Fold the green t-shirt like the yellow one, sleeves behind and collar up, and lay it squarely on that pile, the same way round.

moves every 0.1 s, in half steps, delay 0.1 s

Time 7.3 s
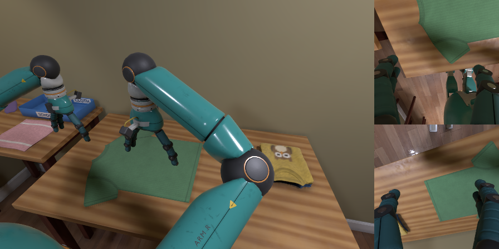C535 R475594353500600500411500545126t500425646i512574647m488574647e527570311 L397606394500600500589500455126t500575645i512426647m488426647e331581382

hold
R511500503502502499500e504494491
R530500509503508496500e513486477
R549500515503512496500e518478465
R558498519504512495500e519472460
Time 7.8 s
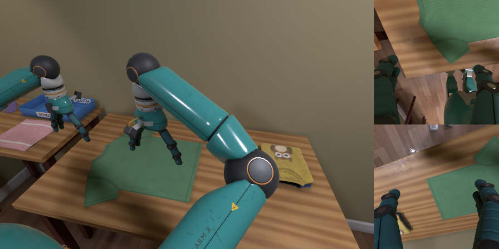C535 R479594354502600501412501548126t500425646i512574647m488574647e528569309 L397606394500600500589500455126t500575645i512426647m488426647e331582382

R563500520506514494500e517472459
R569498522508516493500e516470457
R577500524508518493500e511470458
R582498526508520493500e509478466
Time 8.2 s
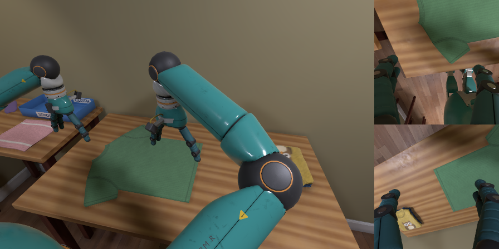C535 R493594359506600505418502558126t500425646i512574647m488574647e532563301 L397606394500600500589500455126t500575645i512426647m488426647e331581382

R586498529508520493500
R589496529507520492500
R590498528507520492500
R589500529509522491500e507502492
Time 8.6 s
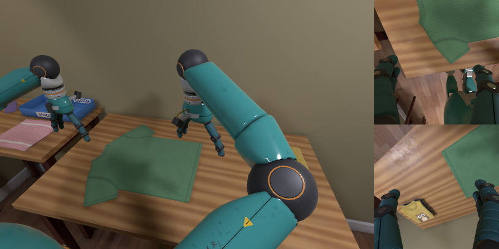C535 R513593365512599508428503569126t500425646i512574647m488574647e534561296 L397606394500600500589500455126t500575645i512426647m488426647e331581382

R586500529509520491500
R583498528509520491500
R581500527508520493500
R577500524508518493500
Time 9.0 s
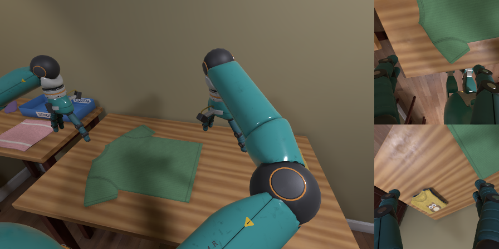C535 R532593371519597512440502580126t500425646i512574647m488574647e535562295 L397606394500600500589500455126t500575645i512426647m488426647e331581382

R570500521507516492500
R563500520507516492500
R553498519506514494500
R547498515504510495500
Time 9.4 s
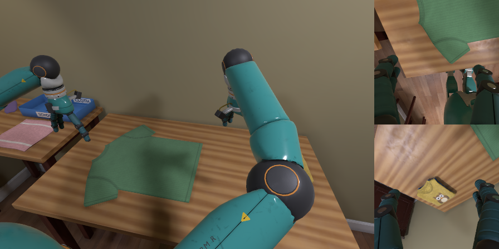C535 R546593376525596514450500587126t500425646i512574647m488574647e534563297 L397606394500600500589500455126t500575645i512426647m488426647e331581382

R533498510503506496500
R514500504501504497500
R503500501
hold
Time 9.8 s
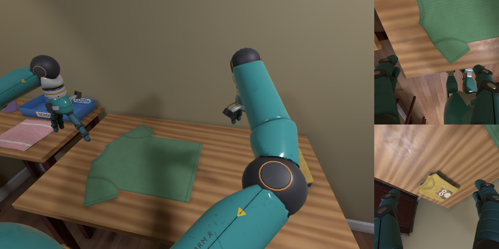C535 R552593377527595514454500589126t500425646i512574647m488574647e533564299 L397606394500600500589500455126t500575645i512426647m488426647e331581382

hold
B503499506
B511495520
B522491539
B530489553
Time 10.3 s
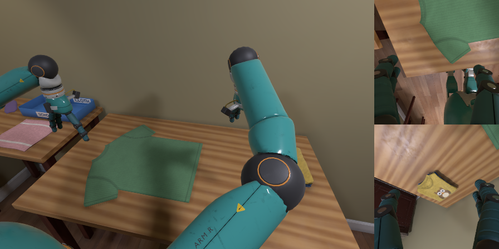C535 R550592381527595515452500588126t500425646i512574647m488574647e534564304 L395605394500600500590500457126t500575645i512426647m488426647e330581381

B533488558
R499500503500500500500 B531488554
B525490543
B515495526
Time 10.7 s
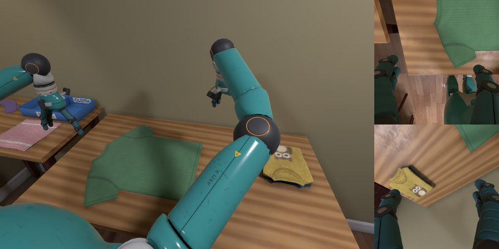C535 R540593414524595519438500579126t500425646i512574647m488574647e536564334 L385606401500600500596500473126t500575645i512426647m488426647e322581377

hold
hold
hold
hold
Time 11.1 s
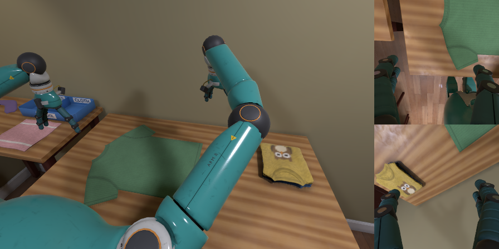C535 R536593423523595520435500576126t500425646i512574647m488574647e535564342 L381606402500600500597500477126t500575645i512426647m488426647e320581376

hold
hold
R499500498
hold
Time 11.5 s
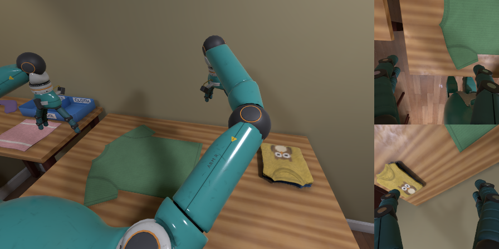C535 R536593422523595520435500576126t500425646i512574647m488574647e535564342 L381606402500600500597500477126t500575645i512426647m488426647e320581376

hold
hold
R496506502500494500500t500507500i500493500m500493500 L503506505500496500500t500492500i500508500m500508500
R495512503497486499500t500512500i500488500m500488500 L506510511500490500500t500488500i500512500m500512500e503496501
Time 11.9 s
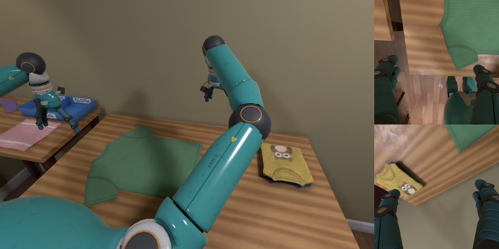C535 R536593422523595520435500576126t500425646i512573647m488573647e536564342 L381606402500600500597500477126t500575646i512426647m488426647e320581376

R495516503497482499500t500511500i500489500m500489500 L509514513500486500500t500489500i500511500m500511500
R495516503497480499500t500509499i500490499m500490499 L511514517500486500500t500491500i500511500m500511500e506494503
R492518502496478500500t500507500i500489500m500489500 L510516518500486500500t500493500i500511500m500511500
R490520503495478498500t500506500i500489500m500489500 L510516519500484500500t500494500i500511500m500511500e506494503
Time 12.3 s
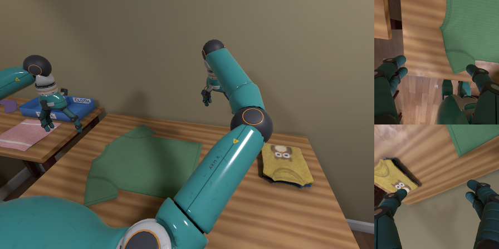C535 R534596423521595521425502566103t500439646i512559647m488559647e537565341 L383609405500600500599500487102t500561646i512441647m488441647e321580376

R491522505496476497500t500506500i500488500m500488500 L511518521500482500500t500494500i500511500m500511500
R493524504497474499500t500507500i500489500m500489500 L512516523502480499500t500494500i500511500m500511500
R493526504496472500500t500507500i500489500m500489500 L512520523500480500500t500493500i500511500m500511500e508500507
R490526503495472498500t500508500i500488500m500488500 L512520526500480500500t500492500i500511500m500511500
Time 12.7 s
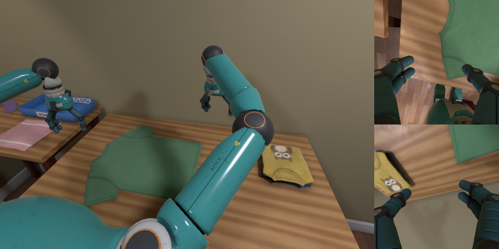C535 R533601423518596522415504553084t500446646i512547647m488547647e538568341 L385612409500600500600500499084t500554646i512453647m488453647e323580378

R488526504495470498500t500508500i500490500m500490500 L513520527500478500500t500491500i500511500m500511500
R488528504495468498500t500509500i500495500m500495500 L513522529500478500500t500491500i500505500m500505500
R488530504495468498500t500509500i500496500m500496500 L515522528502476499500t500491500i500504500m500504500
R488532504493468499500t500509500 L515522528502476499500t500491500
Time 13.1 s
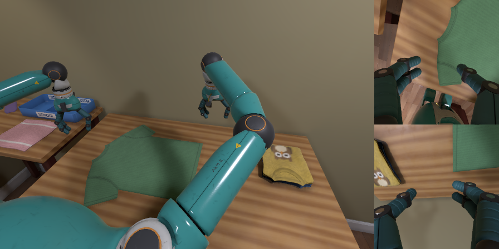C535 R530607424514597522405508529061t500457646i512535647m488535647e539571342 L388617416500600499599500517061t500543646i512465647m488465647e326581381

R488534504493466499500t500503499i500495499m500495499 L513524529500476500500t500497499i500505499m500505499
R488534504495464498500t500513498i500488498m500488498e503510501 L514526531500476500500t500487497i500513497m500513497
R488534504495464498500t500503500i500498500m500498500 L514528531501474502500t500496499i500503499m500503499
R488532504495464498500i500503500m500503500 L514528531501474502500i500497501m500497501
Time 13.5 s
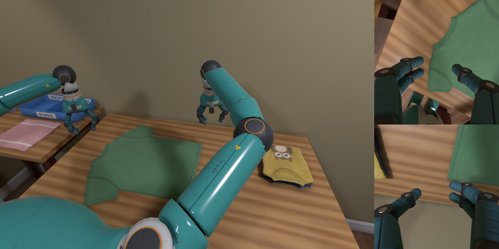C535 R527615425510597520401510503043t500467645i512527646m488527646e540574343 L392623422500600500594500535043t500533645i512473645m488473645e330584384

R487532505493464499500i500506501m500506501 L517526532502474499500t500503501
R487534505493464499500t500499500 L516526530502474499500
R488534507493464499500 L516524530500472500500i500498500m500498500
R488532507495464498500i500501500m500501500 L516524530500472500500
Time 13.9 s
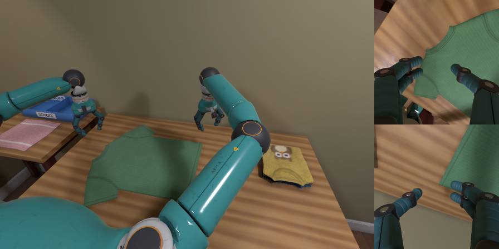C535 R524622426506598517403510476049t500466646i512532647m488532647e539577345 L395628429500600500585500553049t500534645i512468647m488468647e335586387

R488534507495464498500 L516526530502474499500
R487532505495464498500 L518526529502474499500
R488532504495464498500e492508511 L518524529500474500500
R489532506495464498500 L517524532500474500500
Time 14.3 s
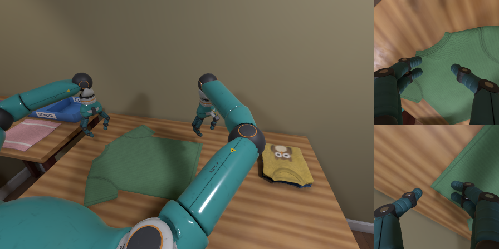C535 R522628427503599514412509453050t500466645i512533647m488533647e538581347 L398633435500600500574500567050t500534645i512467647m488467647e340589390

R487530505493466499500 L516524530500476500500
R487530505493466499500 L515526528501476502500
R488530504495466498500 L513524527503476501500
R488530504495468498500 L513522527502478499500
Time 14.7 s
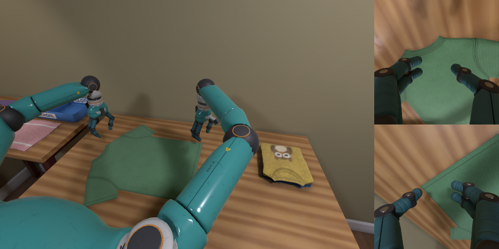C535 R519636428500600509430507429050t500466645i512533647m488533647e536584350 L402639442499600500558501581050t500534645i512467647m488467647e347591393

R489528506495470498500 L513522527500478500500
R489528506495472498500 L513522527500478500500
R491526505497472499500 L512522523502480499500
R488522504497472499500 L511520521502482499500
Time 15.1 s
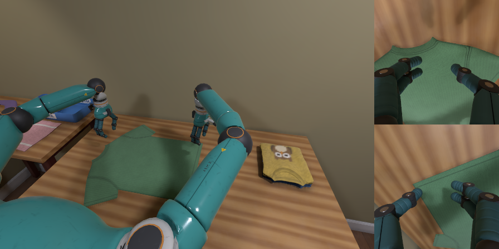C535 R517642429500600505448504415050t500466645i512533647m488533647e533587353 L405644448500600500544500590050t500534645i512467647m488467647e352594394

R490520503495476498500 L510518522500482500500
R491522505495478498500 L509516520500484500500
R493522504497478499500 L510514518501484502500
R493518504497480499500 L510514518501486502500
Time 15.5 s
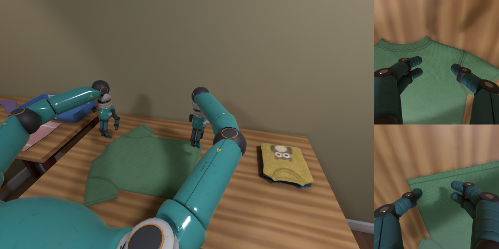C535 R515647430500600502464502407050t500466645i512533647m488533647e530590355 L407648452500600500532500595050t500534645i512467647m488467647e358596396

R493516504497482499500 L510512515500488500500
R495516503497484499500 L507512512502488499500
R496510502 L504506507
L502502504500498500500
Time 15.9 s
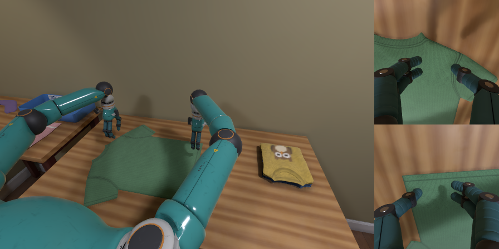C535 R513650431500600500477500403050t500466645i512533647m488533647e528592357 L409650455500600500523500597050t500534645i512467647m488467647e362597396

R500500500500500500500
hold
hold
R500508500 L500508500
R500518500e500502500 L500516500
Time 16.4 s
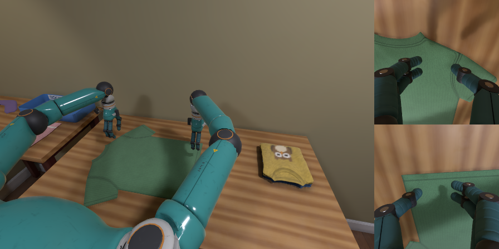C535 R513650431500600500477500403050t500466645i512533647m488533647e527593357 L409650455500600500523500597050t500534645i512467647m488467647e363597396

R498526501 L500524500
R496526502 L498526501
R496532502 L500532500
R496532502 L502532499
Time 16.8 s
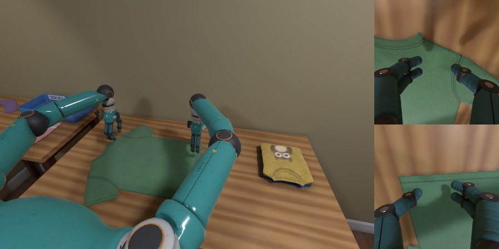C535 R513655431500600500477500403050t500466645i512533647m488533647e527594358 L409655455500600500523500597050t500534645i512467647m488467647e363599396

R497532499 L502532499
R498528501 L500528500
R498526501 L501522502
R498520501 L500520500
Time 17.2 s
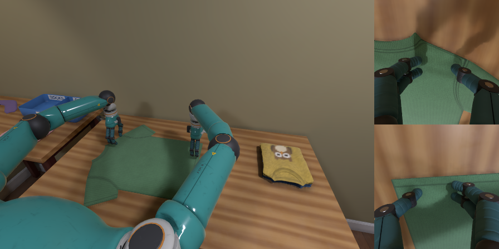C535 R512662431500600500477500403050t500466645i512533647m488533647e527598358 L409662455500600500523500597050t500534645i512467647m488467647e363602396

R498510501 L500512500
hold
R500506500
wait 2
L500504500
R499506503 L501508502
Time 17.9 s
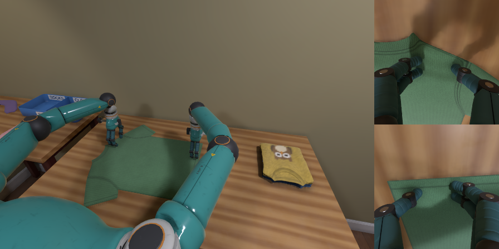C535 R512664431500600500477500403050t500466645i512533646m488533646e527599358 L409664455500600500523500597050t500534645i512467646m488467646e364603396

hold
hold
Rt500504500i500496500m500496500 Lt500496500i500504500m500503500
Rt500505500 Lt500495500m500504500
Ri500495500m500495500 Li500505500
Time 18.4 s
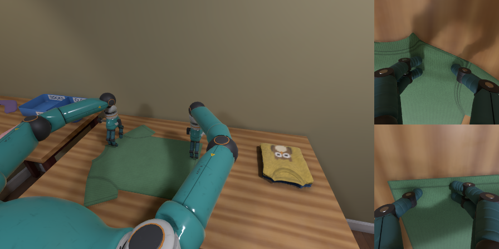C535 R512664431500600500477500403049t500467645i512533646m488533646e526599358 L409664455500600500523500597049t500534645i512467646m488467646e364604396

Rt500505500i500495500m500495500 Lt500495500i500505500m500504500
Rt500505500 Lt500495500m500504500
Rt500505500i500496500m500496500 Li500504500m500504500
Rt500505500i500496500m500496500 Lt500495500i500504500m500504500
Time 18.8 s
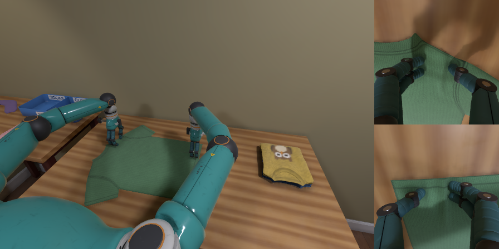C535 R512664431500600500477500403039t500472645i512528646m488528646e526599358 L409664455500600500523500597040t500528645i512472646m488471646e364604396

Rt500505500i500496500m500496500 Lt500495500i500504500m500504500
Rt500505500i500496500m500496500 Li500504500m500504500
Rt500505500i500496500m500496500 Lt500496500i500504500m500504500
Rt500504500i500496500m500496500 Lt500496500i500504500m500504500
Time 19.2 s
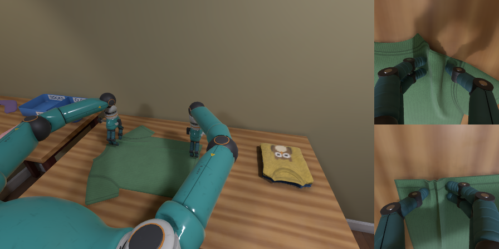C535 R512664431500600500477500403030t500478645i512525646m488525646e526599358 L409664455500600500523500597031t500523645i512475646m488475646e364604396

Rt500504500i500496500m500496500 Lt500496500i500504500
Rt500504500i500496500m500496500 Lt500496500i500504500m500504500
Rt500504500i500496500m500496500 Lt500496501i500504501
Rt500504500i500496500m500496500 Lt500496501i500504501m500503501
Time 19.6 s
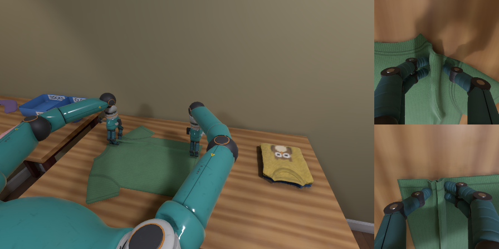C535 R512664431500600500477500403021t500482645i512520646m488521646e526599358 L409664455500600500523500597023t500519645i512479646m488479646e364604396

Rt500504500i500496500m500496500 Lt500495500i500504500m500503500
Rt500504500m500496500 Lt500494500i500505500m500504501
Rt500504500i500496500m500496500 Lt500494500i500505500m500505500
Rt500504500m500496500 Lt500495500i500505500
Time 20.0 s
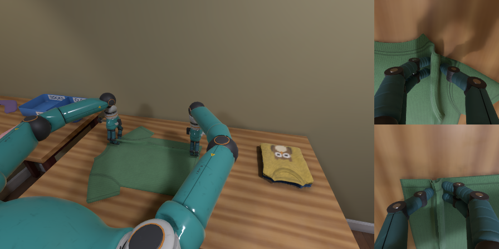C535 R512664431500600500477500403013t500487645i512516646m488517646e526599358 L409664455500600500523500597014t500514646i512483646m488482646e364604396

Rt500504500i500496500m500496500 Lt500495500i500505500m500505500
Rt500504500i500496500m500496500 Lt500495500i500505500m500505500
Rt500504500m500496500 Lt500495500i500505500
R502508499t500504500i500496500m500496500 Lt500495500i500505500m500505500
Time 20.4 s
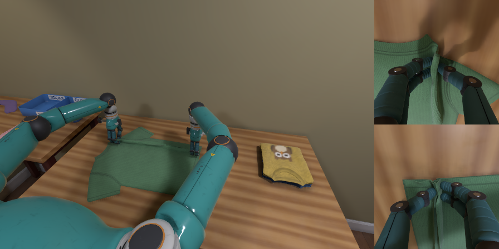C535 R512664431500600500477500403005t500491645i512513646m488513646e526599358 L409664455500600500523500597003t500508646i512488647m488487647e364604396

Rt500505500i500495500m500495500 Lt500499500i500506500m500505500
Rt500499500m500495500 Li500507499m500506499
Rt500499500i500494500m500494500 Lt500499499i500502499m500507499
Ri500494499m500493499 L498510501m500507499
Ri500493499m500493499 Lt500496499i500503499m500502499
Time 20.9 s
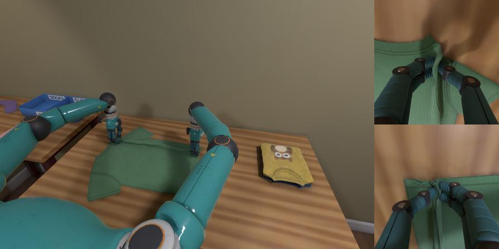C535 R512664431500600500477500403002t500491646i512510647m488510647e526599358 L409664455500600500523500597001t500509647i512490647m488490648e364603396

Ri500493499m500498499 Lt500493497i500506498m500504498
Ri500493499 Lt500489496i500509497m500507497
Rt500505498i500497498m500496498 Lt500489495
Rt500508496i500495497m500493497 Li500509497
Rt500510496i500493497m500491497
Rt500515493i500488495m500487495 Lt500484492i500513495m500512495
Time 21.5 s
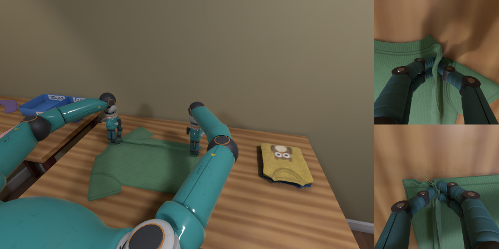C535 R512664431500600500477500403000t500491646i512508647m488508647e526599358 L409664455500600500523500597001t500508646i512491647m488490647e363603396

Rt500523487i500482491m500481491 Lt500476486i500520491m500519491
Rt500526484i500479489m500479489 Lt500472483i500522489m500522489
Rm500479489
Li500522489
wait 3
R502498499500500500500 L498500501
R502488499502500499500 L498490501502500499500
R503476501504500498500 L496478502504500500500
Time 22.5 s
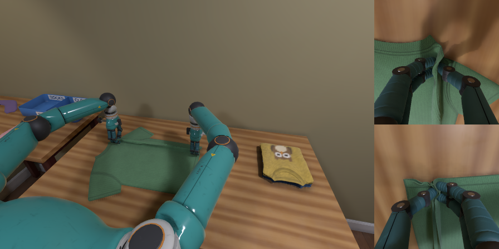C535 R512664431500600500477500403000t500492645i512507646m488506646e527599358 L409664455500600500523500597000t500508646i512492647m488491647e363603396

R500466500504500498500 L498468501504500500500
R500462500504500500500 L500464500504500500500
R500462500504500500500e508474493 L500464500504500498500
R502460499504500498500 L501460502504500498500
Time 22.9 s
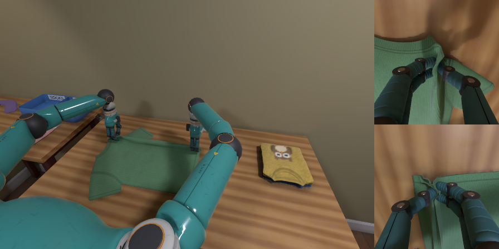C535 R512658431501600503477503403000t500492645i512507646m488506646e529596357 L409659455500600503523497597000t500508646i512492647m488491647e361600396

R500460500504500498500 L501460502504500500500
R500462500504500500500 L499462503504500500500
R501462502506500499500 L499462503505500497500
R501464502 L498462501505500497500
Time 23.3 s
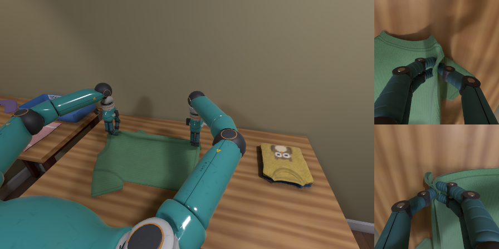C535 R512649431502600506477507403000t500492645i512507646m488506646e530591355 L409649456501600506523494597000t500508646i512492647m488491647e360596396

R501468502504500498500 L497466499504500500500
R501472502 L497472499
R502478499503500501500 L500478500502500499500
L500488500
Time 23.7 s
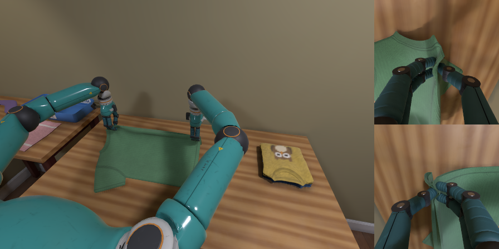C535 R512641432503600509477510403000t500492645i512507646m488506646e531588354 L409642456502600510523490597000t500508646i512492647m488491647e358593395

R500496500
hold
hold
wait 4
R501492502504500498500 L499490503504500500500
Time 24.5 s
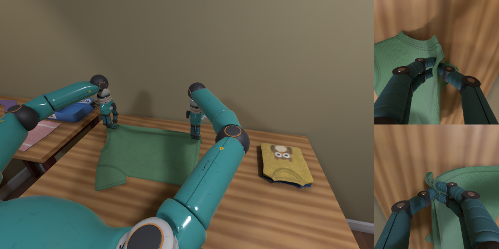C535 R512640432502599510477510403000t500492645i512506646m488506646e531587354 L409640456503599510523490597000t500508646i512492647m488491647e358592395

R501480502505500497500 L499480503506500499500
R502472504508500498500 L500472504508500498500
R503472505508500498500 L502470504508500498500
R503468505510500497500e506478490 L501468506510500497500e493492499
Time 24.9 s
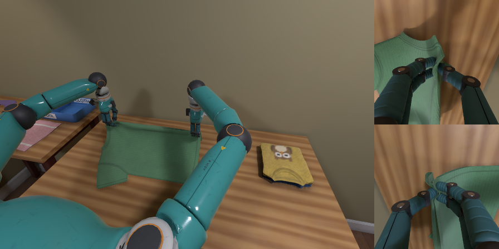C535 R512636433504599515477515404000t500492645i512506646m488506646e532585353 L409636457504599515523485596000t500508646i512492647m488491647e356590395

R503464505511500499500 L501466506511500499500e491482496
R501460506512500498500 L501464506511500499500
R500458509512500498500 L502460508512500498500
R501460511512500496500 L501462511512500496500
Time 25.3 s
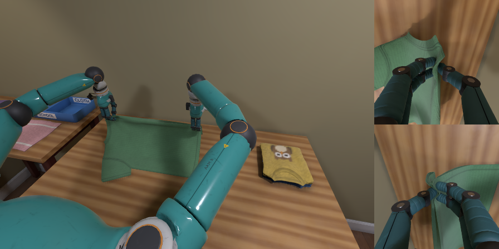C535 R513628434505597523478524405000t500492645i512506646m488506646e534581351 L409628458505597522523477595000t500508646i512492647m488491647e355587394

R502458512513500495500 L502456512513500495500
R502456512514500497500 L504452512514500497500
R505452513514500497500 L504450512514500497500
R506450515516500496500 L503450514516500496500
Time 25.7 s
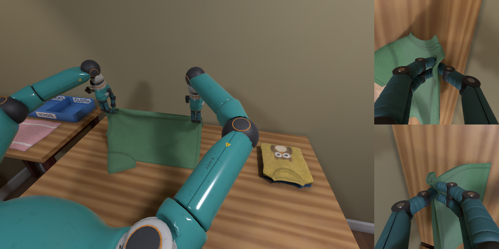C535 R513618437508594532478533408000t500492645i512506646m488506646e534578350 L410618461508594532522467592000t500508646i512492647m488491647e353583393

R506452515516500496500 L502452517516500496500
R503452514517500498500 L502454517516498496500
R504452516517500498500 L502452517517500498500
R504454516516500496500 L504452516517500498500
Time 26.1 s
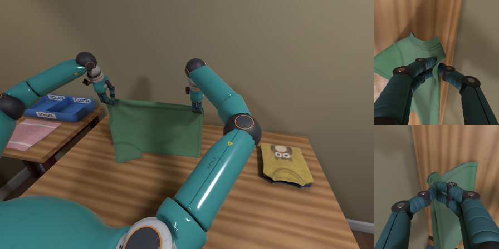C535 R514607441510590543479545413000t500492645i512506646m488506646e535574348 L411608465510590543520456587000t500508646i512492647m488491647e353580392

R505452518516500496500 L505450518518500495500
R506452519518500495500e496480493 L506450519518500495500
R507454521518500495500 L506454519516500496500e504484495
R505452522516502496500 L504454520517500498500
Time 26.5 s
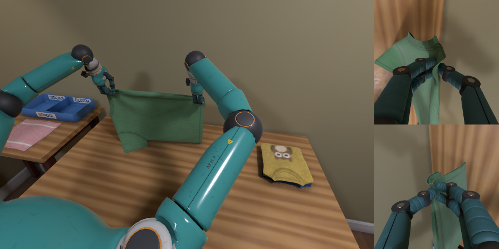C535 R516597445513583554481556419000t500492645i512506646m488505646e534571347 L412598469513583554519445581000t500508646i512493647m488491647e353577391

R503452523517500498500 L503452523519500497500
R503456523516500496500 L504458525516500496500
R506456524516500496500 L506458524516500496500
R505460522516500496500 L505458522516500496500
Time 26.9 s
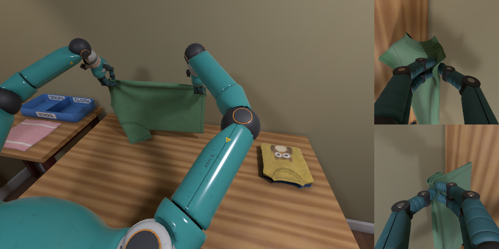C535 R517587450515576563482565426000t500492645i512506646m488505646e532568347 L413587474515576563517435574000t500508646i512493647m488491647e354574391

R507464521516500496500 L505460522516500496500
R505466522514500497500 L506462524514500497500
R506466524514500497500 L506464524514500497500
R507470521514500497500 L504468520512500498500
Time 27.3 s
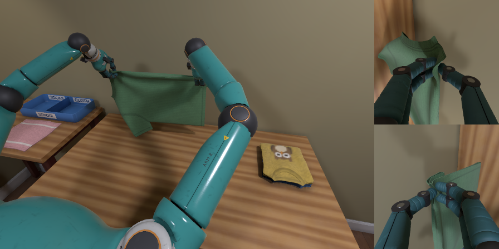C535 R518579455517568571484573434000t500492645i512506646m488505646e530567348 L415579480517568571516427566000t500508646i512493646m488491647e356572391

R506472519512500498500 L506472519512500498500
R503474519512500496500 L505474518512500498500
R502476517512500496500 L504476516512500496500
R503478514510500497500 L503478514510500497500
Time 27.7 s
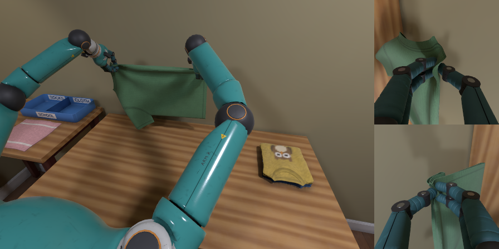C535 R519573460518561577486579441000t500492645i512506646m488505646e529566349 L416573484518561577514421560000t500508646i512493646m488491647e359570391

R504480512508500498500 L503482514508500498500
R504488507 L502490508
hold
hold
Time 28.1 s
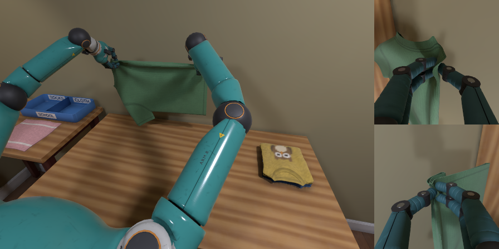C535 R520569462519557580487582444000t500492645i512506646m488505646e527566349 L416569486519558579513418556000t500508646i512493646m488491647e360570391

hold
hold
hold
hold
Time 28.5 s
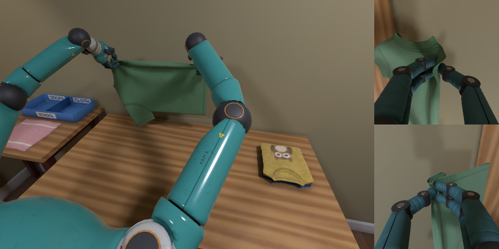C535 R520569462519557580487582444000t500492645i512506646m488505646e527566349 L416569486519558580513418556000t500508646i512493646m488491647e360570391

hold
hold
hold
hold
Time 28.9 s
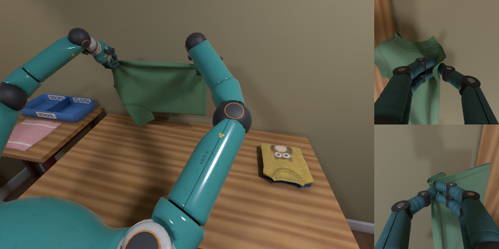C535 R520569462519557580487582444000t500492645i512506646m488505646e527566349 L416569486519558580513418556000t500508646i512493646m488491647e360570391

hold
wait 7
R497506490 L497506490
R494514481498500501500e518496488 L494514481498498501500
R494518476495500503500 L491518475496498502500
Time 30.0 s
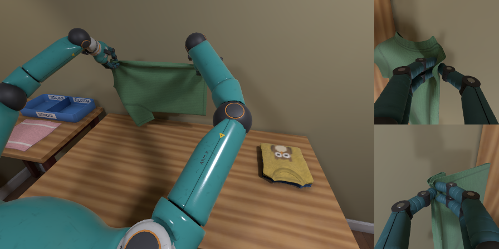C535 R519570461519557580487582444000t500492645i512506646m488505646e528566349 L416570485519558580513418556000t500508646i512493646m488491647e359570390

R495518473495500503500 L492520473494500501500
R495524471494500501500 L494524472494500501500
R495524469494500501500 L493524470494500501500
R493526465494500501500 L490528465492500502500
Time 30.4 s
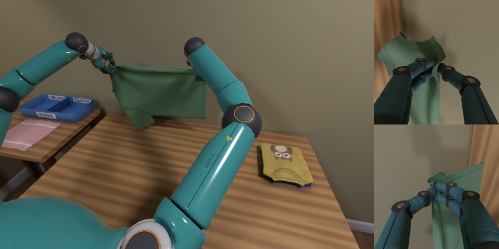C535 R518574455518560578486580441000t500492645i512506646m488505646e533566345 L415574480518560578513420559000t500508646i512493646m488491647e353571390

R491528462492500502500 L488530461492500502500
R492530459492500502500 L489530458492500502500
R492532456492500502500 L491530457492500502500
R491534455492500502500 L491534457492500502500
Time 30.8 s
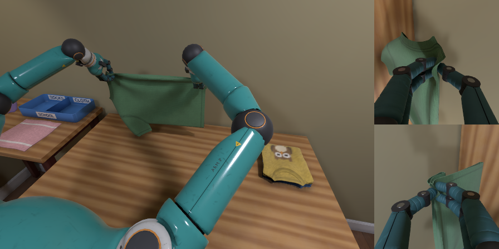C535 R516580447517564575485577437000t500492645i512506646m488505646e538567341 L412581471517565574515424563000t500508646i512493646m488491647e346573388

R490534456490500503500 L489538458492502502500
R490536456490500503500e520500478 L489538458489502501500
R490540456489500501500 L488536457489500501500
R490540456489500501500 L488536457490500503500
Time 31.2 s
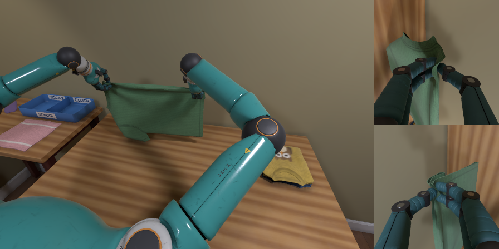C535 R514588438516569570484572433000t500492645i512506646m488505646e543569336 L410589462517569570516428567000t500508646i512493646m488491647e340575386

R491540457490500503500 L489538458490500503500
R489538458490500503500 L489536458490500503500
R489538458490500503500 L491536457490500503500
R490536460490500503500 L492538459490500503500
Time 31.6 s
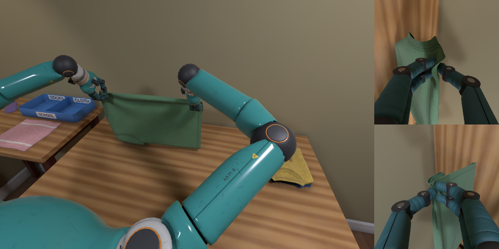C535 R511597428515574565483567428000t500492645i512506646m488505646e547570332 L408597452515574565517433572000t500508646i512493646m488491647e334577384

R492536461492500502500 L492538461489500501500
R492534464491500500500 L492534464491500500500
R493534465489500501500t500525485 L493534465492500502500
R494532467490500503500 L492532468492500502500e485498490
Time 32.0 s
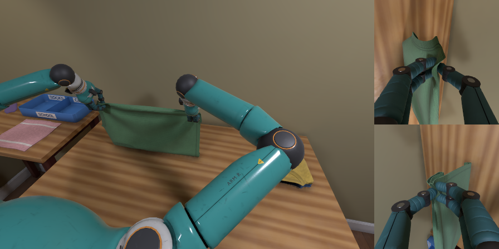C535 R509605419514578561482562424000t500492645i512506646m488505646e550572329 L406605444514578560518438576000t500508646i512493646m488491647e330579383

R495528469492500502500 L492530468492500502500
R494526472494500501500 L493526470492500502500
R493526474494500501500e506498490 L493526474492500502500
R495524478494500501500 L493524479494500501500
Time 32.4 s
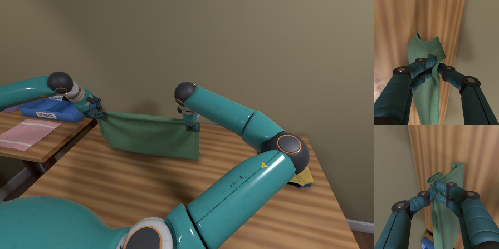C535 R508611412513582556481558421000t500492645i512506646m488505646e552573327 L404611437513582556519442580000t500508646i512493646m488491647e327579381

R497518481495500503500 L495520482496500500500
R499514489 L497512490
L498502496498500501500
hold
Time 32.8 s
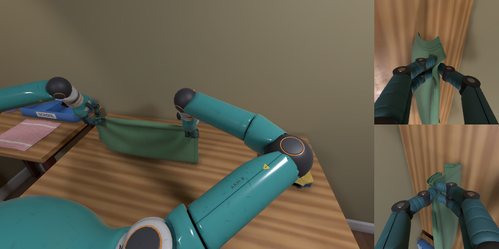C535 R507615409512584553480555419000t500492645i512506646m488505646e553573325 L403616433513584553519445581000t500508646i512493646m488491647e325579380

hold
hold
hold
hold
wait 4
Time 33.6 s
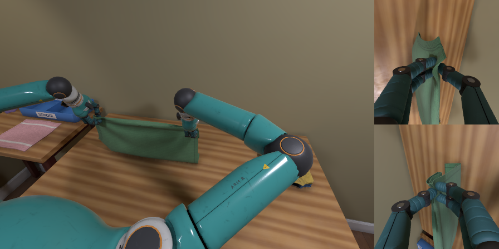C535 R507615409512584553481555419000t500492645i512506646m488505646e553573325 L403615433512584553519446582000t500508646i512493646m488491647e325579380

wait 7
R501506493 L499508494
R500512487497500499500 L498514488498500501500
R499516485496500500500 L498518483
R498520483 L497520481496500500500
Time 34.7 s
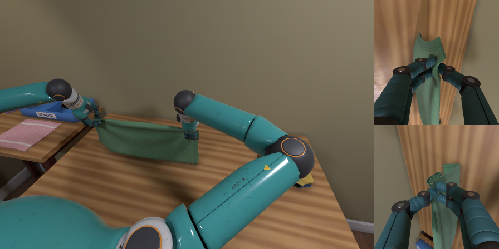C535 R507617407512584552481554418000t500492645i512506646m488505646e553573325 L403617431512584552519446582000t500508646i512493646m488491647e325580380

R496522480496500500500 L497522481496500500500
R494522476 L497522481496500502500
R494524476496500502500 L496524480495500503500
R496526475495500503500 L494526476494500501500
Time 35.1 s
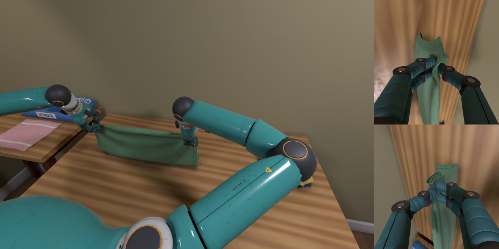C535 R506622402512586550481552417000t500492645i512506646m488505646e554575323 L402622427511586550520449583000t500508646i512493646m488491647e324581379

R496528475494500501500 L495526473494500501500
R495530473494500501500 L492528473494500501500
R495530473494500501500 L491532471494500501500
R492530473494500501500 L493532470494500501500
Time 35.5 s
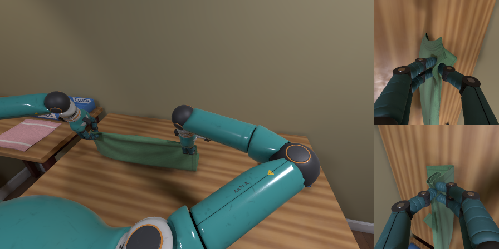C535 R505627397511588547480548415000t500492645i512506646m488505646e555576322 L401627422511588547520452585000t500508646i512493646m488491647e322582378

R493534470492500502500 L493532470494500501500
R495536469492500502500 L492534468494500501500
R493534470494500501500 L492532468492500502500
R491532471494500501500 L492532468492500502500
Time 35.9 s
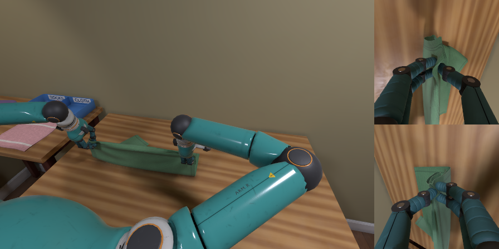C535 R503635390510590542480543412000t500492645i512506646m488505646e556578321 L399635414510590542520456588000t500508646i512493646m488491647e320584377

R490534469492500502500 L493534470492500502500
R492534468492500502500e501502497 L493536470492500502500
R493534470492500502500 L493538470492500502500
R494532472492500502500 L493536470492500502500
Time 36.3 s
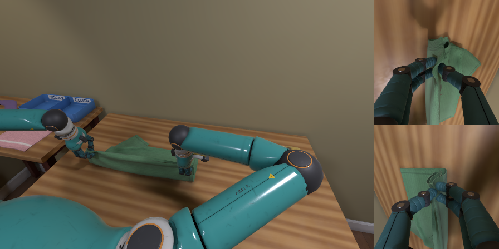C535 R501643383509592537479539410000t500492645i512506646m488505646e557579320 L397643407509593537521462590000t500508646i512493647m488491647e318586376

R495534471492500502500 L494536472492500502500
R495534471492500502500 L494534472492500502500e500506500
R494530472492502502500 L495532473492500502500
R494530472492500502500 L495528473494500501500
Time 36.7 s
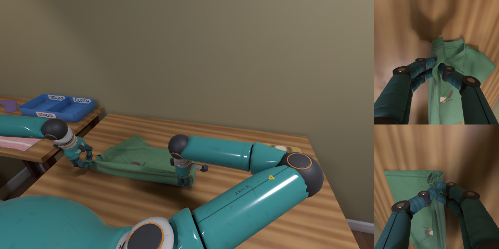C535 R500650377508594532478533408000t500492645i512506646m488505646e558581319 L396651401507595532521467592000t500508646i512493647m488491647e318588376

R495530473494500501500 L492528473494500501500
R496526475496500500500 L492526473
R494524476496500500500 L493522474496500502500
R494522476496500502500 L492520477496500502500
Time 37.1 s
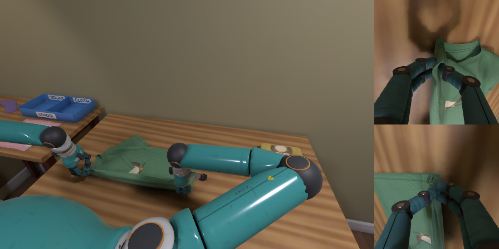C535 R498656371507596528478529407000t500492645i512506646m488505646e558583320 L395657395507596528522471593000t500508646i512493647m488491647e317590375

R495520478496500502500 L493518479496500500500
R493518479 L497518481
R489516483497498499500e506542503 L502514483499504503500e500544504
R490510490e510580501 L504510486e500588504
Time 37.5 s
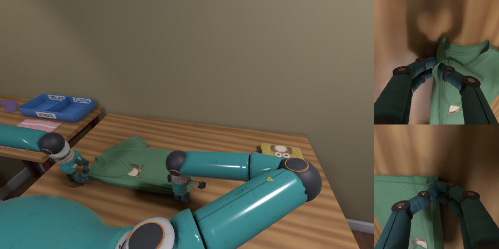C535 R497660367506596526478527406000t500492645i512506646m488505646e559585320 L394660391506596526522473594000t500508646i512493647m488491647e316592375

R499508489498500501500e512596489 L496508488498500501500e491610491
R505502493e509562484 L491504496499496498500e490576485
R503504494500502500500
R502500499
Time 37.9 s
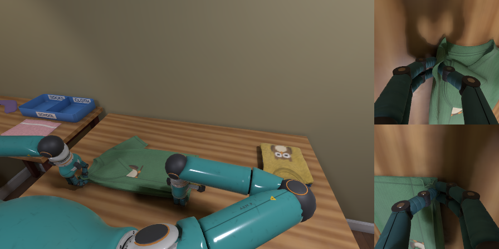C535 R496662365506597525478526406000t500492645i512506646m488505646e561601318 L393662389506597525522474594000t500508646i512493647m488491647e315610374

hold
hold
hold
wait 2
R500498500t500524486i500482490m500482490e500510500 L498498501t500474484i500520490m500520490e500506500
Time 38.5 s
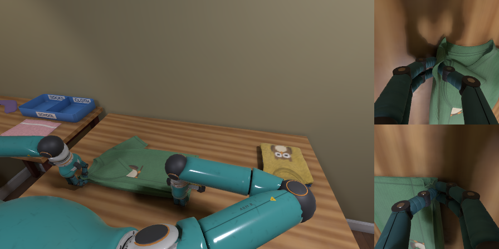C535 R497662365506596526478526406000t500492645i512506646m488505646e561602318 L393662389506596526522474594000t500508646i512493647m488491647e315611374

R500494500t500511493i500493495m500493495e499516498 L498494501t500487491i500508495m500509494
R500490500498500501500t500489500i500513500m500514500 L500490500498500501500t500510498i500488499m500490499e503504501
R501486502t500475501i500526501m500526501 L501486502t500525500i500476500m500478500
R501480502496500500500t500472502i500527501m500528501 L501482502496500500500t500528501i500473501m500475501
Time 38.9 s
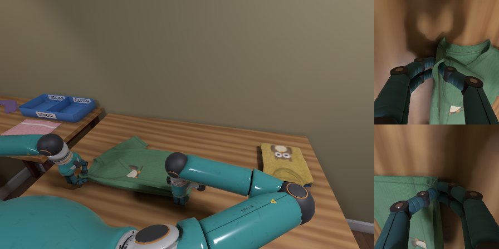C535 R497660364506597525478525406005t500489644i512511645m488511646e561603318 L393660389506597525522474594006t500511644i512489645m488487645e315611374

R502466504i500518500m500519500 L500466504496500500500t500520501i500482501m500482501
R502462508496500500500t500492500m500507500 L501462506496500500500t500508500m500493500
R503462510494500501500t500499500i500502500 L500460509495500503500t500501500i500498500
R501462515495500503500 L503460514495500503500
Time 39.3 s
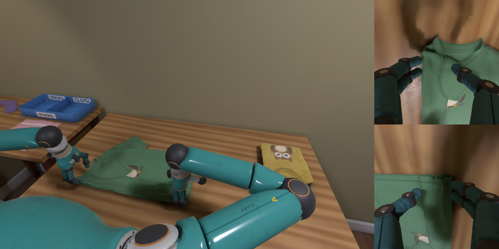C535 R497653366506597522478523405052t500465646i512533646m488533647e560600319 L393653390505597522522477595051t500535646i512467647m488467647e316608375

R504462520492500502500 L507462521492500502500
R507460535492500502500i500499500 L509462534491500500500
R511460546490500503500 L512464548490500503500
R514466556489500501500 L513468557490500503500e531476524
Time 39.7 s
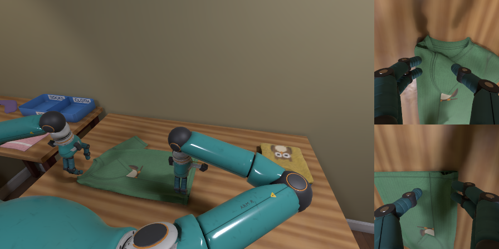C535 R498646370504598517477518404051t500466646i512534647m488533647e559597322 L394646394504598517523482596051t500534646i512467647m488467647e319606378

R515476562489500501500 L514474560490500503500
R514486560492500502500 L513484561492500502500e529482521
R514496559492500502500 L514496560492500502500e528480519
R514502559494500501500 L514502559494500501500
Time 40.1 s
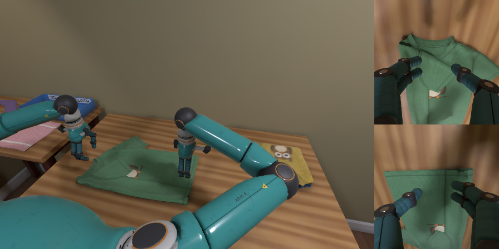C535 R501640384502600509477509403050t500466646i512533647m488533647e555597329 L397640408502600509523491597050t500534646i512467647m488467647e326602383

R511506558494500501500 L514506559494500501500
R511508553494500501500 L513508557494500501500
R511510551496500500500 L512508552496500502500
R512512548497500499500 L512512548496500502500
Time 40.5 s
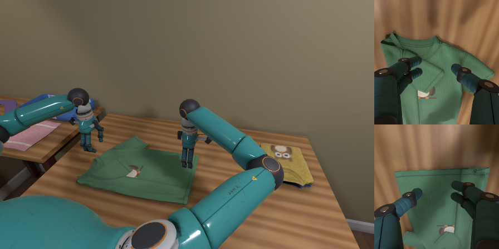C535 R504642396501600503477503403050t500466646i512533647m488533647e550599337 L400642421501600503523497597050t500534646i512467647m488467647e333601387

R513512545498500501500 L510514544
R510514540498500501500 L509516538498500501500
R507514530497500499500 L507512530498500501500
R503510519 L505508518
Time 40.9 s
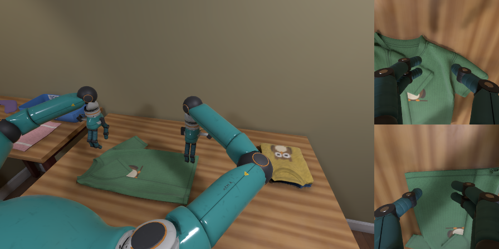C535 R506644405500600500477501403050t500466646i512533647m488533647e546601342 L402645430500600500523500597050t500534646i512467647m488467647e340603390

R501502506500500500500
R500500500
hold
hold
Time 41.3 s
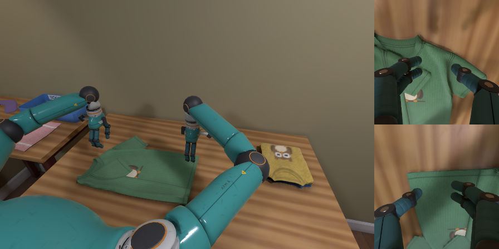C535 R507645406500600500477500403050t500466646i512533647m488533647e544601344 L403645431500600500523500597050t500534646i512467647m488467647e342603391

R500508500 L501508497
R499516498 L501518497
R497524499 L500524496
R496530500 L500528496
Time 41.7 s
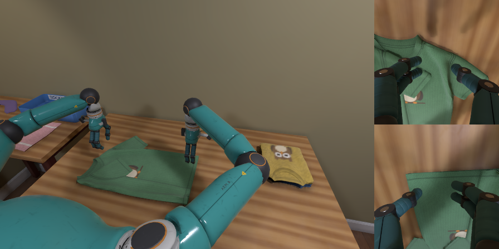C535 R506648406500600500477500403050t500466646i512533647m488533647e544602344 L403648431500600500523500597050t500534646i512467647m488467647e342604391

R497534499 L502534495
R497534499 L504538495
R497536499 L503538496
R500538500 L502538495
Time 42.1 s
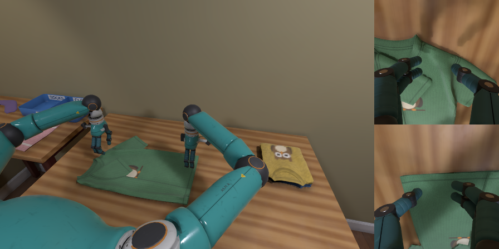C535 R506655406500600500477500403050t500466646i512533647m488533647e544606343 L403655430499600500523500597050t500534646i512467647m488467647e341607390

R500536500 L502534495
R498534501 L502530495
R497528499 L502524495
R497522499 L500520496
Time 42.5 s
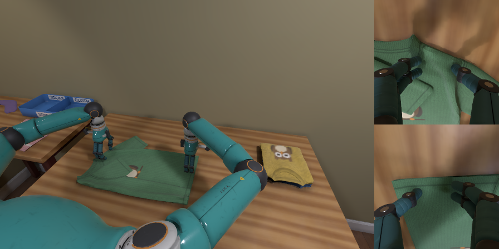C535 R506662406500600500477500403050t500466646i512533647m488533647e544609343 L404662428500600500523500597050t500534646i512467647m488467647e340611390

R498512501 L498512496
L499506498
hold
hold
Rt500506500i500495500m500495500 Lt500495500i500504501m500504501
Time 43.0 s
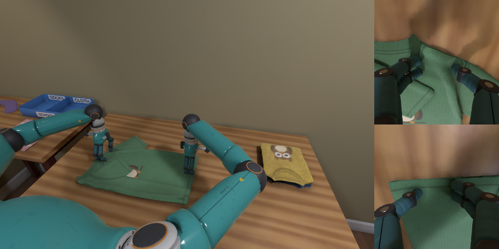C535 R505664406500600500477500403050t500466646i512533646m488533647e544611343 L404664428500600500523500597050t500534646i512467646m488468646e340612389

hold
Rm500495500 Lt500495500i500505500m500505500
Rt500506500i500495500m500495500 Lt500495500i500505500m500505500
Rt500506500i500495500m500495500 Lt500495500i500506500m500505500
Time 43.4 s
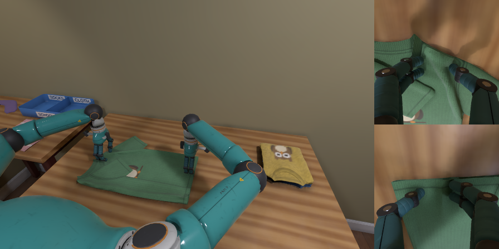C535 R505664406500600500477500403042t500471646i512529646m488529647e544611343 L404664428500600500523500597042t500530646i512471647m488471647e340612389

Rt500506500m500495500 Lt500494500m500505500
Rt500506500i500495500m500495500 Lt500495500i500505500m500505500
Rt500506500i500495500m500495500 Lt500495500i500505500m500505500
Rt500506500m500495500 Lt500495500i500505500m500505500
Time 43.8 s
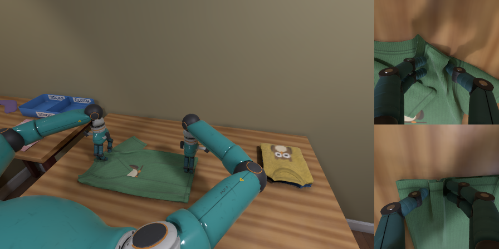C535 R505664406500600500477500403030t500477646i512524646m488524646e544611343 L404664428500600500523500597031t500524646i512475647m488476646e340612389

Rt500506500i500496500m500495500 Lt500495500i500505500m500505500
Rt500506500i500496500m500495500 Lt500495500i500505500m500505500
Rt500506500i500496500m500495500 Lt500495500i500505500m500505500
Rt500506500i500496500m500495500 Lt500495500i500505500m500505500
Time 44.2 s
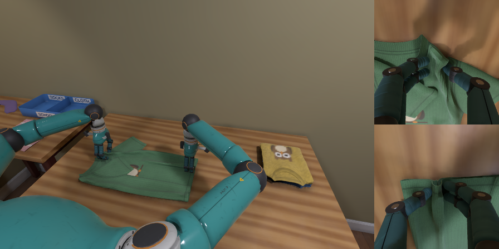C535 R505664406500600500477500403018t500484646i512520646m488519646e544611343 L404664428500600500523500597021t500519646i512481647m488481646e340612389

Rt500505500i500496500m500495500 Lt500495500i500505500m500505500
Rt500505500i500496500m500495500 Lt500495500i500505500m500504500
Rt500505500i500496500m500495500 Lt500495500i500505500m500504500
Rt500505500i500496500m500495500 Lt500495500i500505500m500504500
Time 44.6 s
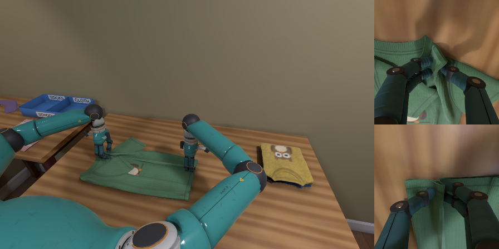C535 R505664406500600500477500403008t500490646i512515646m488514647e544611343 L404664428500600501523499597010t500513646i512486647m488486646e340612389

Rt500505500i500496500m500495500 Lt500495500i500505500m500504500
Rt500505500i500496500m500495500 Lt500495500i500505500m500504500
Rt500501500i500495500m500494500 Lt500494500i500505500m500505500
Ri500495500 Lt500499500i500506500m500505500
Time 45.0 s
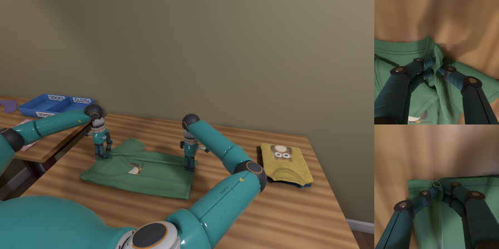C535 R505664407500600501477501403001t500494646i512512647m488511647e544611343 L404664428500600501523499597003t500509647i512490647m488489647e340612389

Ri500494500m500493499 Li500507499m500506499
Ri500494499m500495499 Li500508499m500507499
Ri500493499m500498499 Li500503499m500507499
Ri500493499 Lt500498499m500507499
Rt500503499i500498499m500497499 Lt500494497i500505498m500504498
Rt500506497i500496498m500494498 Lt500490496i500508497m500506497
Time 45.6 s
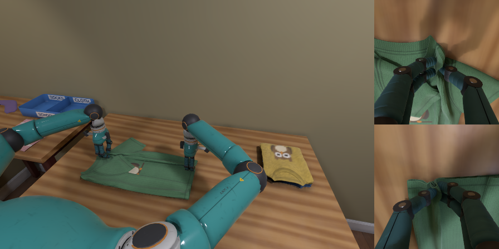C535 R505664406500600500477500403000t500492647i512509648m488509647e544610343 L404664428500600501523499597002t500511647i512492648m488492648e340612389

Rt500510496i500493497m500492497 Lt500488495i500509496m500507496
Rt500510496i500492497m500491497
Rt500510496
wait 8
R502506499t500516492i500488494m500487494 L499506503t500483492i500513494m500513495
R502498499t500524486i500481490m500481490 L499498503t500475486i500520490m500519491
R502488499502500499500t500527483i500479489m500478488 L497488504500500500500t500472484i500523489m500522489
R502476499e506482499 L497478504502500499500
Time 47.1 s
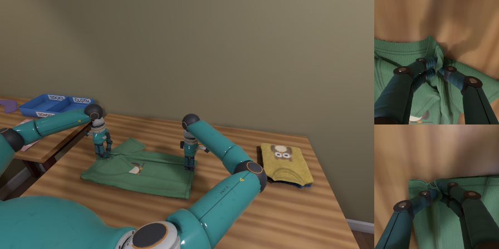C535 R505664406500600500477500403000t500494646i512508646m488507647e544610343 L404663428500600500523500597001t500510646i512493647m488492647e340612390

R501470497 L499472503t500471483e496482502
R502468499502500499500 L501470502502498499500i500522488
R501468502504500500500 L503466505504498500500
R500470500504500500500 L500468504504500500500
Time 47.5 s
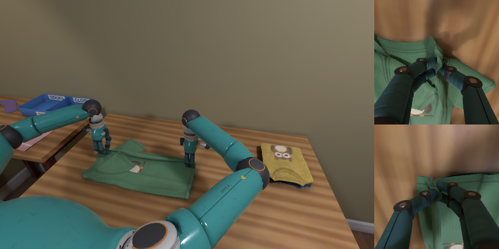C535 R505658406501600502477502403000t500494645i512508646m488507647e545607342 L404658429500600502523498597000t500510646i512494647m488493647e340609390

R500466500 L499464507504500498500
R501462502504500498500 L501462506504500498500
R499460503505500497500 L503462505506500499500
R500458504506500499500 L501460506506500499500
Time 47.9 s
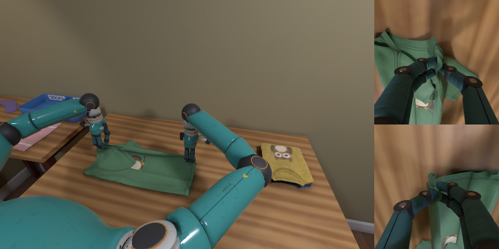C535 R505650406501600505477505403000t500494645i512507646m488507647e546603342 L404650430501600505523495597000t500511646i512494647m488493647e340605390

R500458504506500499500 L498460505506500499500
R501458506506500499500 L501458506506500499500
R502458508506500499500 L504458507506500499500
R503458510508500498500 L503456510508500498500
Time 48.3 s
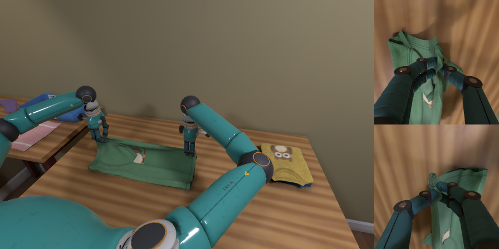C535 R505641407502599510477510403000t500494645i512507646m488507647e546600342 L404641431502600510523490597000t500511646i512494647m488493647e339601390

R504456512510500497500 L502456512510500497500
R505454513510500497500 L503456514512500498500
R506454515512500498500 L502456517512500498500
R505452518514500497500 L503452519512500498500
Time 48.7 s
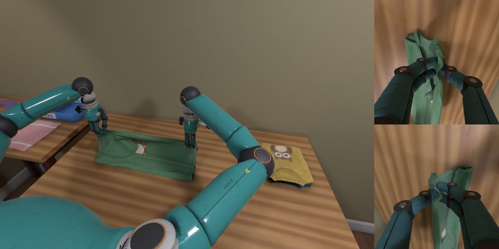C535 R506631410504599516478517404000t500494645i512507646m488507647e545596342 L405632434504599517522483596000t500511646i512494647m488493647e340597391

R506452519514500497500m500479489 L504450520514500497500
R505450522514500497500 L506450524514500497500
R506452524514500497500 L506452524514500497500
R505452527516500496500 L506454524516500496500
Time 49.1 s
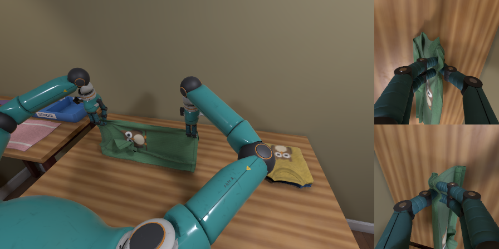C535 R508621414506596526478527406000t500494646i512507646m488507647e545591343 L406621439506596526522473594000t500511646i512494647m488493647e341593391

R505454527516500496500 L504454525516500496500
R505456527516500496500e495476503 L505452527516500496500
R509456529516502496500 L505454527516500496500
R509456529516502496500 L505456527516500496500
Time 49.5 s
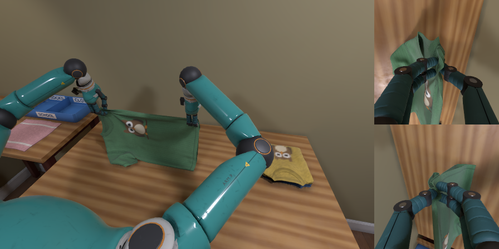C535 R509611421509592537479538410000t500494646i512507646m488507646e543587343 L407611444509592537521462590000t500511646i512494647m488493647e343589391

R506456528516500496500 L506454528516500496500
R506460528514498497500 L507456530516500496500
R507460530514500497500 L507458530516500496500
R505460531516500496500 L509460529514500497500
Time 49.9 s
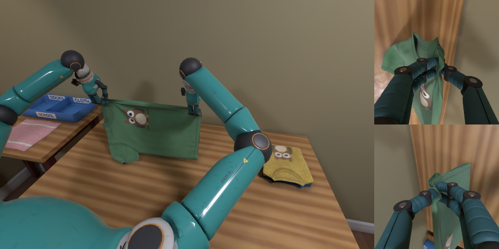C535 R511601427511587547480549415000t500494646i512507646m488507646e542584344 L408601451511587547520451585000t500511647i512494647m488493647e345586391

R505460529516500496500 L509462529514500497500
R506462528514500497500 L507462530514500497500
R509462529514500497500 L505464531514500497500
R510464531514500497500 L508464532514500497500
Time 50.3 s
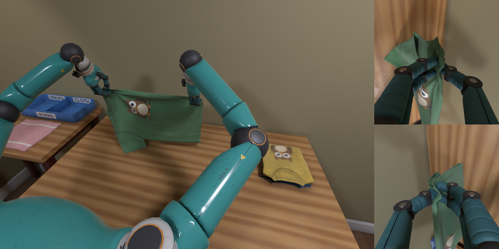C535 R512593434513582556481558421000t500494646i512507646m488507646e539581346 L410592458513582556519443580000t500511647i512495646m488493647e348583392

R508466532514500497500 L506466533514500497500
R508468532514500497500 L506470533514500497500
R508468532514500497500 L505472534514498497500
R508472532512500496500 L506472533514498497500
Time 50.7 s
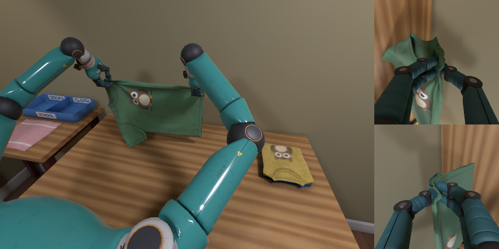C535 R514585441515575564483566427000t500494646i512507646m488507646e537579348 L412585465515575564517434573000t500511647i512495646m488493647e351581392

R507474530512500496500 L507474530512500498500
R507474530512500498500 L507476530512500496500
R509474529512500498500 L507476530512500496500
R506478528510500497500 L509478529511500499500
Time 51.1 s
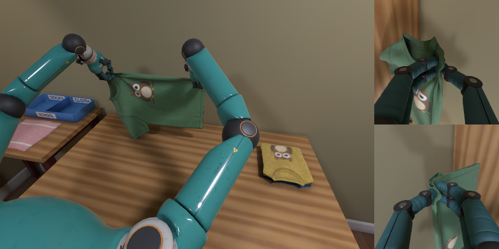C535 R516579448517569570484572433000t500494646i512507646m488507646e534577349 L413579472516569570516428567000t500511647i512495646m488493647e354579392

R506480528510500497500 L506478528511500499500
R505480527510500497500 L507478526510500497500
R507480526511500499500 L508480523510500497500
R506482524509500500500 L508484523510500497500
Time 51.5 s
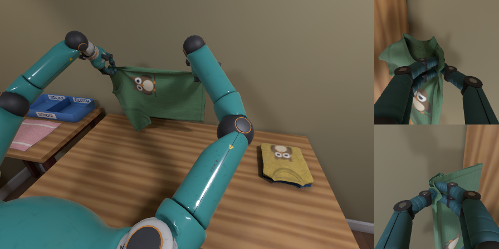C535 R517574454518564575486577438000t500494646i512507646m488507646e531576352 L415574478518564575514423562000t500511647i512495646m488493646e358578393

R505486522508500498500 L505484522508500498500
R503486523508500498500 L505484522508500498500
R503488519508502498500 L505486518508500498500
R503492510 L503494510
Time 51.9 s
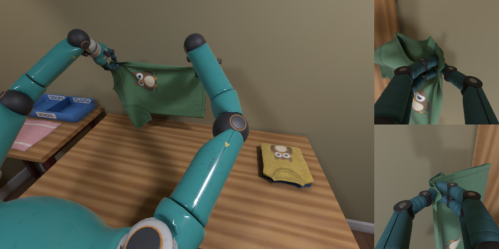C535 R518570460518559579486581443000t500494646i512507646m488507646e528575353 L417571483519559579513419557000t500511647i512495646m488493646e361577393

R500498504502500499500
L500500500
hold
hold
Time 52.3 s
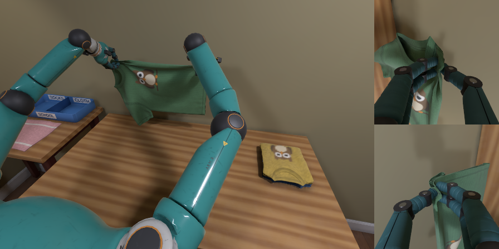C535 R518569461519557580487582445000t500494646i512507646m488507646e527575354 L417570485519557580513418556000t500511647i512495646m488493646e362577393

hold
hold
hold
hold
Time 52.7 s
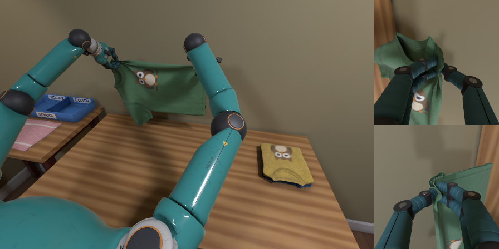C535 R518570461519557580487582445000t500494646i512507646m488507646e527575354 L417570485519557580513418556000t500511647i512495646m488493646e362577393

hold
hold
hold
hold
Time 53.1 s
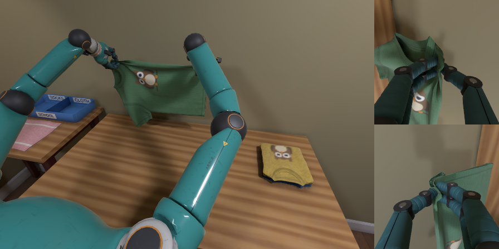C535 R518570461519557580487582445000t500494646i512507646m488507646e527575354 L417570485519557580513418556000t500511647i512495646m488493646e362577393

hold
hold
hold
hold
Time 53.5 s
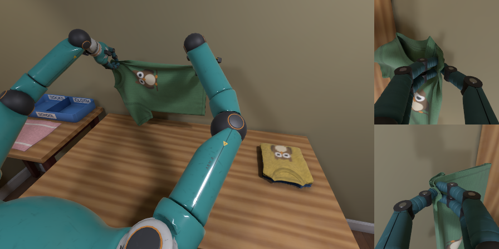C535 R518570461519557580487582445000t500494646i512507646m488507646e527575354 L417570485519557580513418556000t500511647i512495646m488493646e362577393

hold
hold
hold
hold
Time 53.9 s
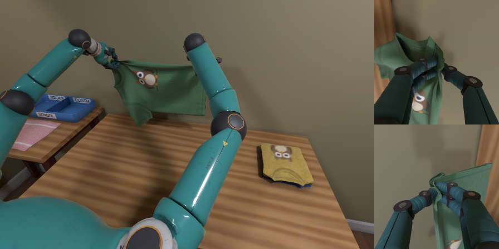C535 R518570461519557580487582445000t500494646i512507646m488507646e527575354 L417570485519557580513418556000t500511647i512495646m488493646e362577393

hold
hold
hold
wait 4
R499506489498500501500 L497506490498500501500
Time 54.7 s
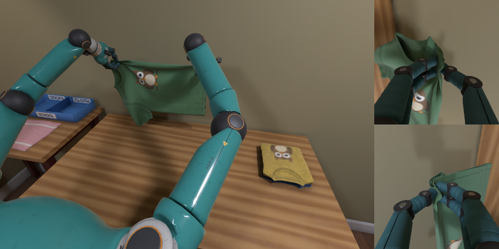C535 R518570461519557580487582445000t500494646i512507646m488507646e527575354 L417570485519557580513418556000t500511647i512495646m488493646e362577393

R497512481496500500500 L495512482496500502500
R497514477496500500500 L493514479496500502500
R496516475496500502500 L492516477496500500500
R494518476496500502500 L494518476496500500500
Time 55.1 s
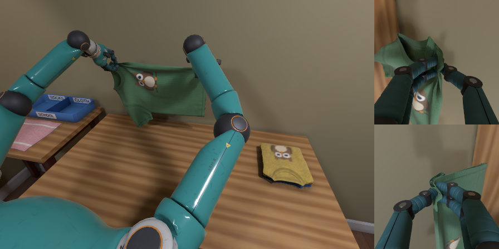C535 R518571458519558579487581443000t500494646i512507646m488507646e530576352 L416571482518559579514419557000t500511647i512495646m488493646e359578393

R494518476494500501500 L494518476496500500500
R494518476494500501500e517500486 L496520475496500500500
R495520473 L493522474494500501500
R495520473496500500500 L494520472494500501500
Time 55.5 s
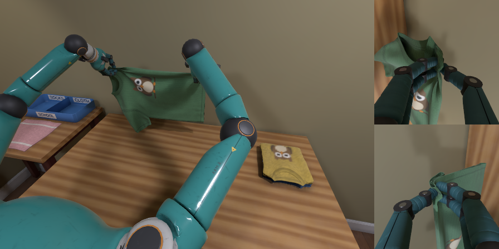C535 R516576453518562577486579440000t500494646i512507646m488507646e534578350 L415576476518561577514421560000t500511647i512495646m488493646e354580393

R495522473494500501500 L495524471494500501500
R493520474495500503500 L494522472495500503500
R492524473494500501500 L494522472495500503500
R493524470494500501500 L493522470494500501500
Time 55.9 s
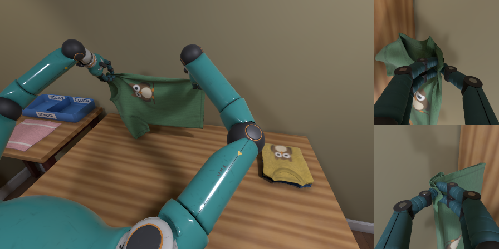C535 R515580447518564575485577438000t500494646i512507646m488507646e538579347 L414581470517565574515424563000t500511647i512495646m488493646e349581392

R492526468492500502500 L492524468494500501500
R494526467492500502500 L490524469494500501500
R494526467494500501500 L490526469494500501500
R494526467494500501500 L492526468494500501500
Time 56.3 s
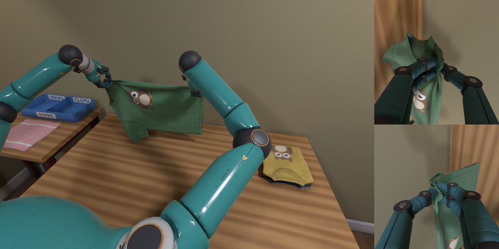C535 R513586440517568571484573434000t500494646i512507646m488507646e541581344 L412586463517568572516426566000t500511647i512495646m488493646e345584391

R493528465492500502500 L492528468492500502500
R493528465492500502500 L492528468492500502500
R493530465492500502500 L494530467492500502500
R491532466492500502500 L493532465492500502500
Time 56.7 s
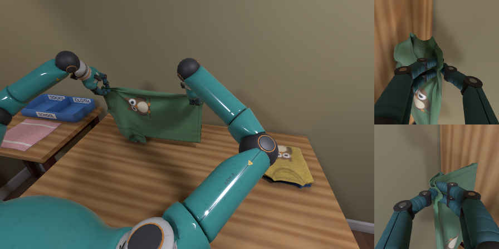C535 R512592432517571568483570431000t500494646i512507646m488507646e545583341 L410592456516571568517430570000t500511647i512495646m488493646e340586389

R491534466492500502500 L493532465491500500500
R490532465492500502500 L490532465491500500500
R492532464492500502500 L488530465492500502500
R493532465492500502500 L491532466492500502500
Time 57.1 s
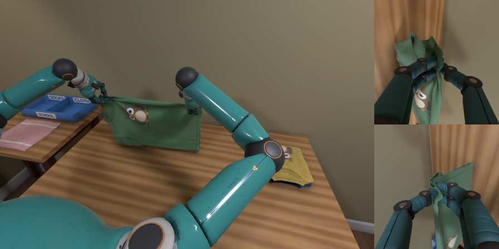C535 R510599425516575564483566427000t500494646i512507646m488507646e548586338 L408599448515575564517434573000t500511647i512495646m488493646e336588388

R493534465490500503500 L493534465492500502500e482502492
R490534465490500503500e510504485 L493536465490500503500
R492532464490500503500 L493534465490500503500
R492532464492500502500 L493532465491500500500
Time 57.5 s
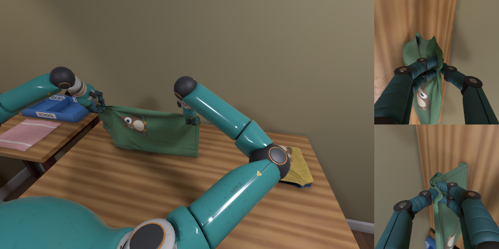C535 R508607417514580559481561423000t500494645i512507646m488507646e550588335 L406607441514579559518439577000t500511647i512495646m488493646e332589386

R491538466492500502500 L491534466491500500500
R492536468491500500500 L491534466492500502500
R493536465490500503500 L493536465490500503500
R493538465492500502500 L493536465492500502500
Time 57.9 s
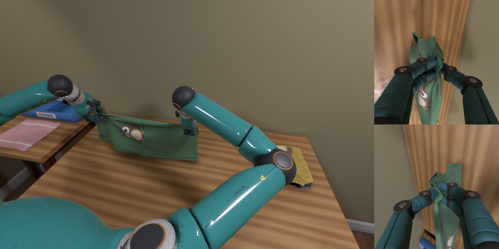C535 R506614409513583554481556419000t500494645i512507646m488507646e553589332 L404614433513583554519444581000t500511647i512495646m488493646e329591384

R494538467492500502500 L491538466492500502500
R495536469492500502500 L492538468492500502500
R495536471492500502500 L494536467492500502500
R493536470492500502500 L492536468494500501500
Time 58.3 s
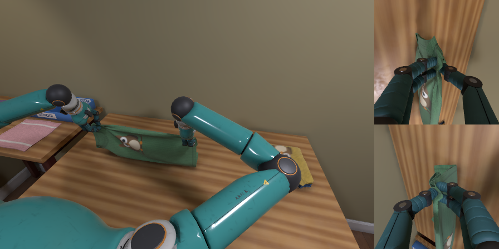C535 R504622402512586550480551416000t500494645i512507646m488507646e555591329 L403622426511586549520449584000t500511647i512495647m488493646e326593383

R492536468492500502500 L492536468494500501500
R492536468494500501500 L492536468492500502500
R493536470494500501500 L495536469492500502500
R493536470492500502500 L495536469492500502500
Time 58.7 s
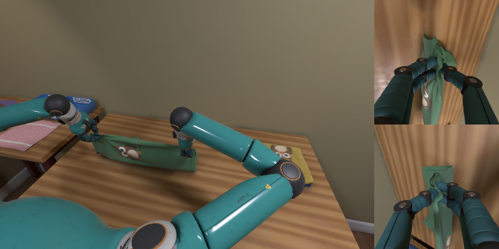C535 R503630395511589545479546414000t500494645i512507646m488507646e556593327 L401630419511589545520454586000t500511647i512495647m488493647e323595381

R493534470492498502500 L493536470494500501500
R494534467494500501500 L493534470494500501500
R494534467494500501500 L493532470492500502500
R492532473492500502500 L494532472492500502500e492502493
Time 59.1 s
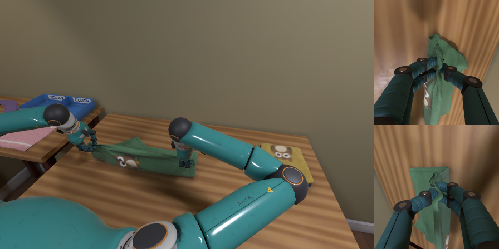C535 R501638388510591541479542412000t500494645i512507646m488507646e558596324 L400638412510591541521458588000t500511647i512494647m488493647e321598379

R493532474492500502500 L495532473492500502500
R493532474492500502500 L493532474492500502500
R494534472492500502500 L493534474492500502500
R493530474494500501500 L494528476494500501500
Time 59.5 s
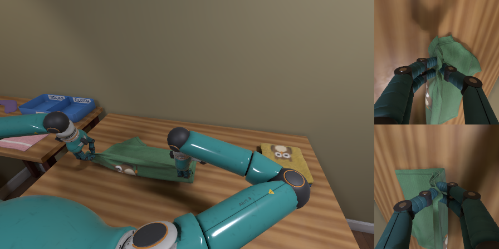C535 R500645382509593536478537409000t500494645i512507646m488507646e558597323 L398645406508593536521464591000t500511647i512494647m488493647e319599378

R494528476494500501500 L494528476494500501500
R494526476494500501500 L494526476494500501500
R497524477494500501500 L494526476494500501500
R496524475494500501500 L495524478494500501500
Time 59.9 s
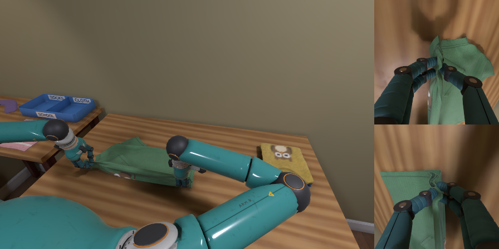C535 R498651377508595531478532408000t500494645i512507646m488507646e559599322 L397651400507595531521468592000t500511646i512494647m488493647e318601377

R494526476495500503500 L495524478
R494524476496500502500 L497522477496500502500
R495520478496500500500 L496520475495500503500
R495520478496500500500 L494520476
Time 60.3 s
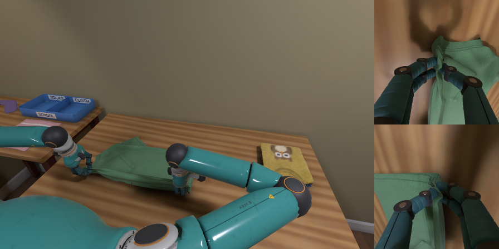C535 R497657371507596528478529407000t500494645i512507646m488507646e560601320 L396656395506596528522471593000t500511646i512494647m488493647e317603377

R493520479496500502500 L495518478496500500500
R495518478496500502500 L497516477
R496514480 L496514480497500499500
R498508488 L498508488
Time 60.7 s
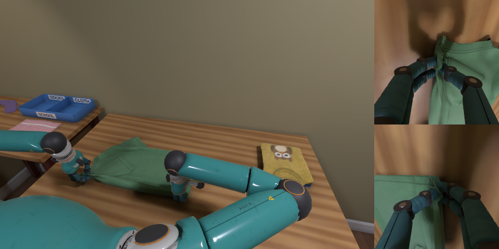C535 R496661366506597525477526406000t500494645i512507646m488507646e560603320 L395660390506597525522474594000t500511646i512494647m488493647e317605376

L500502496498500501500
hold
hold
hold
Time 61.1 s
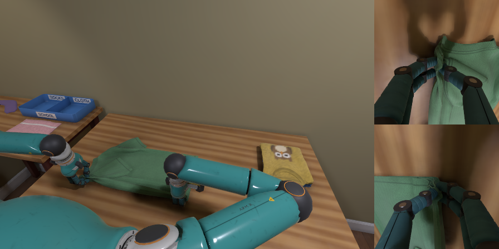C535 R496662365506597525477526406000t500494645i512507646m488507646e560604319 L394661389505597524522475594000t500511646i512494647m488493647e316605376

hold
R500498500 Lt500471483
R500496500t500518489i500487493m500486493 L500496500t500479488i500514493m500513493
R500492500498500501500t500497497i500504498m500504498 L498492501t500498496i500496498m500496498
R501486502t500479500i500519500m500519500 L498486501t500516499i500480500m500481500
R502478504497500499500t500475501i500522501m500523501 L501476502498500501500t500520500i500477500m500478501
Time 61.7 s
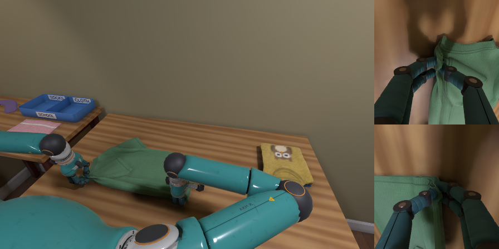C535 R495661365506597524477525406000t500493645i512508646m488507646e560603319 L394661389505597524522475594001t500511646i512493646m488492646e316605376

R501470502t500478501i500520501m500520501 L502466504496500500500t500520501i500479501m500480501
R500466504496500502500t500490500i500509500m500509500 L502460508494500501500t500509500i500490500m500490500e506474506
R503464505496500502500t500498500i500503500e498478501 L504456512i500497500m500497500
R503464510496500500500 L508458519494500501500
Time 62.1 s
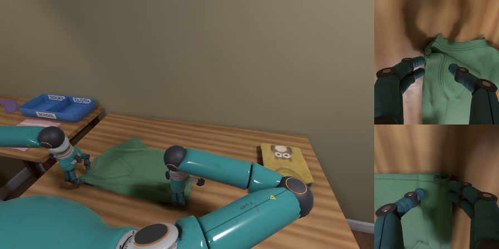C535 R496655365505597522477523405043t500469645i512529646m488529647e560600320 L395654389505597522522478595043t500531646i512471647m488471647e317601376

R504464516494500501500 L512458526492500502500
R505470527492500502500 L516462534492500502500
R509466538492500502500 L525458546492500502500
R511468549492500502500 L530462556492500502500
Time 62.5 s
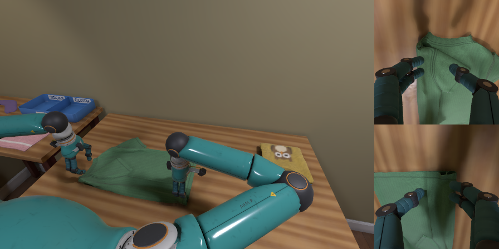C535 R497647369504598518477519405043t500470645i512530646m488529646e559596322 L397645395504598517522483596043t500531645i512470647m488470647e321598379

R512470555492500502500 L535468565492500502500
R512476560492500502500 L535480570492500502500
R513484561494500501500 L534490568494500501500
R514492559494500501500 L533498564496500502500
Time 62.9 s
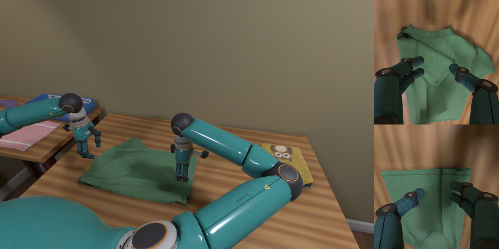C535 R499641380503599512477512404043t500470645i512530646m488529646e556596328 L404638408502599510523490597043t500531645i512470647m488471647e332598387

R514498556494500501500 L533500564496500502500e551492523
R514502556496500500500 L533504566496500502500e549480519
R513504554496500500500 L534504568496500500500
R512506552496500500500 L535506565496500500500
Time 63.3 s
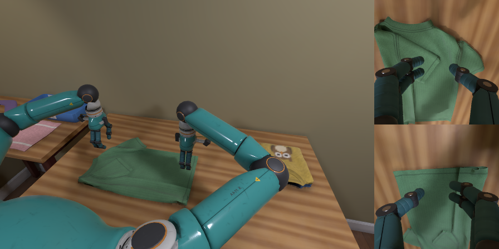C535 R502640393502600507477507403043t500470645i512530646m488529646e551597335 L411638422501600506523494597043t500531645i512470647m488471647e343596392

R512508552496500500500 L534508563496500502500
R511508551 L535508561498500501500
R511510549498500501500 L534512559
R511512549498500501500 L532516555500500500500
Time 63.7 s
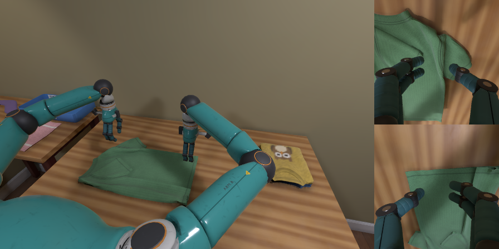C535 R505642404501600503477503403043t500470645i512530646m488529646e546599342 L419639436500600502523498597043t500531645i512470647m488471647e357596395

R510514544498500501500 L529518550
R509516543 L527518547500500500500
R510516540500500500500 L524518544
R509516534 L522516540500500500500
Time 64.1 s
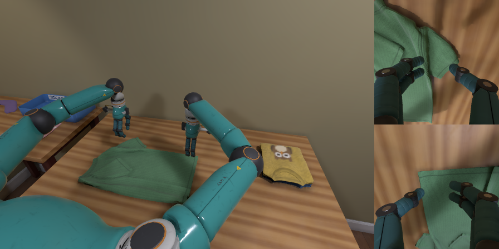C535 R507645414500600501477501403043t500470645i512530646m488529646e540600348 L425643447500600500523500597043t500531645i512470647m488471647e371597397

R506514528500500500500 L519516535
R504510516 L511510521
hold
R500500500
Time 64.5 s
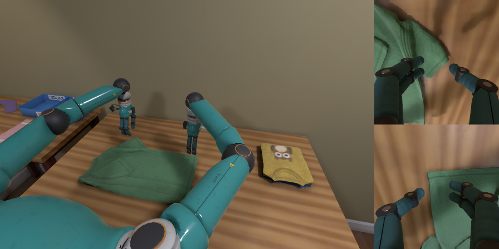C535 R509648420500600500477500403043t500470645i512530646m488529646e536601351 L429646454500600500523500597043t500531645i512470647m488471647e383596396

hold
Rt500504500i500496500m500496500 L500502500t500496500i500504500m500504500
R498506501t500505500m500495500 L503508501t500495500i500505500m500505500
R499514503t500505500i500496500 L503516501t500498500i500501500m500501500
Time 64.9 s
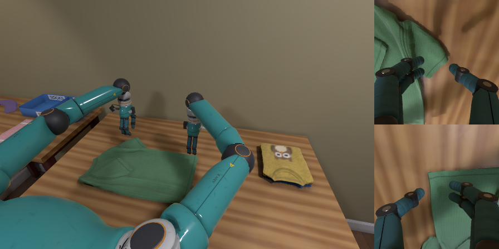C535 R509648420500600501477501403041t500470645i512529646m488529646e536601351 L429646454500600500523500597042t500530645i512471647m488471647e383596396

R500524504t500504500i500496500m500495500 L504526503t500494499i500505499m500505499
R500528504t500503500i500496500 L506530503t500499500i500501500m500501500
R497530504t500506498i500496499m500496499e497506504 L508534502t500493499i500506499m500506499
R497532504t500501500i500498500m500499500 L505534502t500501500i500500501m500500501
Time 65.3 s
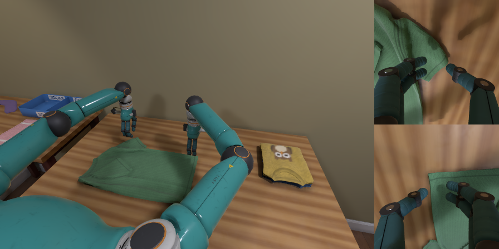C535 R508652421500600501477501403030t500476645i512524646m488523646e536603351 L430651455500600500523500597032t500525645i512476646m488476646e385599396

R500530504500500500500t500505498i500497499m500496499 L504534503i500499500m500499500
R500532504t500498501i500500501m500501501 L505532504t500503501
R500530504 L504532503i500499500
R499528503 L504530503
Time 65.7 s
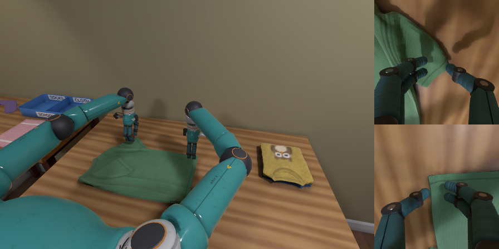C535 R508659422500600500477500403024t500480644i512521646m488520646e535606352 L431659455500600500523500597032t500525645i512476646m488476647e387602395

R496524502 L504528503
R498518501 L503522501
R501510502 L501512502
hold
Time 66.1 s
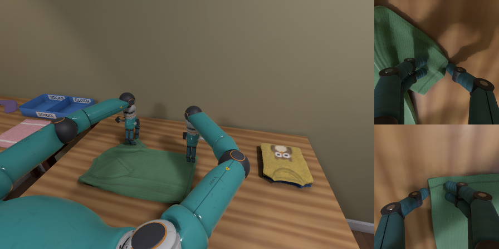C535 R508664422500600500477500403028t500477645i512522647m488522647e535608352 L432664456500600500523500597033t500526646i512476646m488475646e389605395

hold
R502506499t500502500i500497500m500497500 Lt500497500i500502501m500501501
R501506497t500505500i500495500m500495500 Lt500495500i500504501m500504501
R500506496i500495500m500495500 Lt500495500
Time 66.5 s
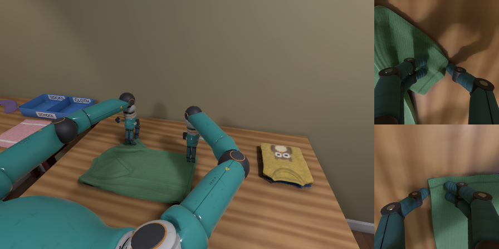C535 R508664422500600500477500403027t500477645i512522647m488522647e535608352 L432664456500600500523500597032t500525646i512476646m488476646e389605394

R500506496t500505500i500495500m500495500 Lt500495500i500505500m500505500
R500506496t500505500i500495500m500495500 Lt500495500i500506500m500506500
R503506496t500505500m500495500 Lt500495500
R501506497t500505500i500496500m500495500 Lt500495500i500505500m500505500
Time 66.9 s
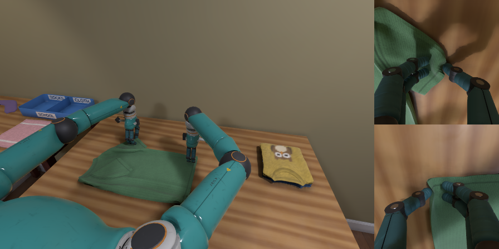C535 R508664421500600500477500403015t500484645i512516646m488516646e535609351 L432664455500600500523500597021t500519646i512480647m488480647e389605394

R501506497t500505500i500496500m500496500 Lt500495500i500505500m500505500
R500506496t500505500i500496500m500496500 Lt500495500i500505500m500505500
Rt500505500i500496500m500496500 Lt500495500i500504500m500505500
R499506498t500505500i500497501m500496501 Lt500495500i500504500m500505500
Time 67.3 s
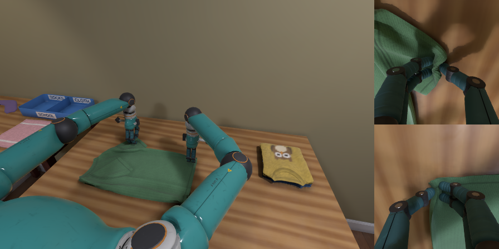C535 R507664420500600500477500403004t500489645i512511646m488511646e536609351 L432664455500600500523500597010t500513646i512486646m488486646e389605394

R501506497t500505500i500497501m500496501 Lt500495500i500504500m500504500
R501506497t500505500i500496501m500496501 Lt500495499i500504500m500504500
Rt500506499i500496500m500495500 Lt500494499i500504500m500504500
Rt500502499i500495500m500494500 Li500504500m500505500
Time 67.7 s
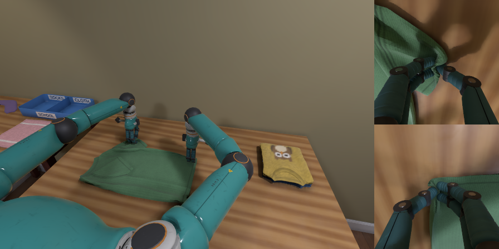C535 R507664419500600501477501403000t500492646i512508646m488507647e537609350 L432664455500600500523500597002t500508646i512490646m488489646e389605394

Ri500494499m500499499 Lt500494500i500505500m500501500
Ri500494499 Lt500499499
Rt500507497i500497498m500496498 Lt500496498i500502499m500503499
Rt500510496i500496498m500494498 Lt500492496i500505498m500506498
Rt500512495i500494497m500492497 Lt500489495i500507497m500509497
Rt500512495i500493497m500492497 Lt500488495
Rt500519490i500487494m500486494 Lt500482491i500513495m500514495
R501506502t500527484i500481490m500480490 L500506500t500474485i500519491m500520491
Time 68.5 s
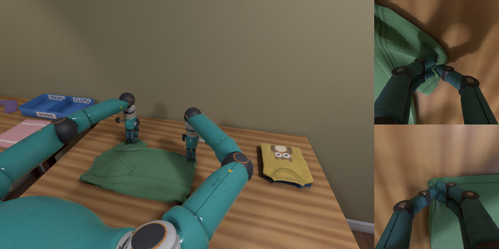C535 R507664419500600501477501403000t500492647i512506647m488505647e537609350 L432664456500600500523500597000t500507646i512491647m488491647e389605394

R500502500t500529482i500479489m500479489 L500500500t500473483i500521490m500522490
R500498500502500499500 L500492500
R501492497504500498500 L500478500502500499500i500520490
R501486497504500498500 L499466498504500500500
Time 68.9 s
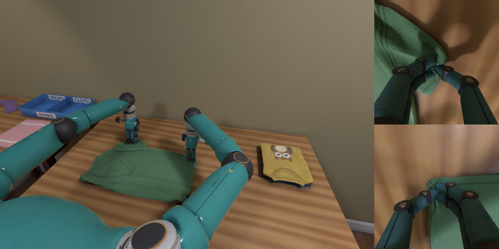C535 R507664419500600501477501403000t500494646i512505646m488504646e537609350 L432663455500600500523500597000t500506646i512493646m488492647e388605395

R498482496506500499500 L496460493504500500500
R500480496508500498500 L496460488504500498500
R501480493508500498500 L498456483504500498500
R498480492506500499500 L496456480504500500500
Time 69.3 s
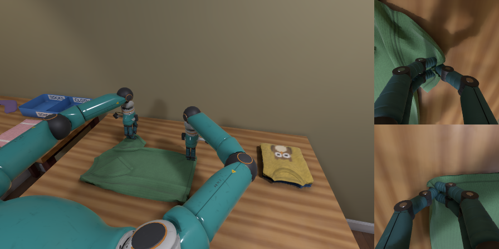C535 R507660418502600506477506403000t500494646i512505646m488504646e539607348 L431655454501600503523497597000t500506646i512493646m488492647e382601396

R497480490506500499500 L494454476506500499500
R498480488508500498500 L494454472505500497500
R497480486509500500500 L492456464504500498500
R498482483509500500500 L490460460504500500500
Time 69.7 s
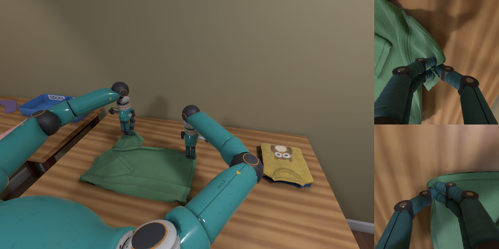C535 R507656417503599510477511403000t500494646i512505646m488504646e542605346 L431647450501600507523493597000t500506646i512493646m488492647e373598397

R497484481508500498500 L489464454504500500500
R498486479508500498500 L488468452504500498500
R496488480508500498500 L487472450504500498500
R497490481508500498500 L488476452504500498500
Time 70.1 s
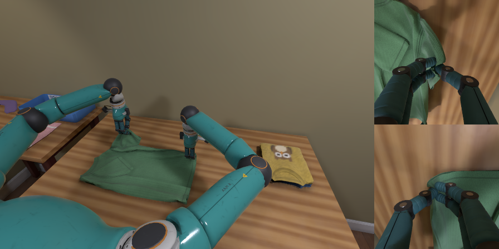C535 R506652413504598518478518404000t500494646i512505646m488504646e546604341 L428637439502599512523488597000t500506646i512493646m488492647e363595396

R497492481508500498500 L489480454504500500500
R494494481506500499500e514490483 L487486455504500500500
R495496482506500499500 L489492458
R497496486 L491496466502500499500
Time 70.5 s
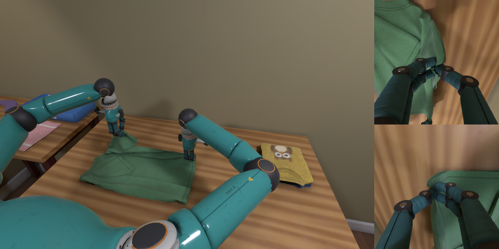C535 R505650408506597524478524406000t500494646i512505646m488504646e549603338 L425633429503599516523484596000t500506646i512493646m488492647e355593395

R497500490502500499500 L495498478
hold
hold
hold
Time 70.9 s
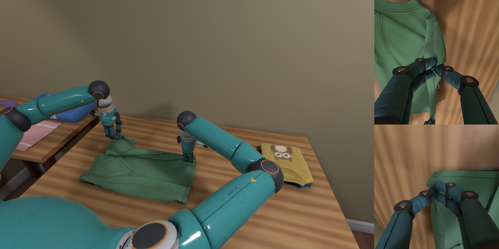C535 R504650406506596526478527406000t500494646i512505646m488504646e551602336 L424632424504598517523483596000t500506646i512493646m488492647e352593394

hold
hold
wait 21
R500500496503500501500 L497500490
R500500491504500500500 L495500478502500499500
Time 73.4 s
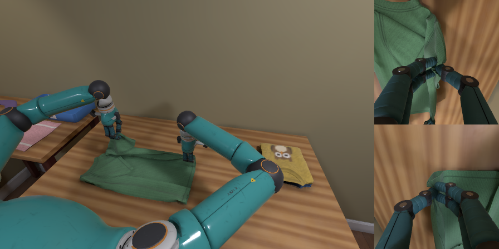C535 R504650406506596526478527406000t500494646i512505646m488504646e551602336 L424632424504599517523483596000t500506646i512493646m488492647e352593394

R499500485506500499500 L491500466504500498500
R495500482508500498500 L489504458504500500500
R496502480508500498500 L488508452504500500500
R495504478508500498500 L487512450504500500500
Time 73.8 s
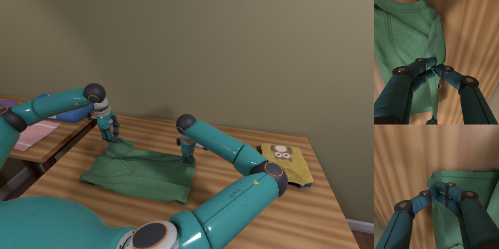C535 R504650404507595530478531407000t500494646i512505646m488504646e553602333 L422632418504598519522480595000t500506646i512493646m488492647e349593393

R495506478508500498500 L487516450504500498500
R496508480508500498500t500527483 L487520450505500497500
R496512480508500498500 L488528452506500499500
R497512481508500498500 L491532457504500500500
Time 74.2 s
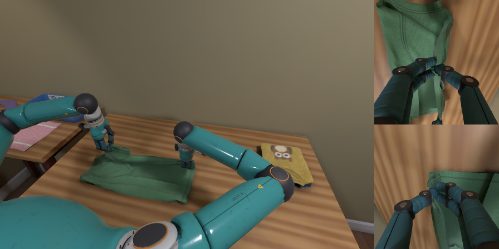C535 R503651399508593536479537410000t500494646i512505646m488504646e555602330 L419636407506597523522476595000t500506646i512493646m488492647e343595392

R498516483508500498500 L492536459504500498500
R496516484508500498500 L492536464504500498500
R497516486508500498500 L492538468504500500500
R497516490508500498500 L493538474504500500500
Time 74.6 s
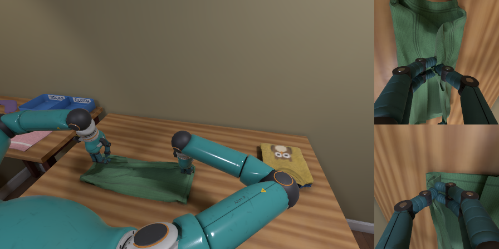C535 R502654396510590542480543412000t500494646i512505646m488504646e557603327 L417643398507596527522472594000t500506646i512493646m488492647e340598391

R498516492508500498500 L493540479
R499516494508500498500 L493540483504500498500e494514497
R500516496506500499500 L495538487504500500500
R499516494506500499500 L498534492504500500500
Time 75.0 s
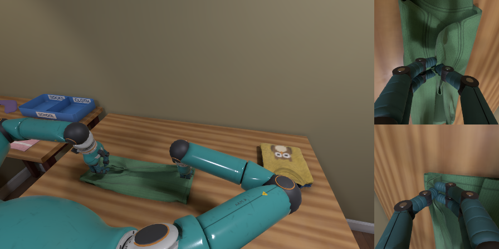C535 R502657394511587547480549415000t500494646i512505646m488504646e558606325 L416652394507595530522469593000t500506646i512493646m488492647e339602390

R500514496506500499500 L499530494504500498500
R499512498504500500500 L500524496
R499506498m500479489 L499518498502500499500
R500504500502500499500 L502512499
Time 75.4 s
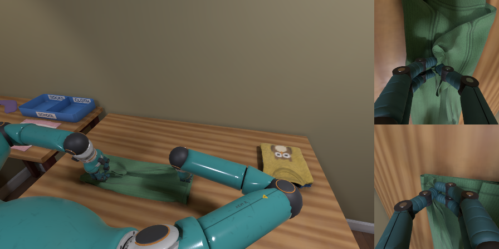C535 R502660393512585551480552417000t500494646i512505646m488504646e558608324 L416658392508594532521467592000t500506646i512493646m488492647e338606390

L500506500
L500502500
hold
hold
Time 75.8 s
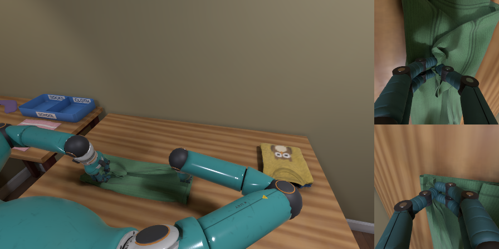C535 R502661393512585552481553417000t500494646i512505646m488504646e558608323 L416660392508594533521466592000t500506646i512493646m488492647e338607390

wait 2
R500496500 L501488502
R499490503498500501500 L502478504
R499486503496500502500 L501472506
R499486503496500500500 L500470509498500501500
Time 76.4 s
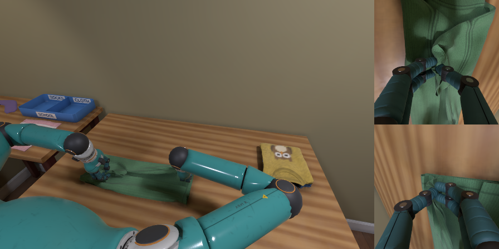C535 R502659393512585551480552417000t500494646i512505646m488504646e558607324 L416657393508594533521466592000t500506646i512493646m488492647e339606390

R501486502496500500500e498484505 L503468510
R502484504496500500500 L503466510496500502500
R502482504494500501500 L502462512
R501482506495500503500 L503460514498500501500
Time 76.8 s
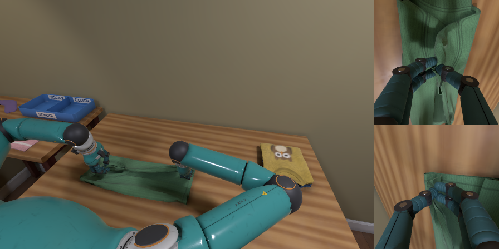C535 R502656394512587548480549415000t500494646i512505646m488504646e558605325 L416650395507595531522468592000t500506646i512493646m488492647e339602390

R501482506495500503500 L505460518496500500500
R504482507494500501500 L506460519e504472500
R505480509491502500500 L505456522496500502500
R504480512492502502500 L505456522496500502500
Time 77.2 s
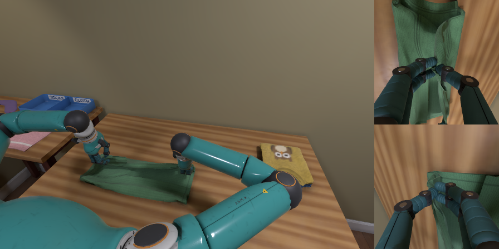C535 R502652395510589544480545413000t500494646i512505646m488504646e557602326 L417641399507595529522470593000t500506646i512493646m488492647e340597391

R502482512492500502500 L507458526496500500500
R501480515492500502500 L510456531496500500500
R501480515492500502500 L510456535494500501500
R504480516490500503500 L509460538494500501500
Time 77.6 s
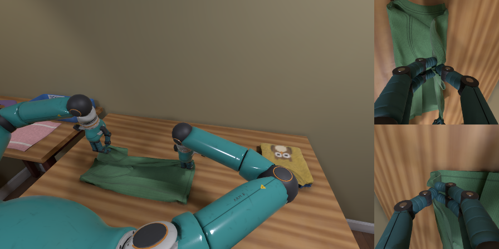C535 R503648398509592538478539410000t500494646i512505646m488504646e556600329 L419631404506597525522474594000t500506646i512493646m488492647e342592391

R505482518489500501500 L508464541495500503500
R505484522489500501500 L508468541495500503500e518476504
R503490523490500503500 L509472545494500501500e516466500
R503490523492500502500 L511474549496500500500
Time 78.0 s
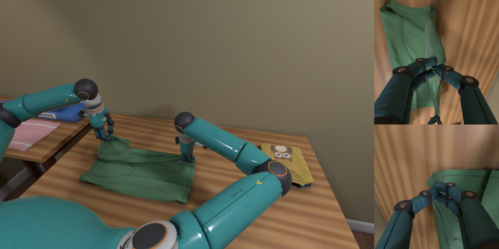C535 R504645402507595531478531408000t500494646i512504646m488504646e553599332 L421624413504598520522479595000t500506646i512493646m488492647e347588392

R505494522494500501500 L511480551496500500500
R506506519492500502500 L510496547495500503500
R506504519494500501500 L509504545496500502500
R505508518496500500500 L508516541498500501500
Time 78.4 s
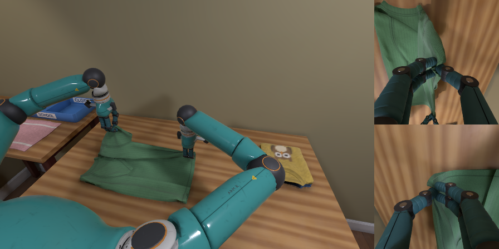C535 R505644407506597525477526406000t500494646i512504646m488504646e551599336 L423621424503599516523484596000t500506646i512493646m488492647e352585393

R505510518496500500500 L509522538497500499500
R505510518496500502500 L508524536497500499500
R503512514496500502500 L507524535498500501500
R504512512496500500500 L505524531498500501500
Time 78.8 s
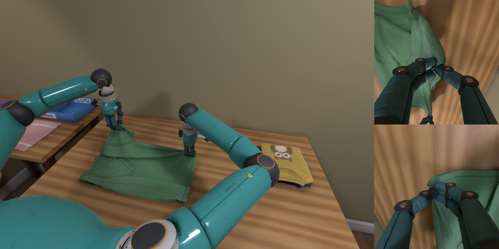C535 R506646410505597522477522405000t500494646i512504646m488504646e548600339 L425626432503599513523486596000t500506646i512493646m488492647e357587395

R504512512496500500500 L505522527498500501500
R501510511496500502500 L504520525498500501500
R500510509496500502500 L504518520498500501500
R501508506496500500500 L504518516498500501500
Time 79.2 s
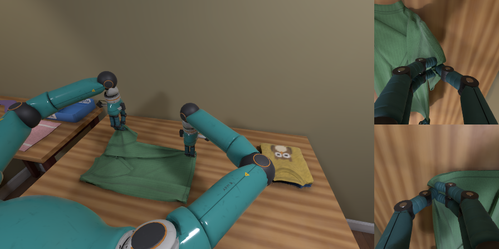C535 R506648412504598519477519405000t500494646i512504646m488504646e547601341 L426630437502599512523488597000t500505646i512493646m488492647e361589395

R502504504
L499504503
hold
hold
hold
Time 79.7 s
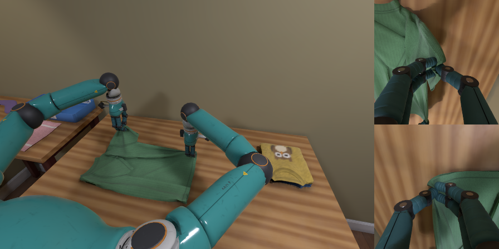C535 R506649413504598517477517404000t500494646i512504646m488504646e546601342 L426632439502599511523489597000t500505646i512493646m488492647e362590396

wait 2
R499502503 L502502508
R501504506 L504506516502500499500
R503506510 L507508521504500498500
R503506510 L506510524504500500500
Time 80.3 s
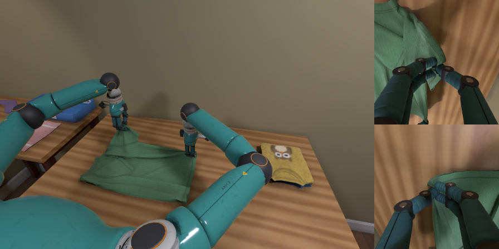C535 R506650414504598517477517404000t500494646i512504646m488504646e546602342 L427633441502599511523489597000t500505646i512493646m488492647e363591396

R503508510 L506512528506500499500
R504508512 L506514528506500499500
R505508513 L507516530506500499500
R506506515 L508516532508500498500
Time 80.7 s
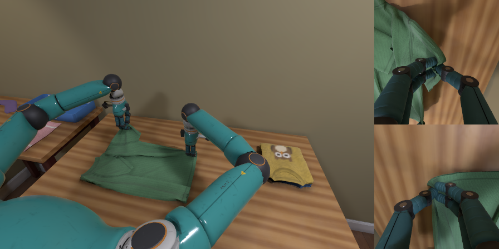C535 R507651416504598517477517404000t500494646i512504646m488504646e544603343 L428635447503599515523485596000t500506646i512493646m488492647e366592396

R503508514 L508518532508500498500
R503508514 L505520534506500499500
R503510514 L505520534505500497500
R505510513 L505522531508500498500
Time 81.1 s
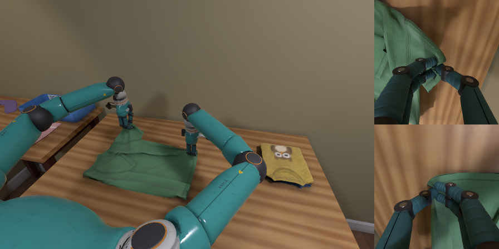C535 R508653419504598517477517404000t500494646i512504646m488504646e543603345 L430639454504598519523480595000t500506646i512493646m488492647e370594396

R504510512 L505522529508500498500
R503510510 L504520525506500499500
R503510510 L503520523506500499500
R503508510 L502518521
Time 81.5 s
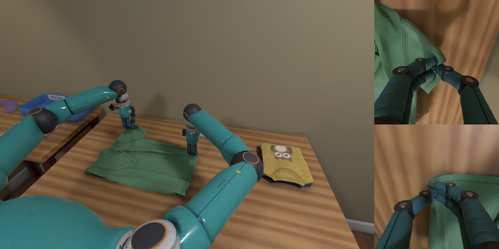C535 R509655422504598517477517404000t500494646i512504646m488504646e542604346 L431644460505597524522475594000t500506646i512493646m488492647e373596397

R502506508 L503516519504500498500
R501506506 L503514514504500500500
L500510509
L500502504
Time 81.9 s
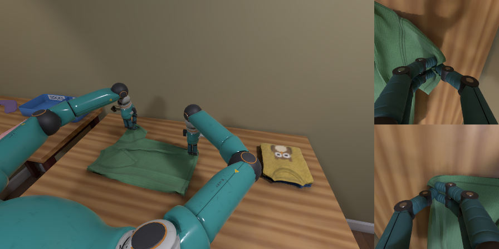C535 R509657424504598517477517404000t500494646i512504646m488504646e541605347 L432647464506596527522473594000t500506646i512493646m488492647e375598397

hold
hold
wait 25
R499496498 L499494494497500499500
R500494496502500499500 L496488488
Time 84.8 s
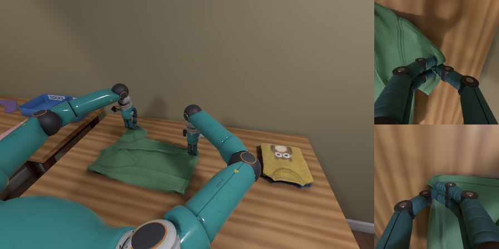C535 R509657424504598517477517404000t500494646i512504646m488504646e541605347 L432648465506596527522472593000t500506646i512493646m488492647e375598397

R499492494 L495484487
R499494494503500501500 L497486486498500501500
R496492493503500501500 L496486484
R498492492504500498500 L492484481496500502500
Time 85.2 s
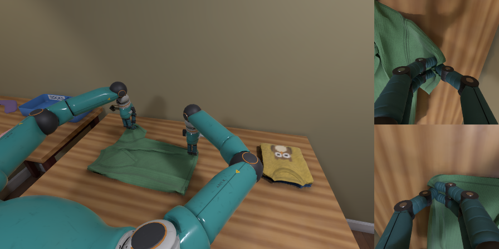C535 R509655423504598518477519404000t500494646i512504646m488504646e542605346 L431645462506596526522474594000t500506646i512493646m488492647e373597397

R497492490504500498500 L490482478
R497494490504500500500 L493484474
R497494490504500500500 L493486474
R497494490506500499500 L493488474497500499500
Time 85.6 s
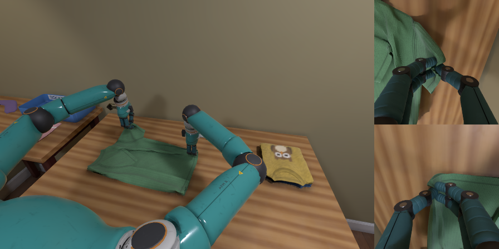C535 R508654421505598521478522405000t500494646i512504646m488504646e544604344 L429641457505597525522475594000t500506646i512493646m488492647e368595397

R498494488506500499500 L492490473
R497494486506500499500 L492494468
R496494484508500498500 L490494465500500500500
R494494485510500497500 L489492463502500499500
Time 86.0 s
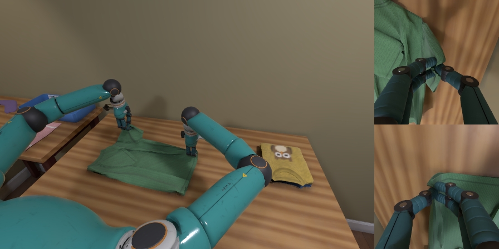C535 R508653419506597525478526406000t500494646i512504646m488504646e546604342 L428639452506597524522476594000t500506646i512493646m488492647e363594396

R494496485508500498500 L489492463503500501500
R496498484508500498500 L486494462503500501500
R496500484510500497500 L487498464504500498500
R496504484511500499500 L488502465504500498500
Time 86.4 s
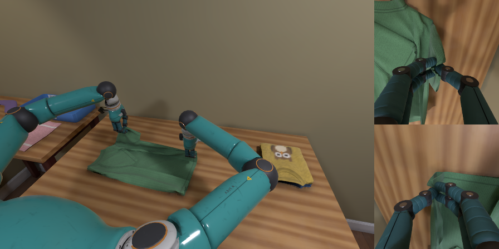C535 R507651415508594532478533408000t500494646i512504646m488504646e549604338 L425638443505596526522474594000t500506646i512493646m488492647e356594395

R496506484511500499500 L490508465506500499500
R496506484510500497500 L490512465506500499500
R496508484510500497500 L490518465508500498500
R495510487510500497500 L490522465508500498500e467502490
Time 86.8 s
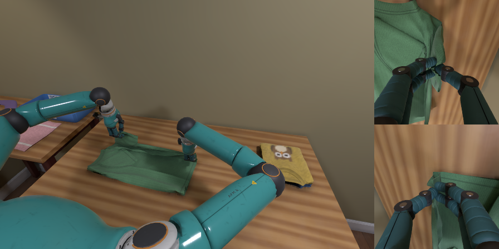C535 R506652412510591540479541411000t500494646i512504646m488504646e552604334 L423639435507595530522469593000t500506646i512493646m488492647e349594393

R498510488510500497500 L492524468508500498500
R498510488508500498500 L493524470508500498500
R496510488509500500500 L492526473510500497500
R494510489509500500500e506498490 L492524477510500497500
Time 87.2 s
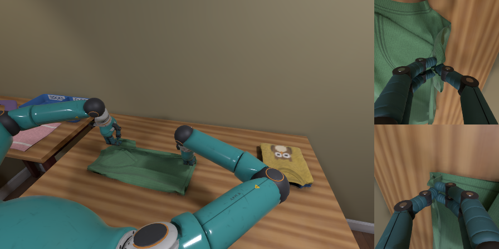C535 R505654409511588546480548414000t500494646i512504646m488504646e554606332 L421644428508593537521462590000t500506646i512493646m488492647e343596392

R496510488506500499500 L493524479508500498500
R497508490506500499500 L494526481508500498500
R497512490506500499500 L494526481506500499500
R498510492506500499500 L495526482506500499500
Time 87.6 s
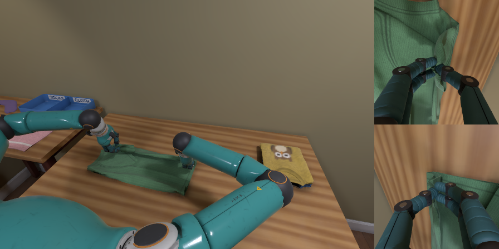C535 R504656407512585551480552417000t500494646i512504646m488504646e555606329 L419649424510590543520456587000t500506646i512493646m488492647e339599390

R499510494505500497500 L496526484508500498500
R499510494505500497500 L495524487508500498500
R499510494504500500500 L497522490506500499500
R499508494504500500500 L497522490504500500500
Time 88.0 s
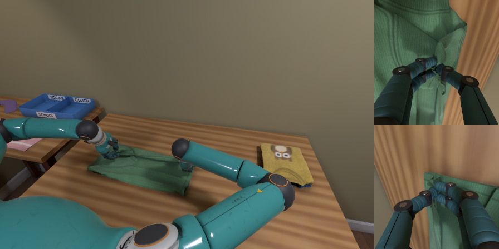C535 R504659405513583555481556420000t500494646i512504646m488504646e556607328 L418655420511587548520451585000t500506646i512493646m488492647e337602389

R500508496504500498500 L498520492504500500500
R498508496 L498516492505500497500
R499506498502500499500 L500510496504500498500
hold
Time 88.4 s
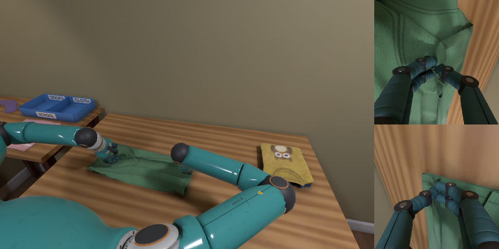C535 R503660404514581557482558421000t500494646i512504646m488504646e556609327 L418659419512585551519447583000t500506646i512493646m488492647e336605389

R500500500
hold
hold
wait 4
R500500496 L500500496
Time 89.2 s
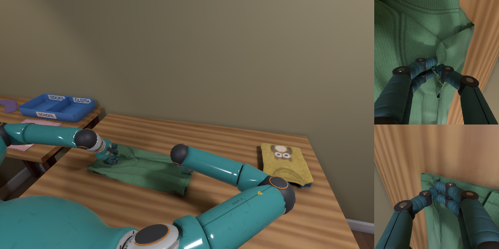C535 R503661404514581557482559421000t500494646i512504646m488504646e556609327 L418659419512585552519447583000t500506646i512493646m488492647e336605389

R498500492 L500500491502500499500
R499500489503500501500 L502500487504500500500
R498500488504500500500 L501500486504500500500
R497500486 L503500485504500500500
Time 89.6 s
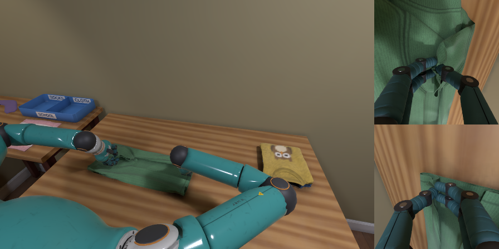C535 R503660402514580558482560422000t500494646i512504646m488504646e556609326 L418659417512584553519445582000t500506646i512493646m488492647e336605389

R494500485502500499500 L501500486504500498500
R495500487 L502502487504500498500
R496502488502500499500 L501502490e504496503
L502500495
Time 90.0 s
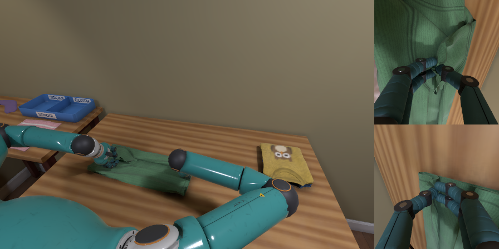C535 R502660400514579560482561423000t500494646i512504646m488504646e557609325 L418660414513582555518443580000t500506646i512493646m488492647e336606389

hold
R500498500 L500498500
hold
hold
R502496499498500501500i500481490 L499496498
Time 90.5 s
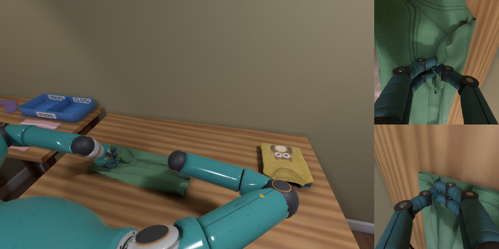C535 R502661399514579560482562423000t500494646i512504646m488504646e557609325 L419659413513582555519443580000t500506646i512493646m488492647e337605389

R501490497496500502500t500519488i500487493m500486492 L499492498496500502500t500481488i500513493m500514493
R501486497494500501500t500500496i500504498m500504498 L498486496494500501500t500501496i500497498m500498498
R500484496492500502500t500482499i500519500m500519500 L499484494492500502500t500518499i500484500m500484500
R499484489490502503500t500478500i500522501m500522501 L499484489492500502500t500522500i500480501m500481500
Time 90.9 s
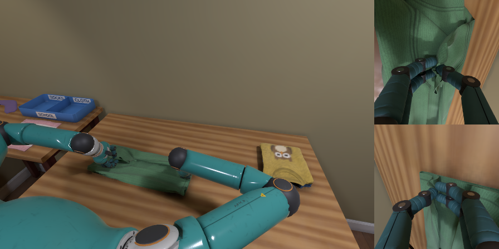C535 R502659398513581557482559421000t500493644i512507645m488506645e557608325 L418657412513584553519446582000t500507644i512492645m488491646e337604389

R497482481489502501500t500479501i500520501m500520501 L499484485492500502500t500521501i500482502m500482501
R494480476488500502500t500491501i500509501m500509501 L496480480490500503500t500510501i500491501m500491501
R495476478486500503500m500503500 L495476478488500504500t500502500i500498500m500497500
R495470482484500504500 L495470478486500503500
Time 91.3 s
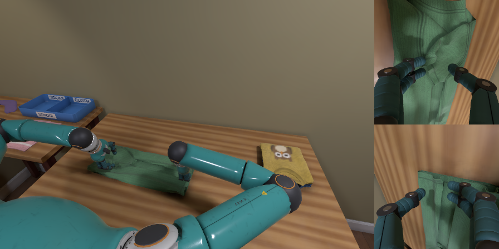C535 R501654394512586550480552417038t500472645i512527647m488527647e557605325 L417653409511588547520452585039t500529645i512473647m488473647e337601389

R498464488482500505500i500499500 L497466481486500503500m500501500
R500460491482500505500 L498464483484500504500
R502460492481500503500 L500462484484500504500
R503458494481500503500 L502460487484500504500
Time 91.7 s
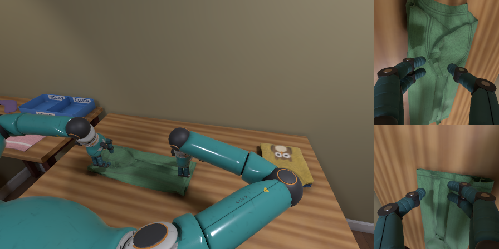C535 R501647391509592539479540411038t500472646i512527647m488527647e557600326 L417646404508593537521462590037t500528645i512474647m488473647e337597389

R504456495482500505500 L503460489484500504500
R504458495482500505500 L504462491484500504500e511474503
R505460497484500504500e493476508 L504464495486500503500
R506466499488500502500 L504468498488500502500
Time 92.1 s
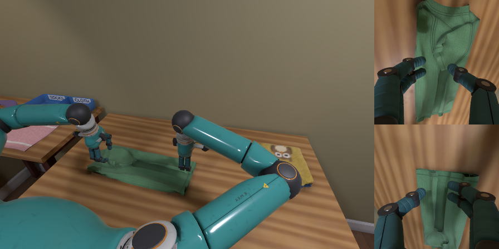C535 R501638390506596526477527406038t500472646i512527647m488527647e556595328 L417638402506596526522473594037t500528645i512474647m488474647e340592390

R507472501489500501500 L504472500490500503500
R504486500
hold
L500500500
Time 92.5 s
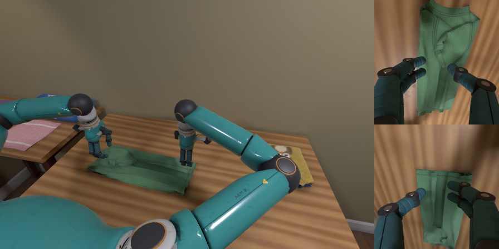C535 R503633389505598520477521405038t500472646i512527647m488527647e555592329 L418633402504598521522479595037t500528645i512474647m488474647e342588390

hold
Rt500499500i500501500m500501500 L500500500499500498500t500496500i500504500m500504500
R500502504498506501500 L499504503497500499500t500489500i500512500m500512500
R502504508498514501500 L498510508496500500500t500489500i500512500m500512500
R502506512499518503500 L499516512494500501500t500489500i500511500m500511500
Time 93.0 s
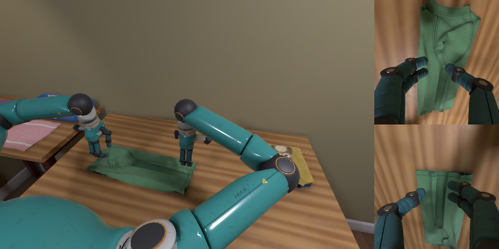C535 R503633390505598520475520405039t500472646i512527647m488527647e554592330 L418633402505598520522480595029t500524645i512477647m488477647e342589390

R501506515497520504500 L499518512494500501500t500494498i500505498m500505498
R501508515497524504500 L498520513495500503500t500498500i500503500m500503500
R501506515497526504500 L496522514492500502500t500496499i500504499m500504499
R501506515497528504500 L497524515492500502500t500487495i500510496m500511496
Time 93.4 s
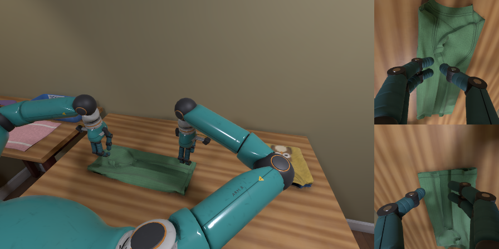C535 R503634393506598517458518411039t500471646i512527647m488527647e553593332 L417638405503599515523485596009t500514645i512487646m488487646e342591391

R502508517497530504500 L500526516492500502500t500499500i500501500m500501500
R502510520496532505500 L499528514494500501500t500493497i500506498m500506498
R502510520496532505500 L499530512494500501500t500506504i500496503m500495503
R501510518496532505500 L499530510492500502500m500496502
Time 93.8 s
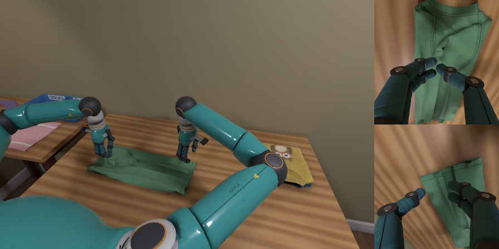C535 R503636397506599513439513422039t500471646i512527647m488527647e551595336 L417644407502600509523491597000t500507642i512493644m488493645e343594391

R503510519497534504500 L499530510492500502500
R502510521497534504500 L500532509494500501500t500502501
R502510521496534505500 L500534509494500501500t500501500i500499500
R502510520496532505500 L499530507494500501500
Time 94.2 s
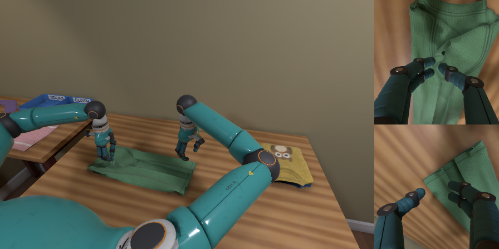C535 R504638401505600508421509440039t500471646i512527647m488527647e548596339 L417650409501600503523497597005t500512646i512490647m488489647e344598392

R502508520496532505500 L500528504
R501508518496532505500 L500528500498500501500
R501508518497530504500e489498513 L500526500
R502508517497528504500 L500524500
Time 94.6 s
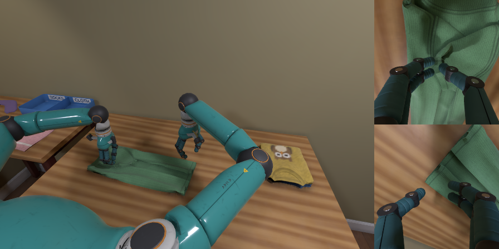C535 R504640405503600504408504461039t500471646i512527647m488527647e545598343 L417657410500600500523500597006t500512646i512489647m488489647e344601392

R501508515497526504500 L498522501
R501506515496524502500 L498518501
R503506514496522502500 L498514501
R502506512499520503500 L500508500
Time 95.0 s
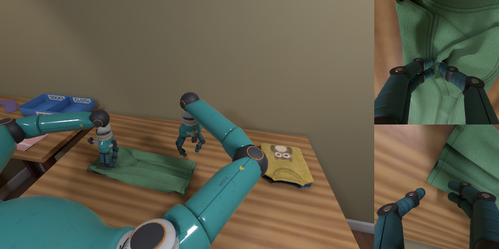C535 R505642408501600501402502479039t500471646i512527647m488527647e543598345 L417661410500600500523500597006t500512646i512489647m488489647e344604392

R502506508499516503500
R500502504498510501500
R499500503500504500500
hold
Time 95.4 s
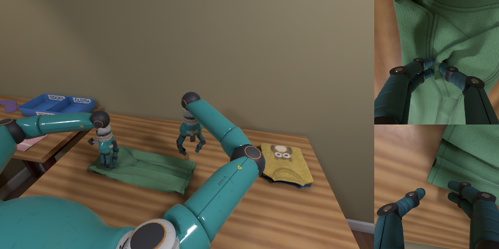C535 R505643410500600499401500489039t500471646i512527647m488527647e542599347 L417662410500600500523500597006t500512646i512489647m488489647e344604392

hold
L500484500t500504500i500496500m500496500
R500500500500502500500 L502466499t500512500i500487500m500488500
R500500500500506500500 L504456498500494500500t500516500i500484500m500484500
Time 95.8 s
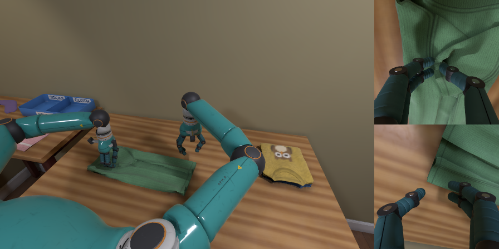C535 R505643410500600500401500489039t500471646i512527647m488527647e542599347 L417659410500600500523500597010t500514646i512487647m488487647e344604392

R500502500500506500500 L503458496500486500500
R500502500500506500500 L504462495500480500500
R500502500500506500500 L512464493500474500500
R501502502500506500500 L525466487500470500500
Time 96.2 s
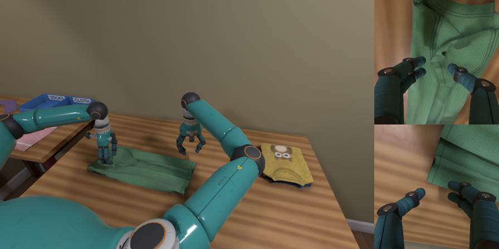C535 R505643410500600500400500494039t500471646i512527647m488527647e542599347 L418651409500600501512499599038t500529646i512473647m488473647e345599392

R501502502500508500500 L538468482498470501500
R500502500500508500500 L553470476498470501500
R500502500500508500500 L563470473500470500500
R500502500500508500500 L569476467500470500500
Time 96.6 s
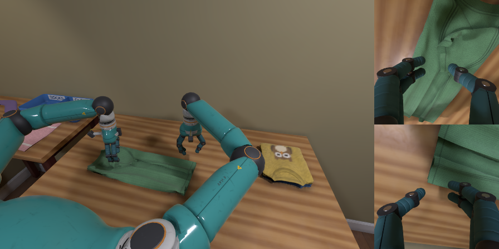C535 R505643410500600500400500499039t500471646i512527647m488527647e542599347 L427644405500600500489500599039t500529646i512473647m488472647e352597394

R501502502500510500500 L571482464500472500500
R501502502500510500500 L571490466500472500500
R500502500500508500500 L568498470500470500500
R500502500500508500500 L567500473500470500500e562490501
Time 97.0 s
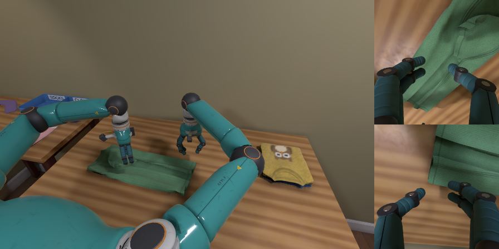C535 R505644410500600500400500506039t500471646i512527647m488527647e541599347 L442640398499600500467500595039t500529646i512473647m488472647e367595396

R500502500500510500500e500496500 L564500472499470498500
R501500502500510500500 L563502470500470500500
R499498503501510502500 L565502469502472499500
R500506500500510500500 L567508468502472499500
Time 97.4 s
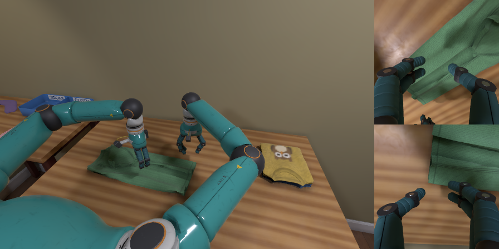C535 R505644411500600500401500513039t500471646i512527647m488527647e541598347 L456641391499600500447500585039t500529646i512473647m488472647e381592396

R501500502500508500500 L565504469501470497500
R500500500500508500500 L563504470499470498500
R498502501500508500500 L563504473500470500500
R500502500500508500500 L561506474500472500500
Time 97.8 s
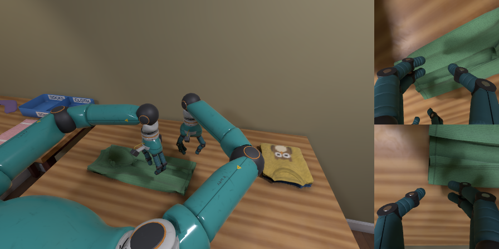C535 R505644411500600500402500520039t500471646i512527647m488527647e541599347 L470642385500600500430500571039t500529646i512473647m488472647e395592393

R500502500500508500500 L559506475500472500500
R500502500500508500500 L554508478500472500500
R501504502500506500500 L550510480501470497500
R501502502500506500500 L545510482501470497500
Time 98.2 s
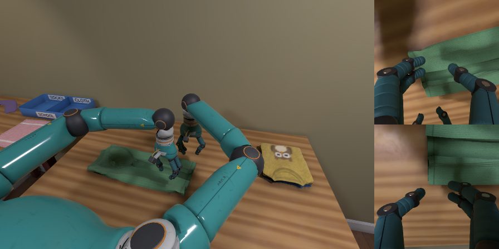C535 R505645411500600500403500525039t500471646i512527647m488527647e541599347 L483643380499600499416499554039t500529646i512473647m488472647e408592388

R500502500500506500500 L542508484500470500500
R500500500500504500500 L540506485500472500500
R500500500500504500500 L534506486502474499500
L519504492502482499500
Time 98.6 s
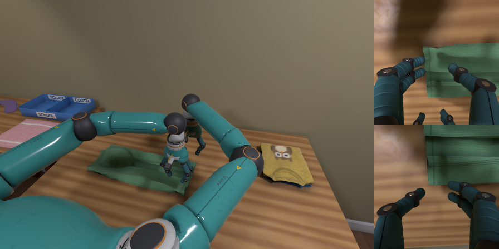C535 R505645411500600500404500529039t500471646i512527647m488527647e541600347 L492645376499600500406500535039t500529646i512473647m488472647e417592382

L506500499
R500500500
hold
R502500499
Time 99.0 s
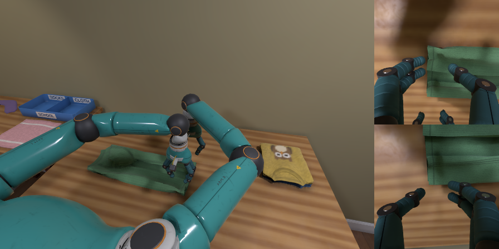C535 R505645411500600500405500530039t500471646i512527647m488527647e541600347 L493645376500600500404500529039t500529646i512473647m488472647e419592381

R503500496 L501500497 B500500501
R504500495500502500500 L503500494500502500500 B500500503
R508500493 L505500493 B501500505
R510500490500502500500 L509500491500504500500 B502499507
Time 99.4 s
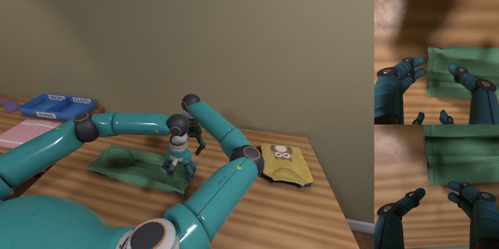C535 R505645411500600500405500530039t500471646i512527647m488527647e541600347 L493645375500600500404500530039t500529646i512473647m488472647e419592381

R515500485500504500500 L509500488 B502499509
R518500483500506500500 L513500486500504500500 B502499510
R519500481500506500500 L514500483500506500500 B502499512
R523500479500506500500 L515500481500506500500 B503499514
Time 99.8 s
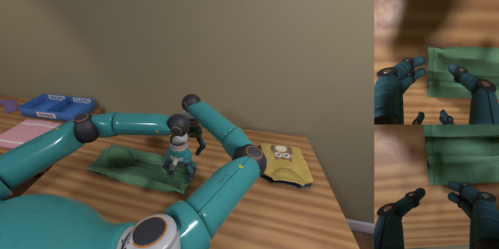C535 R505645411500600500405500530039t500471646i512527647m488527647e543600348 L493645375500600500405500530039t500529646i512473647m488472647e419592380

R525500475500506500500 L515500478500506500500 B504499516
R527500474500506500500 L519500476500506500500 B504499517
R529500473500506500500 L521500475500508500500 B504499519
R531500469498508501500 L521500472500508500500 B504499520
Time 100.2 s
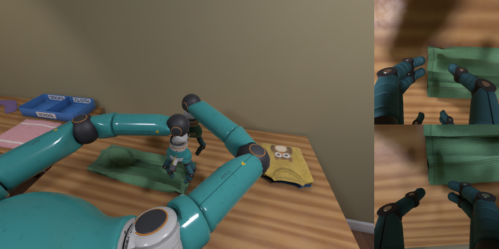C535 R505645411500600500405500530039t500471646i512527647m488527647e546599349 L493645375500600500404500530039t500529646i512473647m488472647e419592378

R532500467498510501500 L522500470500508500500 B504498521
R534502466500510500500 L523500472500508500500 B504498522
R536500465500508500500 L524500469500510500500 B505498523
R537500464500508500500 L526500468499510498500 B505499523
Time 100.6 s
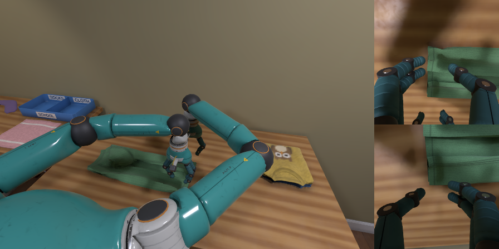C535 R505645411500600500405500530039t500471646i512527647m488527647e549598351 L493645375500600500404500529039t500529646i512473647m488472647e419592375

R537500464500510500500 L526500468499510498500 B505499524
R536500462500510500500 L525500466500510500500 B505498524
R536500462500510500500 L526500468500510500500 B505498524
R537500464498510501500 L526500468500510500500 B505498524
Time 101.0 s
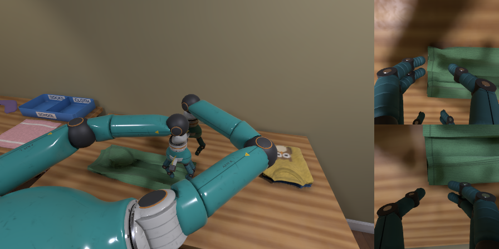C535 R505645411500600500405500530039t500471646i512527647m488527647e552596353 L493645375500600500405500530039t500529646i512473647m488472647e419591373

R537500464498510501500 L525500466500508500500 B505498524
R536500465500508500500 L524500469500508500500 B505498523
R536500465500508500500 L524500469500510500500 B505499523
R534500466500508500500 L524500469500510500500 B505499522
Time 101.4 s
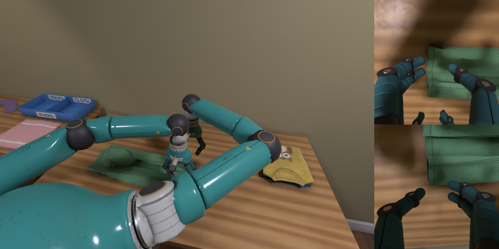C535 R505645411500600500405500530039t500471646i512527647m488527647e554592354 L493645375500600500404500530039t500529646i512473647m488472647e419591370

R533498469500508500500 L523500472500508500500 B504498521
R531500469499508498500 L521500472500508500500 B504498520
R531500469500508500500 L521500472500508500500 B504499520
R529500473498508501500 L519500476500506500500 B504499518
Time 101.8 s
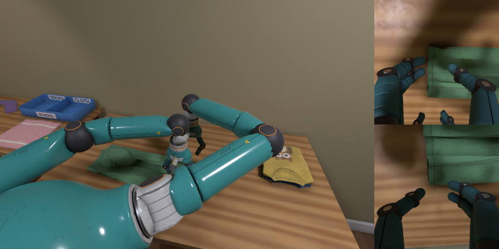C535 R505645411500600500404500530039t500471646i512527647m488527647e554587355 L493645375500600500405500530039t500529646i512473647m488472647e419591367

R525500475498508501500 L515500478500506500500 B503499517
R522500477500506500500 L516500480500506500500 B503499515
R521500480500504500500 L516500482500506500500 B503499513
R518500483500504500500 L512500484 B503499511
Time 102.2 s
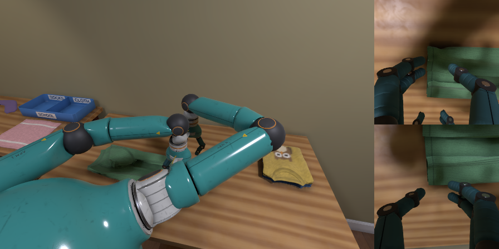C535 R505645411500600500405500530039t500471646i512527647m488527647e554581355 L493645375500600500404500530039t500529646i512473647m488472647e419591365

R515500485500504500500 L509500488500504500500 B502499509
R512500489 L508500489 B501499508
R509500491500502500500 L507500492500502500500 B501500506
R504500495 B501500504
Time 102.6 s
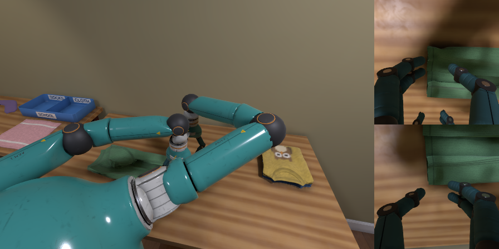C535 R505645411500600500404500529039t500471646i512527647m488527647e553577355 L493645375500600500404500529039t500529646i512473647m488472647e420590364

R502500499 L500500500
L500500500
hold
hold
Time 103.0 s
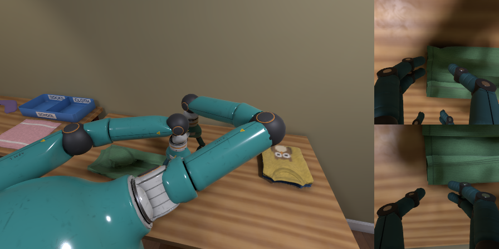C535 R505645411500600500404500529039t500471646i512527647m488527647e553577355 L493645376500600500404500529039t500529646i512473647m488472647e419590364

hold
R500508500 L500508500
R500514500501500502500 L502516499503500501500
R500520500 L502522499
R502522499502500504500 L502524499504500503500
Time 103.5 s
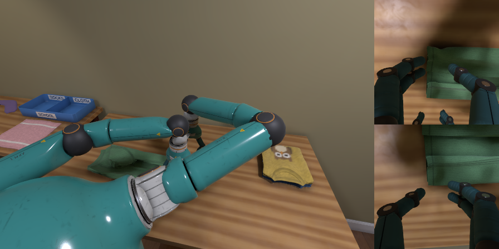C535 R505647411500600500404500529039t500471646i512527647m488527647e553577355 L493647376499600500404499529039t500529646i512473647m488472647e420591364

R504528498500500504500 L502526499504500503500
R504530498500500504500 L504528498504500503500
R504532498502500504500 L504530498505500502500
R504532498502500504500 L503532496
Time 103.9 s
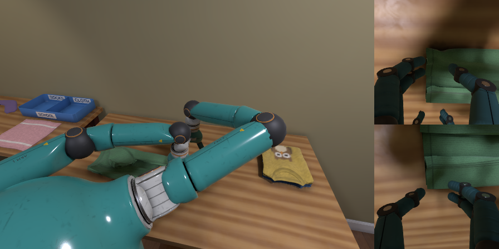C535 R505652411497600501404497529039t500471646i512527647m488527647e553577354 L493653375498600503404497529039t500529646i512473647m488472647e421594363

R504530498502502504500 L503532496504502503500
R504530498502502504500 L504530500504500503500
R503528496502500504500 L504528500505500502500
R501526497500500504500 L502526499e506494494
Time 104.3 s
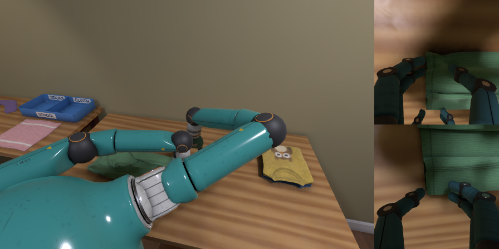C535 R506658410495600502405494530039t500471646i512527647m488527647e553577354 L494659375496600506405495530039t500529646i512473647m488472647e422597361

R500522500 L501522497503502501500e509472491
R500516500501500502500 L500516500503500501500e509462488
R502510499 L501510502
Li500499501
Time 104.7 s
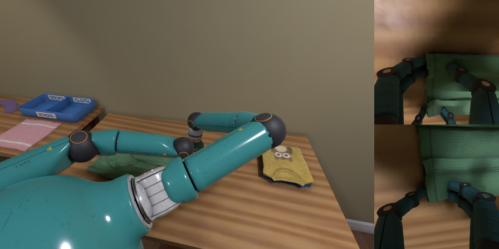C535 R506664410492600502405492530039t500471646i512527647m488528647e553578354 L495664375496600509405493529039t500529646i512473646m488472647e424593359

L499506503
hold
Rt500503500i500496500m500496500 Lt500495500i500502501m500505500
Rt500504500i500495500m500495500 Li500504501
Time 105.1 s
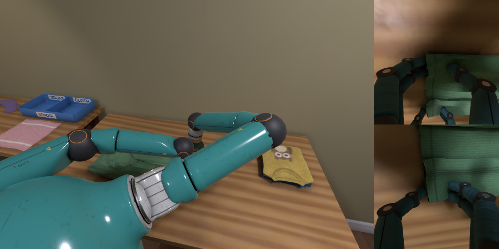C535 R506664410492600503405492530039t500472645i512528647m488528647e553578354 L495664375496600508405494529039t500529646i512473646m488472647e424592359

Ri500495500m500495500 Lt500495500m500505500
Rt500505500i500495500m500495500 Lt500494500m500505500
Ri500495500m500495500 Lt500494500i500505500m500505500
Rt500504500i500495500m500494500 Lt500494500m500505500
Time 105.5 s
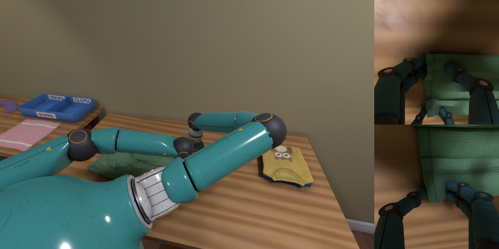C535 R506664410492600503405492530031t500475645i512523647m488523647e553578354 L495664375496600508405494529031t500524646i512474646m488478647e424592359

Rt500504500i500495500m500494500 Lt500494500i500505500m500505500
Rt500504500i500495500m500494500 Lt500494500m500506500
Rt500504500i500495500m500494500 Lt500494500i500504501m500506500
Rt500504500i500495500m500494499 Lt500494500i500504501m500506500
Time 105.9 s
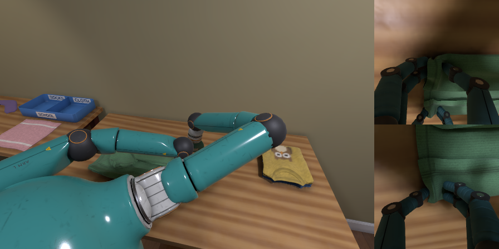C535 R506664410492600503405492530023t500479645i512519647m488519647e553578354 L494664375496600509405493529022t500519646i512478646m488483647e424592359

Rt500504500i500495500m500493499 Lt500500499i500505500m500506499
Rt500505500i500495500 Li500506500m500506500
Rt500505500i500495500m500494500 Li500506500m500506500
Rt500505500i500494500m500495500 Li500505500m500506500
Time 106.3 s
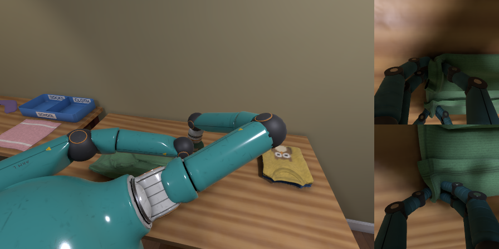C535 R506664410492600503405491530013t500484645i512515647m488513647e553577354 L494664375496600509405493529013t500517645i512483647m488489647e425592359

Rt500505500i500494500m500494500 Li500505500m500507499
Rt500505500i500494500m500493500 Lt500501501i500505500m500507499
Rt500506499i500499499m500493499 Li500505500m500507499
Rt500502499i500497499m500496499 Li500505500
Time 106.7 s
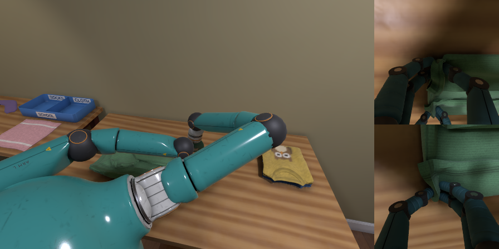C535 R506663410491600503405491530007t500487646i512512648m488510648e553577354 L494664375496600509405493529008t500517645i512489646m488495647e425592359

Rt500506498i500494498m500494497 Li500505500
Rt500509496i500491497m500491496 Lt500501500i500505500
Rt500510496i500491497m500490496 Li500505500
Li500505500
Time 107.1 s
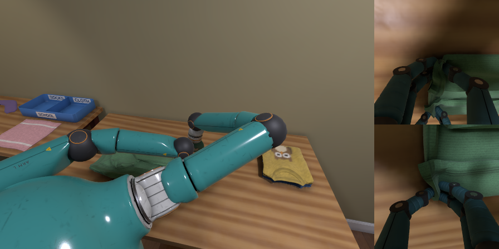C535 R506664410491600503405491530004t500488646i512511647m488509647e553577354 L495664375496600509405493529005t500518645i512494647m488497648e425592359

Rm500492497 Li500503500
Lt500497499i500502498m500505498
Lt500493498i500504497m500507497
Lt500492497i500505497m500508496
Rt500510496i500491497m500491497 Lt500491497i500506497m500509496
R502506499499500498500t500518492i500485494m500485494 Lt500484494i500511495m500514493
R502504499498500496500t500526485i500479490m500479489 Lt500476489i500518491m500520489
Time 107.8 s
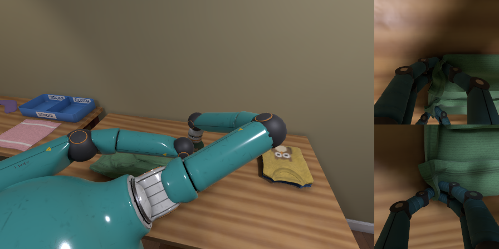C535 R506664410492600503405491530003t500489646i512510647m488508647e553577354 L494664375495599509405493529002t500517644i512497646m488499647e425592359

R500496500t500527484i500478489m500478488 L498494501t500475488i500518490m500521488
R495486503 L494484501
R488474504t500526485m500479489 L488474504
R487468505 L487470505e488472511
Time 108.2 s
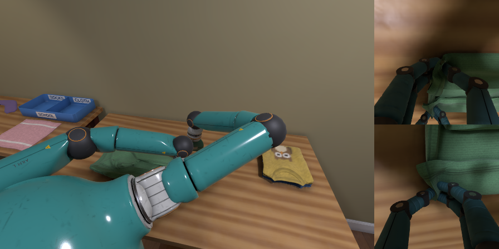C535 R505662410493600502405493530000t500490645i512508646m488506646e553578354 L494662375495600509405493529000t500516645i512499645m488499647e424591360

R485466506 L484466504
R483466507 L482466505
R480464509 L479462507
R477462508499500498500 L475462509
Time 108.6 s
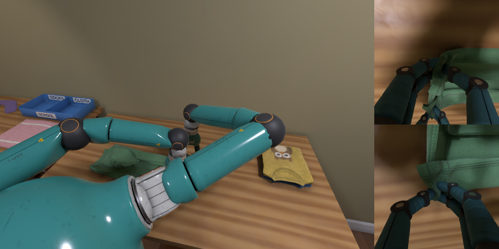C535 R502654412493600502405493530000t500491645i512508646m488506646e553578355 L490654377496600509405493529000t500516645i512499645m488499647e420585362

R473460508 L471460509499500498500
R468460508498500496500 L466460509
R465458510498500496500 L463458511498500496500
R463460511500500496500 L463458511497500495500
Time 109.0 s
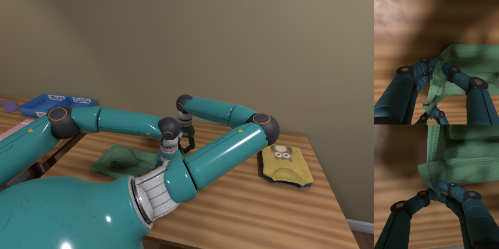C535 R495645413495600501405495530000t500491645i512508646m488506646e552581359 L483646379497600509405494529000t500516645i512499645m488499647e412578367

R461460512499500494500 L464458513497500495500
R458460511497500495500 L464458513498500496500
R459460513497500495500e469518553 L461460512498500496500
R461460512499500494500 L459462513497500495500
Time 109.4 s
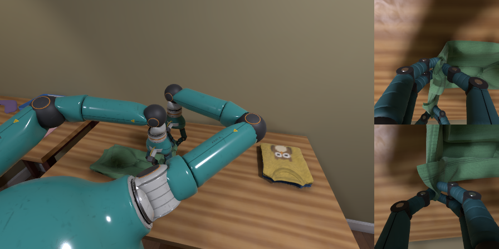C535 R487636416498600500405498530000t500491645i512508646m488506646e548586370 L475636381501600507404499530000t500515644i512499645m488499647e402572371

R460460515498500492500 L457462514497500495500
R461462516498500492500 L459460513497500495500
R460464515498500492500e454500550 L457462512496500493500
R459464513498500492500e452484542 L456466510496500493500
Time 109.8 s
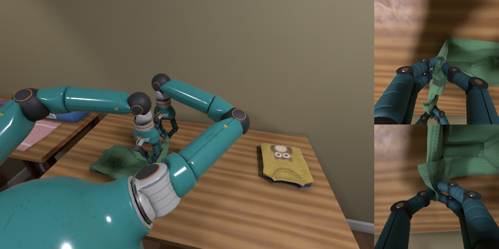C535 R479628419504600499405504530000t500491645i512508646m488506646e539589381 L467628384505600506405504530000t500515644i512499645m488499647e390567374

R457470512498500492500e453480539 L458468511498500492500
R458478511496500493500e455480534 L461476512497500495500e472494506
R461482512497500495500e458476527 L464480513497500495500
R462488514499500494500e459478525 L463488511499502494500e447506508
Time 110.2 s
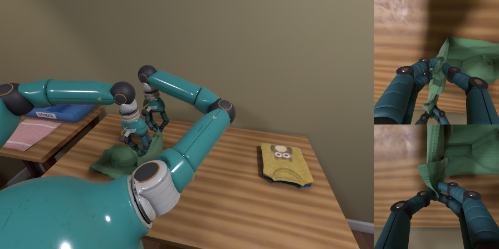C535 R470622422509599497405510530000t500491645i512508646m488506646e529585390 L458622387510599503405509529000t500515644i512499645m488499647e379564376

R464490513500500496500e462472518 L465486510499500494500
R466496509499500494500 L466494509497500495500
R471494509500500496500e467482515 L471494509497500495500
R473496508498500496500 L473496508498500496500
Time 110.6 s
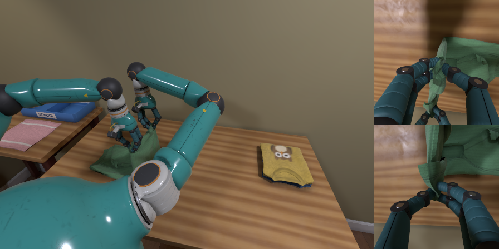C535 R462620424514599496406514530000t500491645i512508646m488506646e521580395 L450620389515599502406514530000t500515644i512499645m488499647e369566378

R482498505499500498500e481486506 L480498504
hold
L500498500500500500500
hold
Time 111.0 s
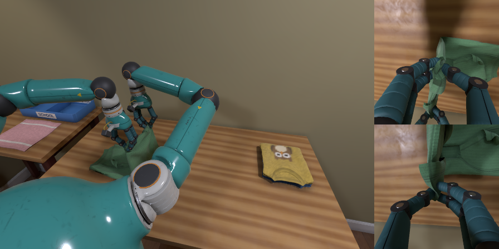C535 R459619425515599495406516530000t500491645i512508646m488506646e516578396 L447619390516599502406515530000t500515644i512499645m488499647e364566378

hold
hold
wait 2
R490500503499500498500 L490500503501500497500
R481502506498500496500e476492511 L479502507500500496500
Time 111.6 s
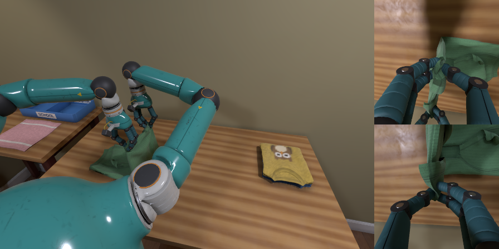C535 R459619425515599496406515530000t500491645i512508646m488506646e517578396 L447619390516599502406515530000t500515644i512499645m488499647e364566378

R471504509500500496500e469482510 L471504509498500496500
R469504510500500496500e465476507 L469506510498500496500
R469508510497500495500e462480509 L468510508497500495500
R467508511498500496500e461478508 L467506511499500494500
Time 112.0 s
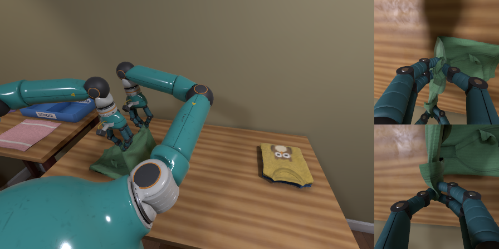C535 R454620427518598495406519529000t500491645i512508646m488505646e510575398 L442620391519598501406518529000t500515644i512499645m488499647e357568378

R463512511500500496500 L464510513
R464516513500500496500e457494512 L462518514498500496500
R464518513500500496500 L462518514498500496500
R463526511 L461526512498500496500
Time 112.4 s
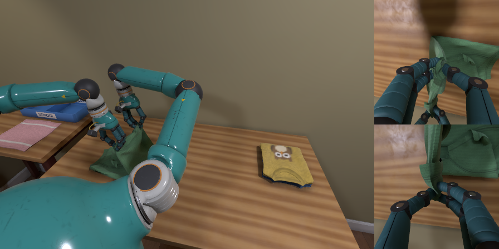C535 R447623429521598494407522529000t500491645i512508646m488505646e501572400 L434622394523597500407522529000t500515644i512499645m488499647e348571378

R461534512498500496500 L461532512498500496500
R460534515498500496500 L461534512500500496500
R461536512500500496500 L460536510500502496500
R462538509500500496500 L463536511498500496500
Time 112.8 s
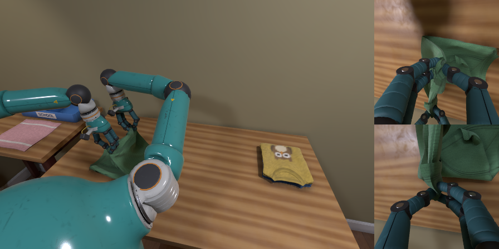C535 R438629432524597492408525529000t500491645i512507646m488505646e491575403 L426629397526597499408525529000t500514644i512499645m488499647e339576377

R463538511 L465536510498500496500
R464536513499498498500 L465538512
R465536512500498496500 L465538512498500496500
R467536511500500496500 L466538509498500496500
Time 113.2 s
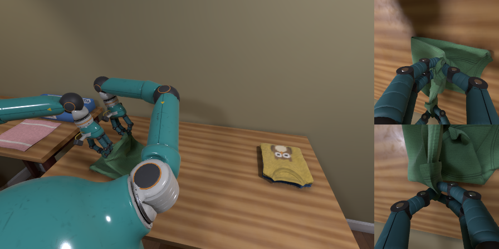C535 R430637434526596492408528529000t500491645i512507646m488505646e482579406 L418637399528596498408528529000t500514644i512499645m488499647e331582375

R470538507 L468538508500500496500
R473538508499500498500 L471538509
R473538510501500497500e459516500 L473538508499500498500
R475536509501500497500 L474536507499500498500
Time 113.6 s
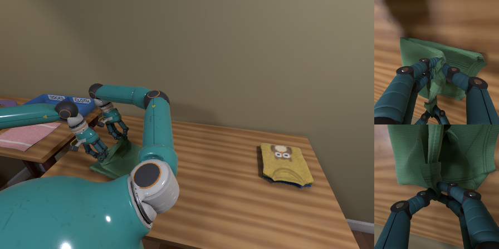C535 R424645436529595491409530528000t500491645i512507646m488505646e473585406 L411645401531595498409530529000t500514644i512499645m488499647e325588372

R478532505499500498500 L475534509501500497500
R481532506499500498500 L477532508499500498500
R481530506501500497500 L483530507498500496500
R482528505501500497500 L485528506
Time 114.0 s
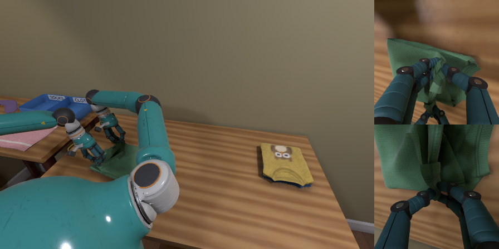C535 R419652438531595490410532528000t500491645i512507646m488505646e465589406 L406653403533594497410532529000t500514644i512499645m488499647e321592370

R484524504499500498500 L486524503
R488520504499500498500 L488520502499500498500
R495512503 L494512501
L498504501
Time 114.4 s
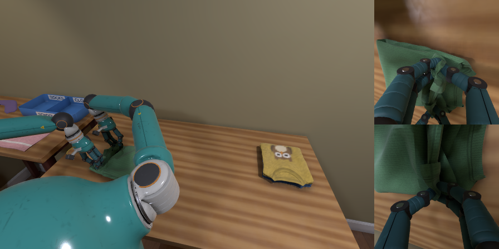C535 R415658439532594490410534528000t500491645i512507646m488505646e459593405 L403658404534594496411534529000t500513643i512500644m488499647e318596369

R500500500
hold
Rt500524486m500481490
R495500503499500503500t500517490i500487493m500488493 L495500503502500504500t500485493i500508495m500512492
R488498504501500506500t500502497i500501498m500502498 L488498504504500507500t500498499i500493500m500495498
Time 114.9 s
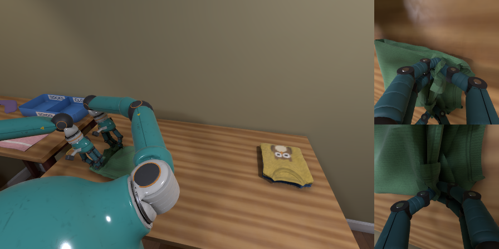C535 R415658439532594490410534528000t500491645i512507646m488505646e459593405 L403658404534594496411534529000t500513644i512500644m488499647e318596369

R484500504503500510500t500489500i500512500m500514500 L484498504503500510500t500508502i500481502m500482500
R482500505505500513500t500486501i500514501m500516501 L482498505502498512500t500511502i500479502m500480500
R481500506505500513500t500486501i500513501m500516501 L481500506503498514500t500512502i500480502m500481500
R482498505505500513500t500494501i500506501m500507501 L481500508505500513500t500505501i500491501m500491500
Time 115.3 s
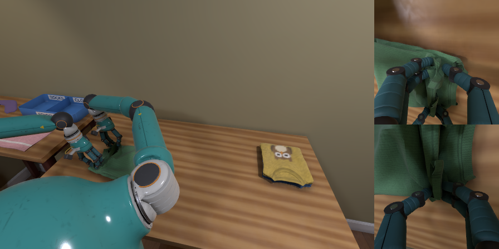C535 R411658440525597492408526529021t500481645i512518646m488518646e460593405 L399658405527596499408526529020t500520645i512483646m488483646e319594369

R482498505503500514500i500501500m500501500 L481500506503500514500i500498500m500498500
R482500505503500514500m500500501 L483500507503500514500t500499500i500501500m500499500
R481500508505500513500t500506498i500495499m500496499 L483500507503500514500t500494498i500505499m500504499
R482500505505500513500t500501500i500499500m500499500 L482502505501500515500t500489496i500509497m500508498
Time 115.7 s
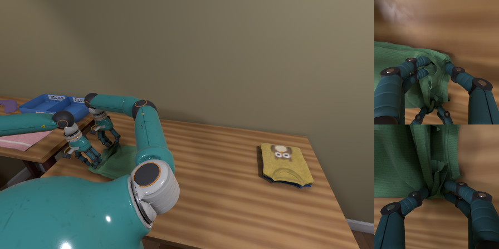C535 R407658441515599495406516530028t500477646i512522646m488522647e462593405 L395658407517599501406516530028t500523646i512478647m488477646e320592370

R482498505503500514500 L482500505501500515500t500499500i500501500m500500501
R485498506503500514500 L484496504503500514500t500504502m500499501
R487492505505500513500 L484492504502500512500e511478503
R488486502505500513500i500501500 L488486504500500513500i500498501
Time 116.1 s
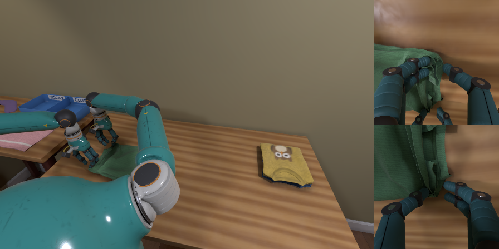C535 R403658443505600498405505530025t500478645i512520646m488521646e465593406 L391658408506600503405505530023t500520645i512480646m488480646e322589371

R491476500504500512500 L495476503502500512500
R500472500503500510500 L499470498503498510500i500499500
R506460499503500510500 L504460498503500510500
R512458496502500508500e533476503 L509460495503500510500
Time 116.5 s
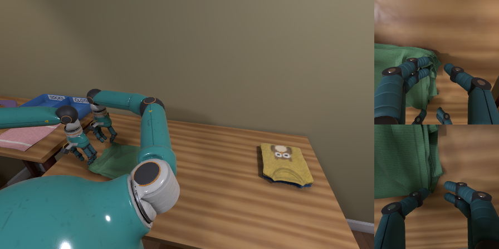C535 R402652443497600501405496530026t500478645i512521646m488521646e469591407 L390652408498600505404497529025t500522646i512479647m488479646e325584372

R512462496501500506500 L513462495502500508500e519478506
R511470494501500506500 L513468495
R504478498 L509478500501500502500
hold
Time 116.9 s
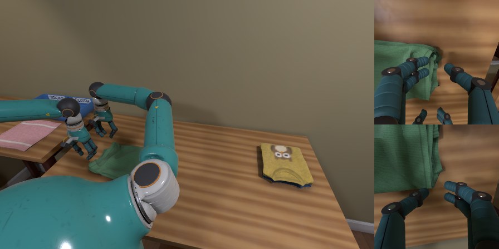C535 R404644442491600503405491530026t500478645i512521646m488521646e476586407 L392645407493600506405492530025t500522646i512479647m488479646e328579373

hold
R500498500
L500498500
hold
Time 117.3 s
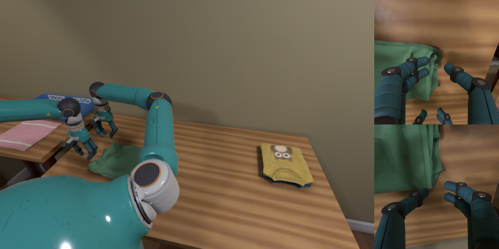C535 R404644442491600503405491530026t500478645i512521646m488521646e476586407 L392645407493600506405491530025t500522646i512479647m488479646e329579373

hold
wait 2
R500506500499500498500t500492500i500508500m500508500 L503506501499500498500t500507500i500493500m500492500
R500514500497500495500t500487500i500513500m500513500 L503512501498500496500t500513500i500487500m500487500
R501520502499500494500 L500516500497500495500
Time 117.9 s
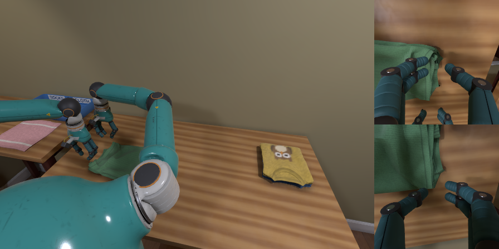C535 R404645442492600502405492530033t500474646i512525647m488524647e476586407 L392645407494600505405492530032t500525646i512476647m488476646e329579373

R503520501499502494500 L500520500496502493500i500493500
R503522501498502492500 L502524499495502491500
R503526501497502490500 L503526501497502490500
R503528501497502490500 L503526501496502488500
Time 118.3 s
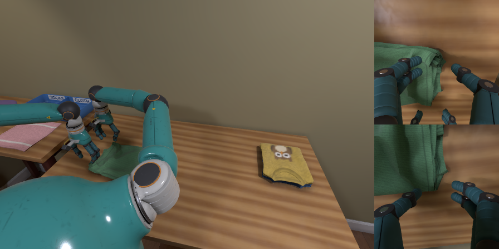C535 R405650442498600501405498531051t500465646i512534646m488534646e473588407 L393650407499600502405499531051t500535646i512467647m488467646e327583373

R502528499497500490500 L504528500494502489500
R502528499497500490500 L503528501494500489500
R502528499497502490500 L502530499495500491500
R504526500497502490500 L500528500497502490500
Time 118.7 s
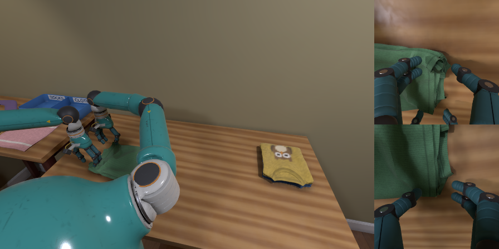C535 R406656442505600498405506532052t500465646i512534646m488534646e468591406 L394656407507600499405507531051t500535646i512467647m488467646e325588372

R504526500497500490500 L503526501497502490500
R503522501498502492500 L503522501495502491500
R502520499499502494500 L504520500495502491500
R503518501499500494500 L502518499496500493500
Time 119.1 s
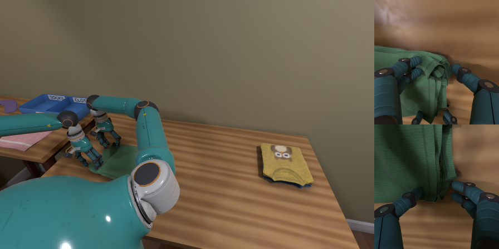C535 R406661442512599496406512533052t500465646i512534646m488534646e463594406 L394661407514599495406515532051t500535646i512467647m488467646e323593372

R503516501497500495500 L500514500497500495500
L500508500
R501506502
hold
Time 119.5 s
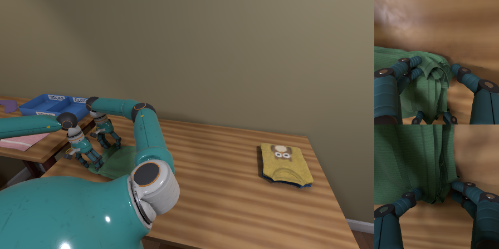C535 R407663442514599495407515533051t500465645i512534646m488534646e461596405 L394663407517598494407518532050t500534645i512467647m488467646e322595371

Lt500501500
Rt500504500i500496501m500496501 Lt500496500i500504500m500504500
Rt500505500 Lt500495500i500505500
Rt500505500i500495500m500495500 L502506499i500505500m500505500
Rt500505500i500495500m500495500 L502504499498500496500t500495500i500505500m500505500
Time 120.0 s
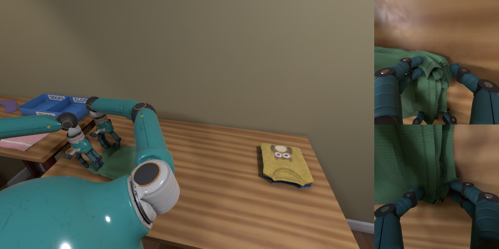C535 R406663442514599495407515533046t500468646i512531647m488531647e461596405 L394663407516598494407517532045t500532645i512470647m488469646e322595371

Rt500505500i500495500m500495500 L502504499497500495500t500495500i500505500
Rt500505500i500495500m500495500 L500504500499500494500t500495500i500505500m500505500
Rt500505500i500495500m500495500 Lt500495500i500505500m500505500
R500504500499500498500t500506500i500495500m500495500 L500504500498500496500t500496500i500505500
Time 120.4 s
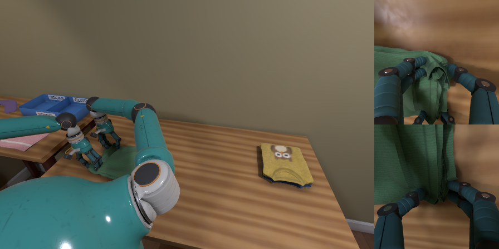C535 R407663442515599495407515533037t500472646i512526647m488526647e461596405 L395663407519598494407520532035t500527645i512475647m488474646e321595371

R500504500500500496500t500506500i500495500m500495500 L500504500497500495500t500496500i500505500m500505500
R498504501500500496500t500506500i500495500m500495500 Lt500496500i500505500m500505500
R498504501498500496500t500506499i500495500m500495500 L500504500498500496500t500496500i500505500m500505500
Rt500507499i500495500m500495500 L500502500497500495500t500496500i500505500m500505500
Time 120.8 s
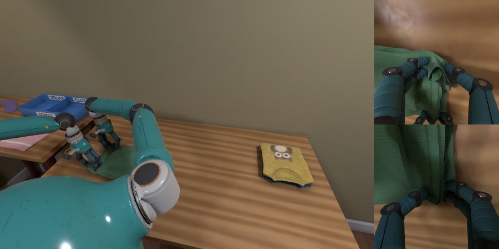C535 R407663442517598494407518533028t500476646i512521647m488520647e459596405 L395663407522597493408523532026t500522645i512480647m488478647e320596370

R498504501499500498500t500507499i500495500m500495500 Lt500496501i500506500m500505500
R498504501500500496500i500495500m500495500 L500502500498500496500t500496501i500506500m500505500
R497504499500500496500t500501500i500495500m500495500 L500502500498500496500t500495500i500506500m500506500
R497504499498500496500i500495500m500495500 L498502501498500496500t500494500i500506500m500506500
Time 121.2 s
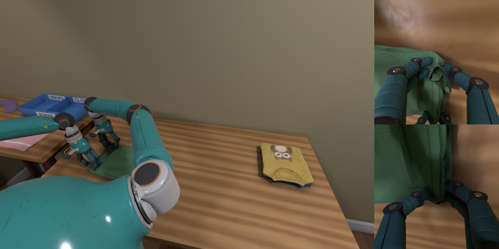C535 R407663442520598493408521533018t500480646i512516647m488515647e457597404 L395663407525596491409526532017t500518646i512486647m488482647e319597370

Ri500495500m500495500 L498502501498500496500t500494499i500506499m500506499
R498504501498500496500i500495500m500494500 L498502501498500496500t500494500i500507499m500507499
Ri500495500m500494500 L500502500500500496500t500494499i500507499m500507499
R497502499498500496500i500494500m500494500 Lt500494499i500507499m500507499
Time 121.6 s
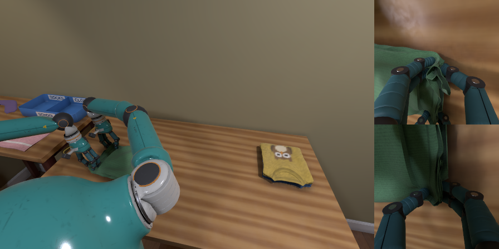C535 R407664442523597492409524532015t500478646i512511647m488509647e454597403 L395663407528596490410529531008t500513646i512490647m488485647e319598369

R500502500i500494500m500494500 Lt500498499i500507499m500507499
Ri500494499m500493499 Lt500497499i500504499m500503499
Ri500494499 Lt500493497i500506497m500506497
Rt500503499i500498499m500497499 Lt500490496i500509496m500508497
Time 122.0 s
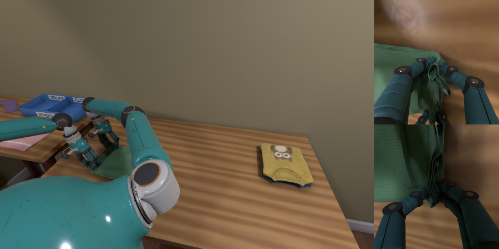C535 R407663442524597491409526532009t500478646i512505647m488504647e452598403 L395663407529595491410530531007t500513646i512492648m488487648e318598369

Rt500507498i500496498m500496498 Lt500489496i500509496m500509497
Rt500511497i500494497m500494497
Lm500508497
Rt500509497m500494497
Rt500509497
hold
R500504500500500500500t500515494i500490496m500489495 Lt500485493i500514494m500513495
Rt500523489i500484492m500483491 Lt500477487i500520490m500519491
R500498500t500527487i500482490m500481489 L500500500t500473485i500523488m500522490
R504490500i500482490m500481489 L504492498499500503500t500474485m500521490
R508482498501500502500 L507482496500500504500
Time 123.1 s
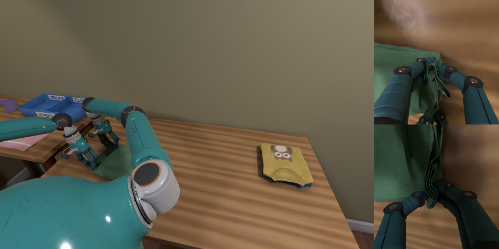C535 R407663442524597491409526532003t500482645i512502646m488501646e452598403 L395663407529595491410530531002t500510645i512492648m488489647e318598369

R512474498502500504500 L509476495501500506500e510476506
R513470495 L512472496503500505500
R513468495502500504500e530472509 L513472495502500504500
R515468494 L515468494500500504500
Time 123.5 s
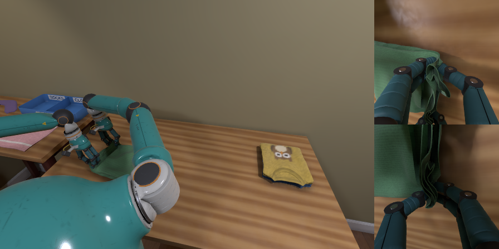C535 R409658441523597492409524533002t500483645i512502646m488501646e457594404 L396658406525596491409527531002t500510645i512492648m488490647e320594370

R519464492499500503500 L517466493501500506500
R519464492500500504500 L521464493503500505500
R520470491 L521468493503500505500
R519472492499500503500 L519470494500500504500
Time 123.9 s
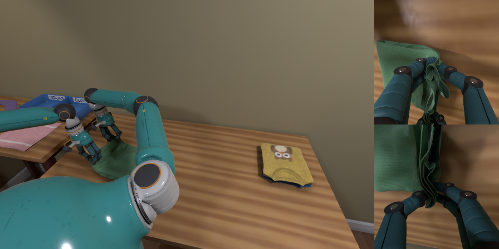C535 R412651440520598493408521533002t500483645i512502646m488501646e465588406 L400651405522597493408523532002t500510645i512492648m488490647e323590372

R518474495 L518472495500500504500e520474507
R516476496501500502500 L516476496
R513480495 L515480494501502502500
R510486497 L512488496
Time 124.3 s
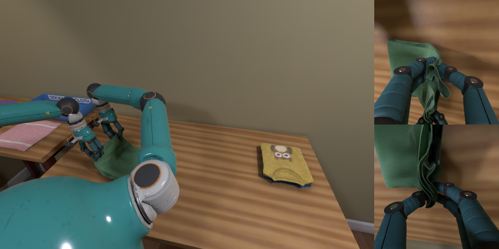C535 R416645438519598494408520533002t500483645i512502646m488501646e471585406 L404645404519598493407520532002t500510645i512492648m488490647e327585373

L505494497501500502500
L500500500
hold
hold
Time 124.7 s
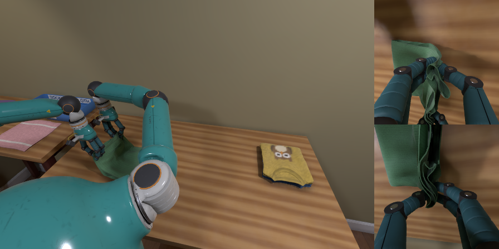C535 R418643438518598494408519533002t500483645i512502646m488501646e473584406 L405643403518598494407519532002t500510645i512492648m488490647e328584374

L500500500
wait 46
R502498499 L502498499
R505492497501500502500 L505492497
R512486496502500504500 L511486494501500502500
R515482494500500504500 L515482494500500504500
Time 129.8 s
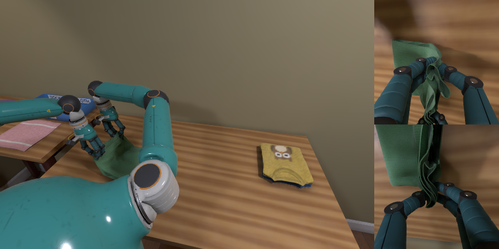C535 R418642438518598494407518533002t500483645i512502646m488501646e473584406 L406642403518598494407519532002t500510645i512492648m488490646e328583374

R518482495500500504500 L518480495501500506500
R516480496503500505500 L515480494503500505500
R513478495503500505500e528482496 L514480492503500505500
R512476493500500504500 L515478494501500506500
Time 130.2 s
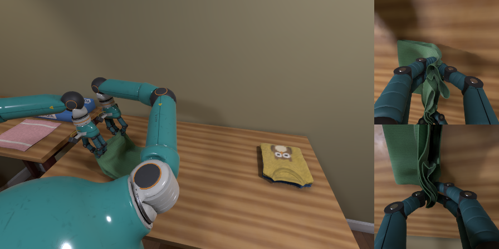C535 R422638437514599496407515533001t500483645i512502646m488501646e480581406 L409638402514599495407515533002t500510645i512492648m488490646e332580375

R512478493500500504500 L514476497
R513482495501500506500 L512480496501500506500
R512474496504500507500 L512476496504500507500
R513472495503500505500 L512474493503500505500
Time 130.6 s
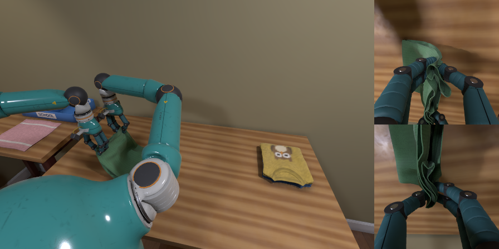C535 R424633436509599497406510533001t500483645i512502646m488501646e485578405 L412633401509600497406510533002t500510645i512493647m488490646e336576376

R512472496501500506500 L513472495501500506500
R512472496501500506500 L512472498502500508500
R512472498502500508500 L512472498504500507500
R512468498502500508500 L512470496504500507500
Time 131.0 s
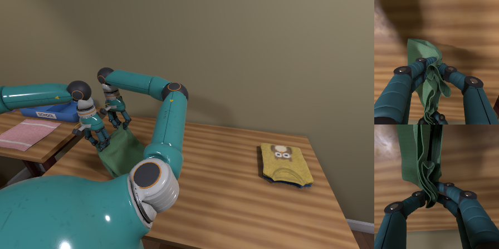C535 R427627435505600498406505533001t500483645i512502646m488501646e491576404 L415627400504600498406505533002t500510645i512493647m488490646e341571376

R512466498502500508500 L511466499502500508500
R512466498502502508500e526482488 L512466501503502510500
R512466498503502510500 L510466501503502510500
R511466499503502510500 L507466501503502510500
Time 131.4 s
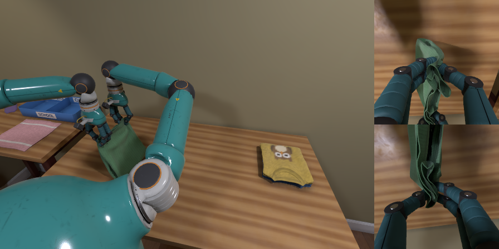C535 R429621434498600500406498534001t500483645i512502646m488501646e496573402 L417620400498600501406498534001t500510645i512493647m488490646e346567376

R508466502505504509500 L507464501503504510500
R506472503505504509500 L503470501504504512500
R506472503503504510500 L500472504504504512500
R506472506504508512500 L497476511506508511500
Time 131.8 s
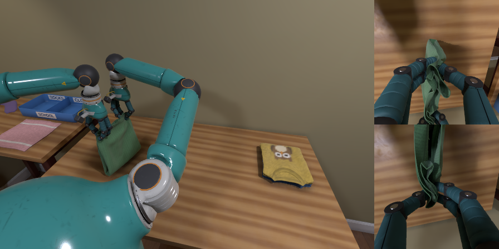C535 R431614435491600504407490536001t500483645i512502646m488501646e501571400 L418613400491600503407490536001t500510645i512493647m488490646e352562375

R506476511505512513500 L492476518506512511500
R506476515507518512500 L484476525505518513500
R505478518507522512500 L479476532508522514500
R503478523507524512500 L474478537508524514500
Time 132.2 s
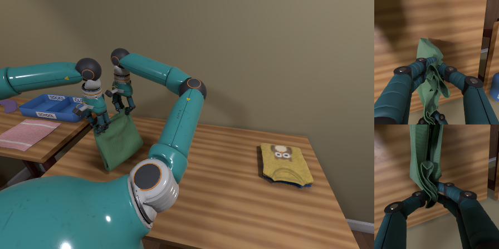C535 R432608437483598509413481545001t500483645i512502646m488501646e505570398 L415608405483598509413481545001t500510645i512493647m488490646e355559374

R503478526507526512500 L472478540508526514500
R501482527508526511500 L474480544508526511500
R498488526508524511500e510490493 L474484544510524510500
R496492522509522509500 L474490541509522509500
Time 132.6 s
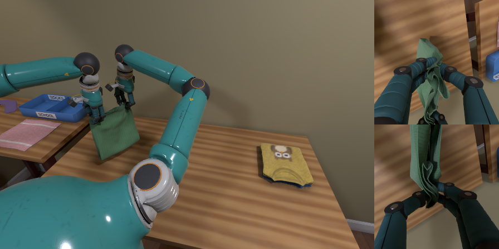C535 R432604443477596518425470559001t500484644i512502646m488501646e508569397 L409603414477596518425470559001t500510645i512493647m488491646e355557373

R498494522508520507500 L477496537507522508500
R497498520507520508500 L479500536507520508500
R494498519507518508500 L480498538508518507500
R492498518508518507500 L480498538508516507500
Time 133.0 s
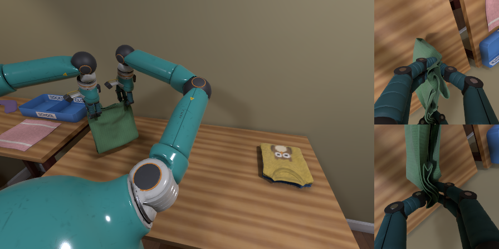C535 R431603448474593527437463568001t500484644i512502646m488501646e509568396 L404602423475593527437463568001t500510645i512493647m488491646e353557373

R492498518507518505500 L479500536507516505500
R493498520507516505500 L479500536507518505500
R491498521507516505500 L479500536507518505500
R491498521507516505500 L479498536507516505500
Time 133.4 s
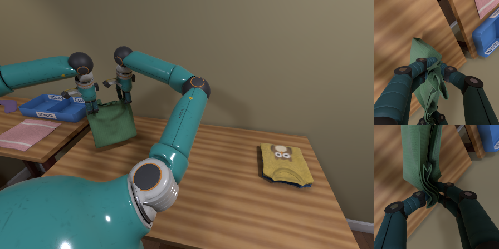C535 R429602452475590536448456573000t500484644i512502646m488501646e508568397 L400602431475590535448457573001t500510645i512493647m488491646e351559373

R490498519507516505500 L479498536507514505500
R492500518506516503500 L480498534507514505500
R490500519506514503500 L481500533506516503500
R488500520506514503500 L481500533506514503500
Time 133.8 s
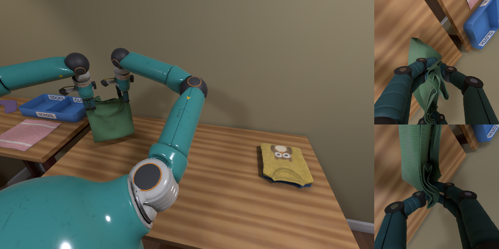C535 R428602457477587543458451577000t500484644i512502646m488501646e506568398 L395602439476587542458451576001t500510645i512493647m488491646e348560373

R487500518506514503500 L482500535508514502500
R489498517506514503500 L482498535508514502500
R487498518505514502500 L480498534505512502500
R487500518505512502500 L480498531505512502500
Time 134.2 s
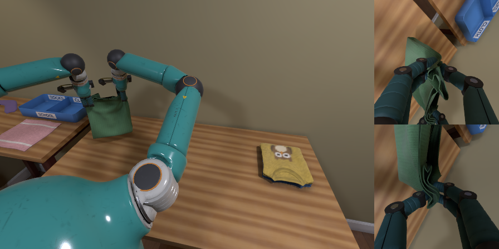C535 R425602460479585548466447578000t500484644i512502646m488501646e503568399 L392602445479585548466447578001t500510645i512493647m488491646e345562373

R489500517505510502500 L482500530505512502500
R490500519505512502500e480494502 L484500529504512503500
R490500519503512501500 L484500529503510501500
R487500518503510501500 L484500529504510500500
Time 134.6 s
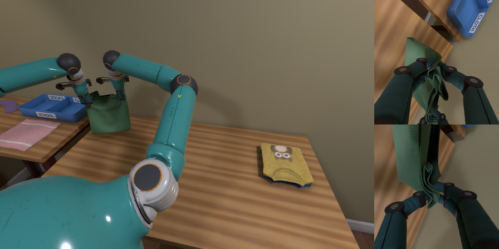C535 R423602465483583553475444579000t500485644i512502646m488501646e498567400 L388602453483583553475445579000t500510645i512494647m488491646e343564373

R487498518503510501500 L482498530505510502500
R488500516503508501500 L483500527504510503500
R490498515504508500500 L485500526503508501500
R488498516503508501500 L487500525502508499500
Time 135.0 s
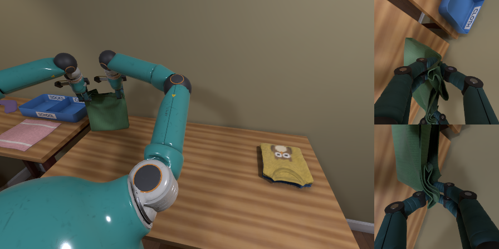C535 R420602469486582556480442579000t500485644i512502646m488501646e493567401 L384602459486582556481442579000t500510645i512494647m488491646e341566374

R487500514503508501500 L487500523503508501500
R491500509 L492500515
L497500506
hold
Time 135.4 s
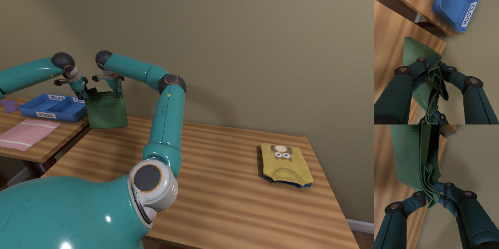C535 R418602472488581558484441579000t500485644i512502646m488501646e489568401 L382602464488581557484441579000t500510645i512494647m488491646e341567374

hold
hold
hold
hold
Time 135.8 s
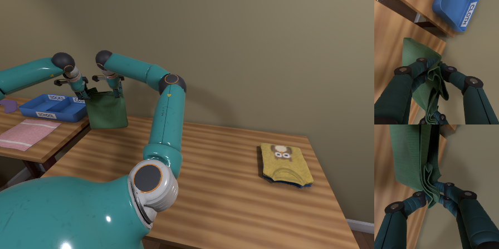C535 R418602471488581558484441579000t500485644i512502646m488501646e489568401 L382602464488581558484441579000t500510645i512494647m488491646e341567374

L499502498
hold
hold
hold
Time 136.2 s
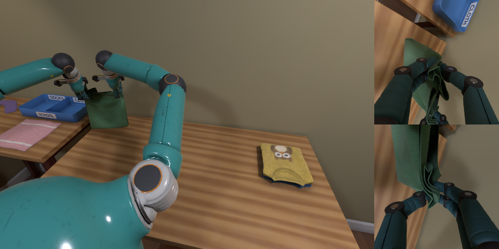C535 R418602471488581558484441579000t500485644i512502646m488501646e489568401 L382602463488581558484441579000t500510645i512494647m488491646e341567374

hold
hold
hold
hold
hold
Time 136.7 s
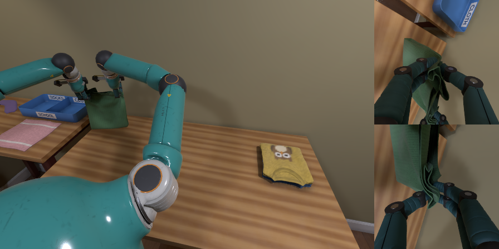C535 R418602471488581558484441579000t500485644i512502646m488501646e489568401 L382602463488581558484441579000t500510645i512494647m488491646e341567374

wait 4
B500500499
B498496492
B495490478
L504498500500500500500 B492483461
B489477447
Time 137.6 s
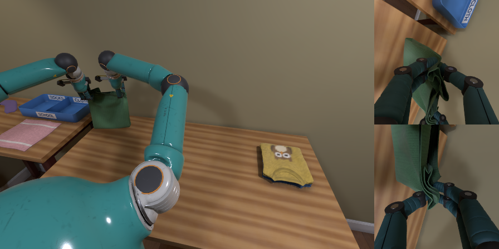C535 R424602471490581558486441580000t500485644i512502646m488501646e494568399 L388602464490581558486441580000t500510645i512494647m488491646e345567376

B487472438
B485470432
B485470430
B485471432
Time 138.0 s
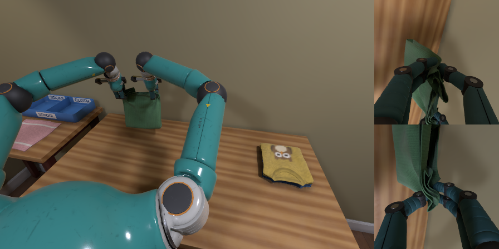C535 R469602466500581559501441581000t500485644i512502646m488501646e524568382 L432602465500581559500441581000t500510645i512494647m488491646e373567386

B487473438
B489478448
B492484462
B495490477
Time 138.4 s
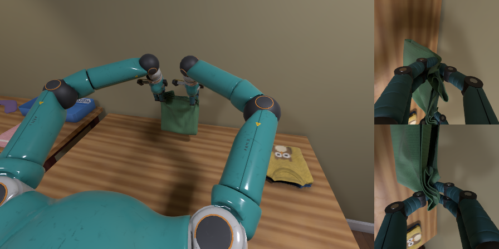C535 R514602451511581558516441579000t500485644i512502646m488501646e552568359 L477602457511581558516441579000t500509645i512494647m488491646e405567391

hold
B500498499
B501496501
R502500499 B500492500
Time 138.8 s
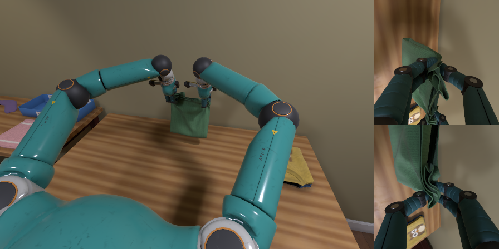C535 R522602446514581557519441579000t500485644i512502646m488501646e557568353 L486602454513581557519441579000t500509645i512494647m488491646e411567391

B500489500
B500486500
B500483500
B500480499
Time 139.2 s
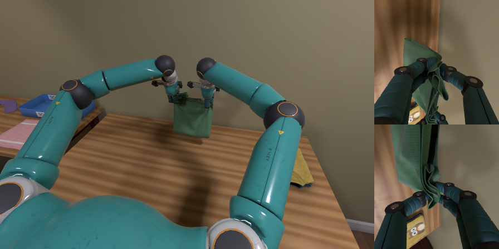C535 R527601445514581557519441579000t500485644i512502646m488501646e561568352 L491602453514581557519441579000t500509645i512494647m488491646e415567390

B500478499
B500475500
B500473500
B500471500
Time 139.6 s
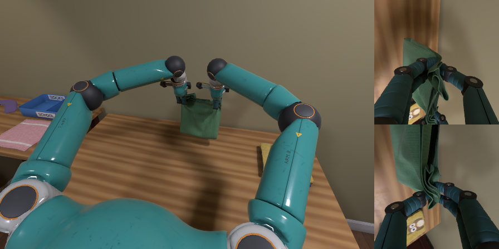C535 R536602443514581557519441579000t500485644i512502646m488501646e571568350 L500602451514581557519441579000t500509645i512494647m488491646e425567388

B500469500
B500468500
B500466499
B500464499
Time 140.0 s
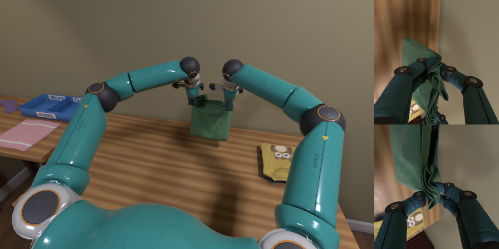C535 R549602440514581557519441579000t500485644i512502646m488501646e583568346 L513602448514581557519441579000t500509645i512494647m488491646e438567385

B500463500
L502500499 B500462500
B500461500
B500461500
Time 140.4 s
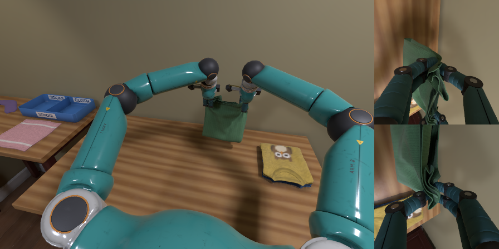C535 R565602436514581557519441578000t500485644i512502646m488501646e599568343 L529602444514581557519441579000t500509645i512494647m488491646e453567381

B500460500
B500460499
B500460499
B500461500
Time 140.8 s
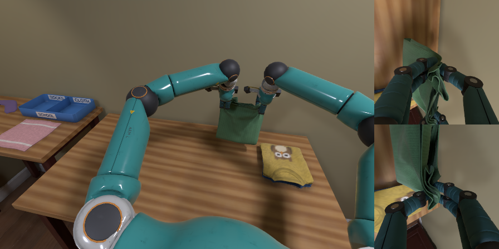C535 R579602433514581557519441578000t500485644i512502646m488501646e616568338 L543602441514581557519441579000t500509645i512494647m488491646e470567377

B500461500
B500462500
B500463500
B500464500
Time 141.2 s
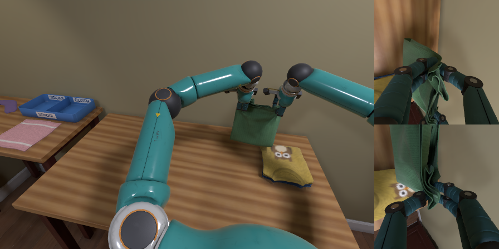C535 R598602428514581557519441578000t500485644i512502646m488501646e632568334 L562602436514581557519441579000t500509645i512494647m488491646e487567373

B500466499
B500467499
B500469500
B500471500
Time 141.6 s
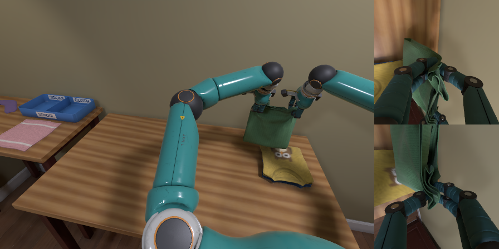C535 R613602424514581557519441578000t500485644i512502646m488501646e647568331 L577602433514581557519441579000t500509645i512494647m488491646e501567370

B500474500
B500476500
B500478500
B500481500
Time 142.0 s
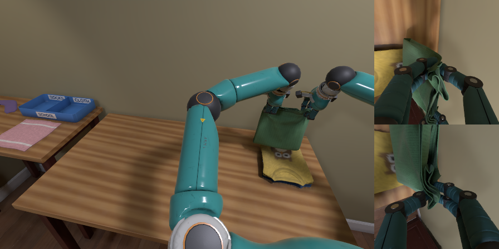C535 R624602422514581557519441578000t500485644i512502646m488501646e658568328 L588602430514581557519441579000t500509645i512494647m488491646e513567367

B500484500
B500487500
B500489500
B500492500
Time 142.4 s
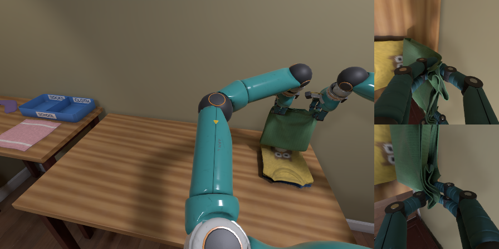C535 R631602420514581557519441578000t500485644i512502646m488501646e665568326 L595602428514581557519441579000t500509645i512494647m488491646e520567365

B500495500
hold
hold
hold
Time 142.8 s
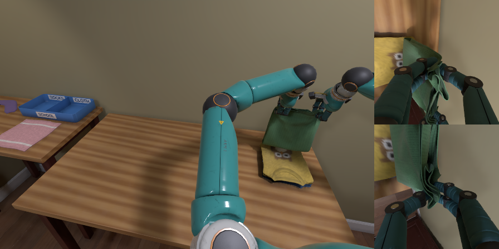C535 R634602419514581557519441578000t500485644i512502646m488501646e668568326 L598602427514581557519441579000t500509645i512494647m488491646e522567364

hold
hold
R502500508 L502500508
R503500514 L503500519
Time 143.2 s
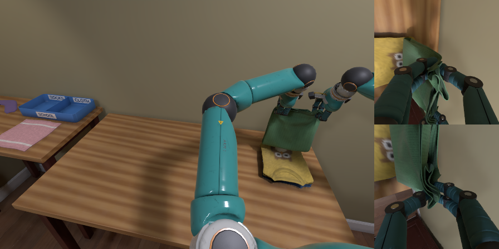C535 R634602419514581557519441578000t500485644i512502646m488501646e668568326 L598602428514581557519441579000t500509645i512494647m488491646e522567364

R503502519 L505502522
R504502520 L505502522502500499500
R507502521502498499500 L506502519
R505502522 L503502519
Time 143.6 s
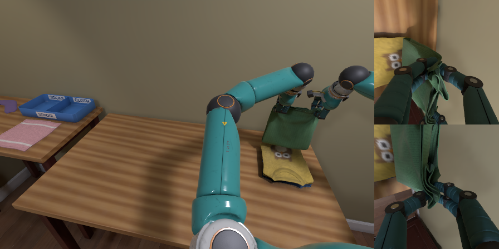C535 R635602424514581557519441579000t500485644i512502646m488501646e665568327 L599602432514581557519441578000t500509645i512494647m488491646e525569365

R505504522 L506502519503500501500
R507504521 L506504519
R507506521503500501500 L504508520
R504512520504500500500 L505512522502500499500
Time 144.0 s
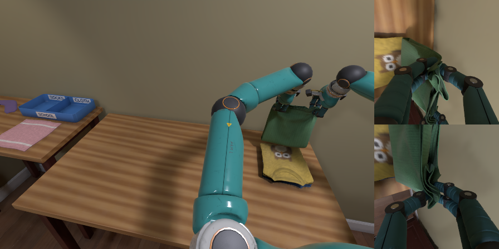C535 R636603428514580558518441578000t500485644i512502646m488501646e663570330 L600603437514580558519440578000t500509645i512494647m488491646e528570364

R503520519 L506518519504500498500
R503526514502500499500 L504524516
R500526504502500499500 L500526504
R499526494 L498526492
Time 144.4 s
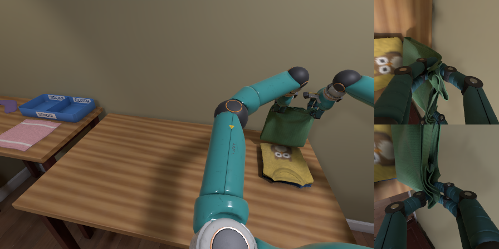C535 R636607432514579560518439577000t500485644i512502646m488501646e662573331 L601607440514579559518439577000t500509645i512494647m488491646e531573365

R498524483 L495524482
R495522478 L493524479
R494520476e518496488 L494520476
R493520474 L494518476
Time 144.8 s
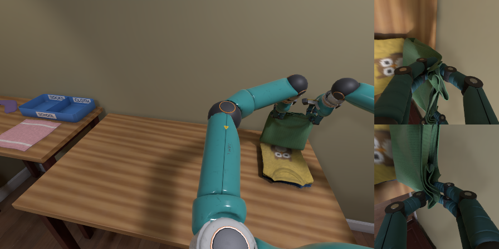C535 R636612428514579560518438577000t500485644i512502646m488501646e665575330 L600613437515579560518439577000t500509645i512494647m488491646e527574366

R493516474 L493516474
R492514473 L493514474
R494516472 L495518473
R494516472 L493518474
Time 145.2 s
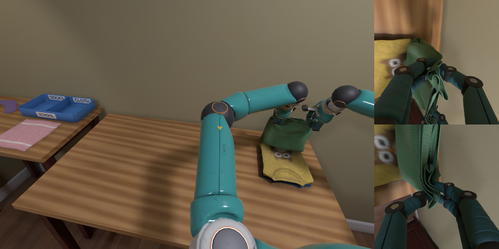C535 R634616423514579560518438577000t500485644i512502646m488501646e669574327 L598616431515579560518439577000t500509645i512494647m488491646e522575367

R495516473 L495516473
R496516475 L495516473e487494500
R496518475 L494516476
R497518477 L495516478
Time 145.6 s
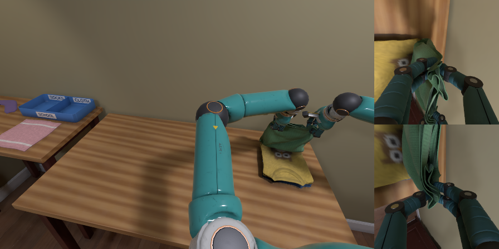C535 R633619417514579560518438577000t500485644i512502646m488501646e673574325 L597619425515579560518438577000t500509645i512494647m488491646e518575367

R497524477 L495522478
R495516478 L496516480
R496516480 L494516481
R497516481 L494516481
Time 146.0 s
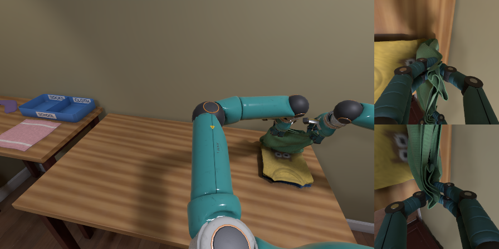C535 R632624412514579560518438577000t500485644i512502646m488501646e675575323 L596623421515579560518439577000t500509645i512494647m488491646e515575368

R495516482 L497516481
R496514484 L498514483
R499514485 L496514484
R497514486 L497514486
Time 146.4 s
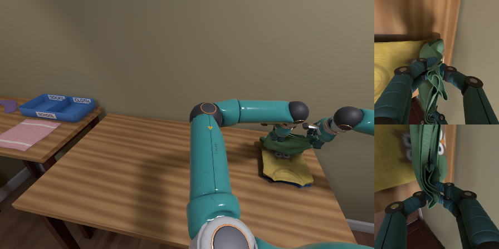C535 R631626409514579560518438577000t500485644i512502646m488501646e677576322 L595626417515579560518439577000t500509645i512494647m488491646e514576368

R495512487 L497512486
R496512488 L496510488
L498506492
hold
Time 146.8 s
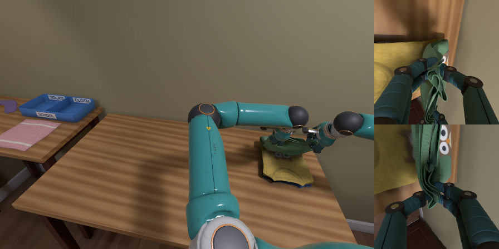C535 R630629406514579560518438577000t500485644i512502646m488501646e678577322 L595629414515579560518439577000t500509645i512494647m488491646e512577368

L500500500
R499500498
hold
R500500500
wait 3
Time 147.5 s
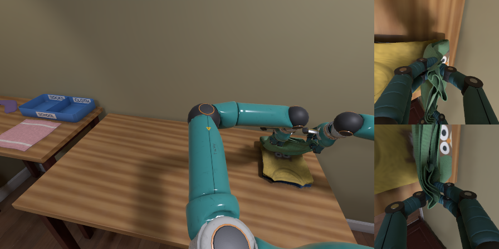C535 R630630406514579560518439577000t500485644i512502646m488501646e678577322 L595629414515579559518439577000t500509645i512494647m488491646e512577368

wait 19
R500502496 L500504496
R498506492 L498508492503500501500
R499510489 L497510490
R498512488 L496510488
R497512486502500499500 L496514488
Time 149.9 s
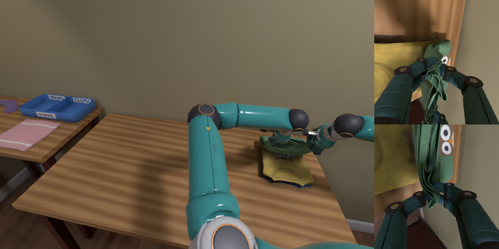C535 R630631404514579560518439577000t500485644i512502646m488501646e679577321 L594631412514578560518438576000t500509645i512494647m488491646e512577368

R497512486 L497516486502500499500
R497516486 L497516486
R496518484503502501500 L498516483
R495518482 L498518483e500502500
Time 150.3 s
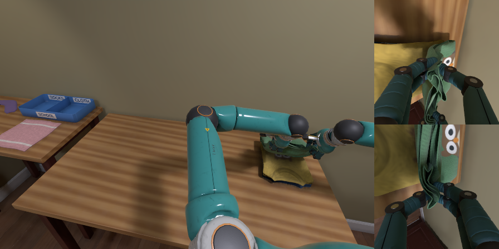C535 R629634401514578561517438576000t500485644i512502646m488501646e680579321 L594634410515578561518437576000t500509645i512494647m488491646e511579368

R497518481e504500495 L496518484502500499500
R498518483502500499500 L496518484
R495518482 L496518484503500501500
R497524481 L495524482503500501500
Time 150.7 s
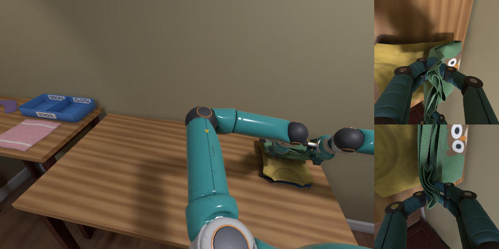C535 R628637397515577562518436575000t500485644i512502646m488501646e681579320 L593637406515577562518436575000t500509645i512494647m488491646e510580369

R496520484502500499500 L495524482
R496520484 L493522483502500499500
R495522482502500499500 L494522485
R497522481503500501500 L494520485502500499500
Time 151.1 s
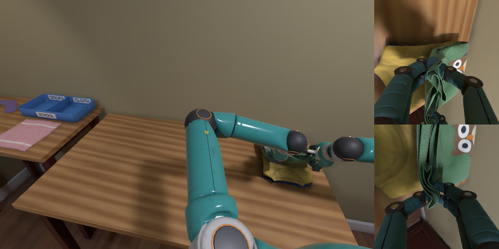C535 R627642394515576563518435574000t500485644i512502646m488501646e682582320 L592642402515576563518435574000t500509645i512494647m488491646e510582369

R498522483503500501500 L497520486504500500500e501504502
R497522486502500499500 L497520486
R498520488502500499500 L497518486502500499500
R496518488502500499500 L495520487
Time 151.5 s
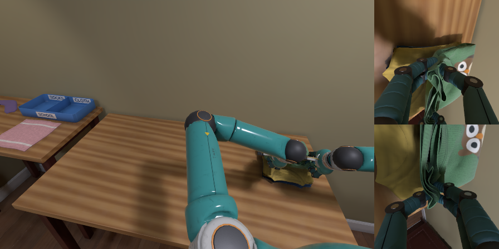C535 R627647390515575564517434573000t500485644i512502646m488501646e682584320 L591647399515575565517433573000t500510645i512494647m488491646e510584369

R497516490502500499500 L496518488502500499500
R497516490502500499500 L499516489
R499516489 L500514491
R500514491 L498514492503500501500
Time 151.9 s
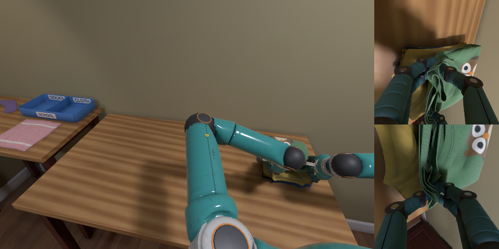C535 R626650388516574566517433572000t500485644i512502646m488501646e683587320 L590650397516574566517432572000t500510645i512494647m488491646e510586370

R499514494500500500500 L499512494
R500512496500500500500
hold
hold
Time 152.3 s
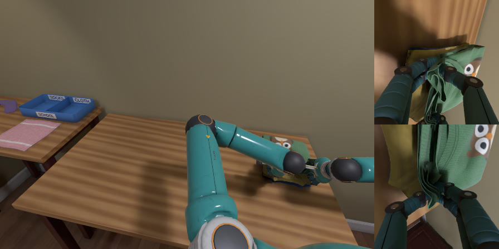C535 R626652387516573567517432571000t500485644i512502646m488501646e683588321 L590652396516573567517431571000t500510645i512494647m488491646e511588370

hold
hold
R499506498
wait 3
R502502499489500501500 L500496500490500503500
R502496499480500504500e497478499 L501492502480500504500
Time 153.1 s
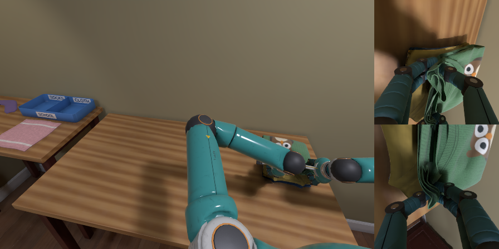C535 R626652387516573566517432571000t500485644i512502646m488501646e683588321 L590653395515573566517432571000t500510645i512494647m488491646e511588370

R502494499472500506500 L501490502473500505500
R500494500470500507500 L500490500472500506500
R500496500481500506500 L500492500481500503500e501486497
hold
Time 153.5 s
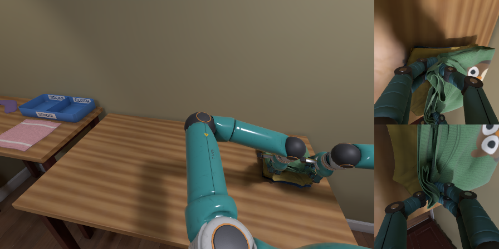C535 R626651387513584553519446582000t500485644i512502646m488501646e682584321 L590651395512584553519446582000t500509645i512494647m488491646e510585370

L500500500498500501500
hold
hold
R500498496489500501500 L500498496492500502500
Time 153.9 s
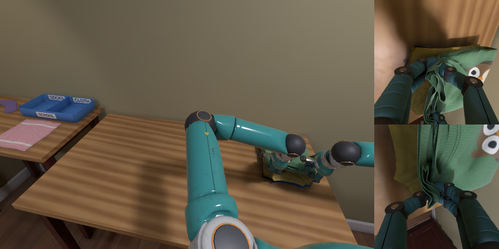C535 R626651387512586550520448583000t500485644i512502646m488501646e682583321 L590651395512586550520449584000t500509645i512494647m488491646e510584369

R498496492480500504500t500515492i500491494m500490493 L498496492482500505500t500484491i500512493m500511494
R496496488476500506500t500499499i500511500m500511500 L497496490478500505500t500504498i500493498m500494499
R497498486478500505500t500486501i500525501m500527501 L497498486478500505500t500520501i500478500m500481501
R496500484478500505500t500483502i500528501m500527501 L497502481478500505500t500523501i500476500m500479500
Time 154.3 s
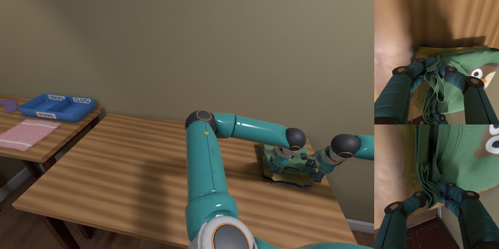C535 R625650384509592538521461590005t500484644i512507645m488506646e681582321 L589650393509592539521460589005t500511644i512491646m488487646e510583369

R495502482478500505500t500484502i500524501m500524500 L496504480478500505500t500522501i500479500m500482500
R494504481481500506500t500493501i500511500m500511500 L495506478480500504500t500509500i500491500m500492500
R495506478484500504500t500498500i500502500m500503500 L495506478484500504500t500502500m500498500
R494506476488500502500 L495506478488500502500i500501500
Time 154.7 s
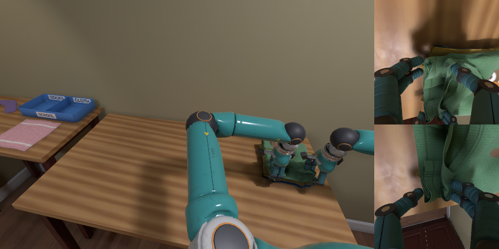C535 R624651380505597524522476594047t500468646i512532647m488532647e680583322 L588651388506597524522475594047t500533645i512469646m488468646e511584369

R494504476492500502500 L494506476490500503500t500493499i500505499m500505499
R494504476494500501500 L494504476492500502500t500500501i500501500m500500501
R496504475494500501500 L494502476t500495500i500504500m500504500
R496502475 L493500479498500501500t500502501i500498501m500499501
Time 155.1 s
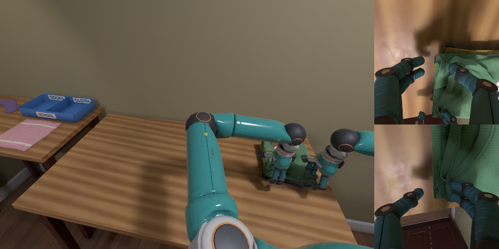C535 R623652374504598518522482596046t500468646i512531647m488531647e680583321 L587652383504598518523482596043t500531645i512471646m488470646e511585370

R498498479m500499500 L495498478498500501500t500501500m500499500
R497490481 L496490480t500503500
R495480482 L495480482i500499500
R492468486e499476494 L496468488e495476496
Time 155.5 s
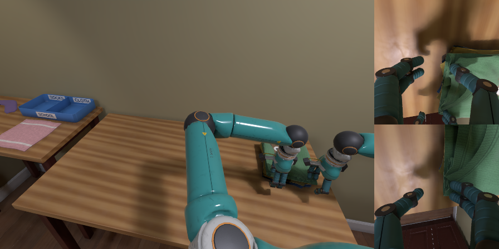C535 R622651370504599517522483596045t500468646i512531647m488530647e682582320 L586651379504598517523483596044t500532646i512470647m488470647e510584369

R496458493 L498456492t500499500
R502448499 L502446499t500499500
R504444507 L504444507
R505446518 L505446518
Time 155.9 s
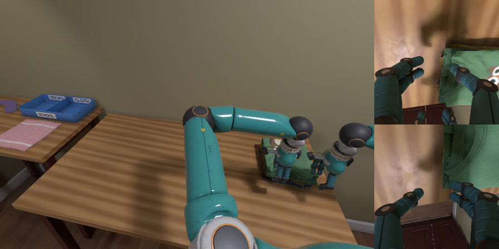C535 R622641369504598517522483596045t500468646i512531647m488530647e682577319 L586641377504598517523483596045t500532646i512470647m488469647e509579368

R507450526 L505450527
R507462530 L506462533
R507474530 L505476531
R506486519 L504488520
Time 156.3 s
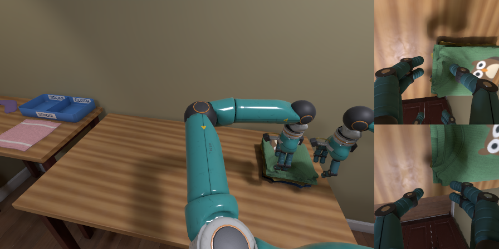C535 R623632374504599516522483596045t500468646i512531647m488530647e680574319 L587631383504599517523483596045t500532646i512470647m488469647e510575367

hold
hold
R500500500
R500500504t500504500i500496500m500496500 L501500502t500496500i500505500m500504500
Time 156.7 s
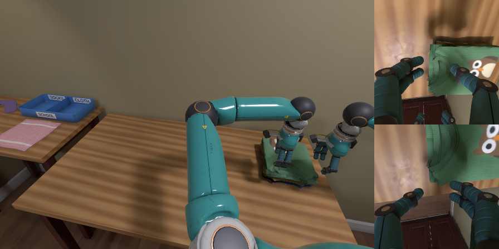C535 R624630376504599517522483596045t500468646i512531647m488530647e680574319 L587630385504599517523483596045t500532646i512470647m488469647e511575367

R501498515502500499500t500512500i500488500m500488500 L505498513502500499500t500488500i500512500m500512500
R503496526t500512500i500488500m500488500 L510496527t500488500i500512500m500512500
R506496536504500500500t500512500i500488500m500488500e487496509 L513496536504500500500t500487500i500513500m500512500
R508496544506500499500t500503499i500498499m500497499 L512498543506500499500t500496499i500503499m500503499
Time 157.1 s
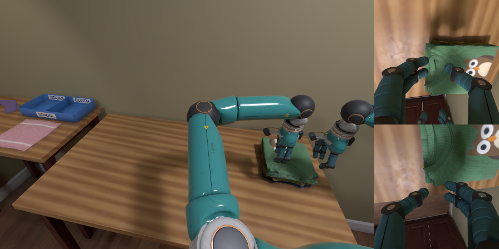C535 R624630380504598518522482596025t500479646i512520647m488520647e678574320 L589630389504598518523482596024t500521646i512480647m488480647e512575367

R511496549506502499500t500511496i500491497m500491497 L512498548506500499500t500488496i500509497m500509497
R512498552506500499500t500503500i500497500m500498500 L512498552506500499500t500498499i500502499m500502499
R513500557506500499500t500509497i500492498m500493498 L513500557506500499500t500490497i500509498m500508498e518502499
R512500560508500498500t500498502i500501501m500500501 L514500559508500498500t500502502i500500501m500500501
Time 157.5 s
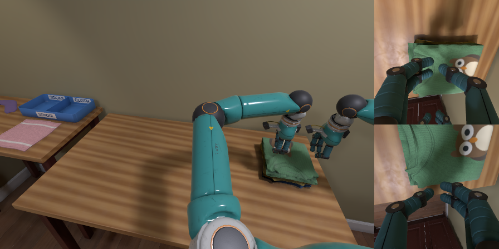C535 R626629391505597522522478595010t500487644i512514646m488514646e675574323 L591629399505597522523478595008t500512644i512487645m488486645e516576368

R514500563508500498500t500502500i500498500m500498500 L514498563508500498500t500497500i500502500m500502500
R516500564508500498500t500510496i500492497m500492497 L516502564508500498500t500489495i500508497m500508497
R515504562508500498500t500501500i500500501m500499500 L515506562508500498500t500500501i500500501m500500501
R514510560508500498500t500507498i500495499m500495499e474510519 L515510558508500498500t500506503i500497502m500498502
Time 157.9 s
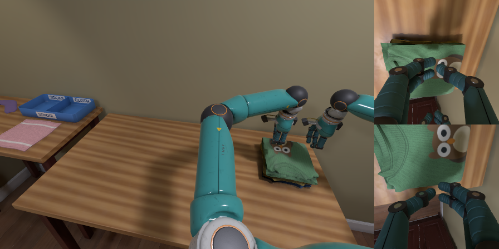C535 R629629403506596526522473594004t500490643i512511645m488511645e670576327 L594629411506596526522473594001t500508643i512491645m488489645e522577368

R514516556508500498500t500493504i500504503m500505503 L513512554508500498500t500509504
R512516552508500498500m500504502 L511516553508500498500
R511518546506500499500 L511516549508500498500
R510516544506500499500i500502500 L509516543
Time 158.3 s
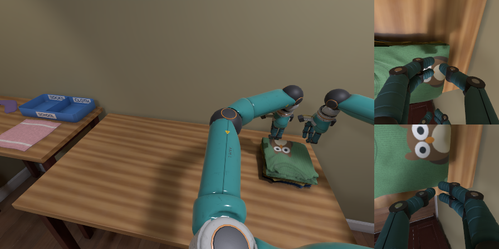C535 R633632416507595531522468592006t500488645i512511647m488511646e664580332 L597632425507595532522467592008t500513646i512488647m488488647e528581368

R508514536506500499500t500499500 L507514535504500498500
R507512530 L506514528505500497500
R505508518 L503508519
R500502504502500499500 L501504506
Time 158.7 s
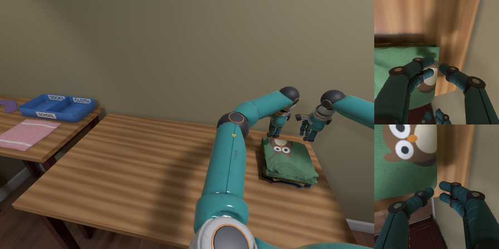C535 R634635424508594534522465591009t500487646i512513646m488512647e660583335 L599635432509593535521464591008t500513646i512488647m488488647e534584367

R500498500
hold
R500502500
R498506501 L500506500
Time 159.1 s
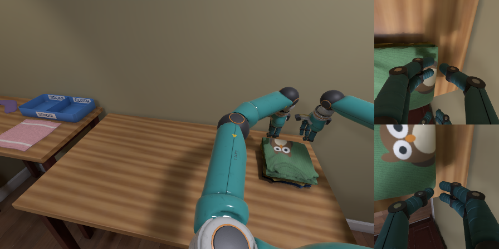C535 R634635424508593535521464591009t500487646i512513646m488512647e659583335 L599636432509593535521464591008t500513646i512488647m488488647e534585367

R498512501 L502510499
R497516499 L502514499
R498518496 L502516499
R501518497 L500520500498500501500
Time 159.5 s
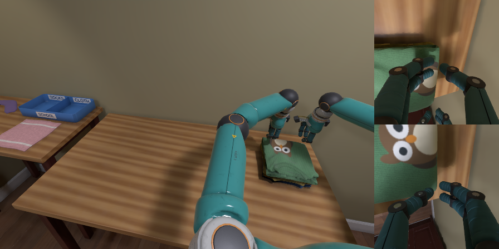C535 R634638424508593535521464591009t500487646i512513646m488512647e659585335 L599638432509593535521464591008t500513646i512488647m488488647e534586367

R501520497e503502501 L500522500
R499524498498500501500 L500522500
R499524498 L498522501
R499524498 L500522500
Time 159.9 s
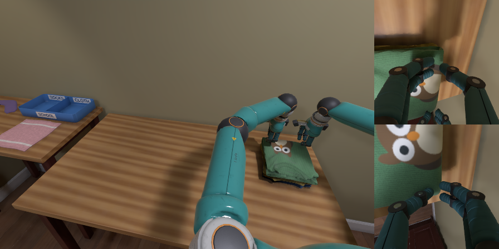C535 R634643423508594534522465591009t500487646i512513646m488512647e660586335 L599643432508594534522465591008t500513646i512488647m488488647e534588368

R499526498 L500526500
R499524498 L501524502
R499522498 L501522502498500501500
R501520497 L500522500
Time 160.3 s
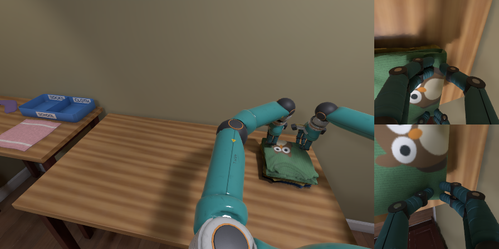C535 R634648423508594534522465591009t500487646i512513646m488512647e660588335 L599648433508594534522465591008t500513646i512488647m488488647e534591368

R501518497 L500520500
R500516500498500501500t500499500 L500516500
R500514500 L502512499
R500512500
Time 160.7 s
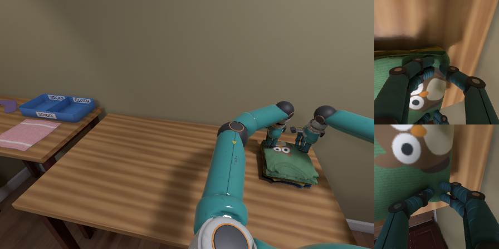C535 R634651423508594533522466591007t500488645i512513646m488512647e661590336 L599651432508594533522466591008t500513646i512488647m488489646e535593368

Rt500496501 Li500499500m500498501
Rt500495502 Lm500497501
Li500498500
Rt500494503 Lm500496501
R502500504 L500498500
R504490507t500494503 L501488497i500498501m500496502
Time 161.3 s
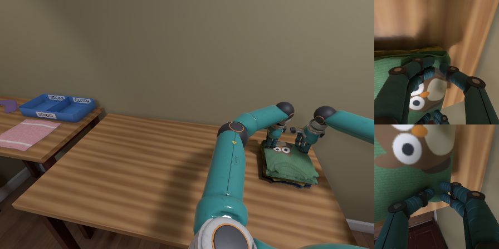C535 R634651422507594533522466591007t500489644i512513646m488513647e661591336 L599651432508594533522466591007t500514646i512488646m488489646e535593368

R504482507t500494502 L501478497i500498501m500496502
R502474504 L501470497i500499501
R499466498 L499466498i500501500m500499500
R498462496t500501500 L498462496m500501500
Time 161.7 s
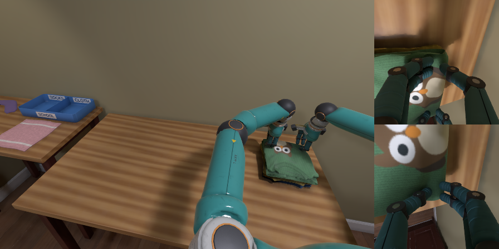C535 R634648424507594533522466592012t500483647i512513646m488513647e660589336 L599648432508594533522466591010t500514646i512487647m488486647e534591368

R498460492t500503499e500472496 L498460492m500502499e497470499
R498458488497500499500t500504499 L497458486498500501500
R497462481496500500500 L495462482496500500500
R496470475494500501500 L493468479494500501500
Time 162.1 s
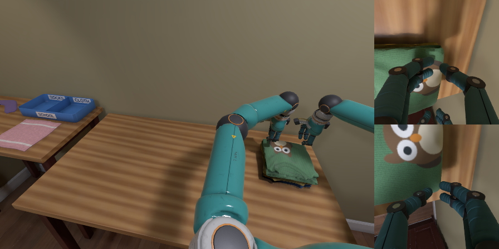C535 R634639422508594533522466592011t500485646i512513646m488513647e660584335 L599639430508594533522466592009t500514646i512487647m488487647e533585367

R494470476495500503500 L494472476494500501500
R493474474494500501500 L495476473494500501500
R494482472494500501500 L494482472494500501500
R494486472 L492486473495500503500
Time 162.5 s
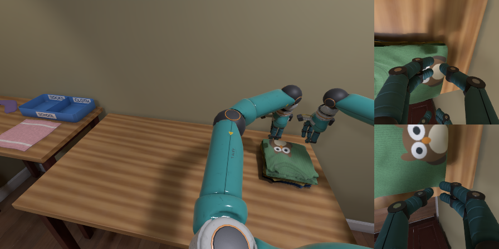C535 R633632416507596529522471593010t500486646i512513646m488513647e662580333 L598633425507595529522470593009t500514646i512487647m488487647e531581367

R495490473496500500500 L493490474495500503500
R494494476494500501500 L494494476
R496498484 L494498485497500499500
hold
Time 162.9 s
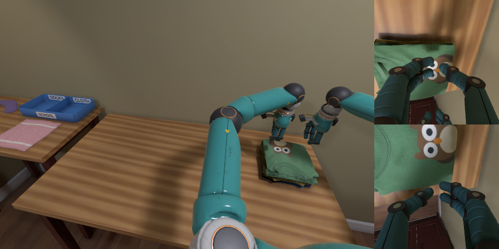C535 R631630410506597525522474594009t500486646i512513646m488513647e665579331 L596630419506596526522473594009t500514646i512487647m488487647e527579367

hold
L502500499
hold
hold
R502498487t500494500i500507500m500507500 L490498494t500507500i500494500m500494500
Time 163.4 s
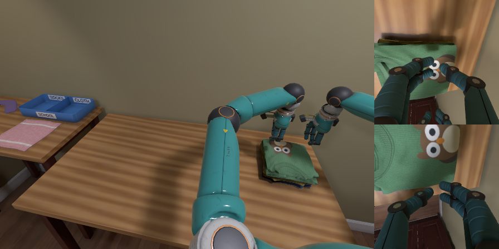C535 R631630410506597525522475594010t500486646i512513646m488513647e665578331 L596630418506597525522474594009t500514646i512487647m488487647e527579368

R506494474502500499500t500485500i500515500m500515500 L479494486t500515500i500485500m500485500
R509490466t500478500i500522500m500522500 L472490481503500501500t500522500i500477500m500478500
R509488461503500501500t500474500i500526500m500526500e533482473 L468486479t500526500i500473500m500474500
R510486456503500501500t500473500i500528500m500528500 L463486477502500499500t500527500i500472500m500472500
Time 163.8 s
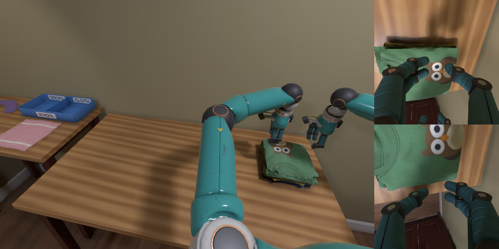C535 R632629405506596526522473594035t500473646i512525647m488525647e670577328 L592629416506596526522473594034t500527646i512475647m488475647e521578368

R510482451502500499500t500472500i500528500m500528500 L462486475502500499500t500527500i500472500m500472500
R513482448502500499500t500472499i500528499m500528499 L458486473502500499500t500527499i500474499m500472499
R515484444502500499500t500479500i500520500m500520500 L454484470502500499500t500520500i500480500m500480500
R518484440502500499500i500514500m500515500 L452484467504500500500t500512500i500485499m500486499
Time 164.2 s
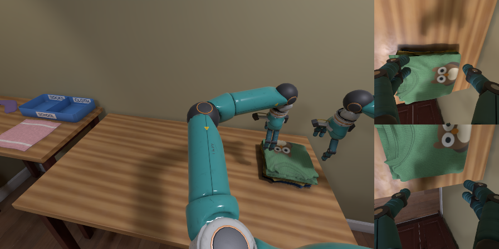C535 R634626395507596528522471593103t500439647i512559647m488559647e678574321 L584626410507596528522471593101t500560646i512441648m488441647e510575367

R518482440504500498500t500493500i500508500m500508500 L451484465t500505500m500492499
R518480440t500497499 L449484464502500499500t500504499
R516480441503500501500 L449482464502500499500m500498500
R516482441503500501500e531484452 L449480464502500499500
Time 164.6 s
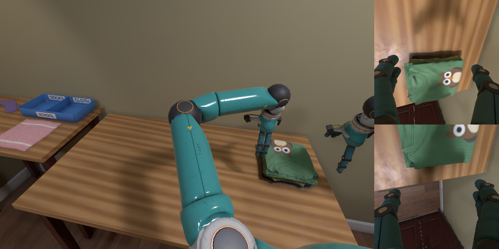C535 R638622382508595531522468592126t500425646i512574647m488574647e686572311 L573622403507595531522468592126t500572646i512427647m488427646e497573365

R516484441502500499500 L449480464503500501500
R514482442502500499500 L451480468503500501500
R512484443502500499500 L453484468502500499500
R513484448502500499500 L459484470502500499500
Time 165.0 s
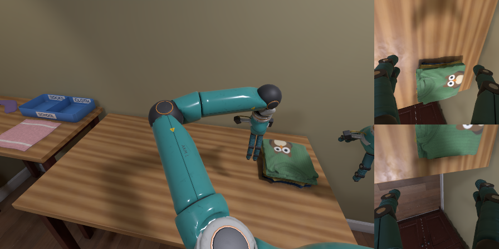C535 R641618369508594533521466591126t500425645i512574647m488574647e693569301 L562618395508594534522466591126t500575645i512426647m488426646e485570360

R512484450502500499500 L460484472503500501500
R511486453502500499500 L462486475503500501500
R509488459 L467488477
R509490466502500499500 L471488479500500500500
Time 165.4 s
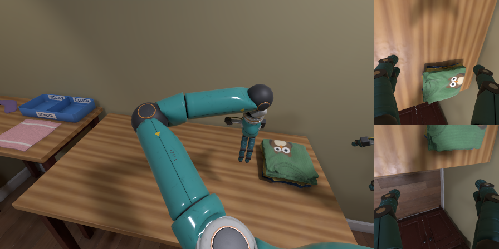C535 R644614358509593535521464591126t500425645i512574647m488574647e697568291 L553615389508593536522463590126t500575645i512426647m488426646e475569355

R505492472 L475490484502500499500
R502494483 L485496492
hold
hold
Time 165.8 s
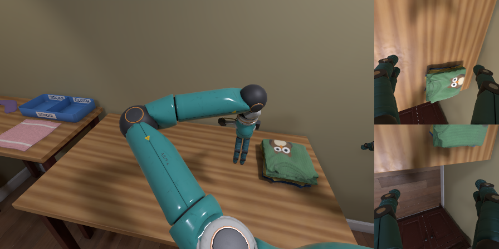C535 R645612352509593536521462590126t500425645i512574647m488574647e699568286 L548613386509592537521462590126t500575645i512426647m488426646e470569351

hold
hold
hold
hold
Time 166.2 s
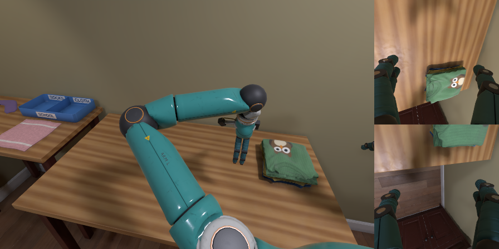C535 R645612352509593536521463590126t500425645i512574647m488574647e699568286 L548613386509593537522462590126t500575645i512426647m488426646e470569351

hold
hold
hold
hold
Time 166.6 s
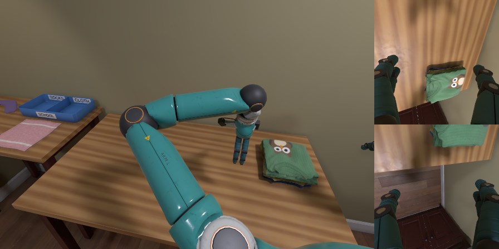C535 R645613352509593536521463590126t500425645i512574647m488574647e699568286 L548613386509593537522462590126t500575645i512426647m488426646e470569351

hold
hold
hold
hold
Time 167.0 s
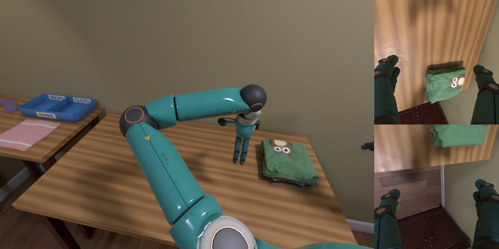C535 R645613352509593536521463590126t500425645i512574647m488574647e699568286 L548613386509593537522462590126t500575645i512426647m488426646e470569351

done
